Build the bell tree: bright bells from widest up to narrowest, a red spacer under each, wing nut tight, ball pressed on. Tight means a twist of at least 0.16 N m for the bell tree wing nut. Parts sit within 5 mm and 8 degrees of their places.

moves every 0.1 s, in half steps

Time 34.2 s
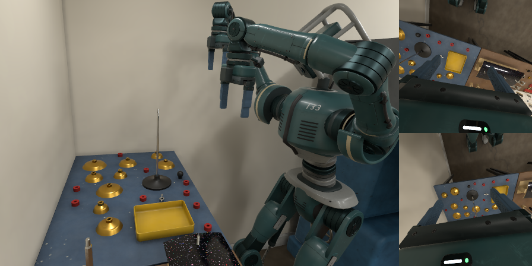C518 R517516501500600500539500408110e557488559 L525541421500600500539500408110e579505372

hold
R500496500 L500496500
R500482500e500482500 L500482500e500482500
R500466500e500464500 L500466500e500464500
R500452500e500454500 L500452500e500452500
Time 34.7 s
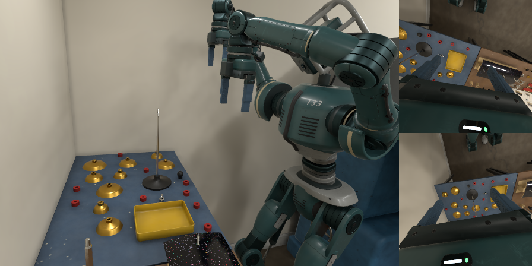C518 R517511501500600500539500408110e557484559 L525536421500600500539500408110e579501372

R502444500e501452496 L500444500e500452502
R500446500e501452496 L500446500e500452502
R500454500e500454498 L500454500e500454500
R500458500e500456500 L500458500e500456500
R500458500e500458500 L500458500e500458500
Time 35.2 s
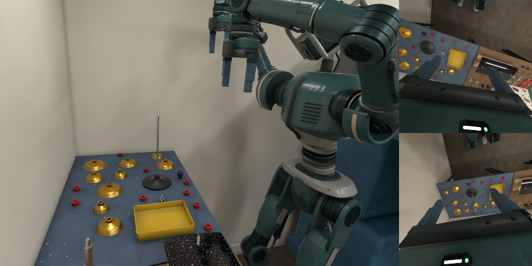C518 R517498501500600500539500408110e557472558 L525523421500600500539500408110e579489372

R500462500e500460502 L500462500e500460498
R500472500e499464506 L500472500e499464496
hold
hold
hold
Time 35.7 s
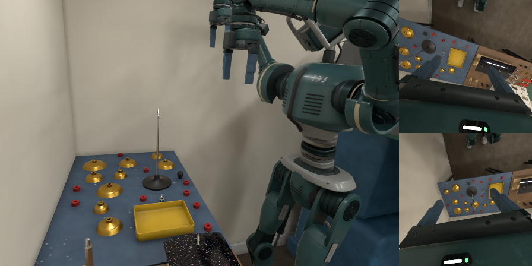C518 R517494501500600500539500408110e557465559 L525519421500600500539500408110e579483372

hold
hold
B500501500
B500505498
B501512495
B502520492
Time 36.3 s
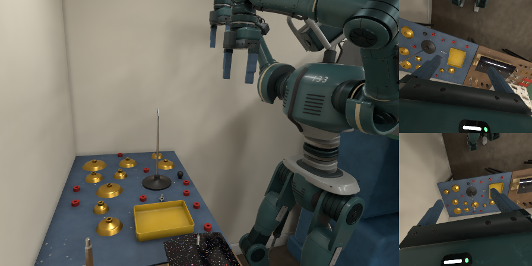C518 R517494500500600500538500408110e558465557 L526519420500600500538500408110e579483370

B502526490
B502531488
B502533487
B502534486
B502533487
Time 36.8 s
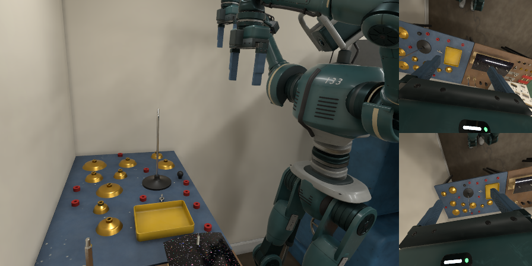C518 R524494489500600500534500406110e566465545 L529519409500600500534500406110e580483357

B503531488
B502526490
B502520492
B501512495
hold
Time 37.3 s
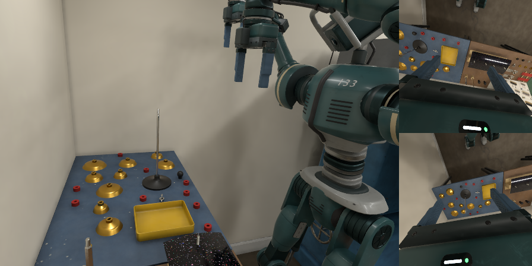C518 R528494480500600500531500405110e573465535 L531519400500600500531500405110e580483346

hold
B500500500
L500500502
L499504504504500501500
L498508514510502499500
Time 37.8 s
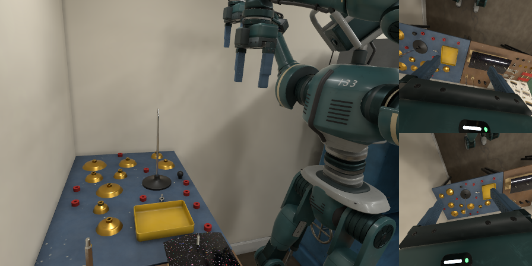C518 R528494480500600500531500405110e573465534 L530519400500600501531501405110e579483346

L496514526514502498500e495510495
L495518538521504497500e495512495
L495522546529504496500e493518493
L494524556535502497500e492524489
L495522564541500496500e490528486
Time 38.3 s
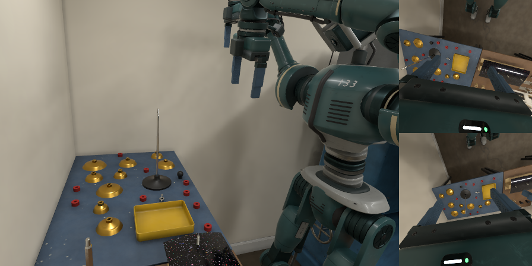C518 R528494480500600500531500405110e573465534 L529524410502598522529520406110e577487345

L496518572545498494500e488532486
L493512578551496493500e486536486
L490506581556492492500e486540484
L488498583560488490500e486544484
L483488578562484489500e488548482
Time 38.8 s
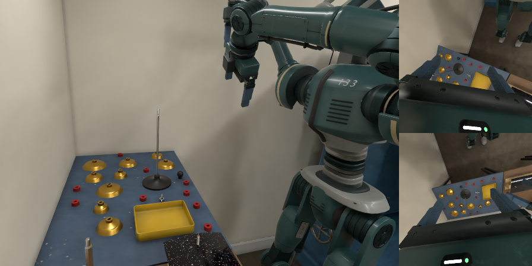C518 R528494480500600500531500405110e573465534 L527526431505577563536558427110e574496341

L474480571565478487500e490550482
L465474560565470483500e493554481
L453472548566464479500e492558483
L441472532564458477500e494558483
L430480512560452474500e496560483
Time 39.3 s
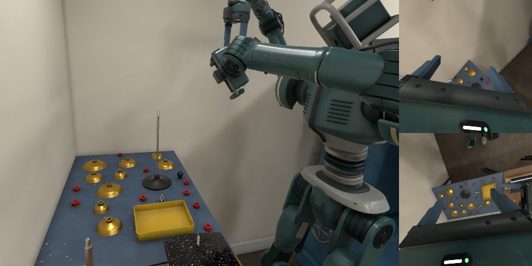C518 R528494480500600500531500405110e573465534 L517520445491531595560578480110e572510337

L420490494557448470500e501564482
L415508476551446467500e500560488
L411528459544442464500
L411550445536440461500
L420570436532440458500
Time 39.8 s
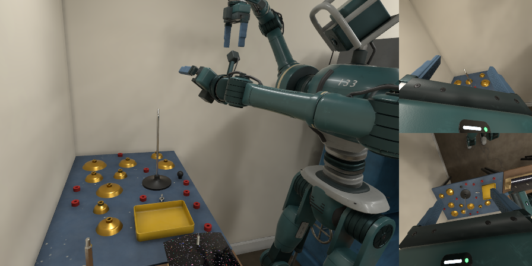C518 R528494480500600500531500405110e573465534 L495524438448500585573552545110e572525334

L432590427525440455500e512560490
L446608424519442452500
L463622422513444451500
L481630422507448451500e515546492
L497632425503452450500e515544494
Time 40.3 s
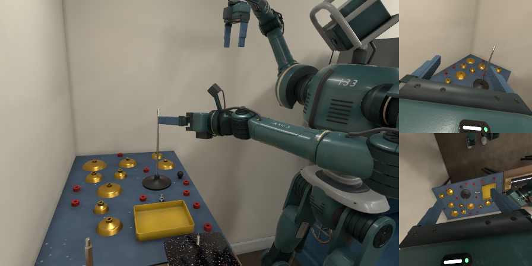C518 R528494480500600500531500405110e573465534 L482552418416518550553514584110e575539331

L514630431499458451500e515540496
L527624439496462455500e515536496
L538614447494468457500e514534498
L543604452494472461500e515528496
L544586460493476465500e512522498
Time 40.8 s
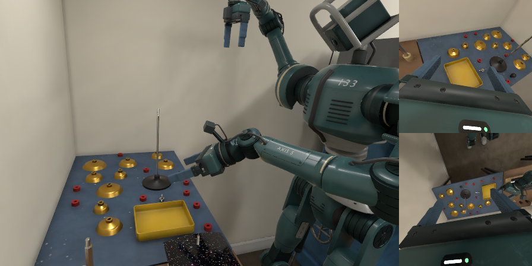C518 R528494480500600500531500405110e573465534 L489583403418553522526500597110e580549330

L543574466494480469500e510520499
L538558475496486475500e508516499
L531546480495490481500e506512499
L522532487496494485500e504508501
L513516494497496492500
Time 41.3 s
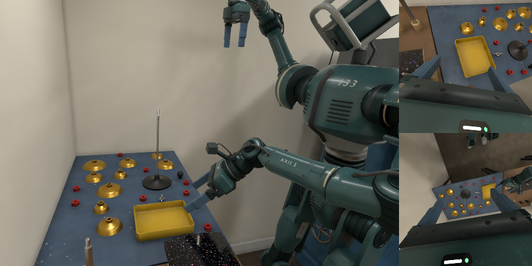C518 R528494480500600500531500405110e573465534 L499598396429570510514500599110e582553330

hold
hold
L500500500
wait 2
R498502502500502500500
R491506509498508502500
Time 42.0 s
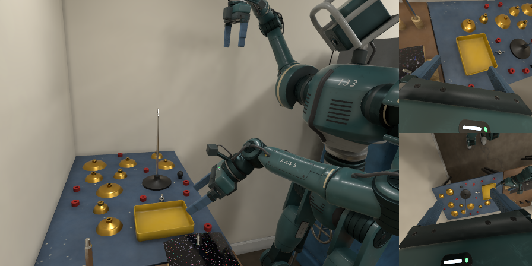C518 R528494480500600500530500405110e573465534 L499599396430571509513500599110e582553330

R483510518495514503500
R474514527493522505500e492522525
R467522534493530505500e489530531
R460530541491536505500e489538537
R453538548489542506500e490544543
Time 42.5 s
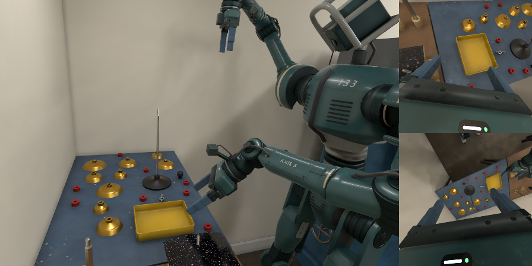C518 R521499487495600495509495401110e571471541 L499599396430571509513500599110e582553330

R448546555487548506500e489552549
R445556559485552506500e489562551
R441566560483558506500e488572553
R440576562481562503500e489580551
R441586560479564503500e491588549
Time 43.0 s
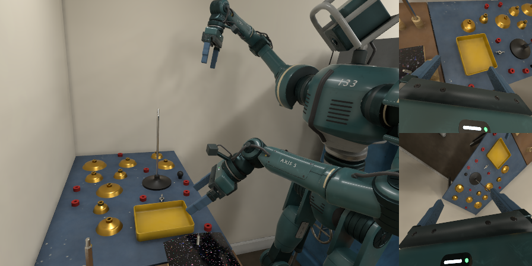C518 R506514502486598485462481410110e568488554 L499598396430571509513500599110e582553330

R444596554480566501500e491598545
R447606547478568501500e494604540
R452614540476568499500e497612534
R455618530474568498500
R461622517472566496500
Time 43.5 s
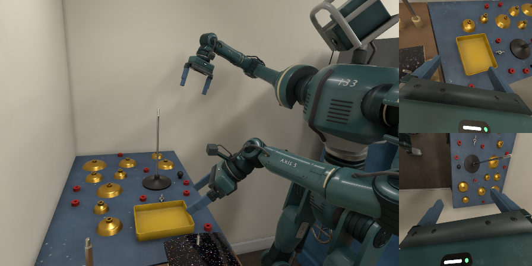C518 R493542514475594476418466453110e567516564 L499598396430571509513500599110e582553330

R467622503472564496500
R473620490471562494500
R477616476469558493500e510620489
R483608465468556495500e511622479
R486598456468552495500e512614471
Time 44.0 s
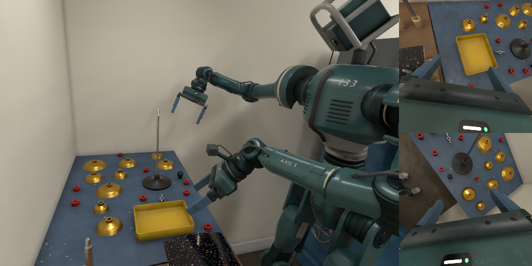C518 R486572510464588468407466512110e568546563 L499599396430571509513500599110e582553330

R491588448467548493500e515602466
R494576441467544493500e516594462
R497566437469540493500e516586458
R499554437470536496500e516574458
R501544437470532496500e516566458
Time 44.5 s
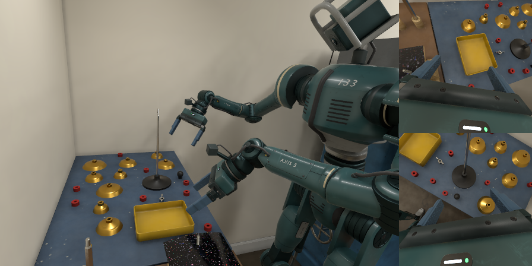C518 R485591495455579459418481554110e572570553 L499598396430571509513500599110e582553330

R504536442472528496500e516558460
R503524448476522497500e513546464
R503518454480518497500
R501512464484514498500
R502510472488510498500
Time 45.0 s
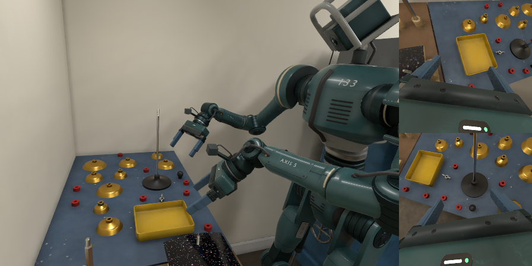C518 R485598482449572453430497571110e575581544 L499598396430571509513500599110e582553330

R503506482492506499500
R501502492496504499500
hold
hold
hold
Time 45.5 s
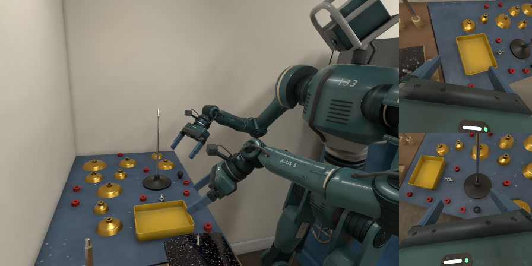C518 R485599479448571452433500574110e576583542 L499599396430571509513500599110e582553330

Re503518480
Re506534460
Re505540450
Re505532454
hold
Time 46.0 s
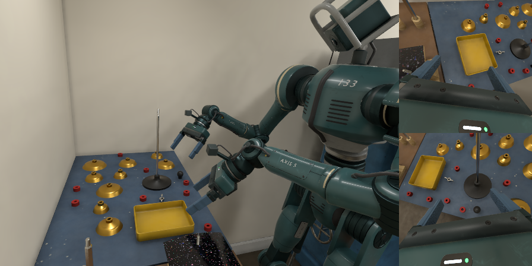C518 R485598480448571452432500574110e577590533 L499598396430571509513500599110e582553330

hold
hold
B501499500
B505495500
B511489500
B518483500
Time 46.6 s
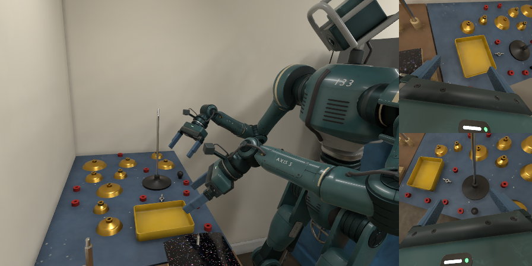C518 R482598481447571452433500574110e575591534 L496598398430571509513500599110e579553331

B524478500
B529473500
B532469500
B536465500
B538464499
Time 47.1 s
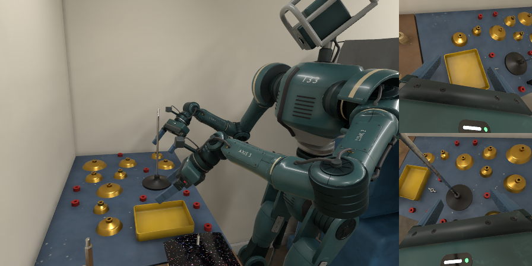C518 R462599491448571452433500574110e556591543 L475598407430571509513500599110e560553340

L498500500 B539463499
B539462500
B539463500
B536466500
B533469500
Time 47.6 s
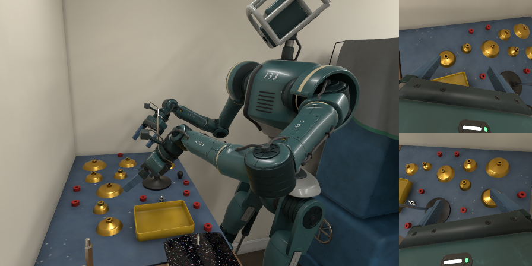C518 R437599503448571452433500574110e531591554 L450599419430571509513500599110e535553352

B528473500
B523478500
B518483500
B512488500
B506494500
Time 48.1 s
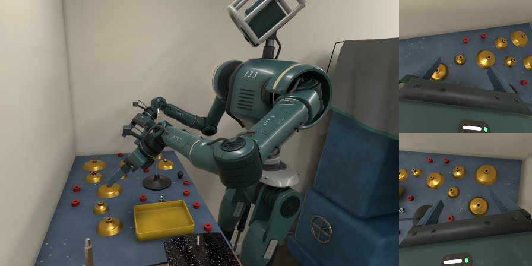C518 R424599509448571452433500574110e517591561 L438599425430571509513500599110e521553359

hold
hold
hold
hold
hold
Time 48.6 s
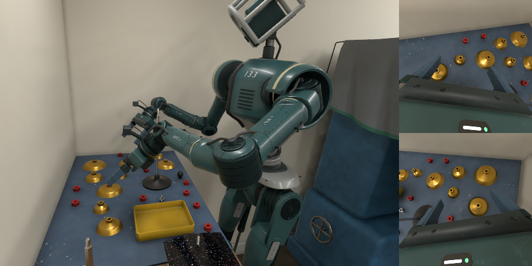C518 R425599509448571452433500574110e517591561 L438598425430571509513500599110e521553359

hold
L490506501500500500460
L473516502500500500460
L451530505500500500460
L433538504500500500460
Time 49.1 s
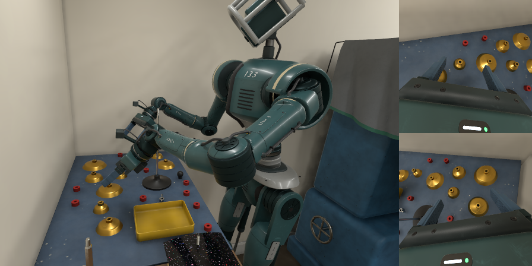C518 R425599509448571452433500574110e517591561 L431603426430571509513500599082e518554362

L420544507500500500460
L416546508500500500461
L414550508
L412552506
L413550504
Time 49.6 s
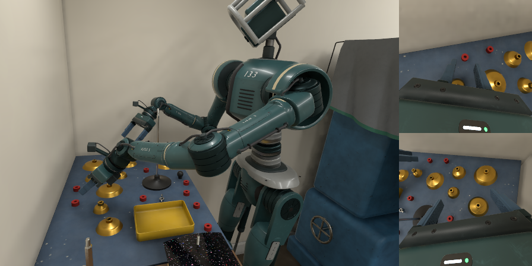C518 R425599509448571453433500574110e517591561 L409616427430571509513500599038e508557378

L421542503
L441528502
L464516501
L482508499
L492504501
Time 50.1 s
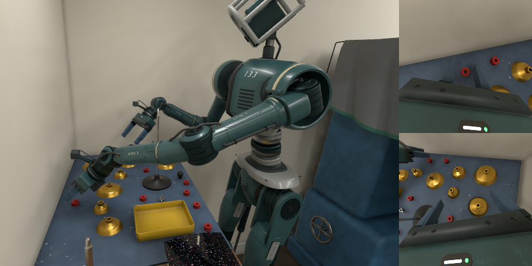C518 R425599509448571452433500574110e517591561 L398621427430571509513500599038e502558394

hold
L498500500
hold
hold
L505518505
L509538509
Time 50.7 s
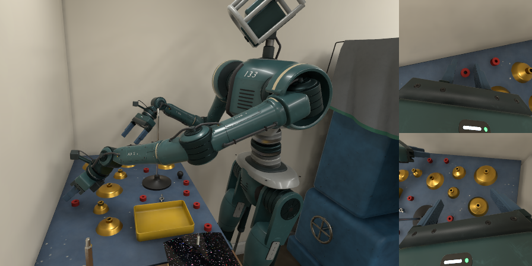C518 R425599509448571452433500574110e517591561 L397622428430571509513501599038e502559396

L509546509
L504536503
L502524500
L500516500
L500514500
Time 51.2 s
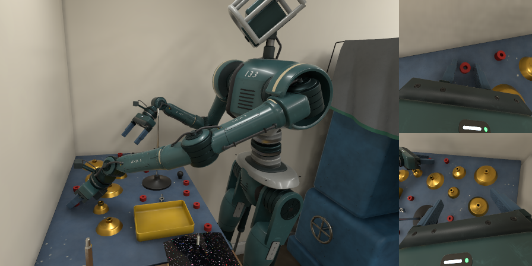C518 R425598509447571452433500574110e517591561 L399630429430570509513500599038e503562400

hold
hold
hold
L500504500
L500496500500500498462
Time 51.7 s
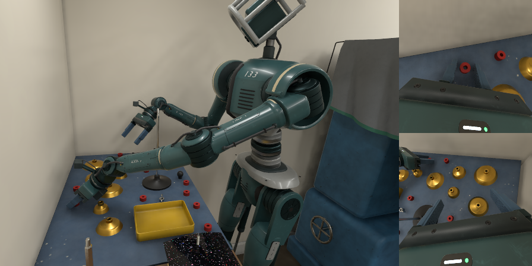C518 R425599509448571452433500574110e517591561 L399630429430571509513500599038e503562400

L500494500
hold
hold
L498498500
L498486500
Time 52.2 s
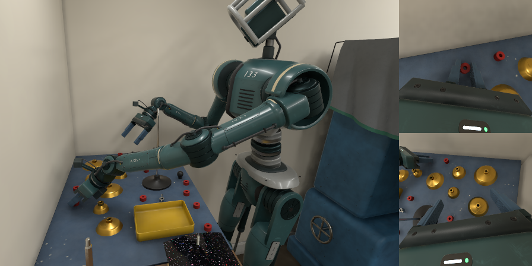C518 R425599509448571452433500574110e517591562 L398629429430571509513500599023e502562399

L502470500
L510446503500502500500
L519428511500504500500
L537416522500512500500
L556418530500518500500
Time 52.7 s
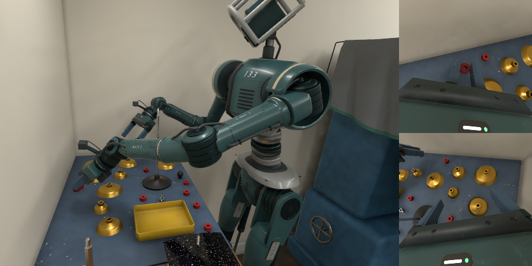C518 R425599509448571452433500574110e517591561 L404612432430571513519500598023e503556387

L570420536500520500500
L575424539500522498500
L579424544500522498500
L578424546500522498500
L578424546500522500500
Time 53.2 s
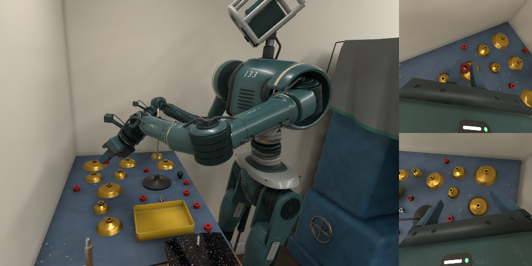C518 R425599509448571452433500574110e517591561 L423592443434571525536501593023e508548372

L579424542500524500500
L579426540500524498500
L579424540500524498500
L579422542500522498500
L579420544500522500500
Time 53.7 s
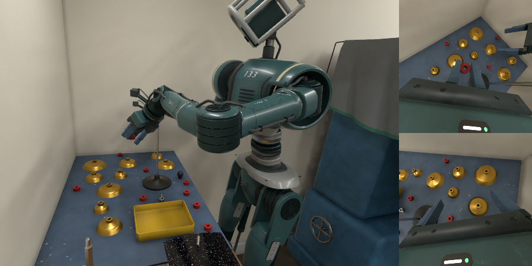C518 R425599509448571452433500574110e517591561 L444572453440571538554501584023e510538365

L580420546500522500500
L581422544500524498500
L579424540500524498500
L575428539500522498500
L559440541500518500500
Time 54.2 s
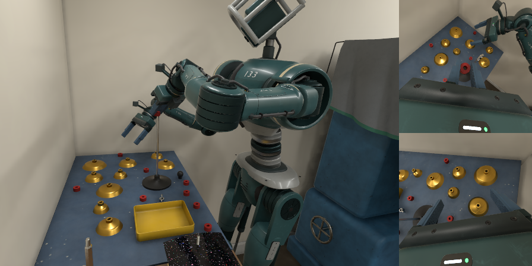C518 R425599509448571452433500574110e517591561 L464553464449571549569501572023e510527364

L540456544500516500500
L515476537
L499492524500504498500
L494500513
L497502508
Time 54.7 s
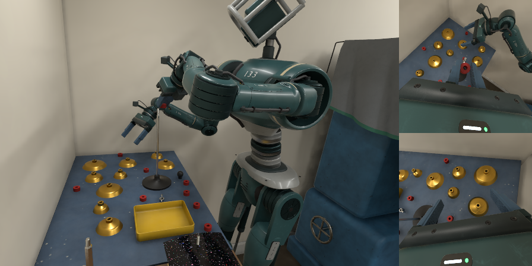C518 R425599509448571452433500574110e517591561 L466548471452571551573500568023e506523369

hold
hold
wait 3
L482502516
L468502528
L472502526
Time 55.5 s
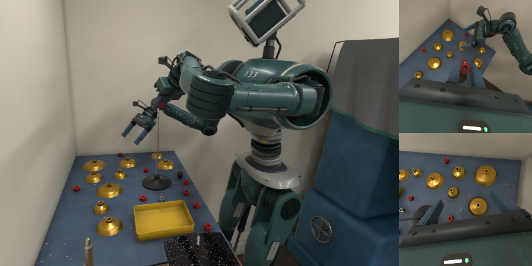C518 R425598509448571452433500574110e517591561 L463549474452571551573500568023e504523373

L488500512
L498500502
hold
hold
hold
L500500500
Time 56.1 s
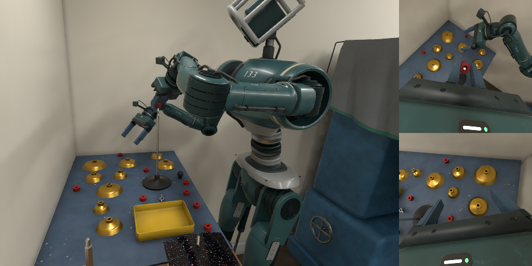C518 R425599509448571452433500574110e517591561 L461549475452571552573500568023e503523374

hold
hold
L499502504
L499502506
L499504504
L500506502
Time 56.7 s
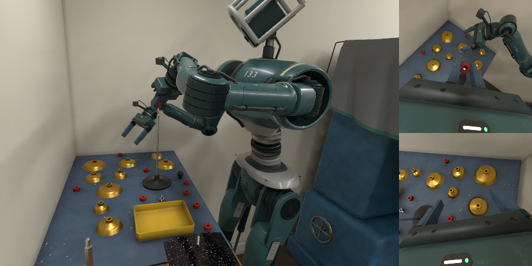C518 R425599509448571452433500574110e517591561 L461549476452571551573500568023e503523375

L502514500
L502518500
hold
hold
hold
L498516500
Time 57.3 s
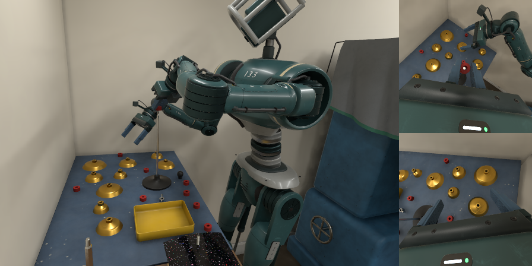C518 R425599509448571452433500574110e517591561 L461552476452571552573500568023e503525375

L498538500
L498570500
L500592500
L500608502
L500608502
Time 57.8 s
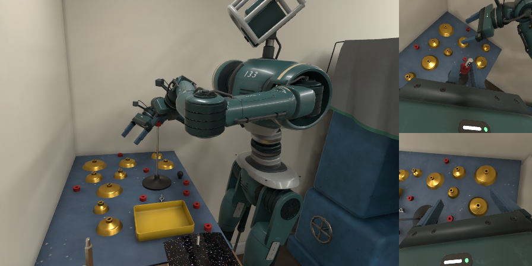C518 R425599509448571452433500574110e517591561 L461570476452571551573500568023e504535374

L500610502
L498608500
L500606500
L500604498
L502604498
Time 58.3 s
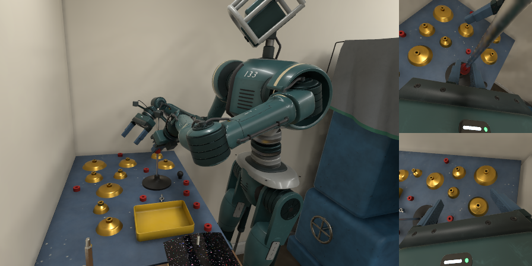C518 R425599509448571452433500574110e517591561 L461598476452571552573500568022e507551375

L503604496
L501592496
L500576498e521548509
L500550498
L500524498500500500516
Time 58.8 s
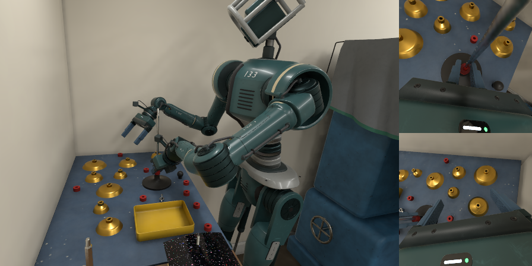C518 R425599509448571452433500574110e517591562 L461619476452570552574500568022e512564378

L502508498498500500500
hold
L500498500
hold
L505496495
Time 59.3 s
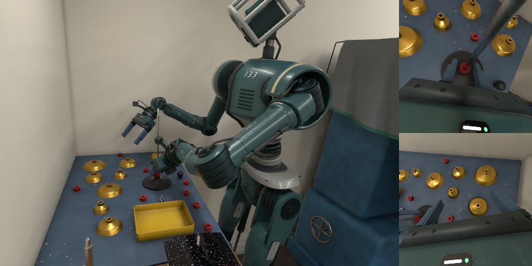C518 R425599509448571452433500574110e517591561 L461620476452571552574500568038e512564378

L514494486
L526488475
L537480469
L547464468
L553448471
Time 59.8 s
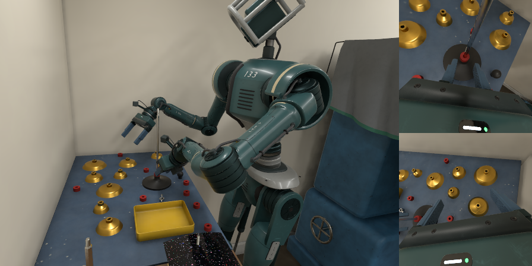C518 R425599509448571452433500574110e517591561 L469616470452571552574500568038e516563370

L555438480
L552436487
L537452493
L523468497
L510484499
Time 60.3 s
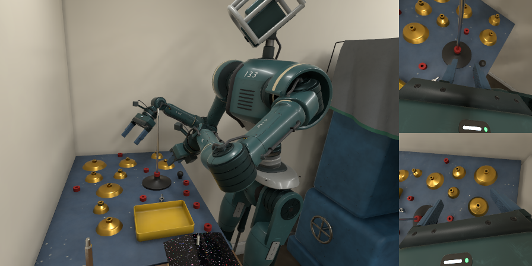C518 R425599509448571452433500574110e517591562 L480603466452571552574500568038e519558364

hold
L502498500
hold
L500500500
hold
hold
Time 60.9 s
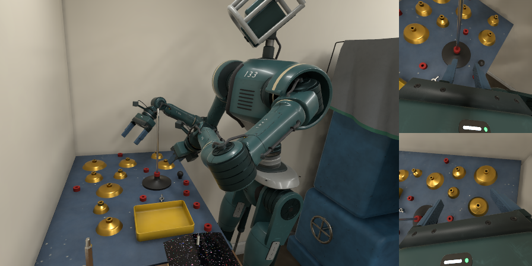C518 R425599509448571452433500574110e517591561 L480601466452571552574500568038e519557364

Re501512478
Re502524456
Re502530444
Re501524450
hold
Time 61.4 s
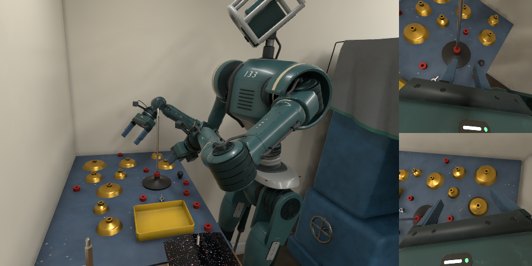C518 R425598509448570452433500574110e517596552 L480602466452571552574500568038e519557364

hold
hold
R490506499500502500460
R474512496500504500460
R452522493500508500460
R432530492500512500460e460502466
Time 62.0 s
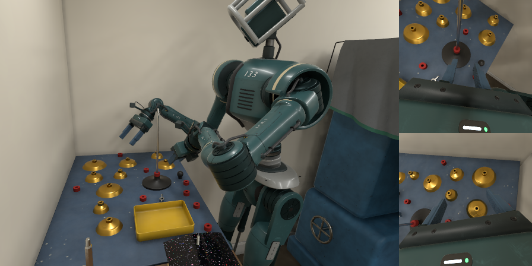C518 R420601508446571454435500576089e514596549 L480602466452571552574500568038e519557364

R419538490500516500460
R411540489500518500460
R409542489500518500465
R411542489500518500500
R419540490500516502500e450486456
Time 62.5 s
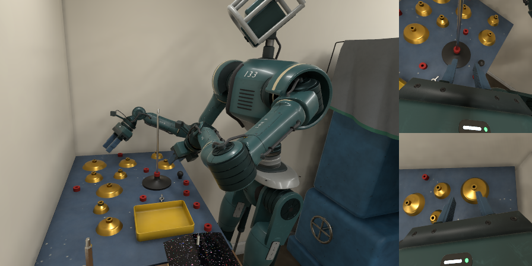C518 R397612505441571462446500584044e501594539 L480602466452571552574500568038e519557364

R426534493500514502500e455484459
R446526496502510502500
R466516499502508500500
R484508500
R492502499
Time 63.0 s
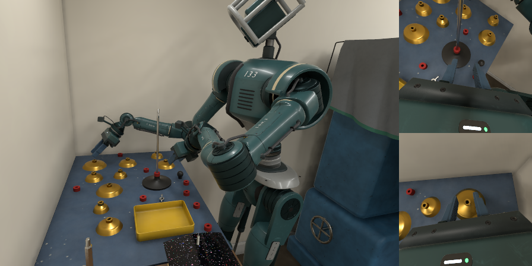C518 R385617504438571467453500589036e493591532 L480602466452571552574500568038e519557364

hold
R498500500
hold
hold
R500516500
R498530498500500500494
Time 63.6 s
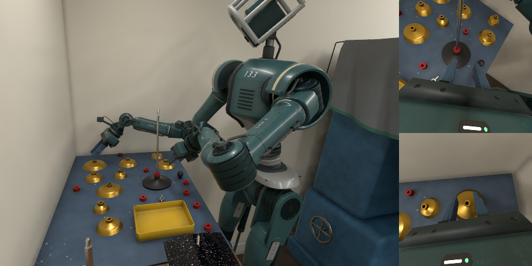C518 R384618504437571468454499589036e492591532 L480602466452571552574500568038e519557364

R498534498
R500524500
R500514500
R500506500
hold
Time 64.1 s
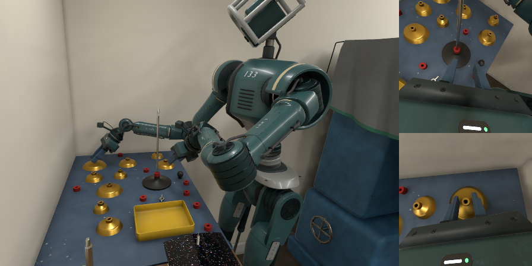C518 R384624504437571468454500589030e493591532 L480602466452571552574500568038e519557364

R500500500500500500470
hold
hold
hold
R500498502
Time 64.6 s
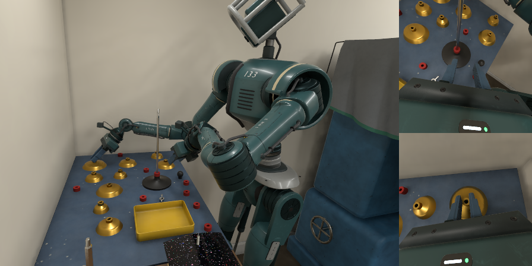C518 R384624504437571467453500589018e493591532 L480602466452571552574500568038e519557364

R500488502
R502472500
R507446497500498502500
R517426492500496502500e501500506
R535414485500490500500e505502509
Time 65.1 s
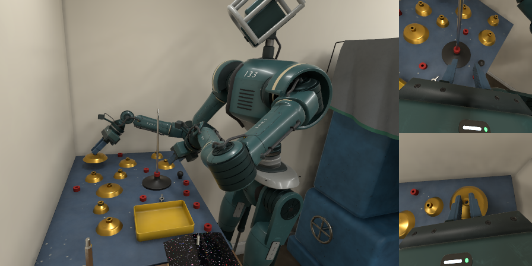C518 R386612503438570466452499588017e493591533 L480602466452571552574500568038e519557364

R552410477498484500500e508502513
R563408473498480500500e508502517
R567410471500478500500e504498517
R569412472500476500500e498496516
R571414472500476500500e494492513
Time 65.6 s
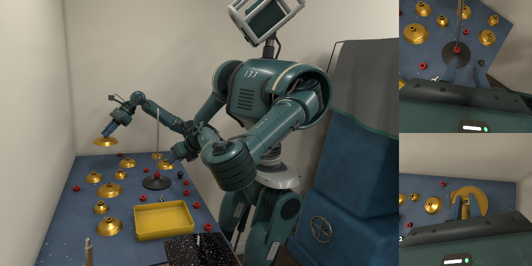C518 R403589496445570455437499577017e495591537 L480602466452571552574500568038e519557364

R571414470500478500500
R574410466500478500500
R574412466498476498500e473478516
R569412468498476498500e466464540
R569412468500476500500e461448559
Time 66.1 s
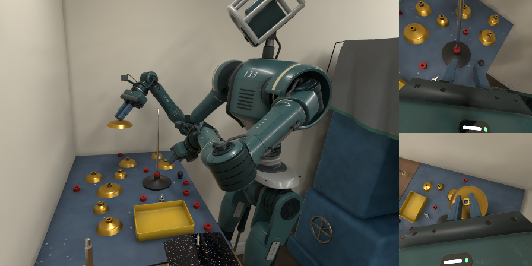C518 R421567488455571446423500564017e490586542 L480602466452571552574500568038e519557364

R573412468500478500500e458436565
R575412468500478500500e457426562
R575414470500476500500e457418556
R573422470498474500500e462426539
R573434468498472498500e469434530
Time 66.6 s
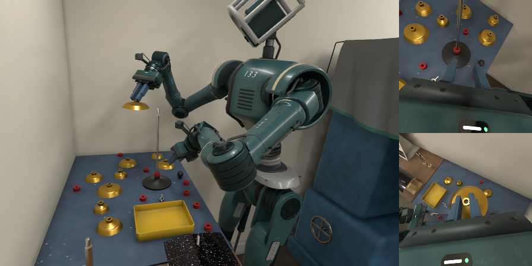C518 R441546481466571438411499546017e479568556 L480602466452571552574500568038e519557364

R575456468498468498500e478456513
R577472471498464500500e488470510
R575486472498464500500e493478507
R567494473500466500500e494488501
R550506479500474498500
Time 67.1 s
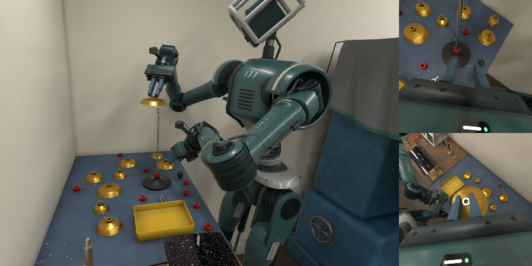C518 R459541474486571431402499519017e476560559 L480601466452571552574500568038e519557364

R533518484498482500500
R515526494
R506530499500496500500
R502522500
R502512500
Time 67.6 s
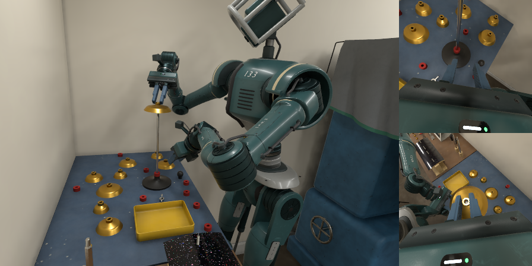C518 R462547472491571430401500513017e479564560 L480602466452571552574500568038e519557364

R500504502
R500504502
hold
hold
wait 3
R500500498
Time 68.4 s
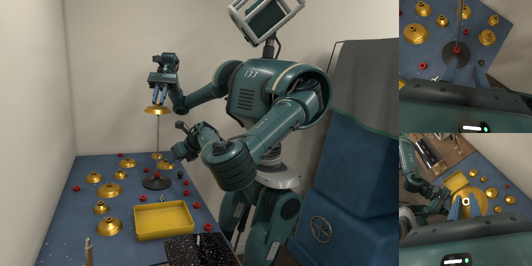C518 R462548473491571430401500513017e479565560 L480602466452571552574500568038e519557364

R503500496
R503502496
R500504498
R500512500
R500514500
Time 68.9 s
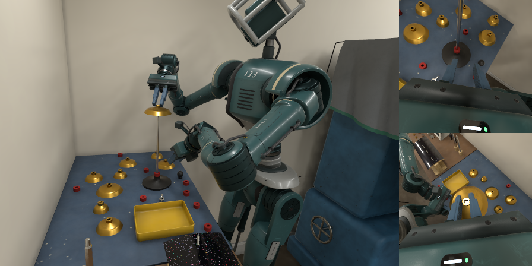C518 R462550472491571430401500513017e480566560 L480602466452571552574500568038e519557364

R500510500
hold
hold
hold
Re500510488
Re498528469
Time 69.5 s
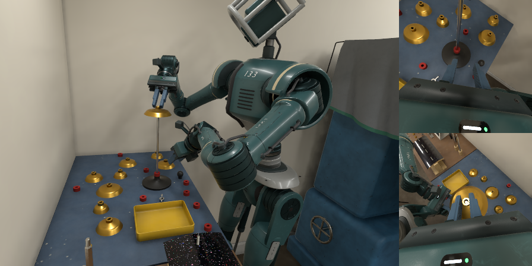C518 R462551472491571430401500513017e481567560 L480601466452571552574500568038e519557364

Re499538453
Re500540445
Re502538444
Re500524460
hold
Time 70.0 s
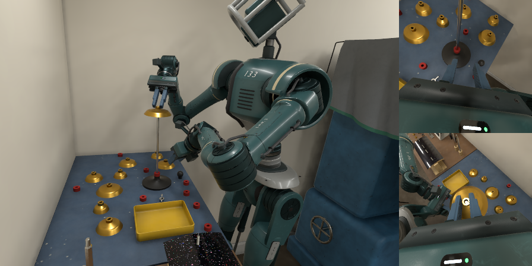C518 R462551472491571430401500513017e481576548 L480602466452571552574500568038e519557364

hold
hold
R500502500
R500520500e515504520
R500542500e532510541
R500574500e556528545
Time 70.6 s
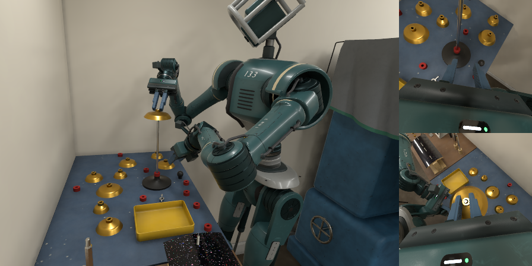C518 R462555472491571430401500513017e484577551 L480601466452571552574500568038e519557364

R500600498e576544535
R500622498e592552532
R502618502e593542528
R501618504e589534525
R501618504e582528520
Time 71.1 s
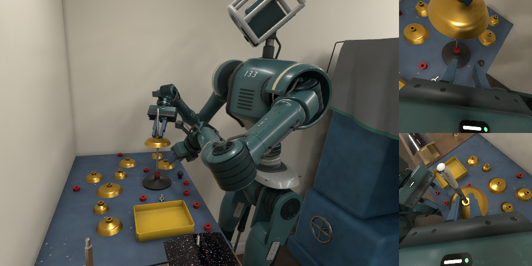C518 R463583472491571430401500513017e505588559 L480601466452571552574500568038e519557364

R502618502
R500614502
R500602502
R500590502
R500560502
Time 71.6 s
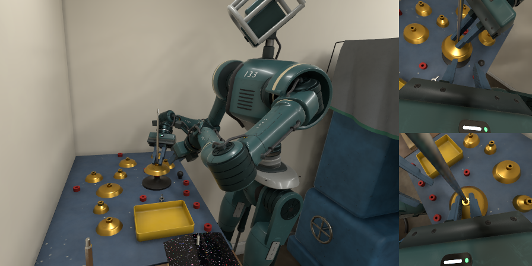C518 R463612472491571430401500512017e520592561 L480602466452571552574500568038e519557364

R500530502500502500519
R500510502
hold
hold
R500498502
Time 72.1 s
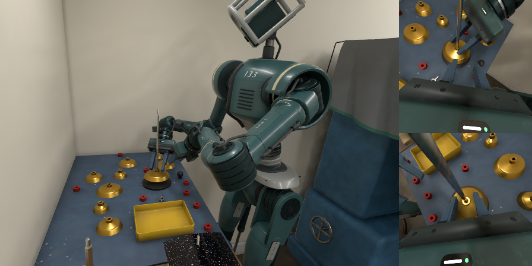C518 R463616472490570430401500513036e522592561 L480602466452571552574500568038e519557364

R501496510e504500503
R501494520e509496509
R497492532
R490492539500504500505
R468494524500510500500
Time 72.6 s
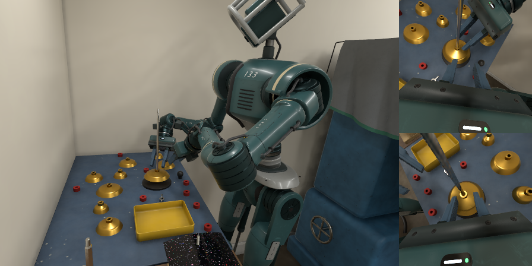C518 R462614478490571430401500514041e523590565 L480601466452571552574500568038e519557364

R443500502500516500497
R417504476500522500500
R404508462500526500500
R399508455500528500500e446522426
R399508455500528500500e447518420
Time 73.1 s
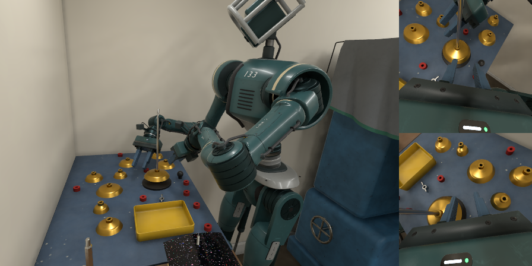C518 R441615473476570433406500533038e513594553 L480602466452571552574500568038e519557364

R402508453500528500500
R400508453500528500500
R400510453502528500500
R397510455502528502500
R397510457500530502500
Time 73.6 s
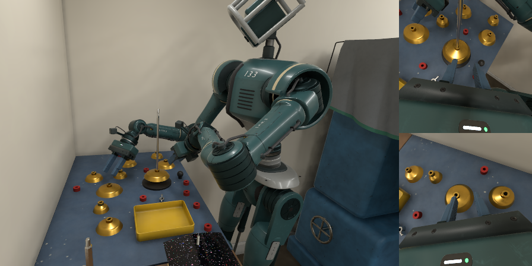C518 R415618461461571441416500555038e498594534 L480602466452571552574500568038e519557364

R401508461500528500500e449480420
R402506462500528500500e449472418
R412506463500526502500
R433504472500520502500
R460504484502512500500
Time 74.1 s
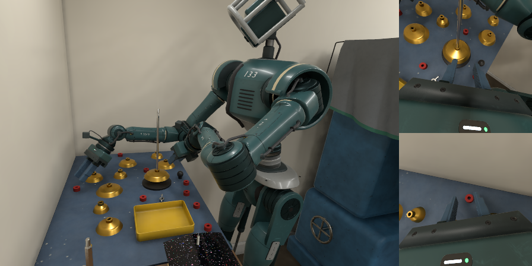C518 R392620451449571450430500572038e486587515 L480602466452571552574500568038e519557364

R479502493e480482495
R492500497500502500500e489490508
Re495496509
R500500500
hold
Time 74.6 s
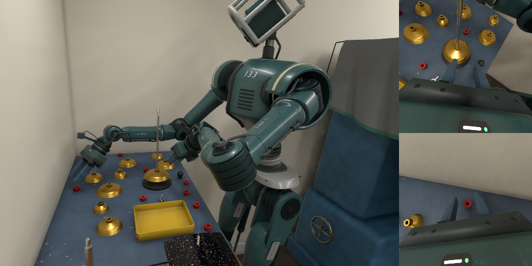C518 R390620450448571452432500574038e483584515 L480602466452571552574500568038e519557364

hold
R500514498
R502528498 L498500498500500500503
R502536500 L494500485500498500500
R502536500500500500494 L486500468500496500495
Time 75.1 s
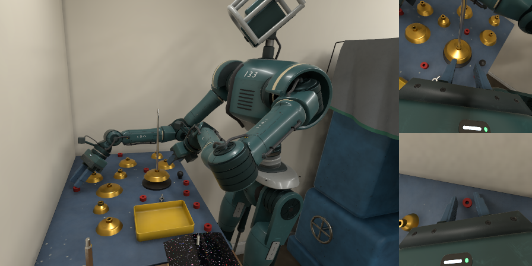C518 R390625450448571452432500573038e483584514 L480602464452571551573500568041e519557363

R500530500 L476500442500494500500
R500520500500500500462 L465502422500492500500
R500508500 L446508424500490500500
L430516437500490500500e517486480
L412526463500488500500e491500509
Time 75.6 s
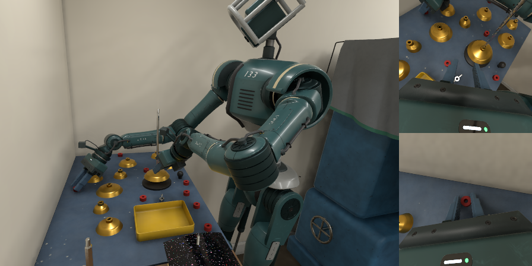C518 R390629450448571452432500573024e483584514 L466604447448571547567500574036e526551354

L401534488500488500500
L394536507500488500500
L391536515500488502500
L392532521500488502500
R500498500 L396530523500490500500
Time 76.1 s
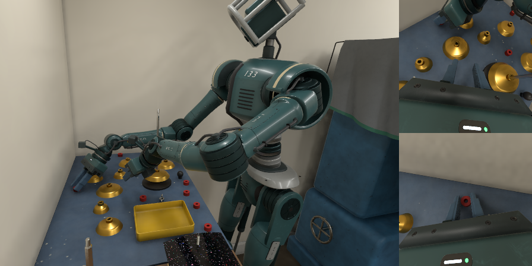C518 R390629450448571452432500573023e483584514 L439613449443571542559500581036e515553366

R500488500 L399526526500490500500
R500474500 L407524527500490500500
R508450501 L432516521500492502500
R518426503500496502500 L456510514498494502500
R533414509500490500500 L479504507
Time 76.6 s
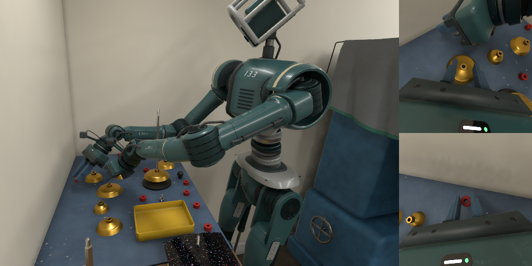C518 R392617450448570451431500572023e484585517 L421618454440571538554501584036e504554382

R549412513500484500500e509510538 L491502505
R558412518500482500500e510510542
R562412519500480500500e506504541
R564410521500478498500e500496542
R566410520500478498500e495492538
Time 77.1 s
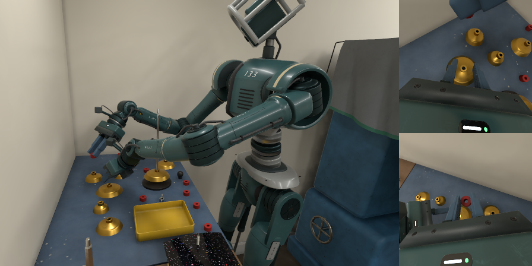C518 R408594455457571444420500560023e486586527 L420618454440571537554501584036e504554384

R564410517500478498500e491490531
R564408515500478500500
R564408517500478500500
R566406518500478500500
R564408517500478498500
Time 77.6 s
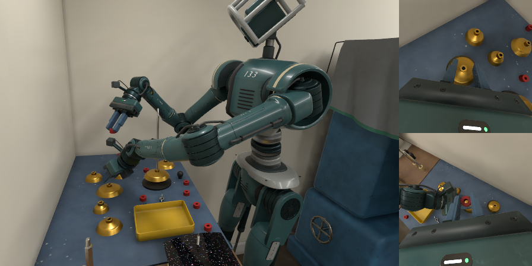C518 R425570460468571437410499544023e482582534 L420618454440571537554501584036e504554384

R564408515500478498500e473472502
R564408517500478500500e468462512
R566412518500478500500e464446537
R570424520500480500500e467440558
R572442520498482498500e481444564
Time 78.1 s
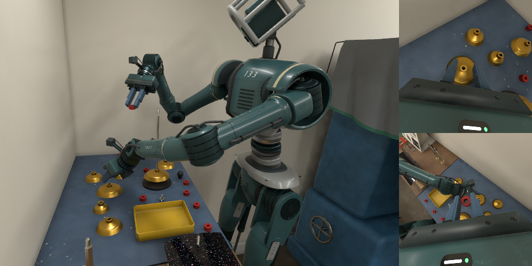C518 R442549465479571432404499528023e474571542 L420618454440571537554501584036e504554384

R574464523498482498500e498456570
R573482527500482498500e509472562
R571494526500484498500
R565500524498486498500
R550508519498490500500
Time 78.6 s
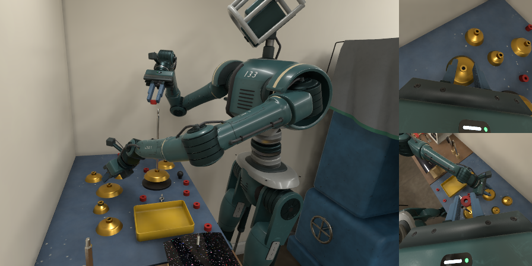C518 R460546471489570430401500515023e476566555 L420618454440571537554501584036e504554384

R531514512500494500500
R513514506
R504510501 L498500500
R500508500
R500506500
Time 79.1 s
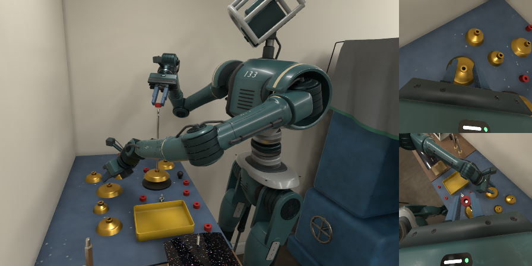C518 R462549473490571430401500513023e480568558 L420618454440571537554501584036e504554384

hold
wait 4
R500502498
R501504496
R501504496
R500506498
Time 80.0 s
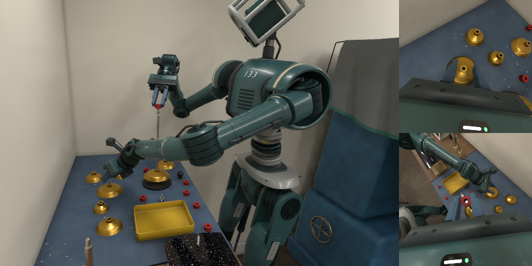C518 R463550472490571430401500513023e480568558 L420618454440571537554501584036e504554384

R500512500
R500516500
R500512500
hold
hold
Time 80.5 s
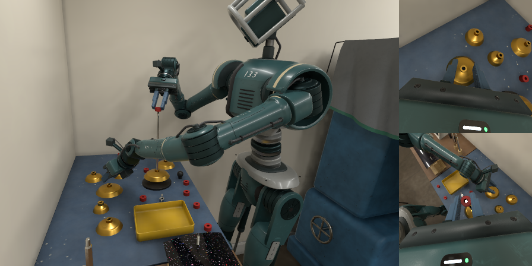C518 R463552472490571430401500513023e482570559 L420618454440571537554501584036e504554384

hold
Re500512486
Re501528464
Re502538448
Re500538441
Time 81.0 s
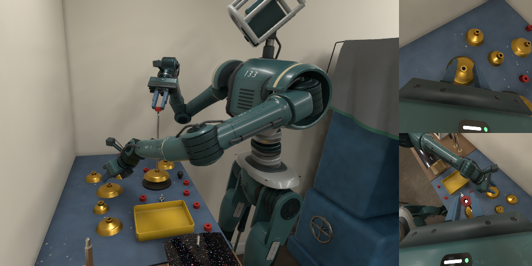C518 R463552472490570430401500513023e482574553 L420618454440571537554501584036e504554384

Re500534441
Re500522458
hold
hold
R500520500e515504522 L498514502
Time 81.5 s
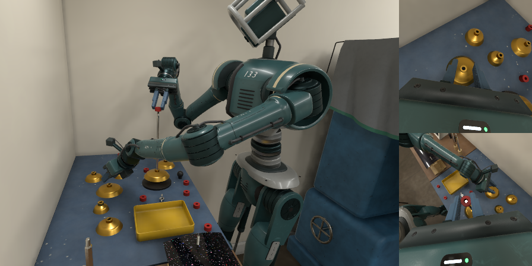C518 R463552472490571430401500513023e482579544 L420618454440571537554501584036e504554384

R498542500e532506547 L494528501500500500494
R498572502e554510571 L496534501
R500596500e572522563 L496526499500500500466
R502610500e583536544 L498516500
R502612500e585538528
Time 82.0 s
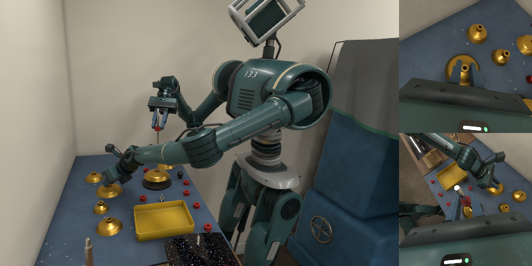C518 R463575472491571430401500513023e497584558 L419624455440571538554501584019e504557387

R500612502e582532520
R498610502e575524515
R500610502e565520509
R500606500e558518504
R500602502e550514501
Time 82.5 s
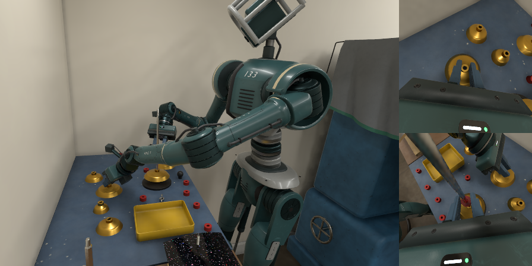C518 R463603472491571430401500513023e515591561 L419624455440571538554501584019e504557387

R499586504e538510499 L500502498
R498556502 L500490500
R498530502502500500515 L500472500
R498510502 L504440503
L511416506500502500500
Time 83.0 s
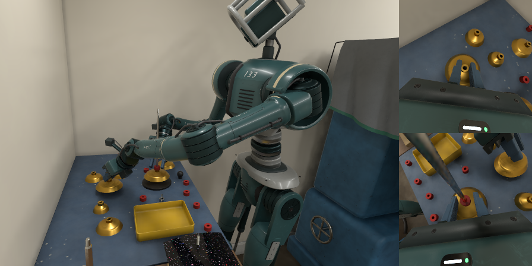C518 R462613472491571430401500513038e521592561 L420616455440571537554501584019e503554385

L521398509502504500500
L529390512502506500500
L534388515500506500500e500448470
R502500502 L536388517500508500500
R503498510 L540388520500508500500
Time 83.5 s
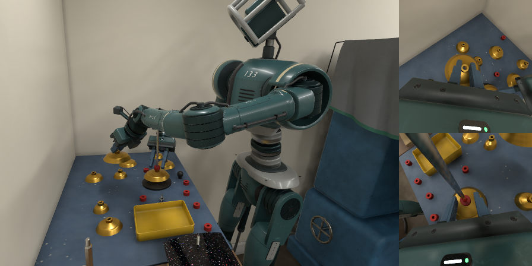C518 R462613473491571430401500513038e521592561 L428588458442571541558501581019e503540376

R503494521 L540390520500508500500
R497488534500498500500 L539390524500508500500
R490486541500494500500 L537390522500508498500
R465484531500486500500 L536388519500506498500
R437482513500478500500 L536388517500506500500
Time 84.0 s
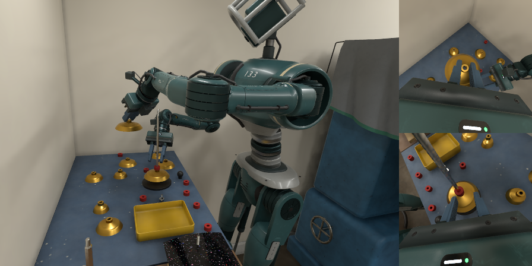C518 R458610481495571429400500506038e519588567 L438559464445571544563500578019e504525373

R414478494500470500500 L538398518500508500500
R402478482500466500500e383488441 L542408518500510500500
R394478477500466500500e380480424 L551434526500510500500
R393476474500466500500e381466416 L562458531500510500500
R397478475500466500500 L570480536500512500500
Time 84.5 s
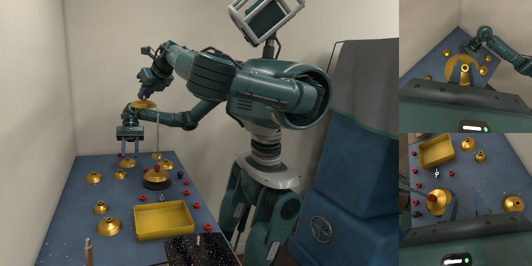C518 R432604476517570431403500476038e490583551 L451541470449571548569501572019e505514373

R406482476500470500500 L570492532502512500500
R432486484502478502500 L555504526502510500500
R455490489502486502500 L538514518500506500500
R479498495 L519526511
R492500499 L505530505
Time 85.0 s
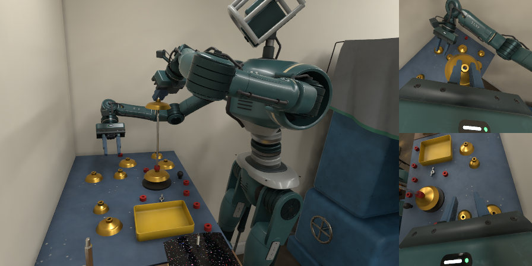C518 R419602472527571435408500462038e473571536 L461545475452571551573501568019e504514374

L500524502
R500500500500500500500 L500512500
L500506500
R500500500 L498506498
hold
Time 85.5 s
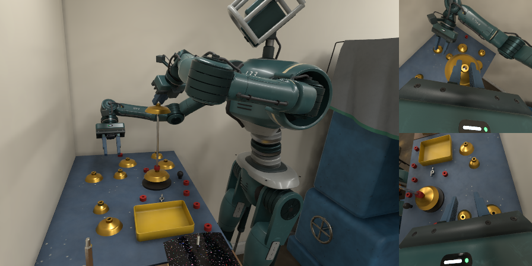C518 R419602472527571435408500462038e473571536 L461548475452571551573501568019e504516374

hold
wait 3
L502500502
L501502504
L501506504
L502508502
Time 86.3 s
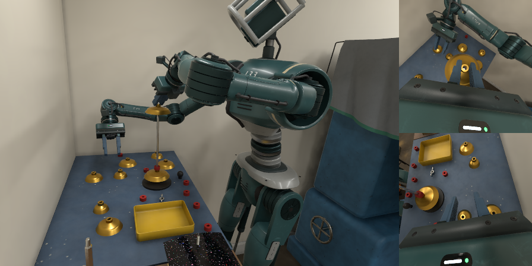C518 R419602472527571435408500462038e473571536 L461549476452571551573501568019e504516374

L502512500
L500516500
hold
hold
hold
L500516500
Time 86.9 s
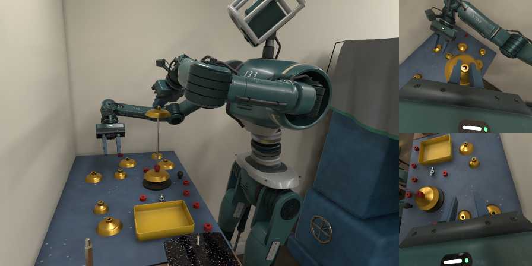C518 R419602472527571435408500462038e473571536 L461551476452571551573501568019e504518374

L500536500
L500566500
L500588498
L500604498
L500606498
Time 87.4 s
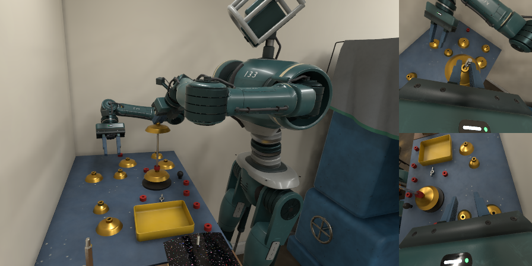C518 R419602472527571435408500462038e473571536 L461569476452571551573501568019e503528374

L498606498
L500606500
L502606500500500500500
L504604501
L504592501
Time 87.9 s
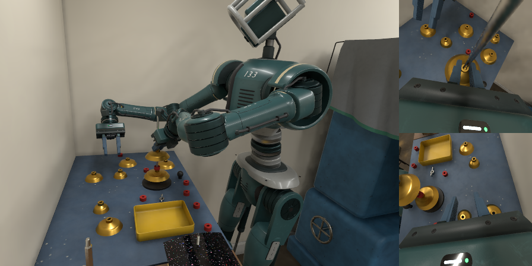C518 R419602472527571435408500462038e473571536 L461597476452571552573501568019e505546375

L502574500
L500548500
L500524500500500500518
L500508500
hold
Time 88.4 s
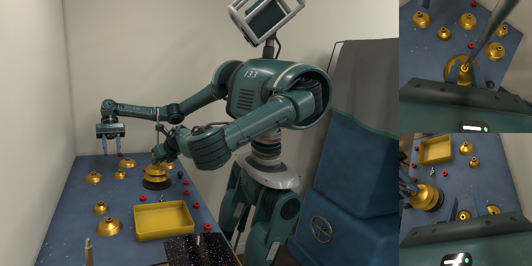C518 R419602472527571435408500462038e473571536 L461608476452571552574501568030e507553376

hold
L500500498
L507498493
L516494484
L531490470
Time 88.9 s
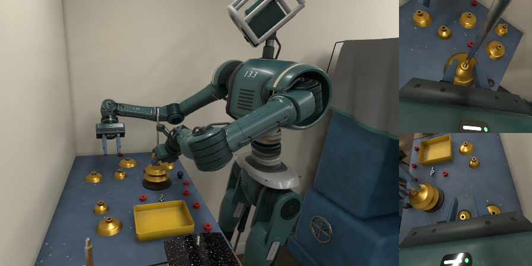C518 R419602472527571435408500462038e473571536 L463608474452571552573501568037e508553374

L546484460500500500505
L562478462
L569474472
L557480484500500498497
L538488491
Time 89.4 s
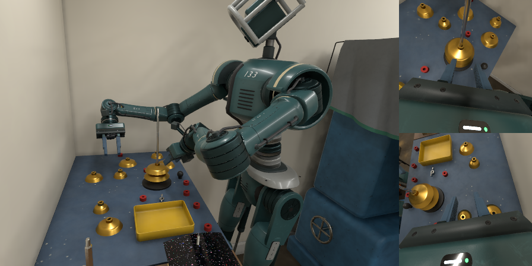C518 R419602472527571434408500462038e473571536 L477602466452571552573500568039e515552364

L521494497
hold
L502500500
hold
hold
B496502500
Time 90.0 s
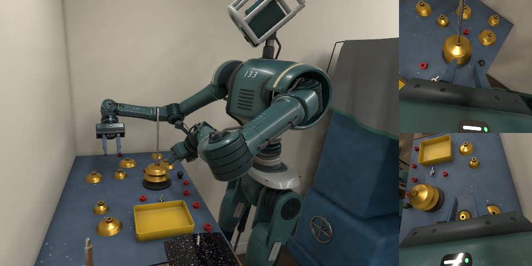C518 R419602472527571435408500462038e473571536 L480602466452571552573500568039e516552363

B486509500
B472517500
L506498499500500502500 B460523499
B455526499
B458524499
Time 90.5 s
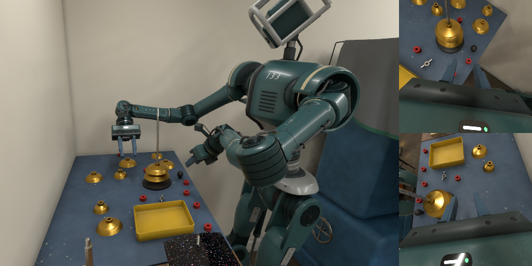C518 R439601468527571434408500462038e490571533 L500602462452571552574501568039e532552360

B468518500
L496502499 B483509500
hold
hold
hold
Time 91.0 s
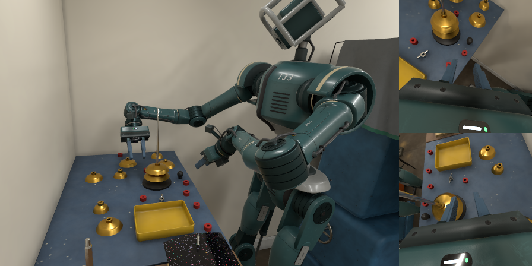C518 R445602467527571434408500462038e500571531 L506602461452571552574500568039e542552358

hold
hold
hold
hold
hold
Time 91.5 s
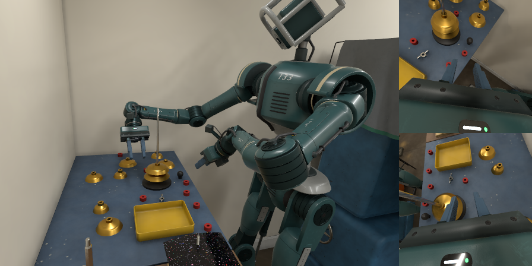C518 R445602467527571434408500462038e499571531 L506602461452571552574501568039e542552358

L493510509500494500500
L483522520500488500500
L469540536500478500500
L455554546500468500500
L450562555500464500500
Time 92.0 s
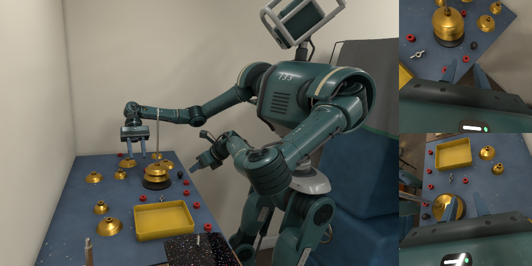C518 R445602467527571435408500462038e499571531 L499611468444571542560500580039e539561368

L452560554500466500500
L462546541500472502500
L474528527500482502500
L488514514500490500500
L495506505
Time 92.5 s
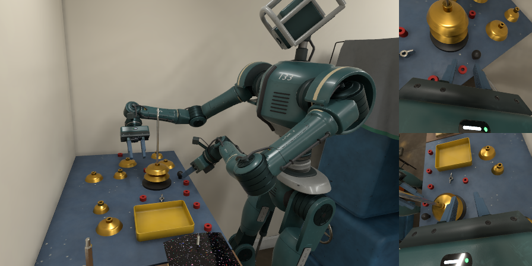C518 R445602467527571435408500462038e499571531 L492620476437571531545501589039e537571385

hold
hold
hold
R503500508500506500503 L498514500
R508500517500512500500 L496530499
R513502534500522500497 L498540500
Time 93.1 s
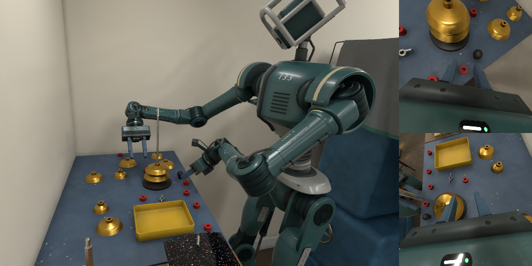C518 R446602469524571434406500466041e501573534 L491623476437571531545501589039e538573385

R517504547500530500500 L498536500500500500494
R522506560500534500500 L500528500
R523504562500536500500 L500518502500500500465
R525504562498538500500
R525504562498538500500e573514565
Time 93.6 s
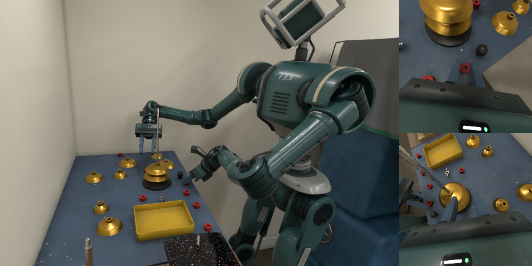C518 R451603483503571429400499496036e517579552 L491629476437571531545501589023e539575387

R525504564500536500500e574510559
R525502564500536500500
R525506562500538498500
R525508562500538498500
R525506562500538500500
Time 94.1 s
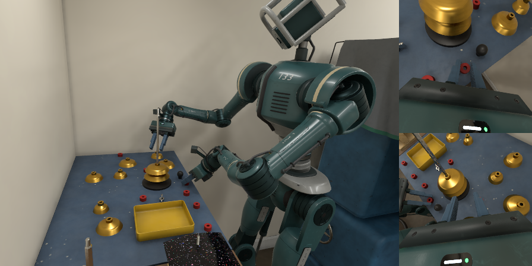C518 R458604499479571432404500529036e536580567 L491629476437571531545501589023e539575387

R523504562500538500500 L500500498
R523506562500536500500e576502521 L500490498
R520510559500536500500 L498472498
R517522549500538500500 L496442501
R513532534500538500500 L490418501
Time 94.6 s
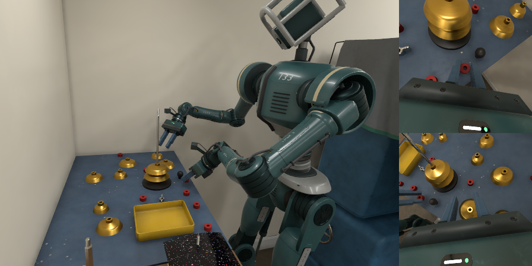C518 R463606515458570443420500560036e556580572 L491623476437571531545500589023e538572385

R508546517500536500500 L480404497
R503552507500534500500 L471396494
R500544500500526500500 L469390489
R500528500500516500500 L470386486e476442484
R500516502500508500500 L470386486
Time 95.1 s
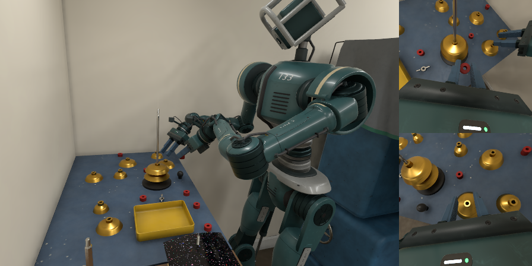C518 R464617517445570455437500578036e565586566 L484596474437571531545501589023e530558382

R500508502 L470388486
L469388488
L469388488
L471388492
L471392492
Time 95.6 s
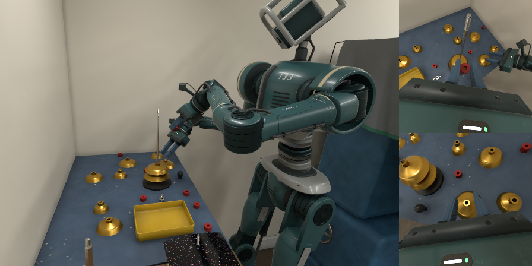C518 R464618517444570456438500579036e566586565 L477566471437571531545501589023e525541381

L468400497
L463410503
L451432515
L444460522
L452490523
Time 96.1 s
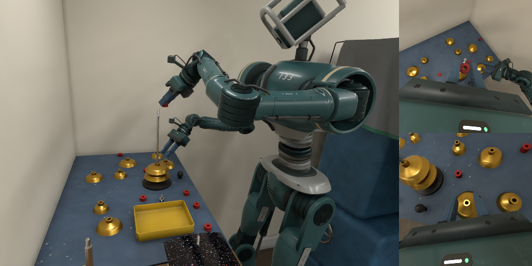C518 R464618517444570456438500579036e566586565 L466547473437572531545501589023e522529387

L467506517502500502500
L483512508
L494510501
L500508500
L500506500
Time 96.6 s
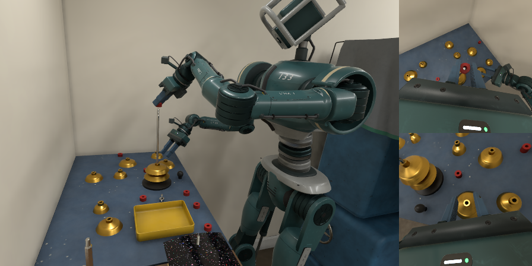C518 R464618517444570456438500579036e566586565 L461548475437571532545500589023e521530389

L500504500
hold
hold
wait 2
L498502502
L496502501
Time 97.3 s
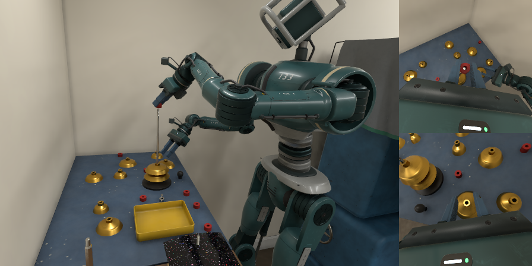C518 R464618517444570456438500579036e566586565 L461549475437571532545500589023e521530389

L498504502
L500506502
L500512502
L500516500
L500512500
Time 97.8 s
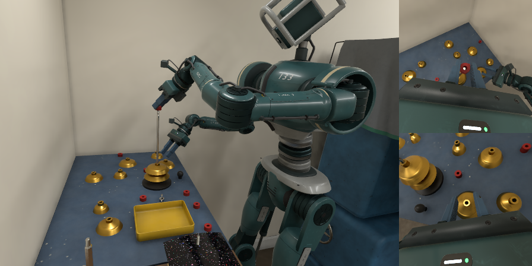C518 R464618517444570456438500579036e566586565 L461552475437571532545500589023e521531390

hold
hold
R500516498 L500516498
R500530498500500500494 L500534498
R500532498 L498562500e504540499
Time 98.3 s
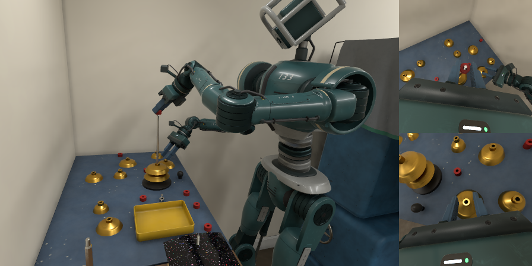C518 R464622517444570456438500579030e566587565 L461557475437571531545500589023e521534389

R500522498500500500466 L498582500e509554495
R500514500 L500598500
L500600500
L500604500
L502602502
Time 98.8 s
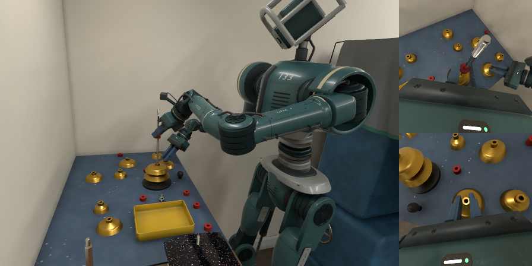C518 R464624517444570456438500579018e567588564 L461582475437571532545500589023e524547389

L502602500
L502600500
L500588500
R500500500 L500572502
R500490500 L500546502
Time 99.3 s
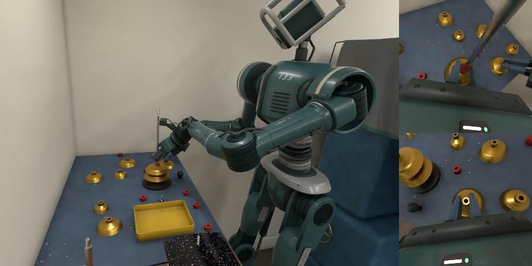C518 R464624517444570456438500579017e567588564 L461604475437571532545500589023e528559390

R498472498 L500524500500500500515
R491446491
R480428483500498500500
R465422465500494500500
R449426450500492500500
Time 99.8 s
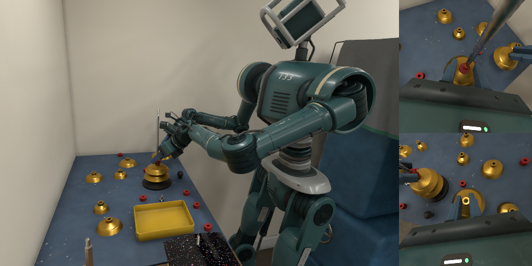C518 R459608512445571455436500577017e559586566 L461606475437571532545500589038e529560391

R436432440500490500500
R430432437500488500500e389496474 L502500498
R436428440500488500500 L509498493
R444422443500490500500 L522494485
R464410452500490502500 L540490472
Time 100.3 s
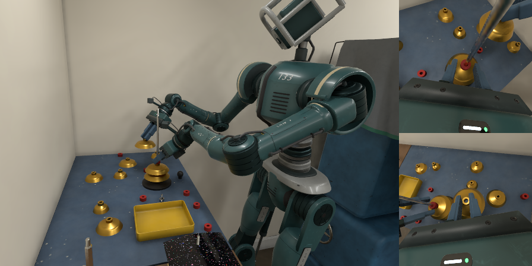C518 R443590496450571450429500571017e531584559 L464605473437571531545500589038e529560388

R484398459500490502500 L557490454500498500500
R501390468500488500500e434466482 L564494433500492500500
R506386471498488500500 L559498416500488500500
R508384471498488500500 L536510408500484500500
R508384473500490500500 L505522412498484500500e540512447
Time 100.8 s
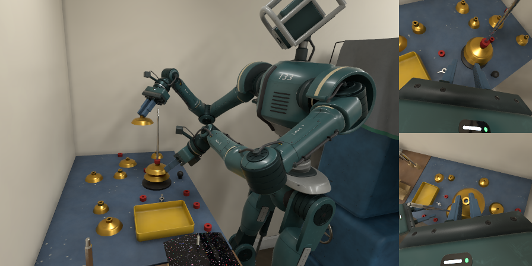C518 R443561488455571445423500563017e513574554 L476605454434570526536500593038e538562371

R510388473500490500500 L460538428498484498500
R514398470500490502500 L425548445500482498500
R529426464500490502500 L408552463500482500500
R546454460498490500500e479472493 L411550475500484502500
R563478457498490500500e492486501 L432540484500490502500
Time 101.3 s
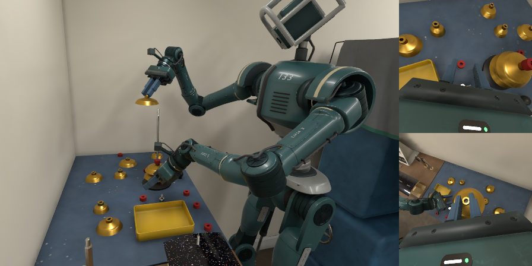C518 R451541479460571442417500556017e501562549 L457617442431571516523501597038e539565372

R565492459500492500500 L457526492500494500500
R556504464500494500500 L478514497500496500500
R540514475 L490506501
R522526487
R507530495
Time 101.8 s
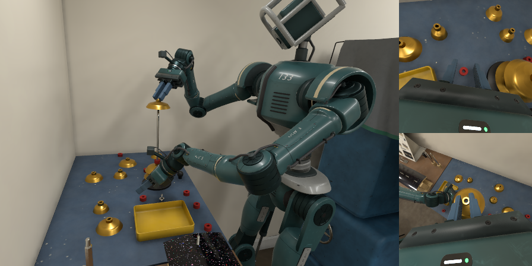C518 R462544473462570440416500554017e501564549 L453620442431571514521501598038e537566376

R500524500500498500500
R500514500
R500508500
hold
R500502500
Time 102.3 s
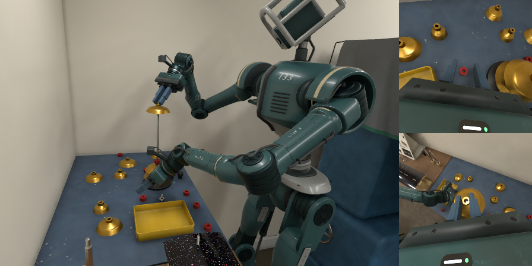C518 R462548472462571440415500553017e503566550 L453620442431571514521501598038e537566376

hold
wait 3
R500502500
hold
R500504500
R500506500
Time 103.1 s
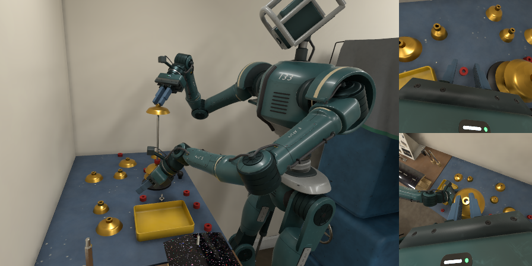C518 R462548472462570440415500553017e504566550 L453620442431571514521501598038e537566376

R500512500
R500516500
hold
hold
hold
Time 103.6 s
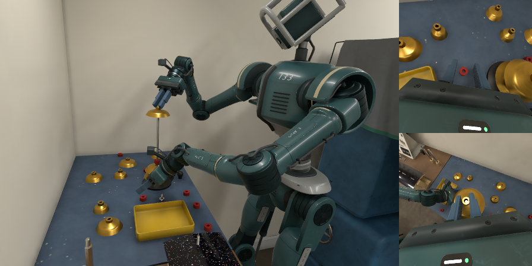C518 R462551472462570440415499553017e505568551 L453620442431571514521501598038e537566376

R500518500 L502514500
R500542500 L504528503
R500576502 L504538503
R500596502e558548518 L502534502500500500494
R500612500 L502530500
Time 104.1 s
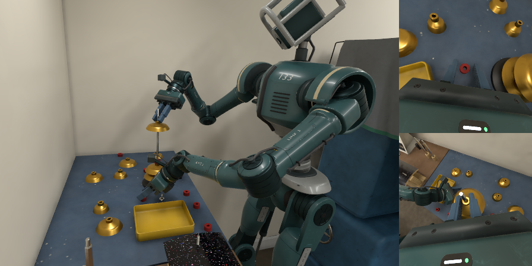C518 R462568473462570440415500553017e513575554 L454627442431571514521501598032e538569378

R500612500 L500518500500500500464
R500616502 L500510500
R500614502
R500606502
R500584502
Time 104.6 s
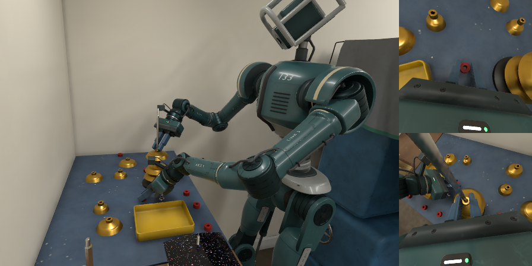C518 R462596473462570440415500553017e529584558 L454629442431571514520501598023e538570379

R500554502
R500530502500500500519
hold
R500504502
R500500500
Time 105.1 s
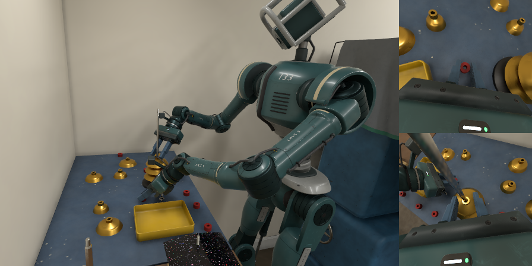C518 R462602473462570440415500553036e532585558 L454629442431571514520501598023e538570379

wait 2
L502502500
L502490500
L500474502
L497442504
R502500502 L499418508500502500500
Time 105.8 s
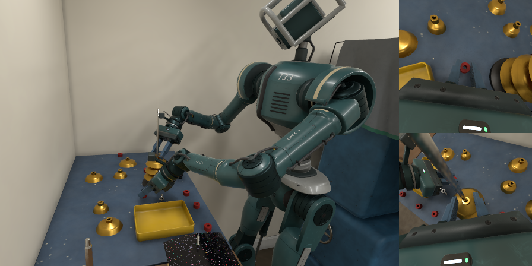C518 R462602473462570440415500553036e532585558 L454623442431571514521501598023e537567377

R505498509 L502398516500506500500
R511496520e514498512 L505392523500510500500
R515494537500502500500e523490525 L508388529500510500500
R511494550500504498500e527482536 L509390534500510500500
R483504558500506500500 L509386536500512500500
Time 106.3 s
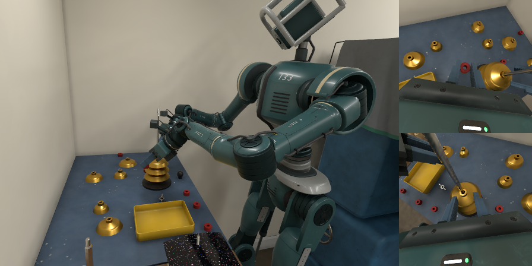C518 R464601480462571440416500554036e536583564 L455596448432571519528501596023e532554374

R455518560500508500500 L509386534500512500500
R430530563500512500500 L508388531500512498500
R418536565500514500500 L505388533500512498500
R412536564500514500500 L503388533500510500500
R410534564500514500500 L505390535500510500500
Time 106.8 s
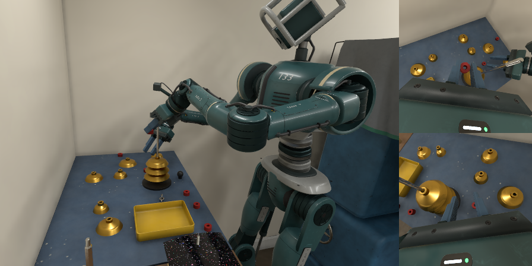C518 R447608496456570444421500562036e534581565 L457566457434571526537501593023e526538376

R410534562500514500500 L507398537500510500500
R412534562502514500500 L510410546500510500500
R416532561502514500500 L512436554500508500500
R423530556500514500500 L516462559500506500500
R441524542500510500500 L513490550
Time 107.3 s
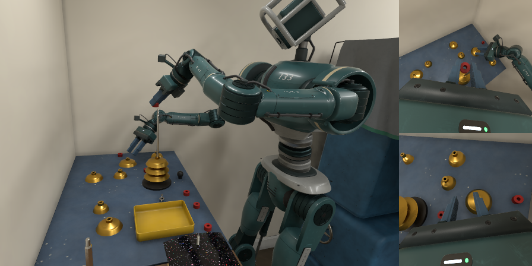C518 R424616512450571450430501571036e524580560 L460546470437571531545501590023e522527385

R460514525502506502500 L509506536
R478506511502504502500 L505512519502500500500
L501510506
L500510500
L500508500
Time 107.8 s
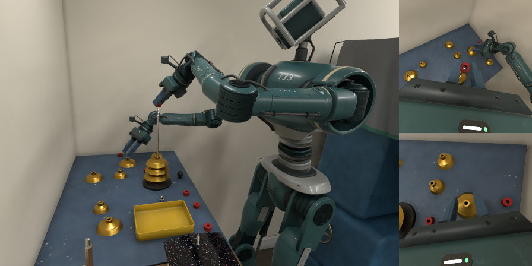C518 R419618515448570452432500573036e521579557 L461548475437571532545500589023e521528389

hold
hold
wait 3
L500502502
L500504502
L498506502
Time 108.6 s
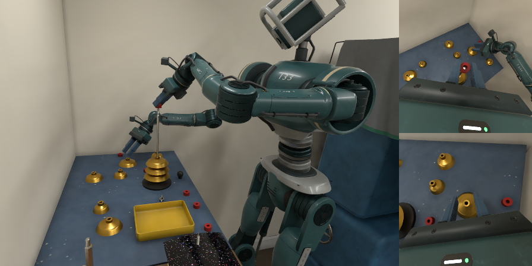C518 R419618515448570452432500573036e521579557 L461549475437571532545500589023e521528389

L498506500
L498512500
L500516498
R498500500 L500512500
hold
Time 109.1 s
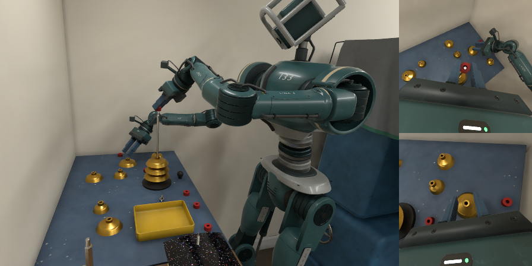C518 R419618515448570452432500573036e521579557 L461552475437571532545500589023e521530389

R500500500
hold
R500502500 L500504500
R500514498 L500518500
R503526496500500500494e504512486 L500538500
R503530496 L498566500
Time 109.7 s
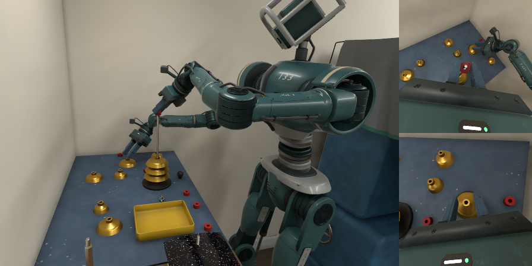C518 R419621514448570452432500573031e521580556 L461557475437571531545500589023e521532388

R500524498500500500464 L498590500
L498608498
R500506498 L500610498
L500610498e514564500
L501608496e516562500
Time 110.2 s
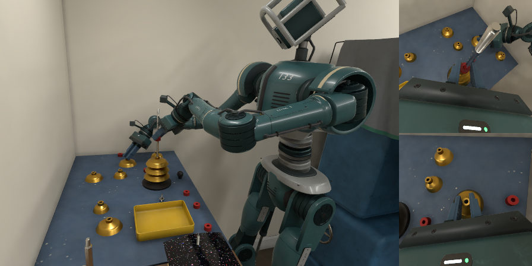C518 R419623514448570452432500573018e522581555 L461585475437571531545500589022e524546388

R500504500 L499596496e516554502
L498578498
L498552498
R500502500 L498528500500500500516
R500490500 L498512500
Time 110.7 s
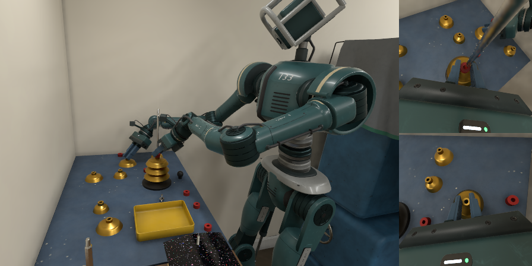C518 R419623514448570452432500573018e522581555 L461599475437571531545500589028e527555389

R502474498
R503444494 L502498500
R508420487500498500500
R518408474500496500500
R526406461500496500500
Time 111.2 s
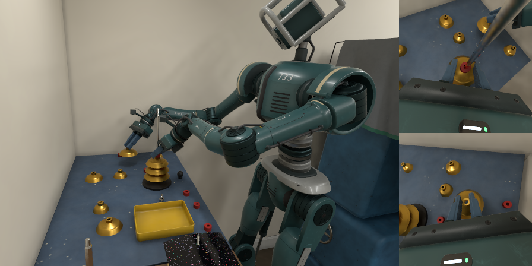C518 R422606511449571451431499572018e521578559 L461599475437571532545500589038e527555389

R530408450498494500500e493486507 L511496495
R528406443498492500500e486488500 L522492487
R528404443500492500500e478484497 L533492470
R530402446500494500500 L533494456500498500503
R532402448500494500500 L511504435500492500500
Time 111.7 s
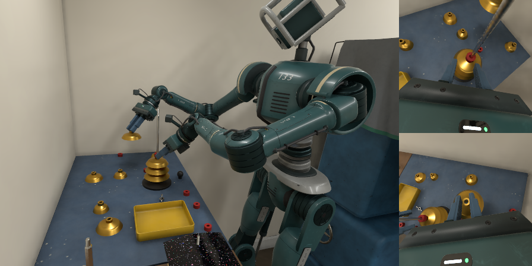C518 R430582497451571449427500568018e517573560 L467598468436571531544500590041e529555382

R531406450500492500500 L485518419500488500497
R530406448500492500500 L463528406500486500500
R528406443498492500500 L452532398500486500500
R528406443498494500500e453474463 L448532396500486500500
R530408448500494500500e451472461 L446532395500484500500
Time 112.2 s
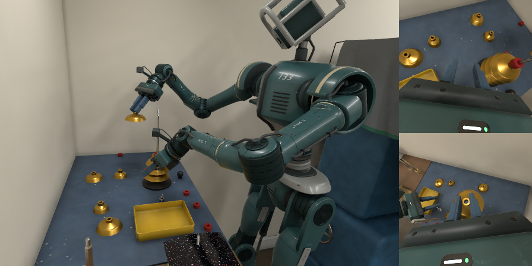C518 R438557483455570445423500564018e507566555 L457605442433571523532500595036e535556369

R533412450500492500500 L446532395500484500500
R539420455500492500500 L448534396498484500500
R550440465500492500500 L448532398500486500500
R564462477500490500500 L450532400500486500500
R571478486498488500500 L450532400500484500500
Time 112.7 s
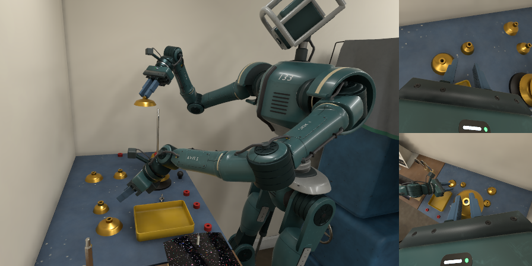C518 R451541474459571442418499558018e498559548 L443614415431571513519500598036e539556364

R570490492498488500500 L453530408500486500500
R557506494500492500500 L464522430500490500500
R539518496500494500500e515518506 L478512454500492502500
R518526499e516522504 L491504478
R506530499 L497502492498498500500
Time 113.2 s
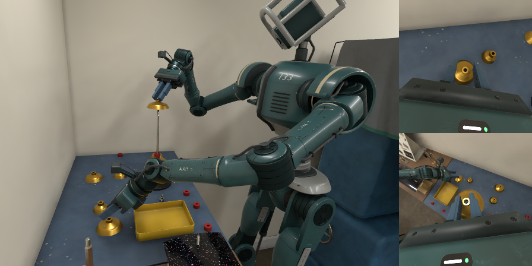C518 R462545473462570440415500553018e502563551 L437618402430570508512500599036e539556364

R500524500
R500512500
R502506500
R502504498
hold
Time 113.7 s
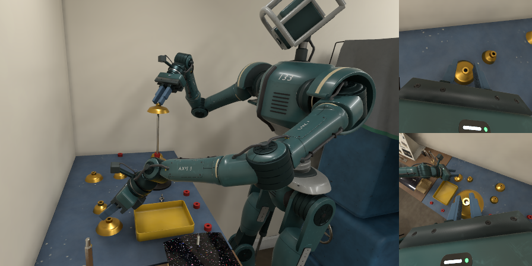C518 R462548473462570440415500553018e503565552 L436618402430571508512501599036e539556364

hold
R500500500
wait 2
R500502498
R499504496
R501504496
R500506498
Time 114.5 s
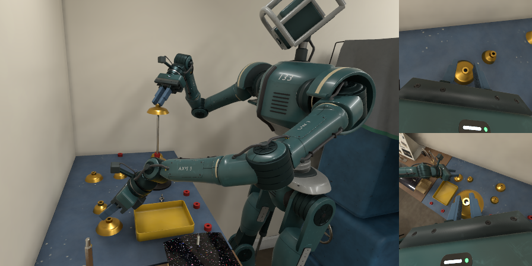C518 R462548472462570440415500553018e504565551 L436618402430571508512501599036e539556364

R502510500
R500514502
R500512500
R500504500
hold
hold
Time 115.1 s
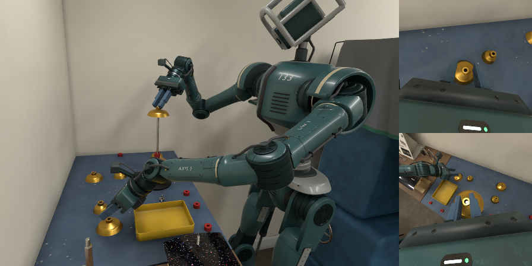C518 R462551472462570440415500553018e505567552 L436618402430571508512501599036e539556364

R500516502
R500536502
R500564500
R502584498
R502596498
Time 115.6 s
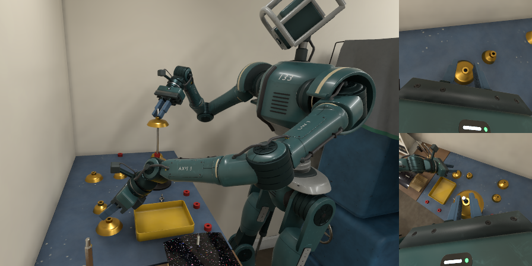C518 R462563472462570440415500553018e512572556 L436618402430571508512501599036e539556364

R502598500e557540514
R502602500
R502600500
R502588502 L500502500
R502572502
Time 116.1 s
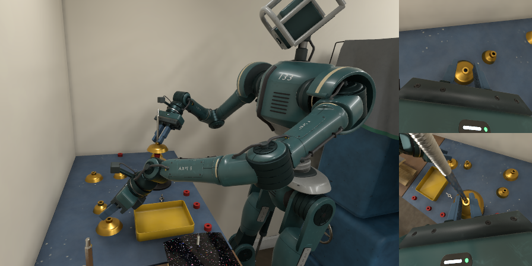C518 R462588472462570440415500553018e525581559 L436618402430571508512501599036e539556364

R500546500
R500524500500500498518
hold
R500502500
hold
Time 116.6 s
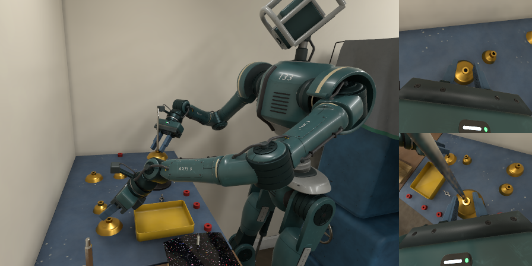C518 R462595472463570440415500553036e528582559 L436618402430571508512501599036e539556365

R500500502
R505498509
R511496520
R517494537500502500500
R518498555500504500505
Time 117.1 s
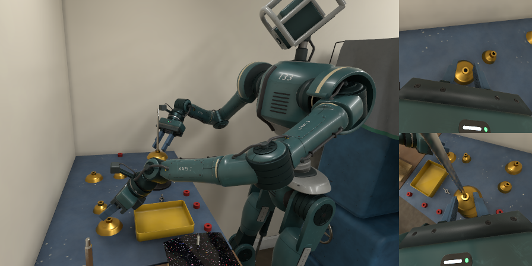C518 R464594476462570440415500553036e531580563 L436618402430571508512501599036e539556365

R510514570500512500500
R498532581500518500497e563486541
R484546583500524500500
R470556581502528500500
R455562558502530500500
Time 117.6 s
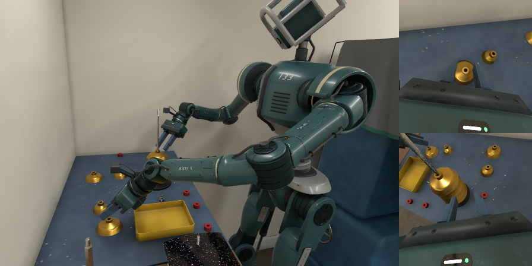C518 R462602496453571447426500567038e545577573 L436618402430571508512501599036e539556365

R443566532500530500500
R435568505500528500500
R433566490500526500500
R446548484500520500500
R465530489500514500500
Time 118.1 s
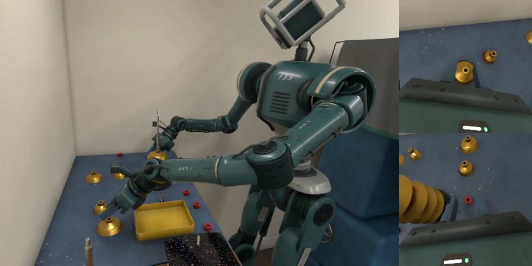C518 R447618498442571459443501582038e542587561 L436618402430571508512501599036e539556365

R483512493
R494504497
hold
hold
R500512500
R498526498
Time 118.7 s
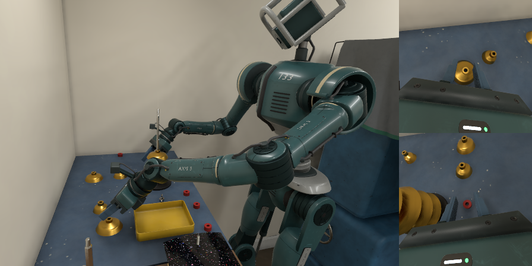C518 R444621498441571461445500584038e541589558 L436618402430571508512501599036e539556365

R499538496
R498536498500502500494
R500528498
R502518500500500500500
R500508502
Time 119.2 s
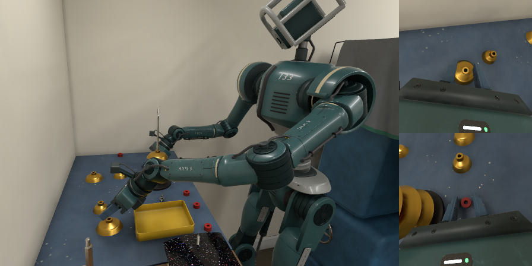C518 R444628497441571461446500584032e542591556 L436618402430571508512501599036e539556365

R500504502
hold
R500500500500500500468
hold
hold
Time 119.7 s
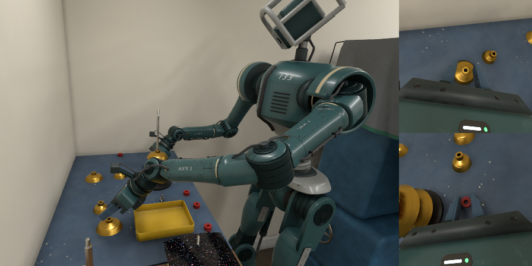C518 R444629497441571461446500584024e542590556 L436618402430571508512501599036e539556365

hold
R500498500
R500486498
R500468498
R500442498500498500500
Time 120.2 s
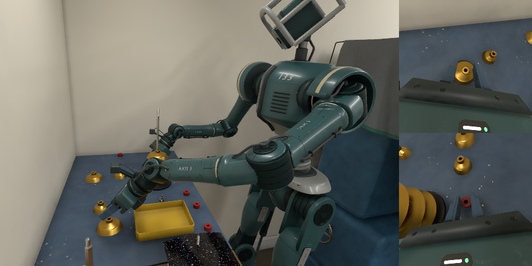C518 R444625497441571461446500584023e542590557 L436618402430571508512501599036e539556365

R501420494500496500500
R502404484500492500500
R503396476500490500500
R506390471500488500500
R509388469500486500500
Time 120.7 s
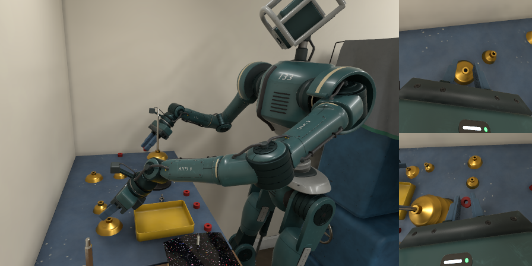C518 R445598492444570457439500579023e534585560 L436618402430571508512501599036e539556365

R511390469500484500500
R511392467500484500500
R511388467500486500500e436470483
R511388465500486500500e433468474
R513386466500486500500e429462472
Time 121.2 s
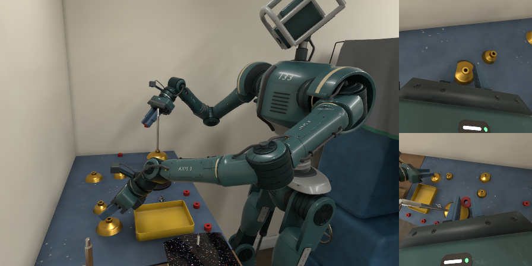C518 R448570484450571450429499571023e518577557 L436618402430571508512501599036e539556365

R515388466500484500500e430456470
R517394468500484500500e434454466
R521406469498484500500
R537434469498482500500
R551462471500480500500
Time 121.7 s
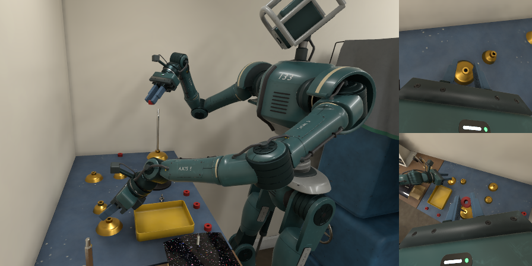C518 R456547476458570443420500559023e503566550 L436618402430571508512501599036e539556365

R548492479500484500500
R535506485500488500500
R519514493500492498500
R507510497
R500508500
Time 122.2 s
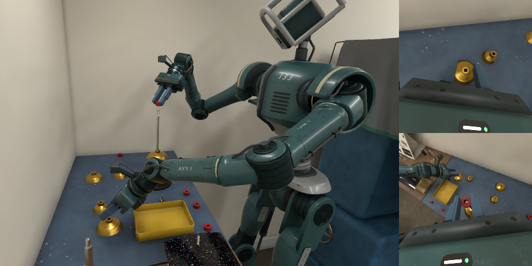C518 R462548473463571440415500553023e504567549 L436618402430571508512501599036e539556365

R498506500
R500504500
hold
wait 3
R499502496
R497504493
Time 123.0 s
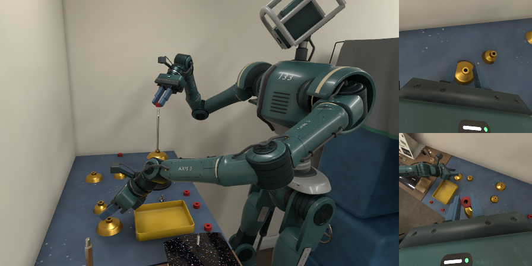C518 R462549473463571440415500553023e504567550 L436618402430571508512501599036e539556365

R497504493
R498506498
R500512500
R500516500
R500512500
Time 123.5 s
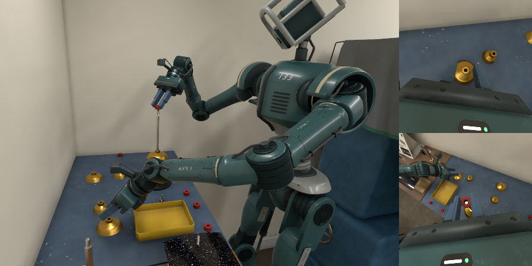C518 R461551472463571440415500553023e505568550 L436618402430571508512501599036e539556365

hold
hold
hold
R500520500 L501512504
R500544500e527528508 L503526508500500500494
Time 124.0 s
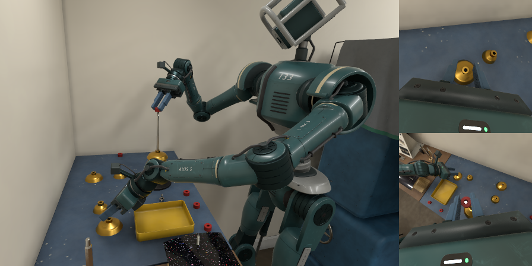C518 R461555472463571440415500553023e506569550 L437620402430571508512501599035e539556365

R500576500e544542515 L503530508
R502598500e560548521 L499522504500500500469
R502612500 L500514502
R500614500
R500606500
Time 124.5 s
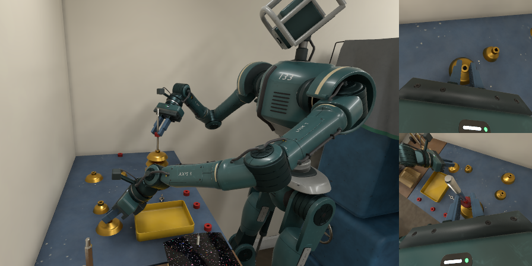C518 R461581472463571440415500553023e520580555 L437623403430571508512501599018e538559367

R500592500
R500562500
R500532500500500500515
R500512500
hold
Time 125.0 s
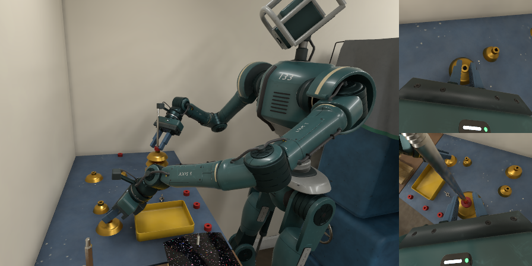C518 R461592472463571440415500553037e527584556 L437623403430571508512501599018e538559367

hold
L500502500
L500490500
L502472502
L501442508
R502498502 L503420521500502500500
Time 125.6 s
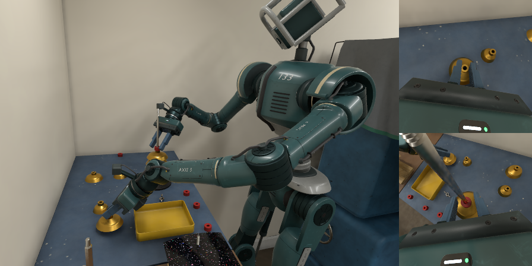C518 R461592472463571440415500553038e527584556 L437618404430571508512501599018e538556365

R506496511 L509406538500506500500
R509496522500502500500 L518406555500508500500
R512496540500504500500e528494528 L523406566500508500500
R510500556500506500503 L524406570502508500500
R487514565500514500500 L524408570500508500500
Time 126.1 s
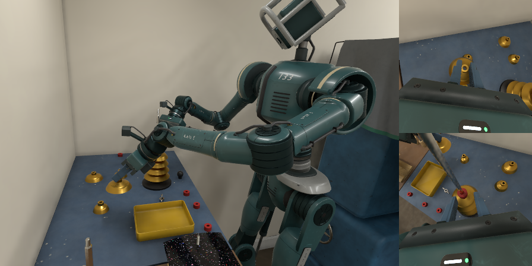C518 R464591479461571441416500555041e533582562 L441594418431571512518501598018e536545362

R456532566500524500495 L524408572500510500500
R434546565500530500500 L522410570500510500500
R425550560500532500500 L521410568500508500500
R419548543500530500500 L521406568500508500500
R412542520500526500500 L523406568500510500500
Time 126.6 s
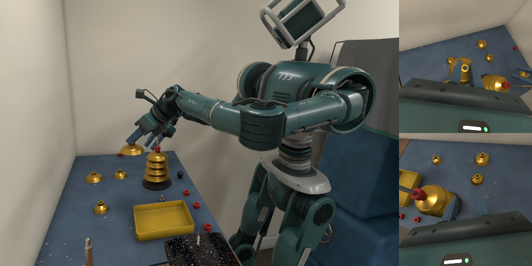C518 R448602495448571452432500573036e536583563 L447570436432571517525501597018e531534367

R405536488500520500500 L524408568500510500500
R402530464502516500500 L524412568500508500500
R398528451502514502500 L524412570500508500500
R397526447500512502500e429504407 L526418574500510500500
R397526447500512502500e429494403 L526436574500512500500
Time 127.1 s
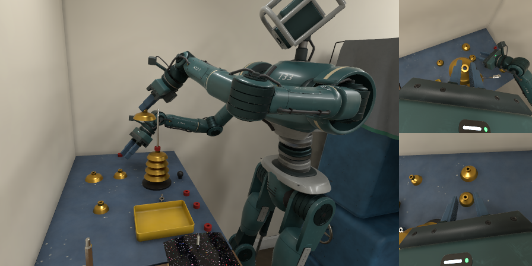C518 R422611487442571460443500582036e520586543 L454547454433571523533501594018e526522376

R396526449500512500500 L526456572502512500500
R398526451500512500500 L526476572502512500500
R403524456500512502500 L526488572500514500500
R428516467502510502500 L520504557500512500500
R455508477 L515516538500508500500
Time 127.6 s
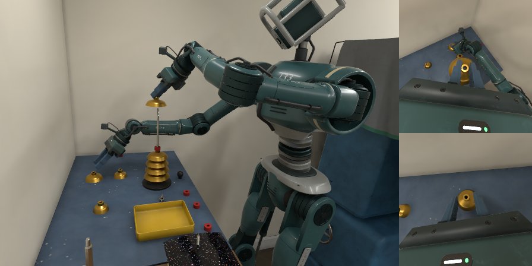C518 R398617476438571466452501588036e503577521 L460541472436571530544501590018e522518387

R478502487 L508528517
R493500493500502500500 L503528507
R498498498 L502522502
L500514500
L500508498
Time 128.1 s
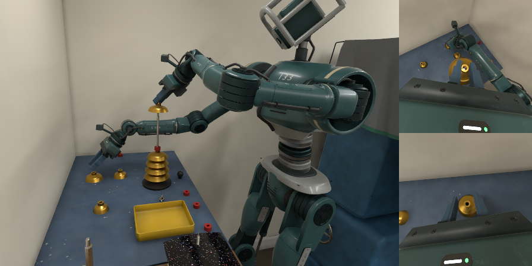C518 R395618474438571467453500588036e500575518 L461547475437571531545501589018e522521388

L500504498
L500502500
hold
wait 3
L500500502
L499502504
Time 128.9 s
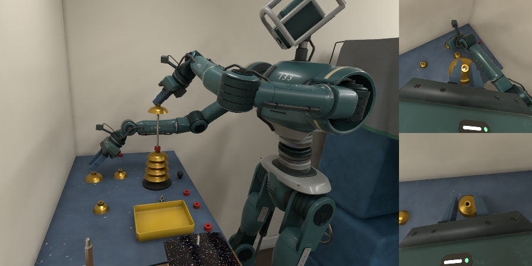C518 R395618474438571467453500588036e500575518 L461548475437571531545501589018e522521388

L499504504
L500506502
L500512500
L500516500
L500512500
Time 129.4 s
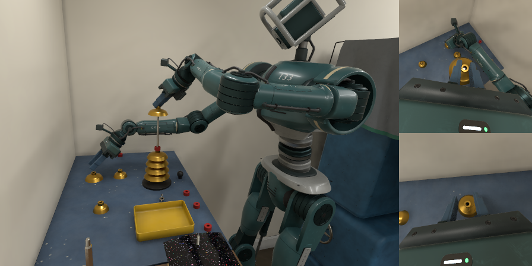C518 R395618474438571467453500588036e500575518 L461550475437571531545501589018e521523388

hold
hold
L500518500
L500540500
L500570498
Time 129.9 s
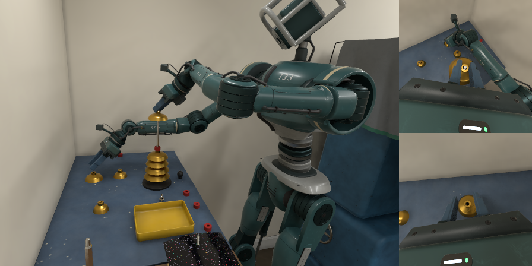C518 R395618474438571467453500588036e500575518 L461556475437571531545501589018e521525388

L500592498
L500608500
L502606500
L504596501
L504582501
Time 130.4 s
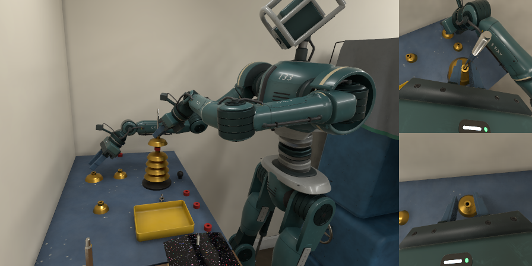C518 R395618474438571467453500588036e500575518 L461582475437571531545501589018e522539387

L502554500
L500528500500500500518
L500508500
hold
hold
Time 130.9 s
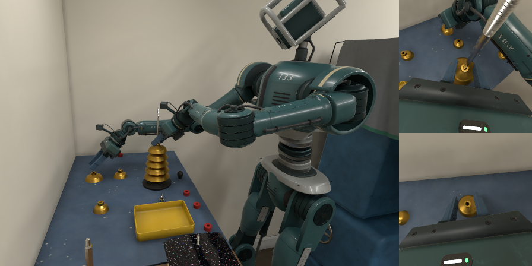C518 R395618474438571467453500588036e500575518 L461587475437571531545501589036e523543388

L502500498
L509498495
L518496488
L533494481
L548498475500500500505
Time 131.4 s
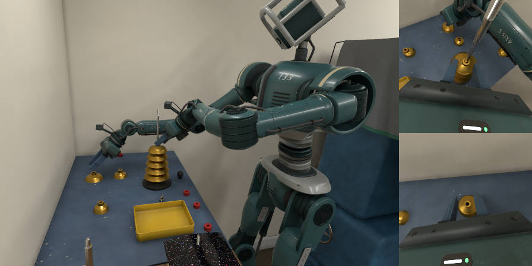C518 R395618474438571467453500588036e500575518 L466587472436571531545501589036e524543385

L555516470
L555540468
L553564467500500498497
L552580465
L554586465
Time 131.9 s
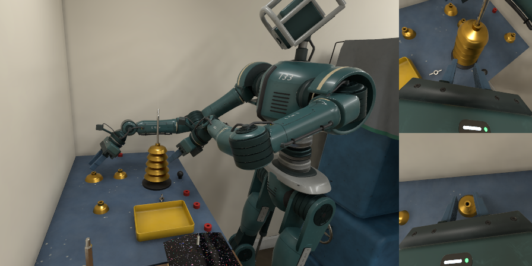C518 R395618474438571467453500588036e500575518 L480601464437571531545500589038e530550375

L556586464
L552580465e545556468
L545574468e544550472
L533556479
L522534489
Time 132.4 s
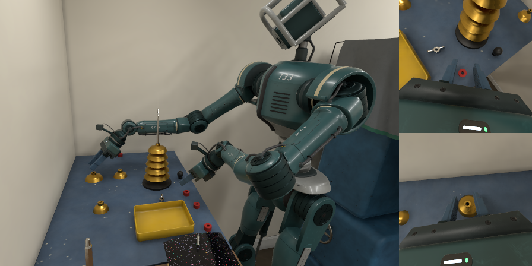C518 R395618474438571467453500588036e500575518 L491618456437571531545500589038e541563367

L511516495
L505506497
hold
L500500500
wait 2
L498514500
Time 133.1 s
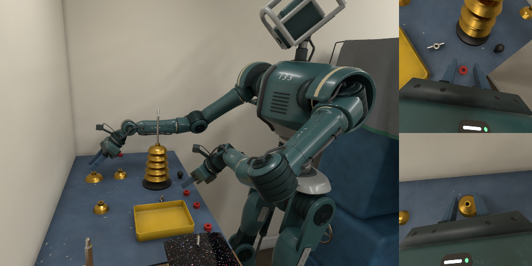C518 R395618474438571467453500588036e500575518 L493620456437571531545500589038e542564367

L498528500
L500538502
L500538500500500500494
L500530500
L500520500
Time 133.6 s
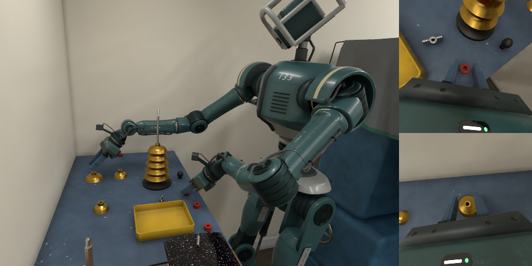C518 R395618474438571467453500588036e500575518 L492628456437571531545500589032e543568368

L500510500
hold
hold
L500500500500500502468
hold
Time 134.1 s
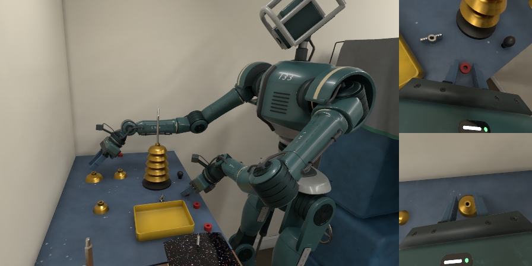C518 R395618474438571467453500588036e500575518 L492629456437571531545501589026e544569369

L500500500500500500500
hold
L500492500
L500480500
L498456500
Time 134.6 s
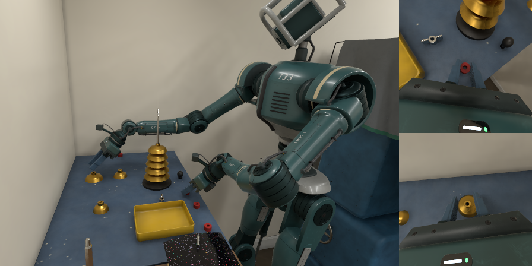C518 R395618474438571467453500588036e500575518 L492627456437571531545501589023e543568368

L494432501
L487408508
L478396515
L473392520
L469392520
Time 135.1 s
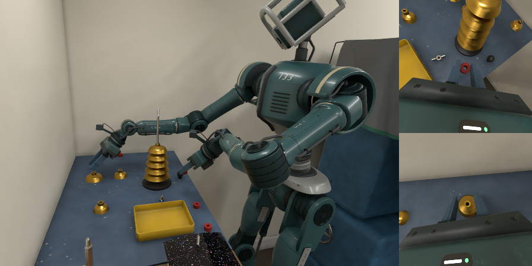C518 R395618474438571467453500588036e500575518 L488605458437571531545501589023e536555368

L467388519
L467390517
L467388519
L465388521
L464388523
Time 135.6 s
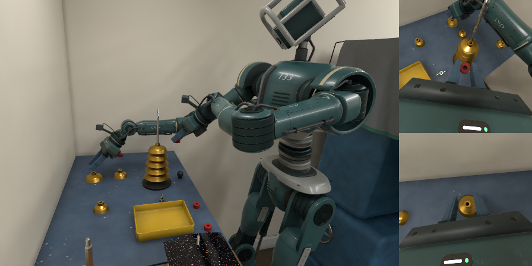C518 R395618474438571467453500588036e500575518 L480576463437571531545501589023e528537372

L467390521
L466396523
L462400527
L455420530
L447446531
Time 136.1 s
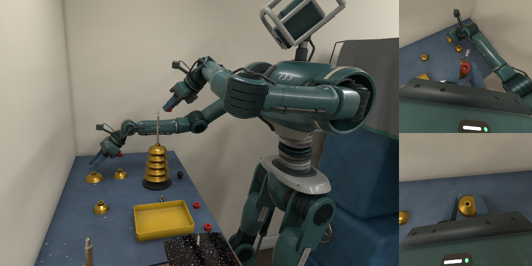C518 R395618474438571467453500588036e500575518 L470550470437571531545501589023e524522381

L448474527
L459496520
L474508512
L489512505
L498510500
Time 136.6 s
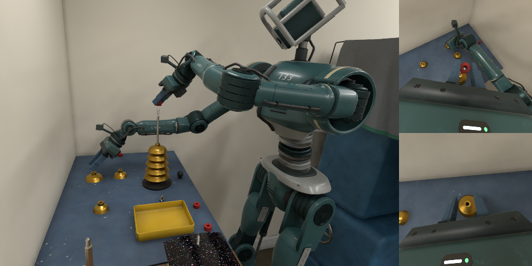C518 R395618474438571467453500588036e500575518 L461548475437571531545501589023e522521388

L500508498
hold
L500502500
hold
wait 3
L500500502
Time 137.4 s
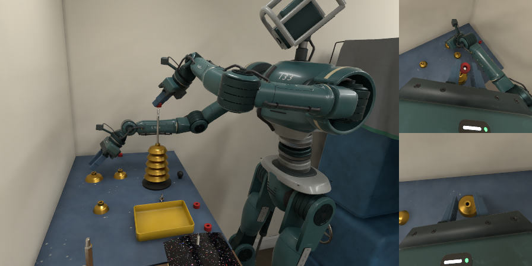C518 R395618474438571467453500588036e500575518 L461549474437571531545501589023e522522387

L499502504
L500504502
L500506500
L500512500
L500516500
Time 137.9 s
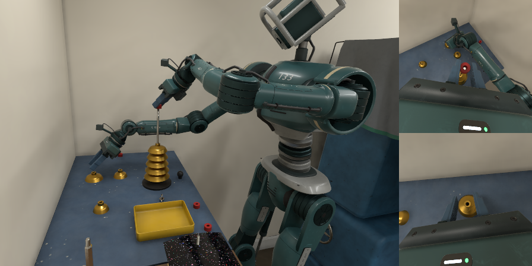C518 R395618474438571467453500588036e500575518 L461551475437571531545501589023e521522388

L500512500
hold
hold
hold
R502516500 L500516500
R504530501500500500494 L500536500
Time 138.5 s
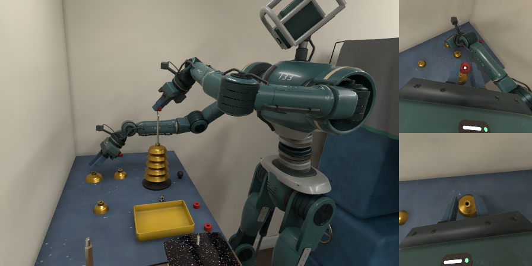C518 R395620474438571467453500588036e500575518 L461554475437571531545501589023e521524388

R504534501 L500564500
R502524500500500502467 L498584500
R500512500 L500598498
R500506502500500500500 L500600498
L500588498
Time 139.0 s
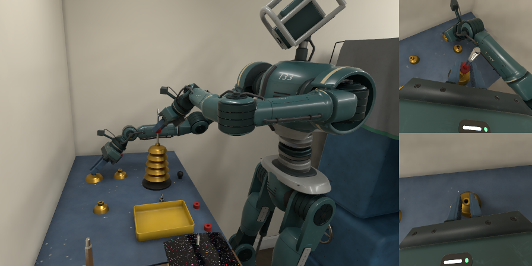C518 R396623474437570467453500588018e501576517 L461576475437571531545501589023e522535387

L498570498
L498546500
L498526500500500500516
hold
L500502500
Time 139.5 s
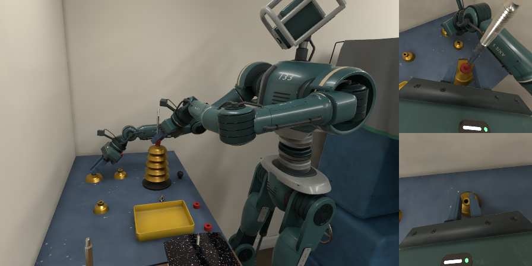C518 R396623474437570467453500588018e501576517 L461585475437571532545501589038e523541387

hold
R500502502
R502490502
R504474503
R508444503500498500500
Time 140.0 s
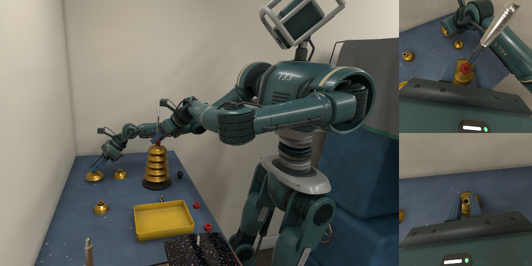C518 R396620475437571467453500588018e501576518 L460585475437571532545501589038e523541387

R520424505500496500500e510510528 L502498500
R537414507500494500500 L511498495
R555410510500490500500 L522498491
R567410514500488500500 L539498479
R572410517500486500500 L553502469
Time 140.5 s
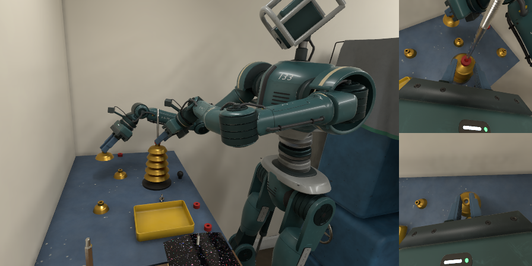C518 R409598477440571463447500585018e506579529 L466584472437571532545501589038e524541384

R576408517500486500500 L559520454
R577408515500486500500 L561540444
R575410515498486498500e508492540 L560556438e542540435
R572408517498486498500e503488535 L560566438
R571408514500484500500e497482532 L560570436
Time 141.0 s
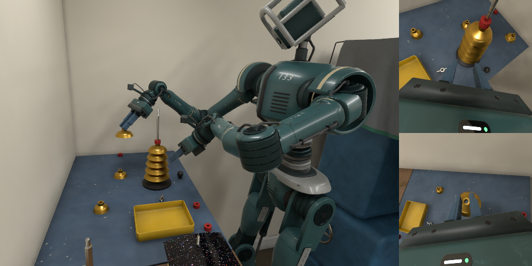C518 R428574482445570455437500578018e509578542 L482597457437571532545501589038e533549369

R571410514500484500500 L560570436
R568410516500486500500 L560568436
R568408518500486500500 L560568436
R571408514500486498500 L557566442
R569412510500486498500 L552564447
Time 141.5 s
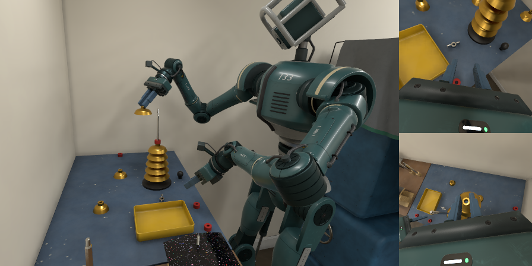C518 R446551486451571449428500569018e507571549 L498614441437571532545501589038e549557354

R566424493500484500500e480450527 L540548459
R558446474500480500500e483446532 L526528475
R551466455498480500500e483464508 L512514490
R543482444498478500500 L505506495
R532500446498482500500
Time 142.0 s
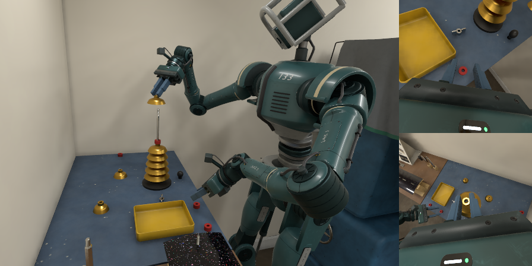C518 R460541477460571442417499556018e502562552 L502620436437571532545501589038e557560349

R520514460500488500500
R511524481500494500500
R505530495
R500524500
R498512498
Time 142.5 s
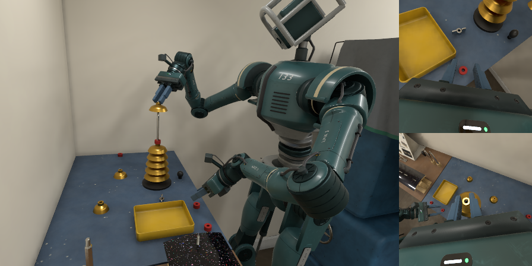C518 R462547473462570440415500553018e503565551 L502620436437571532545501589038e557560349

R498506498
R500506498
hold
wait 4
R500500498
R501502496
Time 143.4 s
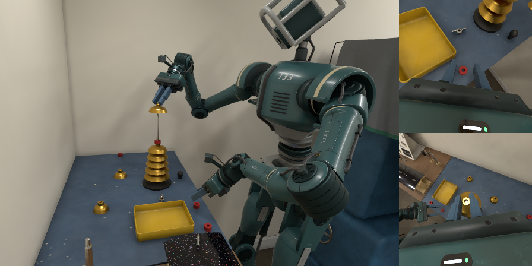C518 R462548473462571440415499553018e504566551 L502620436437571532545501589038e557560349

R499504496
R498506498
R500512500
R500516500
R500512500
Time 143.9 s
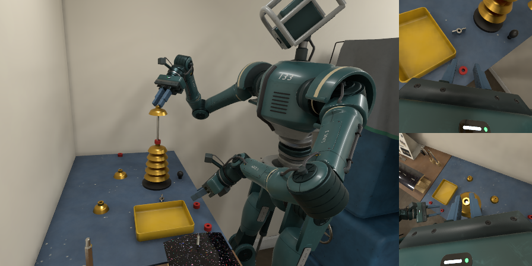C518 R462550472462571440415500553018e505567551 L502620436437571532545501589038e557560349

R500504500
hold
hold
R500514500 L500514500
R502530500 L500528500
R502556502 L500538502
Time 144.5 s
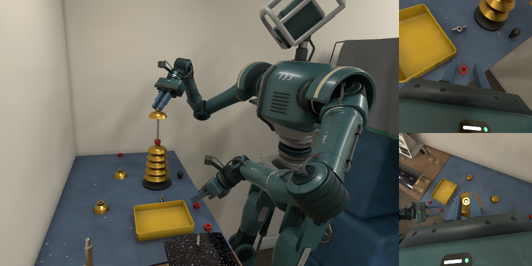C518 R462554472462571440415500553018e507569552 L503623436437571532545501589038e558562350

R502576502e546540517 L498538500500500500494
R502588500 L500530500
R500586498 L502518500500500500463
R500576500 L502508500
R500562500
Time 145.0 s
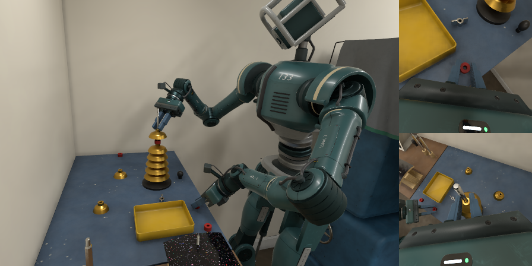C518 R462574472462570440415500553018e519578556 L502629436437571531545501589023e559565351

R500540502
R500520500500500500518
hold
R500502500
hold
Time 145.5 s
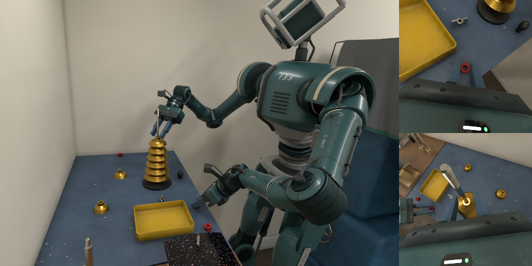C518 R462580472462570440415499553036e522579557 L502629436436571532545501589022e559565351

hold
L500490498
R500500502 L500474498
R505500509 L493444503
R513498520 L490420511
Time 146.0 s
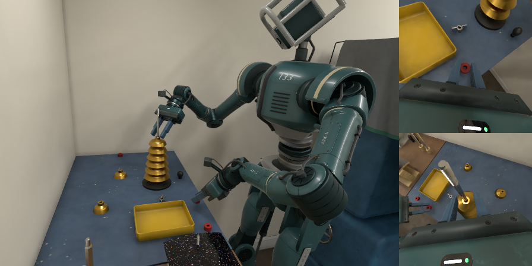C518 R462580473462571440415499553036e522579558 L502621437437571531545500589022e557562350

R527494538 L478408523
R536492556e545486549 L467404534
R537494566500502500500 L460406541
R534500570500506498500 L459406545
R522520574500516498500 L457406546
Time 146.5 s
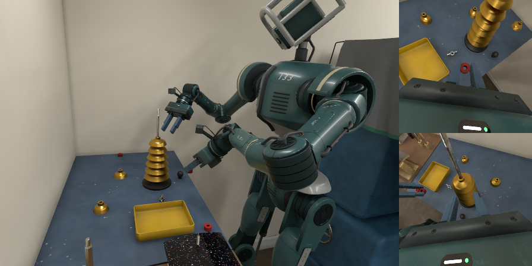C518 R471579489460571441417500556036e534575571 L493597446437571531545501589022e544550355

R509540580500524500500 L455406544
R499558589500532500500e605520511 L453402546
R495564592500538500500 L457400546
R491568592500540500500 L459400547
R483568589500540500500 L459404547
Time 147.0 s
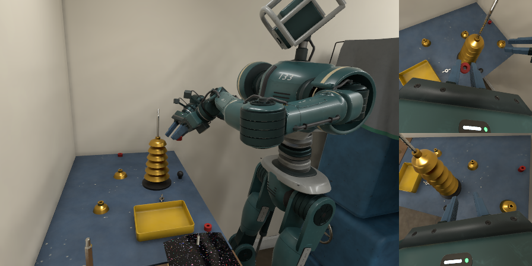C518 R470594512444570456438500578036e560579573 L482571458437571531545501589022e532534365

R465568586502540500500 L457406546
R452564582502540500500 L455408544
R444560581500540500500 L455412544
R442556579500540500500 L453422544
R442556577500538500500 L448442541
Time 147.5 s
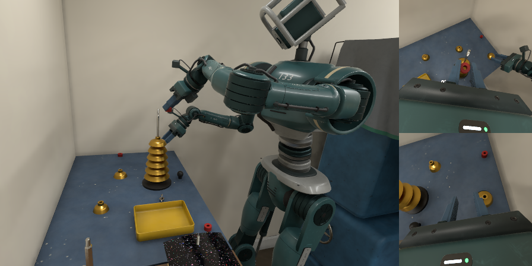C518 R457610533433570478469500595036e565586566 L470549469437571531545501589022e525520379

R446552569500536500500 L444466536
R458540553500528500500 L452490527
R473524531500518500500 L467506517
R488510514502508500500 L485512508
R495504505 L496510501
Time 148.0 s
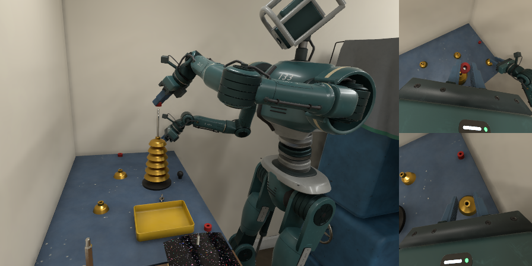C518 R449618543430571490486500599036e561590561 L461548475437571531545501589022e522519387

R500500500500502500500 L500508498
R500500500 L500506498
L500504500
hold
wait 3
L500500502
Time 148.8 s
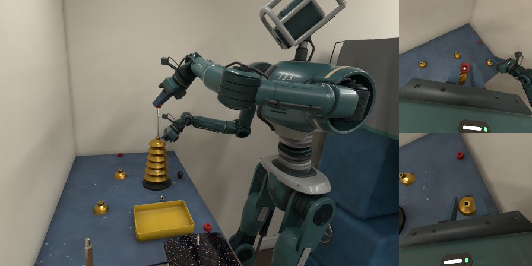C518 R449618543430571490486500599036e561590561 L461549475437571531545501589022e522520387

L499502504
L499504504
L498506502
L498512500
L500516500
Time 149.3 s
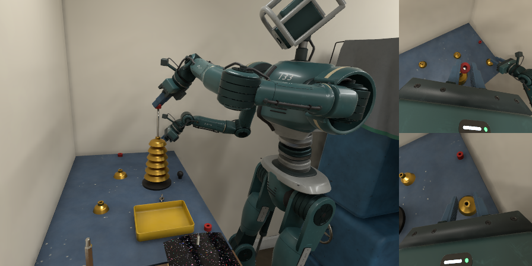C518 R449618543430571490486500599036e561590561 L461550475437571531545501589022e522521388

L500512500
L500504500
hold
hold
R503516496 L502518498
R503528496500500500494 L502542498
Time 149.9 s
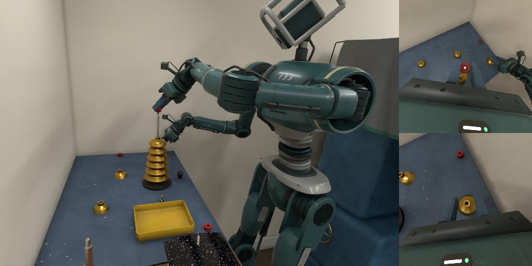C518 R449620543430571490486500599036e561590560 L461554475437571531545501589022e522522387

R503532496 L500574498
R500524498500500500464 L500592500
R500514500 L500596498
R500506500 L502584500
L502558500
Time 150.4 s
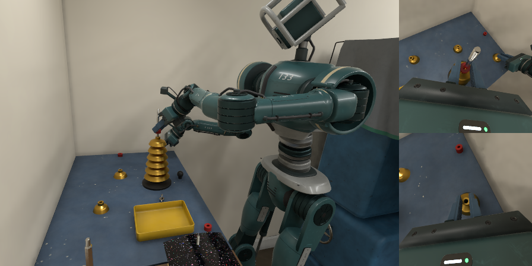C518 R449624542430571490486500599017e562591559 L461576475437571531545501589022e522534387

L500532500500500500516
hold
hold
hold
R500500500
R500488500 L500500500
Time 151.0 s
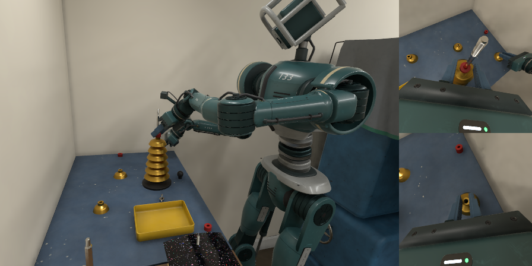C518 R449624542430571490486500599017e562591559 L461578475437571532545500589038e522536387

R500472498 L502500498
R501446494500498500500 L511496495
R504426486500494500500 L522494489
R507414469500488500500 L538494475
R509410449500482500500 L554500463
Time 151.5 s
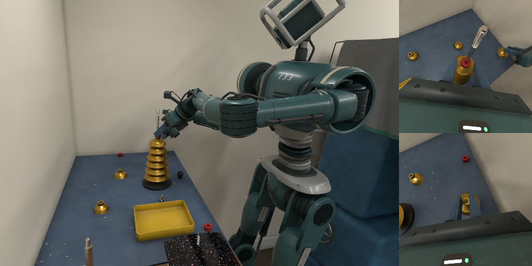C518 R450610539431571487482500598017e560589563 L465577472437570532545501589038e523536383

R509408437500480500500 L558516446500502500500
R510406431500478500500 L558534434
R509406426500478500500 L555550425500502498500
R509406426500476500500 L556558419498504498500
R510408431500476500500 L554560417
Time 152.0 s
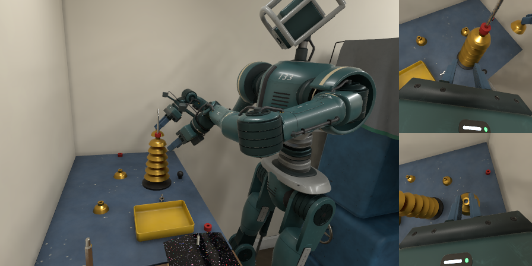C518 R453585522434571475464500593017e547583568 L480586455437571533547501588038e533540365

R512408431500476500500 L555562415500504500500
R514408431498478500500 L557562415
R514412431498478500500 L557562413500504500500
R512414431500476500500e415462486 L557558415
R510414431500476500500 L556556417500504500500
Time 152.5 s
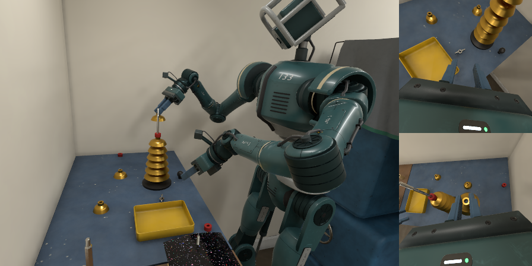C518 R456562504441571462446500584017e526573567 L495602433438571535549501587038e554546345

R512410429500476500500 L554556417
R513412427498476502500 L552558417500504498500
R513426427498474502500 L550556420
R513444427498470500500e440456465 L547552426500502500500
R513466425500468500500e454468467 L537540443500502500500
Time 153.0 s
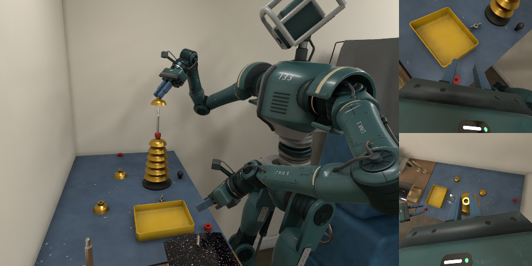C518 R460543485451571449428500569017e505561558 L509616413439571537552500586038e579546334

R512484431500468500500 L526526463500502500500
R508502445498474500500 L511512481
R505516464498482500500 L503506492
R503528482500490502500 L500502498
R501530496
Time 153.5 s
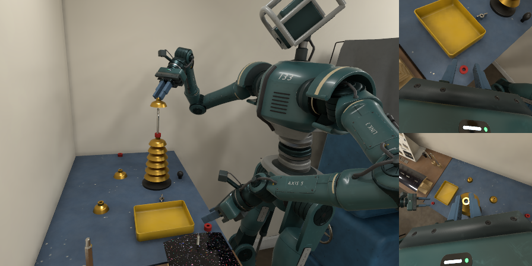C518 R462544473462571440415500553017e501561552 L512620407440570537553500585038e584545333

R500524500
R498512500
R498506500
R498506502
R500504502
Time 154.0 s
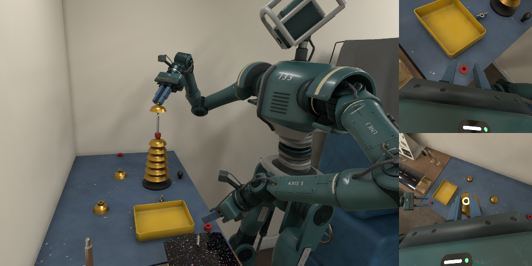C518 R462548473462571440415499553017e503563553 L512620407440571537553500585038e584545333

hold
hold
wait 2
R500500498
hold
R500504498
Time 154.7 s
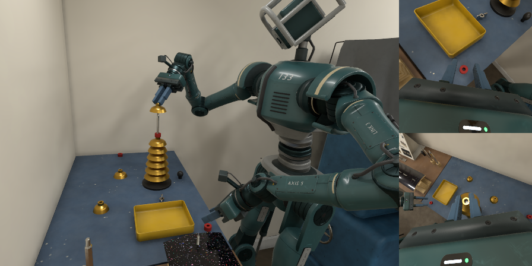C518 R462548472462571440415499553017e504563553 L512620407440571537553500585038e584545333

R500506500
R500512500
R500516500
hold
R500506500
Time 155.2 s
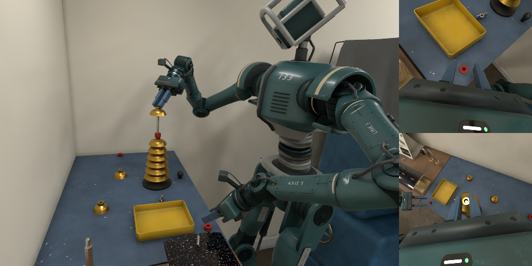C518 R462551472462571440415499553017e505565554 L512620407440571537553500585038e584545333

hold
hold
R500510500 L498514502
R500522500 L497528504
R500542500 L497538506
R500556502 L497538504500500500494
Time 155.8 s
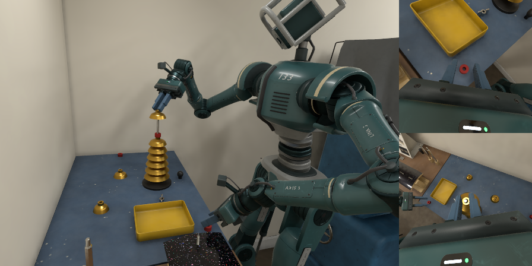C518 R462555472462571440415499553017e508567555 L512625408440571537553500585038e583549334

R502564500 L498530502
R500566500 L500520500500500500463
R500560500e533528507 L500508500
R500550500
R500534500
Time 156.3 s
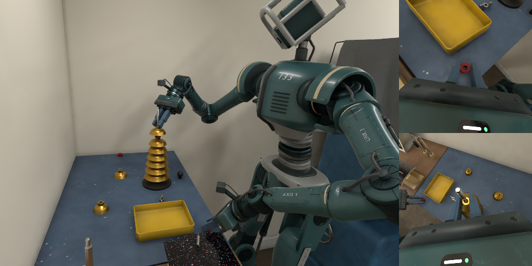C518 R462571472462571440415499553017e516574558 L511629408440571537553500585023e582551335

R502520500500500500519
R500508500
hold
hold
L500500500
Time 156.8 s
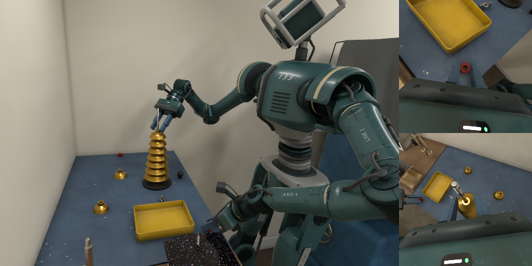C518 R462574472462570440415499553036e518575559 L511629408440571537553500585023e582551335

L500490500
R502500500 L500476502
R507496509 L495450505
R511494522 L490432513
R514496540 L480422529
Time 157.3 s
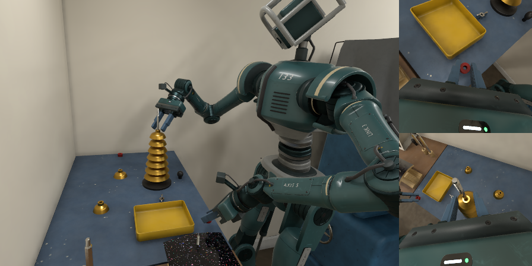C518 R463573474462570440415499553036e519574561 L511620409440571537553500585023e582546334

R514504555 L471422546500498500500
R495526564 L463420559
R472552565 L458422565500498500500
R452570564 L454422568500498500500
R445576559e527512506 L452424568500496500500
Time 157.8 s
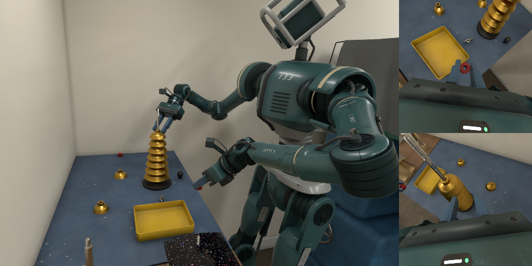C518 R459582490462570440415500553036e530572571 L501600424439571536551500586023e565541338

R440576550e511518492 L452424570
R437576533 L452424570500498500500e416472552
R429570504 L454424568500498500500e424468554
R422568479 L456424564500496500500
R419564460 L458422565
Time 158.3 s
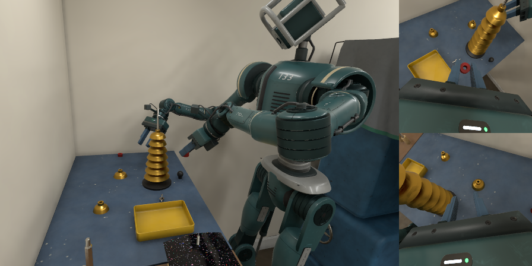C518 R442601495462570440415500553036e527577564 L489580441438571534549501587023e544532351

R416564451 L460420567
R418560452 L460422565500498502500
R422556454 L460422565
R440542465 L460424567502496500500
R463526476 L458426567
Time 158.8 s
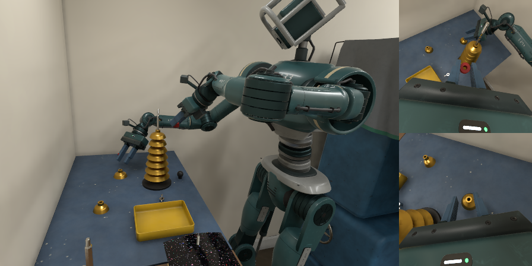C518 R422616484463571440415500553036e513580545 L478560458437571533547501588023e530520367

R483512490 L455432562500498500500
R492506497 L451440558500498502500
L448458551
L445474545
R500498498 L455494530
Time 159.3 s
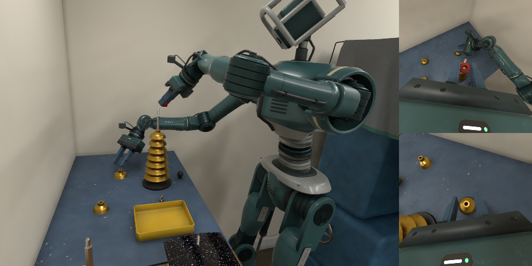C518 R420618483462571440415499553036e511580542 L465547473437571532545501589023e524513384

L471508518
L487514506
L494514499
L498508498
hold
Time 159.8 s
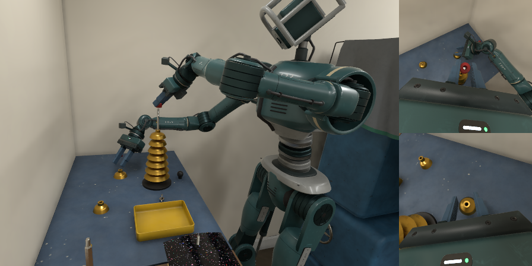C518 R420618482462571440415499553036e511580542 L461549475437570532546501589023e523515387

hold
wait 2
L498500500
L496502501
L496504501
L498508502
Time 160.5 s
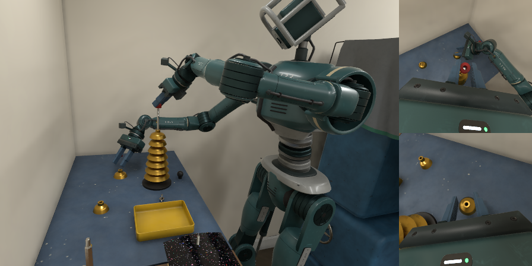C518 R420618482462571440415499553036e511580542 L461549475437570532546501589023e522515387

L498512500
L498516498
L500512498
hold
hold
hold
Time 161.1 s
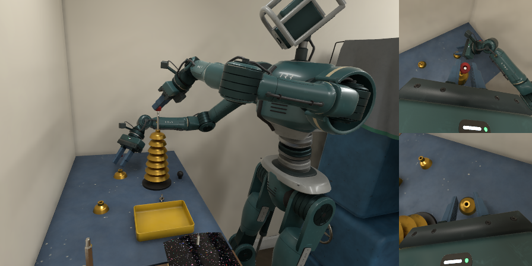C518 R420618482462571440415499553036e511580542 L461552475436570532546501589023e522517387

R504516501 L500512500
R506528501500500500494 L500528498
R506534501 L498552498
R502524500500500500465 L498566498
R502516500 L498570498500498498500
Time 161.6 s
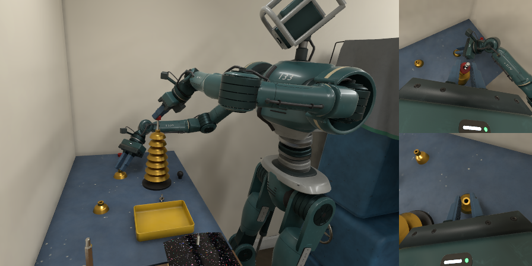C518 R421624483462571440415500553018e512581541 L461563475437570533546500589023e522522386

L498564498
L498544498
L498526498500500500515
L498512498
hold
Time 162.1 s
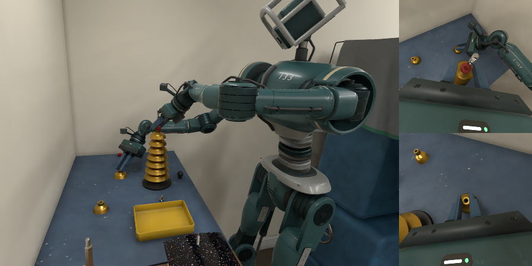C518 R421624483462570440415499553017e512582541 L460571474437571531545500589038e522527387

hold
R500500500
R500490500
R500472500e500498502 L502498500
R502444498 L511496495
R507422493 L520492489
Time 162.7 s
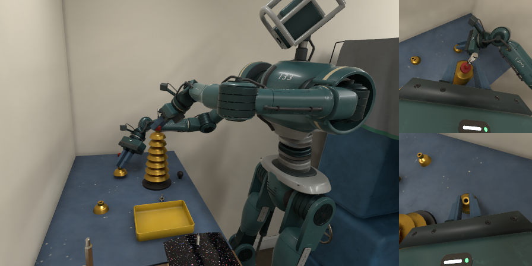C518 R421618482462571440415500553017e512581542 L461571474437571532545500589038e522527386

R518406486 L530488476
R531398478 L529486464500498500503
R538398473 L502482448500494500500
R540394472e490486511 L467476435500492500495
R541396470 L438474426500490500500
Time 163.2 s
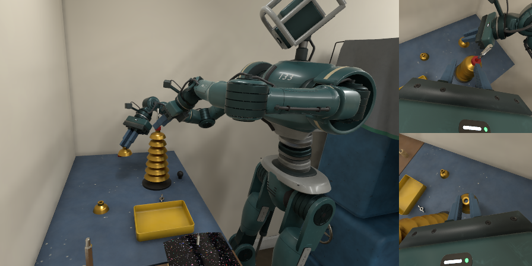C518 R429592477462571440415499553017e511577548 L463566464436571529542500591038e525524377

R541396470 L426476423500490500500
R541394468 L426488425500488500500
R541394466 L429508429500488500500
R541398466 L438542440500488500500
R541400466e464470473 L447570448500488500500
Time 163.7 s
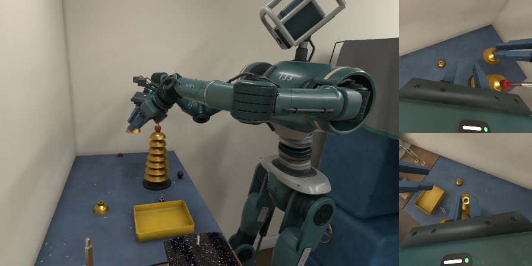C518 R440565469462571440415499553017e504570546 L445567445433571523532500595036e527525372

R543398468e462466468 L454588457500488500500
R542398474e460460468 L457594461500488502500
R546414492 L457598461498488502500
R549438509 L455600459498488500500
R554464530 L455600459500488500500
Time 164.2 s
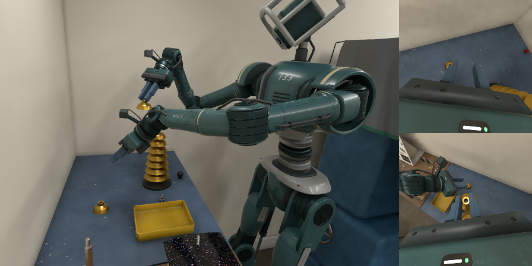C518 R452543465462571440415499553017e496561541 L433591434431571515522501597036e526538376

R555484540 L458600458500488500500
R545502537 L458600458500488502500
R529514524 L461592462500490502500
R512526512 L472570472500492500500
R503530505 L482544483
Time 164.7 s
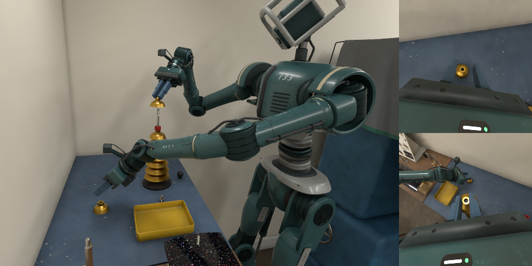C518 R461543473462571440415499553017e501563549 L423615424430571509513501599036e526551387

R500524500 L491522495
R500514500 L496508499500498502500
R500508500
R502506500
R502504500
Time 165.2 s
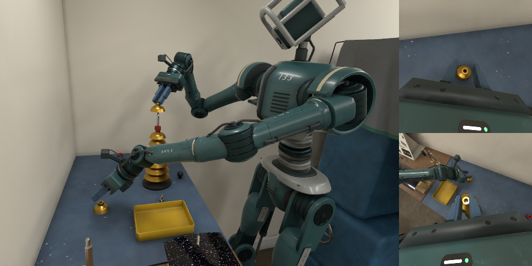C518 R462547473462571440415500553017e503565551 L422617423430571508512501599036e525553390

R500502500
hold
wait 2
R502502500
R502502498
R502504498
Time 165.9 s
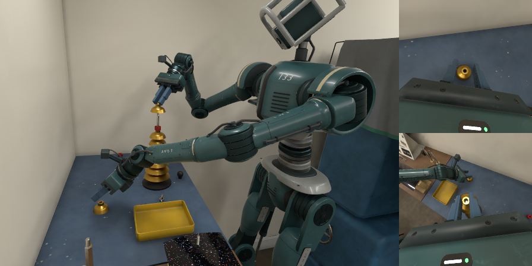C518 R462548473462571440415499553017e504566551 L422617423430571508512501599036e525553390

R500506500e505510495
R500514500e508514497
R500518500
hold
R500504500
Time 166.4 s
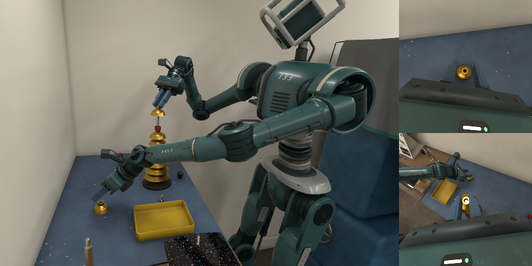C518 R462551473462571440415499553017e505568551 L422617423430571508512501599036e525553390

R500500500
hold
R500502500
R500510500
R500522500
R502540500
R502554498
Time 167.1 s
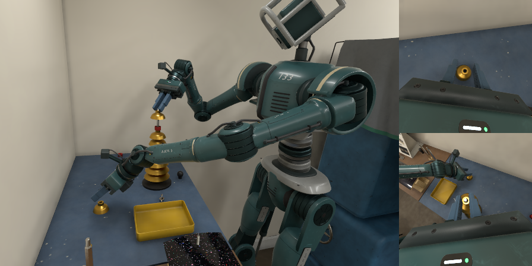C518 R462555473462571440415500553017e508570552 L422617423430571508512501599036e525553390

R500556498
R500550500
R500534500
R500520500500500500519
hold
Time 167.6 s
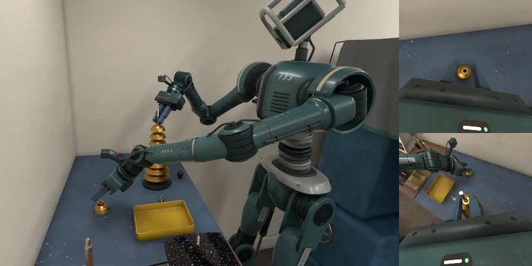C518 R462566472462571440415500553020e514575555 L422617423430571508512501599036e525553390

hold
hold
R500500502
R505498511
R511494522
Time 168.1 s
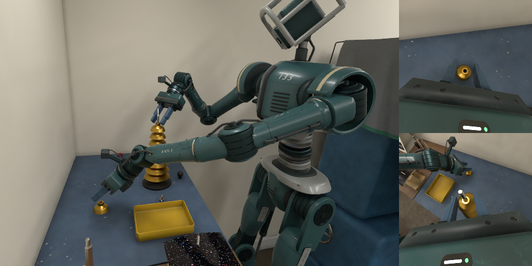C518 R462566473462571440415500553036e515575556 L422617423430571508512501599036e525553390

R517494539500502500500
R512500554500506500505e537498538
R489520565500514500500
R460538565500522500497
R438556564500530500500
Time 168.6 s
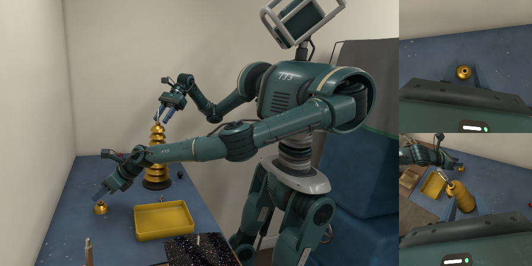C518 R461569487457571444420500561041e524575565 L422617423430571508512501599036e525553390

R428562564500532500500
R424564568500532500500
R421564571500532500500
R423564570500532500500e512520488
R426566566500534500500
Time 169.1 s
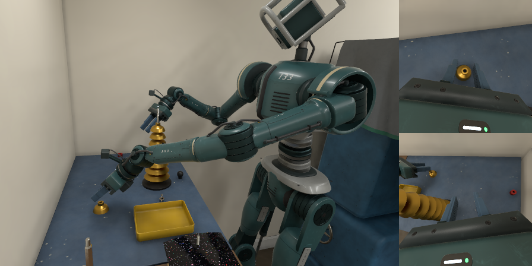C518 R441586504443571458440500580038e530578565 L422617423430571508512501599036e525553390

R428568564502534500500
R426568564502532500500
R426564564500532502500
R426562564500534502500
R426562562500534500500
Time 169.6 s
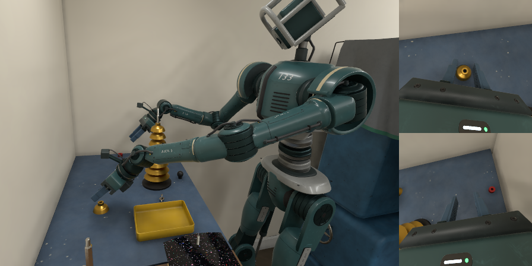C518 R422603521433571476466500594038e528582559 L422617423430571508512501599036e525553390

R425564560500532500500
R425562560500532500500
R429556556502530500500
R445542543502522502500
R466526527500514502500
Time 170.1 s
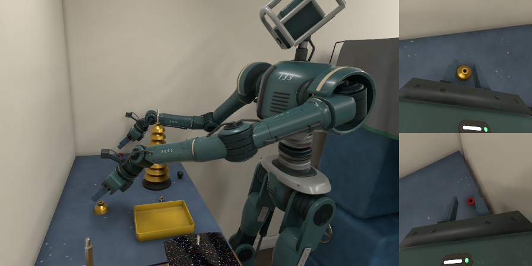C518 R404618536430571494491500600038e518582549 L422617423430571508512501599036e525553390

R482512514500508500500
R491504507
hold
hold
R500500498
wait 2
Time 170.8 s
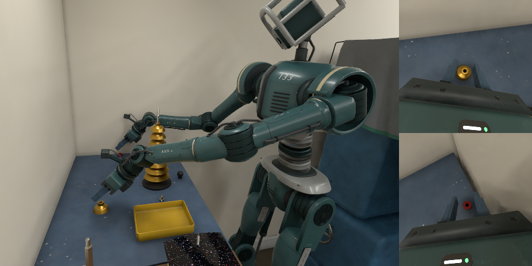C518 R402620538429571496495500600038e516582547 L422617423430571508512501599036e525553390

hold
R502514498
R507528497
R507540495
R505538497500500502494
R502530498
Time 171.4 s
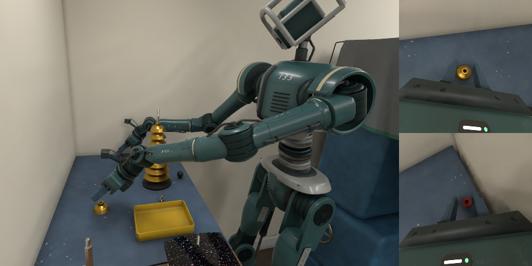C518 R403627537429571496494500600035e517583546 L422617423430571508512501599036e525553390

R502520500
hold
hold
hold
R500500500500502498468
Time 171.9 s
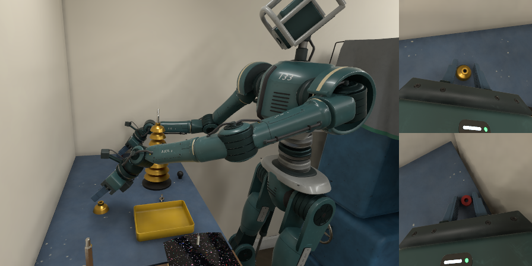C518 R403629537429570496494500600032e517584545 L422617423430571508512501599036e525553390

hold
R500500500500500500500
hold
R500494500
R500484500
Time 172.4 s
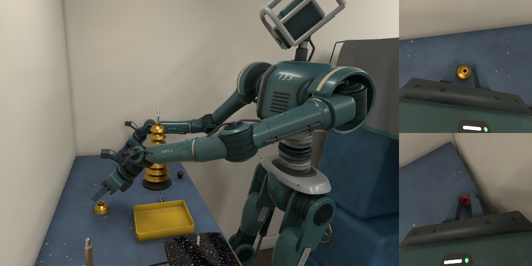C518 R403628537429571496495500600023e517584545 L422617423430571508512501599036e525553390

R500462498500498500500e501500504
R503438492500496500500
R515424480500492500500
R533420466500486500500
R547422452500478500500
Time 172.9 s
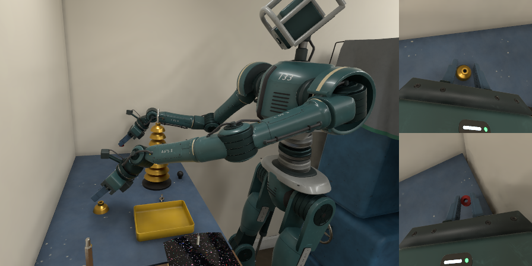C518 R408611532430570491487500599023e519583550 L422617423430571508512501599036e525553390

R553424443500474500500
R554424437500472500500
R554422435498472498500
R554422437498472498500
R553422439500472500500
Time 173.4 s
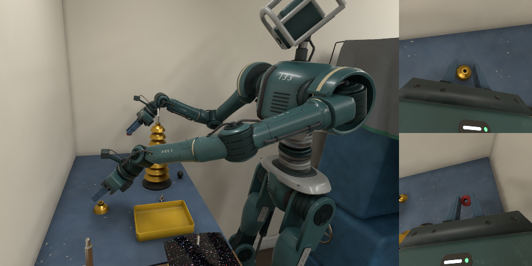C518 R422591516434571475464500593023e523580557 L422617423430571508512501599036e525553390

R553424439500472500500e493486509
R551426439498472500500
R552424437498472500500
R551422439500472500500
R553422439500472500500
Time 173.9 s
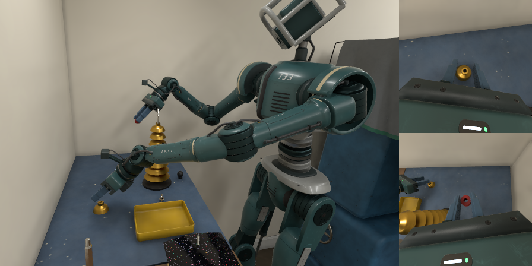C518 R436571501441570460443499582023e520576559 L422617423430571508512501599036e525553390

R554422435500472498500
R556424435500472498500e458478480
R556424437498472500500e457478474
R555428439498472500500e458478472
R553434441500474500500
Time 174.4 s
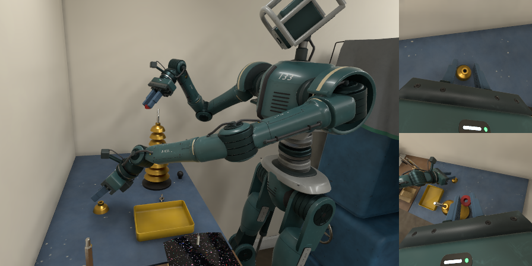C518 R451552485453571447425500566023e509570555 L422617423430571508512501599036e525553390

R553450441500476500500
R550468445500480500500
R541486453498484500500
R529502468498488500500
R519512481500492498500
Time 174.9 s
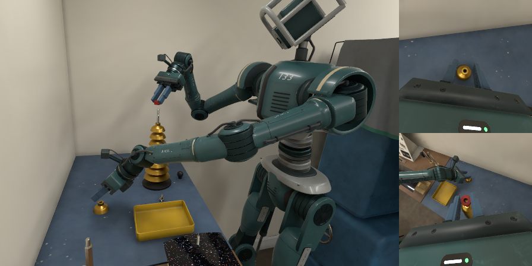C518 R461547473462570440416500554023e503567548 L422617423430571508512501599036e525553390

R509514491
R502510498
hold
hold
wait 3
R500502498
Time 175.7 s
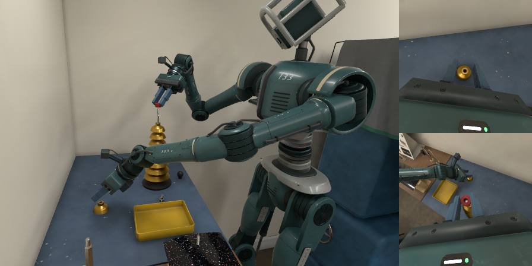C518 R462549473463571440415500553023e504568548 L422617423430571508512501599036e525553390

R498502498
R498504498
R498508500
R500514500
R500516500
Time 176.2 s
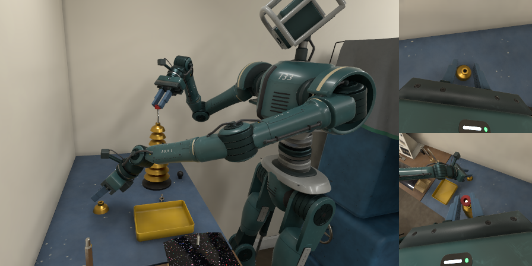C518 R462551472463571440415500553023e505569549 L422617423430571508512501599036e525553390

R500512500
hold
hold
hold
R500514500e510514499 L502516502
R500530502e520522503 L503530507500500500494
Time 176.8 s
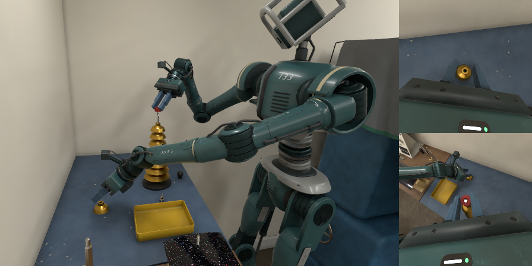C518 R462554472463571440415500553023e506571549 L422620423430571508512501599035e526553391

R500548500 L505534507
R502554500 L502522502500500500469
R502546500500500500500 L502514500
R500528500500500500515
R500512500500500500500
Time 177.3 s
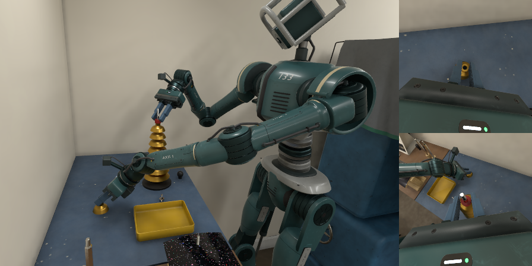C518 R462564473462571440415500553031e513576552 L423623424430571508512501599017e526556394

hold
hold
R500500502 L500500500
R505498509 L500490500
R512494518 L500474500
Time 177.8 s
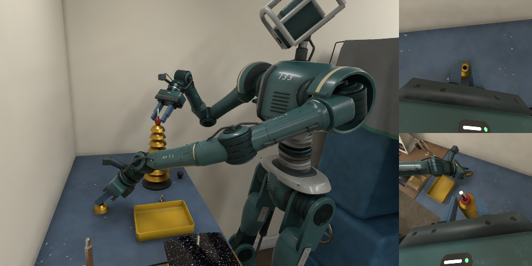C518 R463564474462571440415500553038e514576552 L423622424430571508512501599017e526556393

R525488524 L501446506
R535484521 L504426515500502500500
R545476494500498500500 L512414532500506500500
R548472464 L522412546500508500500e492448469
R549478440500496500500 L528412559500508500500
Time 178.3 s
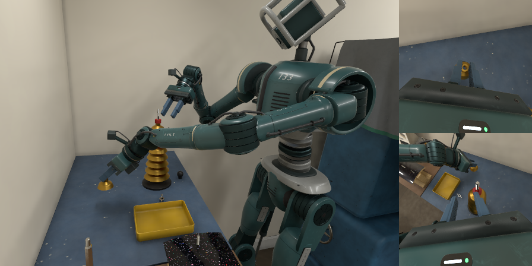C518 R473559472463570440415500552038e514575554 L426602431430570510516501599017e525546385

R546496432500496500500 L529412563500508498500
R539532437500496500500 L529410567500510498500
R534566448500496500500e530540476 L529410567502510500500
R529592456500494500500e552550491 L531410563500510500500
R526600459 L530406561500508500500
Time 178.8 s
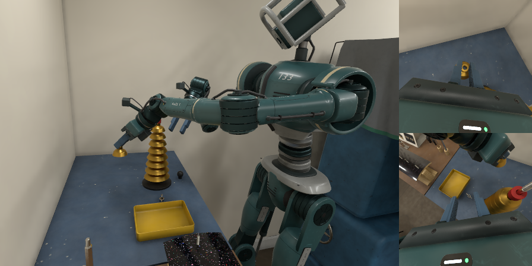C518 R482573458465571438413499549038e515582546 L433579448431571516524501597017e523534384

R524602461500496500500 L530406561500508500500
R526600463500496500500 L531410563500510500500
R526598463500496500500 L531410563500510500500
R523590467500496500500 L529410563500510500500
R516568474 L529408563500508500500
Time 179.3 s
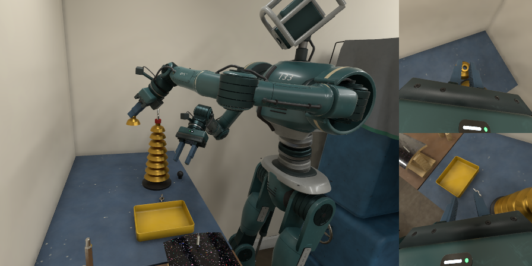C518 R488597448467571437411499546038e529591546 L441555464433571522531501595017e521521389

R510544483 L532410561500510500500
R505522493 L541426550500510500500e503454519
R501508496 L551446536500512500500e506462501
R500502498 L564468521500514500500
L566486507500514500500
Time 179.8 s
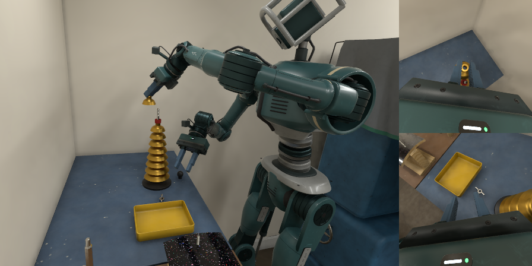C518 R489601447467571437411500546038e532592546 L454541474435571528541501591017e522511392

L554506502500510500500
L538516503500506498500
L518528503500504498500
L506530501
L500524498
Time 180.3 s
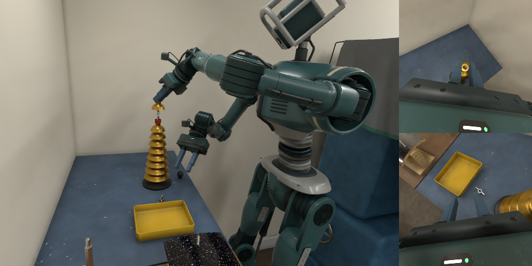C518 R489601447467571437411500546038e532592546 L461546475437571531545501589017e523513387

L500514498
L500508500
L500506500
hold
hold
L500500500
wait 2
L500502502
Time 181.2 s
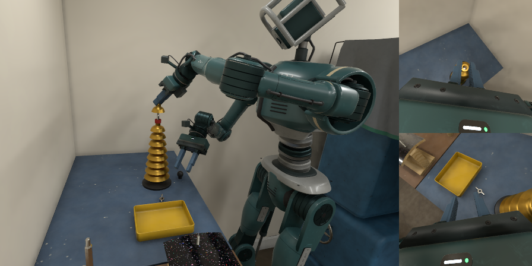C518 R489601447467571437411499546038e532592546 L461548475437571531545501589017e523515387

L499502504
L498504502
L498506502
L500512500
L502516500
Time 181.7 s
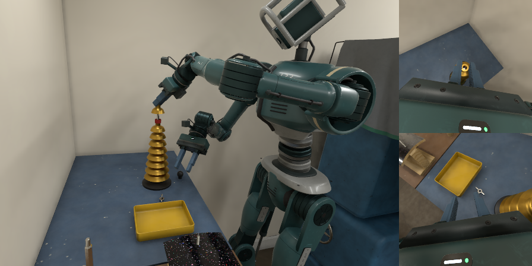C518 R489601447467571437411499546038e532592546 L461549475437571531545501589017e522515388

L500514498
L500506500
L500500500
hold
R498502500500500500515 L500500500
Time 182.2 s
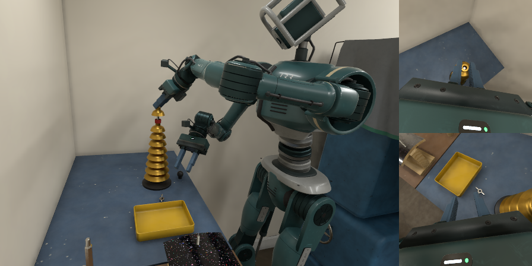C518 R489601447467571437411499546038e532592546 L461551475437571531545501589017e522516387

R492506499502500498500 L500510500
R484514496507504495500 L500520500
R473528490516508490500 L500532498
R464540487522510487500 L500538498
R456546485526512486500 L500532498
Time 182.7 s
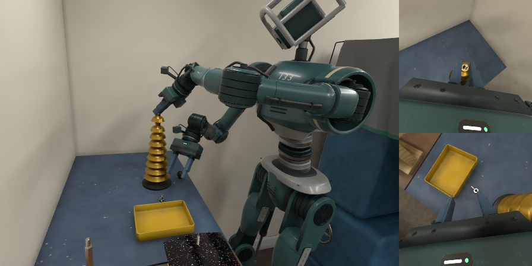C518 R483608444470580448414500551053e527593539 L461558475437571531545501589017e522519387

R456550485527514484500 L500520500500500500519
R456548484527514484500 L500508500
R460546486525512483500
R469534489518510488500
R481522493511506494500
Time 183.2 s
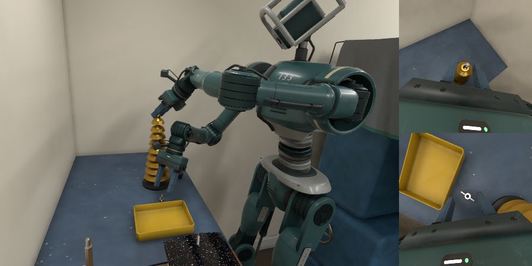C518 R473619441477592469420500559053e518591523 L461559475437571531545501589036e522521387

R490510497505504497500e483490493
Re483488506 L502500500
L509496495
L520492489
L536486475
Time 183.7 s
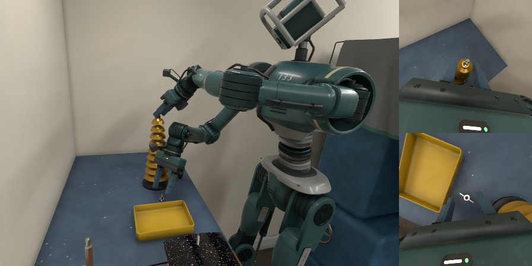C518 R472620441477593470420500560053e516589523 L464558473437571532545501589036e522520385

L548480460500500500505
L547472438
L540468421
L532474406500500500497
L526486401
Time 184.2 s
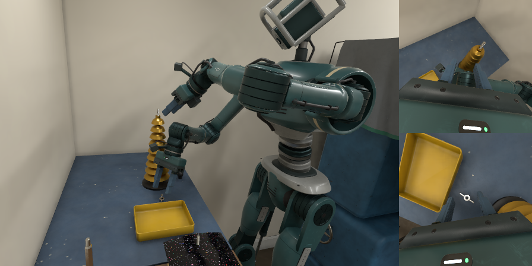C518 R472620441477593470420500560053e516589523 L474552455436570532545501589041e530517368

L526510401
L525528409500500498507
L520530432
L514522460
L507512483
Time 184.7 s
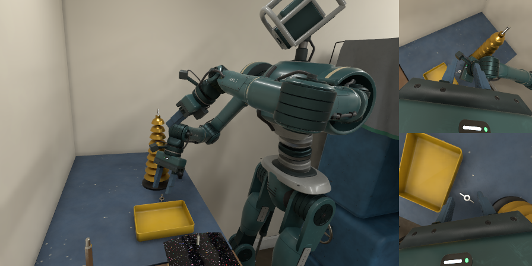C518 R472620441477593470420500560053e516589523 L480557437437571532545500589038e544521351

L503506494
hold
hold
L500500498
hold
R500502500
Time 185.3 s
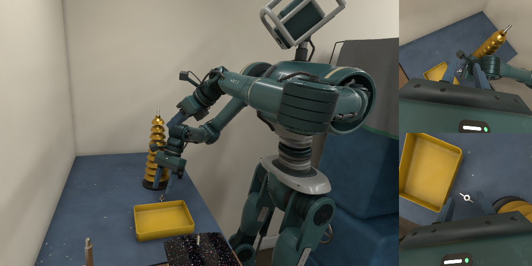C518 R472620441477593470420500560053e516589523 L480557436437571532545500589038e545522350

R500514500
R500530500
R500538500
R500538500
R500532500
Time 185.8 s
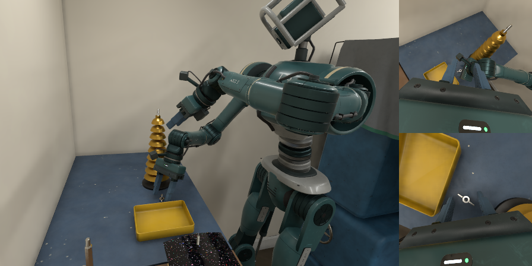C518 R472628441477593470420500560053e517590523 L480557436437571532545500589038e545522350

R500520502
hold
R500502500
hold
R500500500500500500460
R500500500500500500460
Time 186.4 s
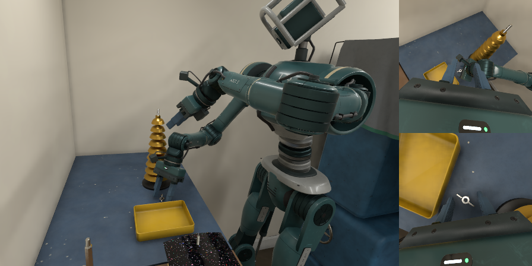C518 R472630441477593470420500560052e518591524 L480557436437571532545500589038e545522350

R500500500500500500460
R500500500500500500460
R500500500500500500467
hold
hold
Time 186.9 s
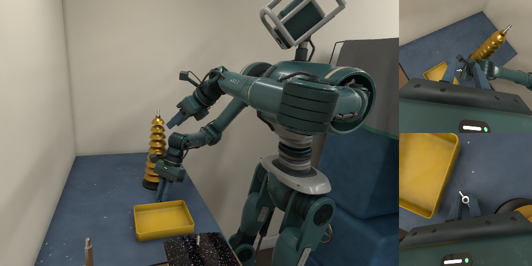C518 R472630441477593470420500560016e518591524 L480557436437571532545500589038e545522350

hold
R500494500
R500480500
R501458504
R506436513
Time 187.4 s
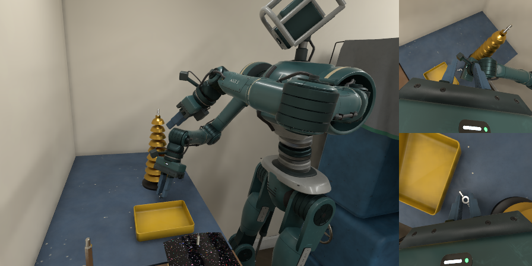C518 R472624441477592470420500560016e517590524 L480557436437571532545500589038e545522350

R516422529
R526420546
R534420559
R541420569e482468566
R537416568502498498500e467448572
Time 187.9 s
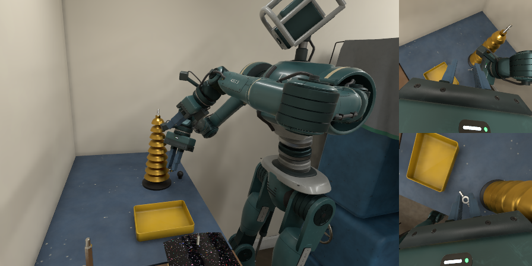C518 R480603455476592470420499560016e514586535 L480557436437571532545500589038e545522350

R524410556502496498500e457434562
R508402542500496498500e450428541
R494392527e440416526
R485386520500496498500e437400519
R483384518e443388520
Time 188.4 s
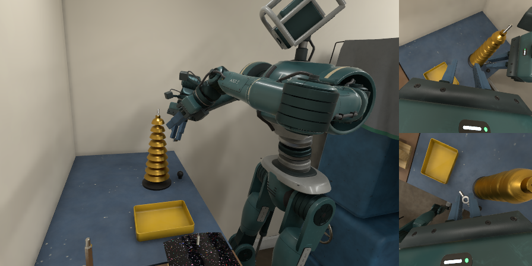C518 R480576464478593469418500558016e500565545 L480557436437571532545500589038e545522350

R483384520500496500500e454386524
R481386519500496500500e465386519
R475396519500496500500e478396523
R467414519e490420517
R454438522500496500500e498440516
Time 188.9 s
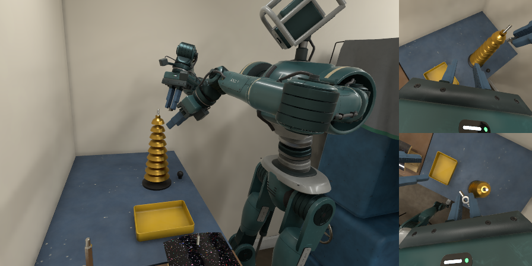C518 R473550469479593469417500555016e492538550 L480557436437571532545500589038e545521350

R442466524500496500500e502464512
R440488522500496500500e504486513
R453506515
R473514508
R487512504
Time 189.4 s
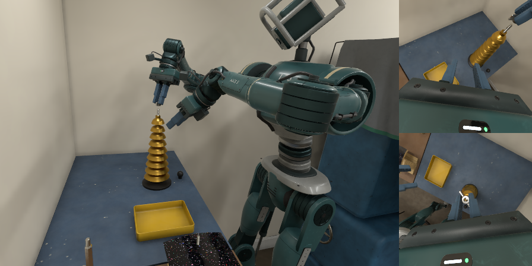C518 R462549473480593468415500553016e493534553 L480557436437571532545500589038e545522350

R496508501
R500506500
R500506500
hold
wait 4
R502502500
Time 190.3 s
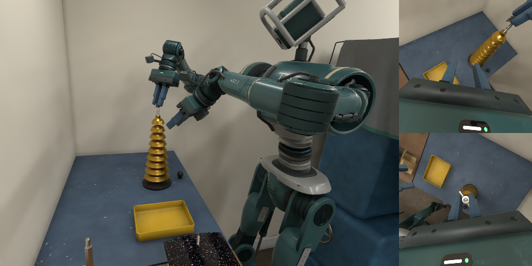C518 R462550473480593469415500553016e493535553 L480557436437571532545500589038e545522350

R504504501
R504506501
R502506500
R500512500
R498516500
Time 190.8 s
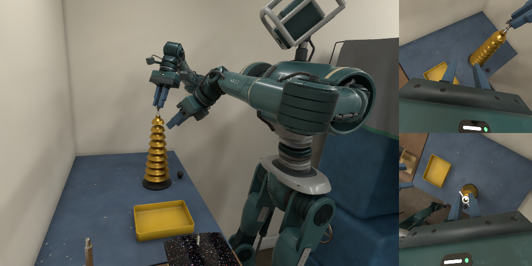C518 R462552473480593468415500553016e494536554 L480557436437571532545500589038e545522350

R500512500
R500504500
hold
hold
R498510500
R498518500
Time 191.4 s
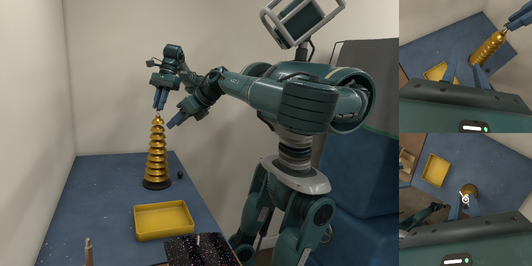C518 R462554473480593469415500553016e494537554 L480557436437571532545500589038e545522350

R500520500
R500514500500500500520
R500508500
R500504500
hold
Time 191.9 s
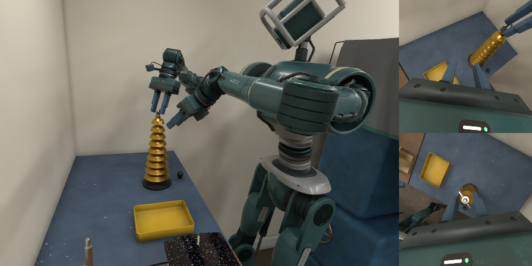C518 R462557473480593469415500553036e495538555 L480557436437571532545500589038e545522350

R500498500
R500480500
R498464500500500500464
R492462499507500495500
R484474500516500490500
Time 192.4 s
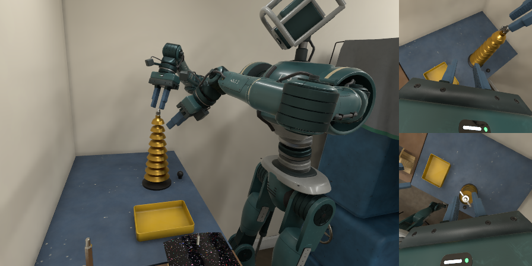C518 R461552473481593470415500553026e493536553 L480557436437571532545500589038e545522350

R475488503522500485500e476464458
R473502506527500484500e479458461
R478514509529500484500e481460461
R489528506527498484500e484470467
R497536506522500487500e491478477 Le500500502
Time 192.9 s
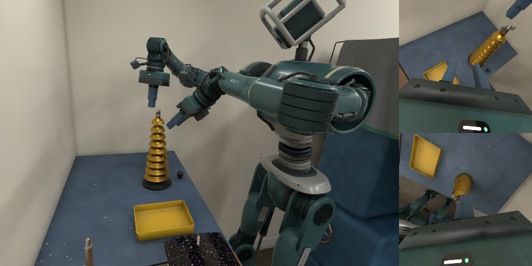C518 R456553474495600492415500553000e488527542 L480558436437571532545500589038e545522350

R503534507518500490500e496480487
R511522520e506484515
R522508529502500498500e515476537
R534502529e520478545
R544500515e516480533
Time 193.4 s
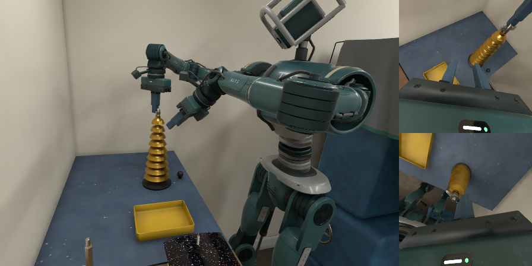C518 R460558479499600500415499553000e490521547 L480558437437571532545500589038e545521350

R545500494e508488515
R541500480500498498500 L500500500
R527500466
R509498453500498500500
R491500450500498500500
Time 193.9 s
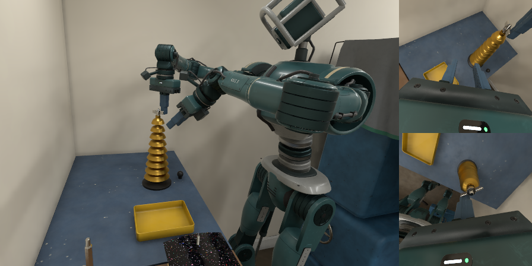C518 R468558474499600500415499552000e489519544 L480557437437571532545500589038e545521350

R478500456500496500500
R464500473
R454500493498496500500
R452500513
R458500528500496502500
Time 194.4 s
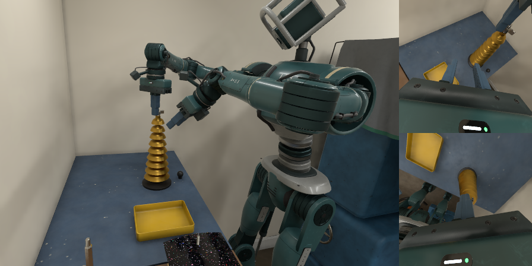C518 R460558469500600500413500549000e487519537 L480557436437571532545500589038e545521350

R476502539
R497502546500496500500
R515500547500496500500
R528500540500496500500
R540500520500496500500
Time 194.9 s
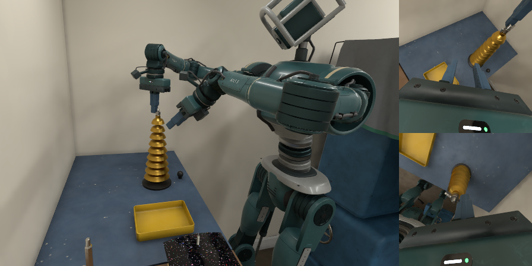C518 R459558479499600500412500547000e490520546 L480557436437571532545500589038e545521350

R545498498500494500500
R543498480500494500500
R539498469500494498500
R520498458500494498500
R497498453500494500500
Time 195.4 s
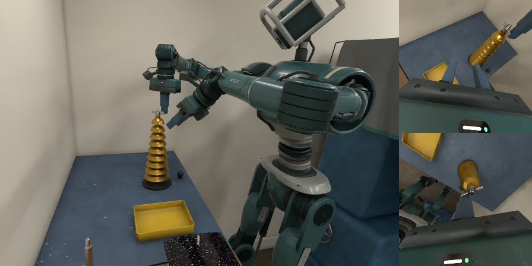C518 R469558475500600500409500542000e489520545 L480557437437571532545500589038e545521350

R478500454500494500500
R467500463500494500500
R458500484500492500500
R455500506500492500500
R458502524498492502500
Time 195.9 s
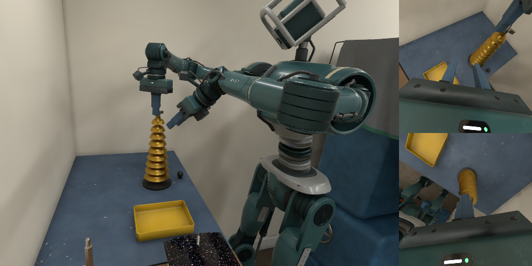C518 R461558468500600500407500536000e487520537 L480557436437571532545500589038e545521350

R469502536500494502500
R487500545500494502500
R507500548500492500500
R524500542500490500500e518496545
R538500532500490500500
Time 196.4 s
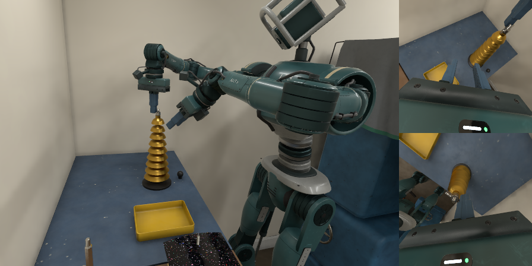C518 R459558478500600500405500530000e489520545 L480558436437571532545500589038e545521350

R547500511500492500500
R548500491500492498500
R538498473502490498500
R524498461500490500500
R505498452500490500500
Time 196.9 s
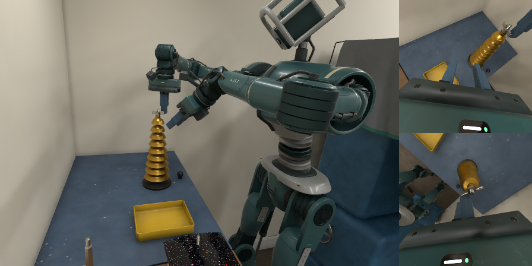C518 R468558476499600500403499522000e490520546 L480557437437571532545500589038e545521350

R491500452500490498500
R475500464500488500500
R458502480498488500500
R450502499498490500500
R450502511500490500500
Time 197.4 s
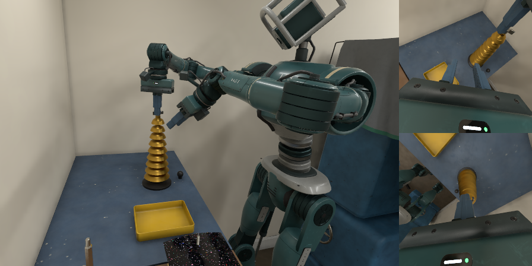C518 R462558469500600500401500513000e487520538 L480557437437571532545500589038e545521350

R468502512
R487500506
hold
R500500500500500502500
R500500500
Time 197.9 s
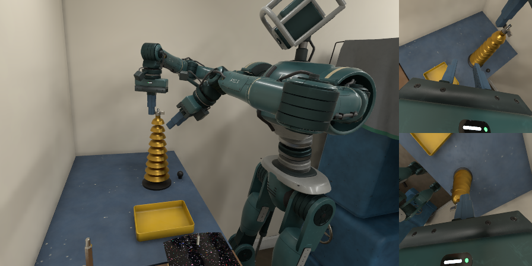C518 R457558470500600500400500510000e487520537 L480557436437571532545500589038e545521350

R499500504
R497500518500494500500
R497500536500490500500
R503500547500488500500
R513500546500488500500
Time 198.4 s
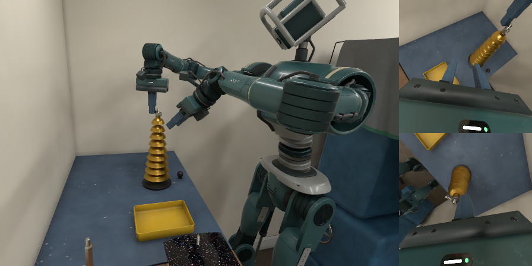C518 R457558476499600500400499504000e488520543 L480557436437571532545500589038e545521350

R532500533500488500500
R544498515500488500500
R549500495500486498500
R545500480500486498500
R531502464500486498500
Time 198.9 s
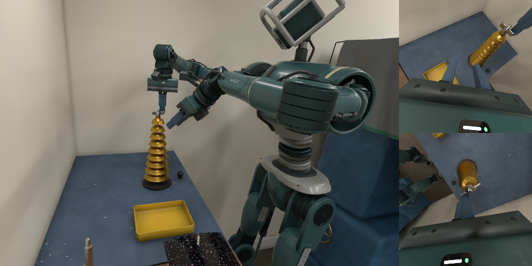C518 R467558479499600500400499492000e491521548 L480557437437571532545500589038e545521350

R513500455500486500500
R492500454500486500500
R475498460500486500500
R460498472500486500500
R452498485498484500500
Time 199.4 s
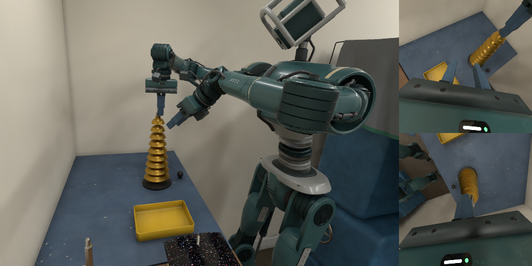C518 R465558469500600500402500480000e487520539 L480557437437571532545500589038e545521350

R453498505498484500500
R462500527500486500500
R474500543500486502500
R483498546500486502536
R491484533500490502500
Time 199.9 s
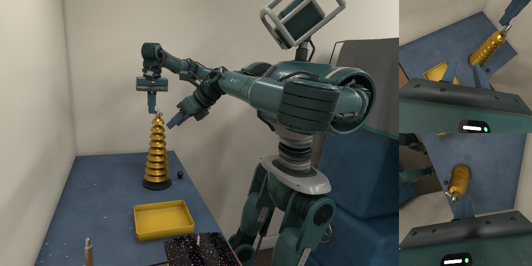C518 R456558475500600499406500467004e488521541 L480557436437571532545500589038e545521350

R500470516e505478509
R514464498e502468498
R528472490e503466496
R532486486e502480498
R528496488e502490500
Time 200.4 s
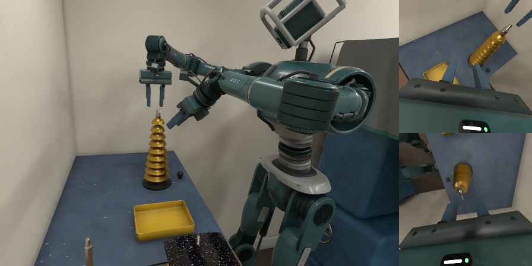C518 R460551475499600500406499465036e489515543 L480558436437571532545500589038e545521350

R518512490
R509528493
R502536498500500498500
R500534502
R500522502
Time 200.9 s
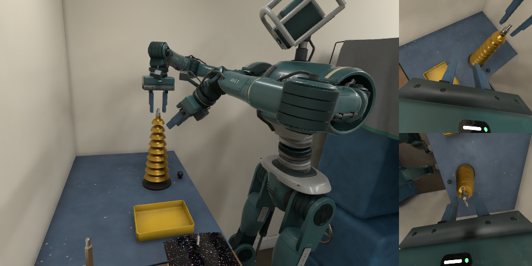C518 R463557474500600500406500465036e489517543 L480557436437571532545500589038e545521350

R500508500
hold
R500500500500500500464
R500500500
hold
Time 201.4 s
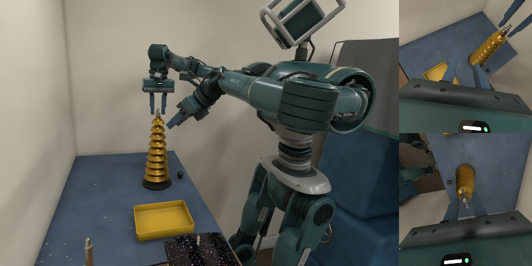C518 R463558474500600500406500465026e489518543 L480557436437571532545500589038e545521350

hold
hold
hold
hold
hold
R498500500500534500500
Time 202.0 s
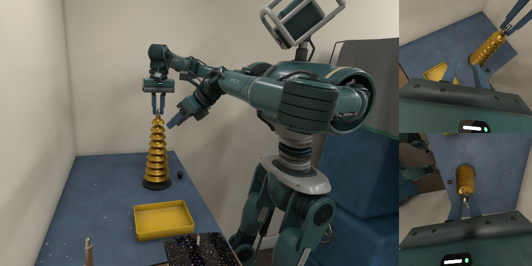C518 R463558474500600500406500466017e489518543 L480557437437571532545500589038e545521350

R498500500500568500500
R498500500500574500500
R498500500500564502500
R498500500500556502500
R496500499500554500500
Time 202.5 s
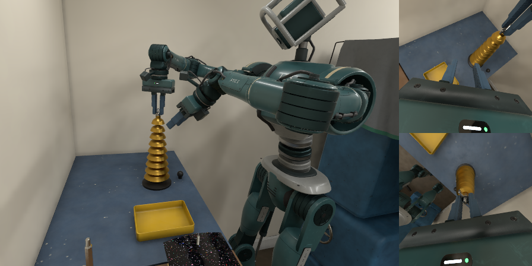C518 R463558474500600500403500523016e489517543 L480557436437571532545500589038e545521350

R496500499500550500500
R496500499500544500500
R496500499500534502500
R496500499500524502500
R498500500500518502500
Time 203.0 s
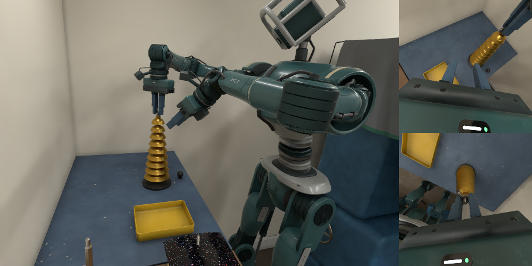C518 R463558474500600500414500550016e489517543 L480557437437571532545500589038e545521350

R498500500500516500500
R500500500500494500500
hold
hold
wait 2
R500500500500500500520 L499514504500502500506
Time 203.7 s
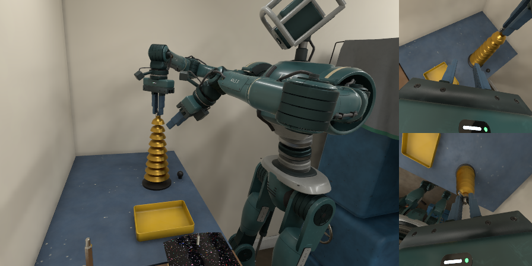C518 R463558474500600500413500549016e489517543 L480557436437571532545500589038e545521350

L500532512
L502556531500504500500
R500500500500500498500 L505572549500506500500
L504584569500508500500
L504584581500508500500
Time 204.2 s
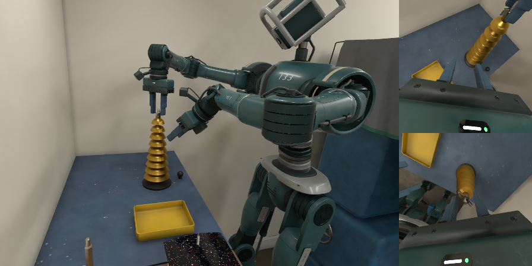C518 R463558474500600500413500549036e489517543 L480572446438571534549501587044e538530356

R500490500 L508582586500506500500
R498474500 L510580586500506500500
R494456499498498502500 L508580584500508500500
R484446496493496505505 L506582582500508500500
R467452493485490508500 L507584580502508500500
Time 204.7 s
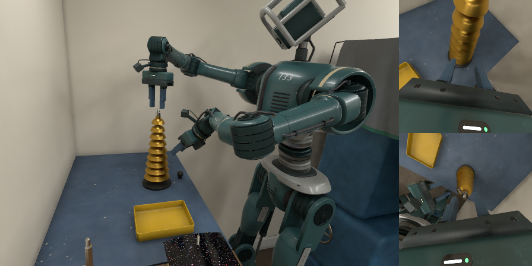C518 R461551473499600498412500548037e489514542 L482594468441571538555501584044e529545374

R449464489478486511500 L507582578502508500500
R438474485472482512497 L507582576500508500500
R434478480470480514500 L506574572500506502500
R432482480468478514500 L506556553500504500500
R432482482468478514500 L505536535
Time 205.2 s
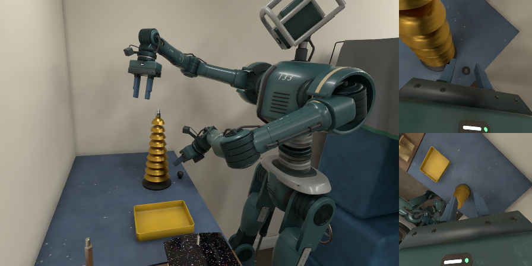C518 R446543469491596473406501533038e489516544 L484613487443571542559500581044e527558391

R435482487466480511500 L502518514500502500500
R441484489466480509500 L501508506
R451498493467480507500
R464514495467480507500
R478536499467480505500
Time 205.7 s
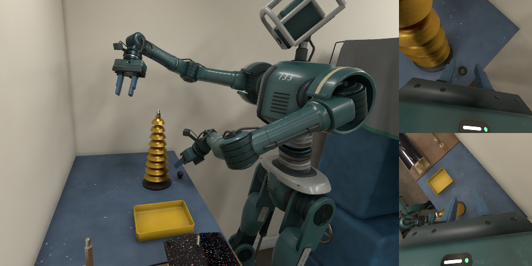C518 R432542467492583445401501515038e489523544 L484615489443571542560500580044e527559393

R492548503469482504500
R500544502475486503500
R502530500484492502500
R502514498492496501500
R500506498
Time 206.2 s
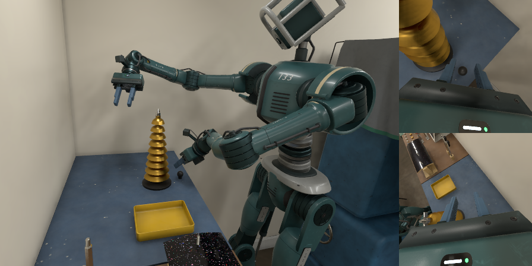C518 R431550467497571429400500504038e491532549 L484615489443571542560500580044e527559393

R500502500500498500500
hold
hold
hold
L498514500
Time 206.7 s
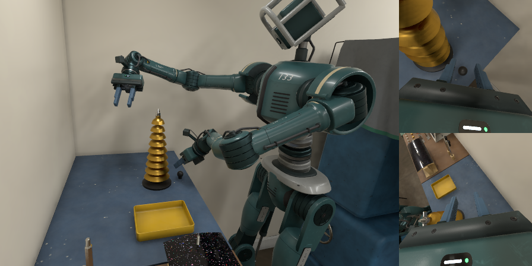C518 R431551467498571429400500503038e491532548 L484615489443571542560500580044e527559393

L498530500
L498542500
L500546500500500500494
L500540500
L500530500
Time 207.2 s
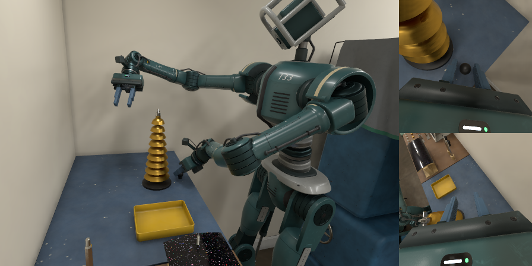C518 R431551467498571429400500503038e491532548 L483626489443571542560500580038e530564395

L500514500
hold
L502500500
L502500500500500500462
hold
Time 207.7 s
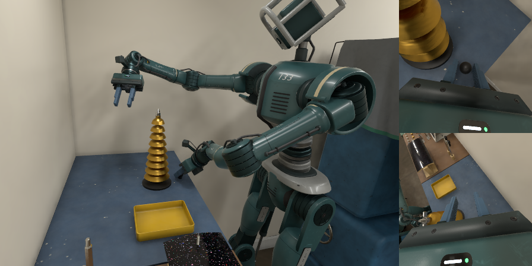C518 R431551467498571429400500503038e491532548 L484627489443571542560500580030e530565395

hold
hold
L498498500
L498488500
L500472500500498500500
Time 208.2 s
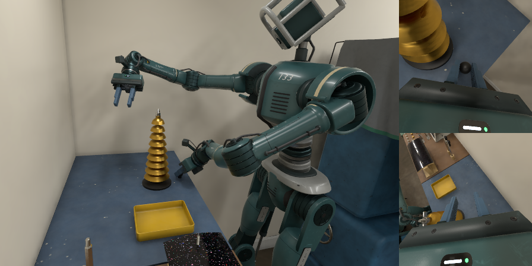C518 R431551467498571429400500503038e491532548 L483625489443571542560500580026e530565395

L500450500500494500500
L500428500500492500500
L500412500500490500500e485466494
L502406500500490500500e484464496
L500406500500492500500
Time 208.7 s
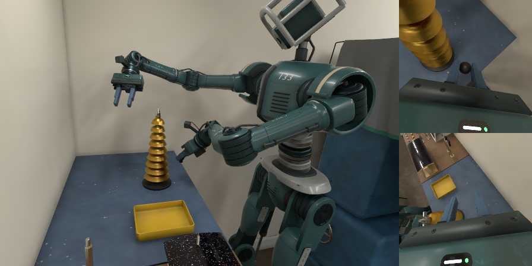C518 R431551467498571429400500503038e491532548 L484605489440571538554500584026e526557394

L494404497500492500500
L487404490500492500500
L484402484500494500500
L479400477500496500500
L477398475500496500500
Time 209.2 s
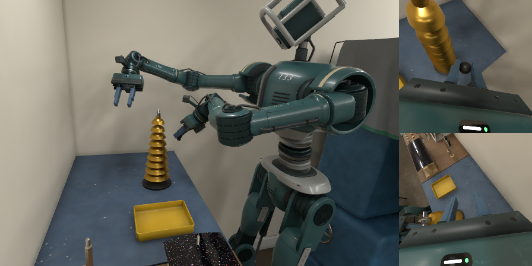C518 R431551467498571429400500503038e491532548 L480579485438571535549500587026e522543391

L476396472500496500500
L476396470500496500500
L476398468498496500500e498446484
Re500494502 L476398468500496500500e502454486
L470416469e502462486
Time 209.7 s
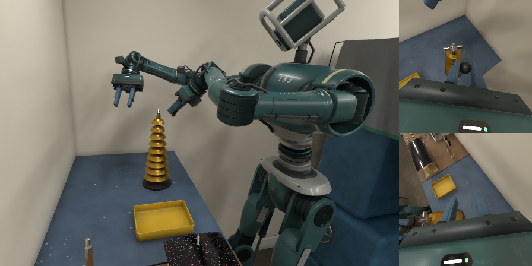C518 R431551467498571429400500503038e491533548 L474552477437571533546500589026e522529387

L462436470500498502500
L467472477
L474490484500498500500
R500500500 L485498490
L493498495
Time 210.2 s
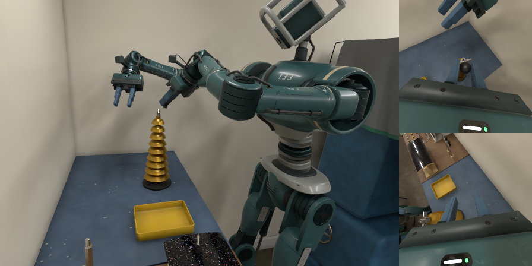C518 R431551467498571429400500503038e491531549 L468547472437571532545500589026e522525384

hold
hold
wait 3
L487502506
L474504512
L467504517
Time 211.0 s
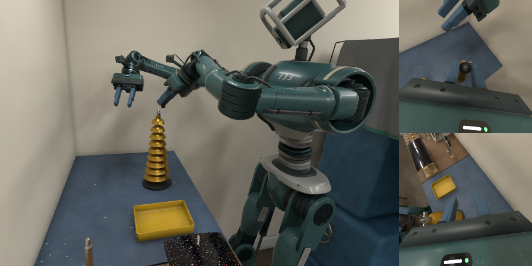C518 R431551467498571429400500503038e491531549 L465547473437571532545500589026e522525386

L471502516
L482502510
L493506503
L498510500
L498512498
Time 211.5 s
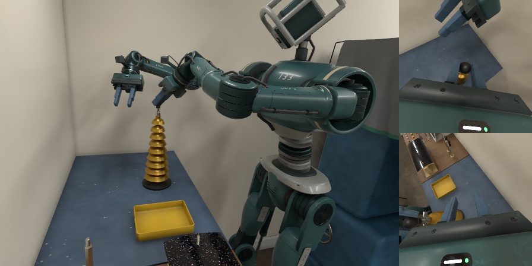C518 R431551467498571429400500503038e491531549 L461548475437571532545500589026e521526389

L498508498
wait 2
L500500500
hold
L500506500
L502510500
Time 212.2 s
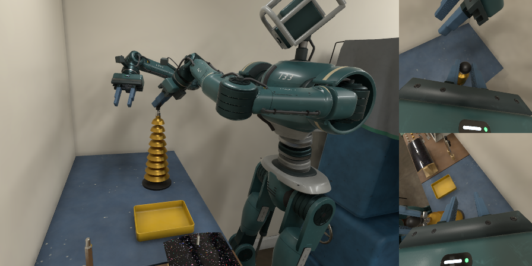C518 R431551467498571429400500503038e491531549 L460550475437571532545500589026e521526389

L500512500
L500512500
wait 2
L498506500
L498504500
L498500500
L498498500
hold
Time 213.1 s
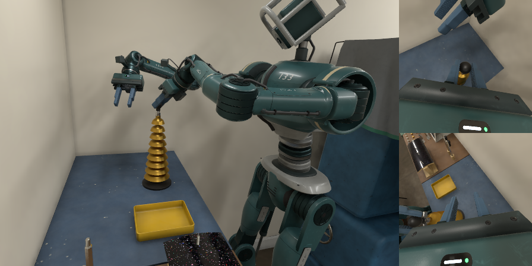C518 R431551467498571429400500503038e491531549 L461550475437571532545500589026e521527388

hold
hold
L498496500
hold
hold
L498498500
L498500498500500500522
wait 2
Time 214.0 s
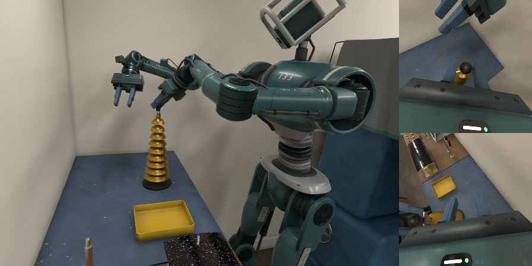C518 R431551467498571429400500503038e491531549 L460550475437571531545500589040e521527388

hold
hold
hold
L502500500
L513496496
L526492490
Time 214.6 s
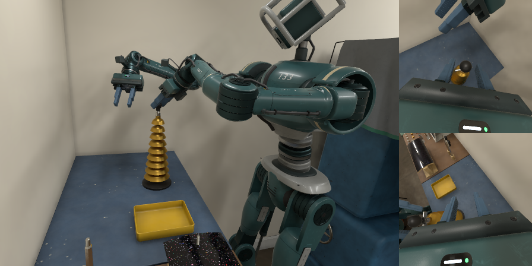C518 R431551467498571429400500503038e491531549 L462550474437571531545500589048e521527388

L546486478
L561482468
L579476459
L585476456
L574480462
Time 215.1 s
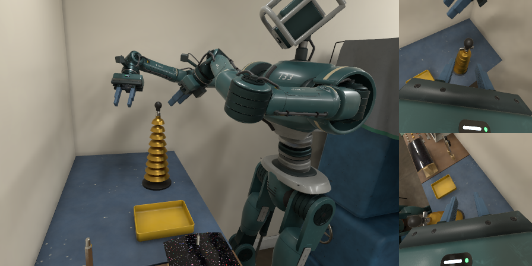C518 R431551467498571429400500503038e491531549 L480545465437571532545500589048e525524377

L553486471
L526492486
hold
hold
L500500500
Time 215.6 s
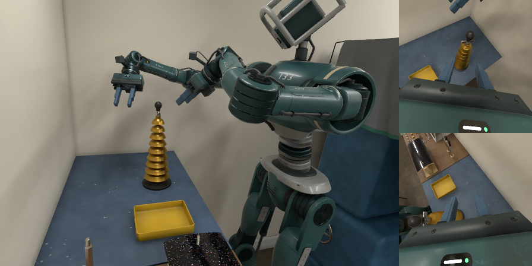C518 R431551467498571429400500503038e491531549 L485543463437571531545500589048e527523373

hold
hold
hold
hold
hold
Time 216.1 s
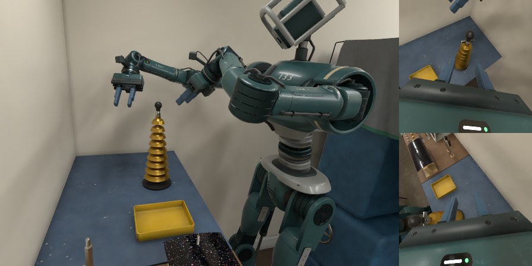C518 R431551467498571429400500503038e491531549 L485543462437571531545500589048e527523373

done
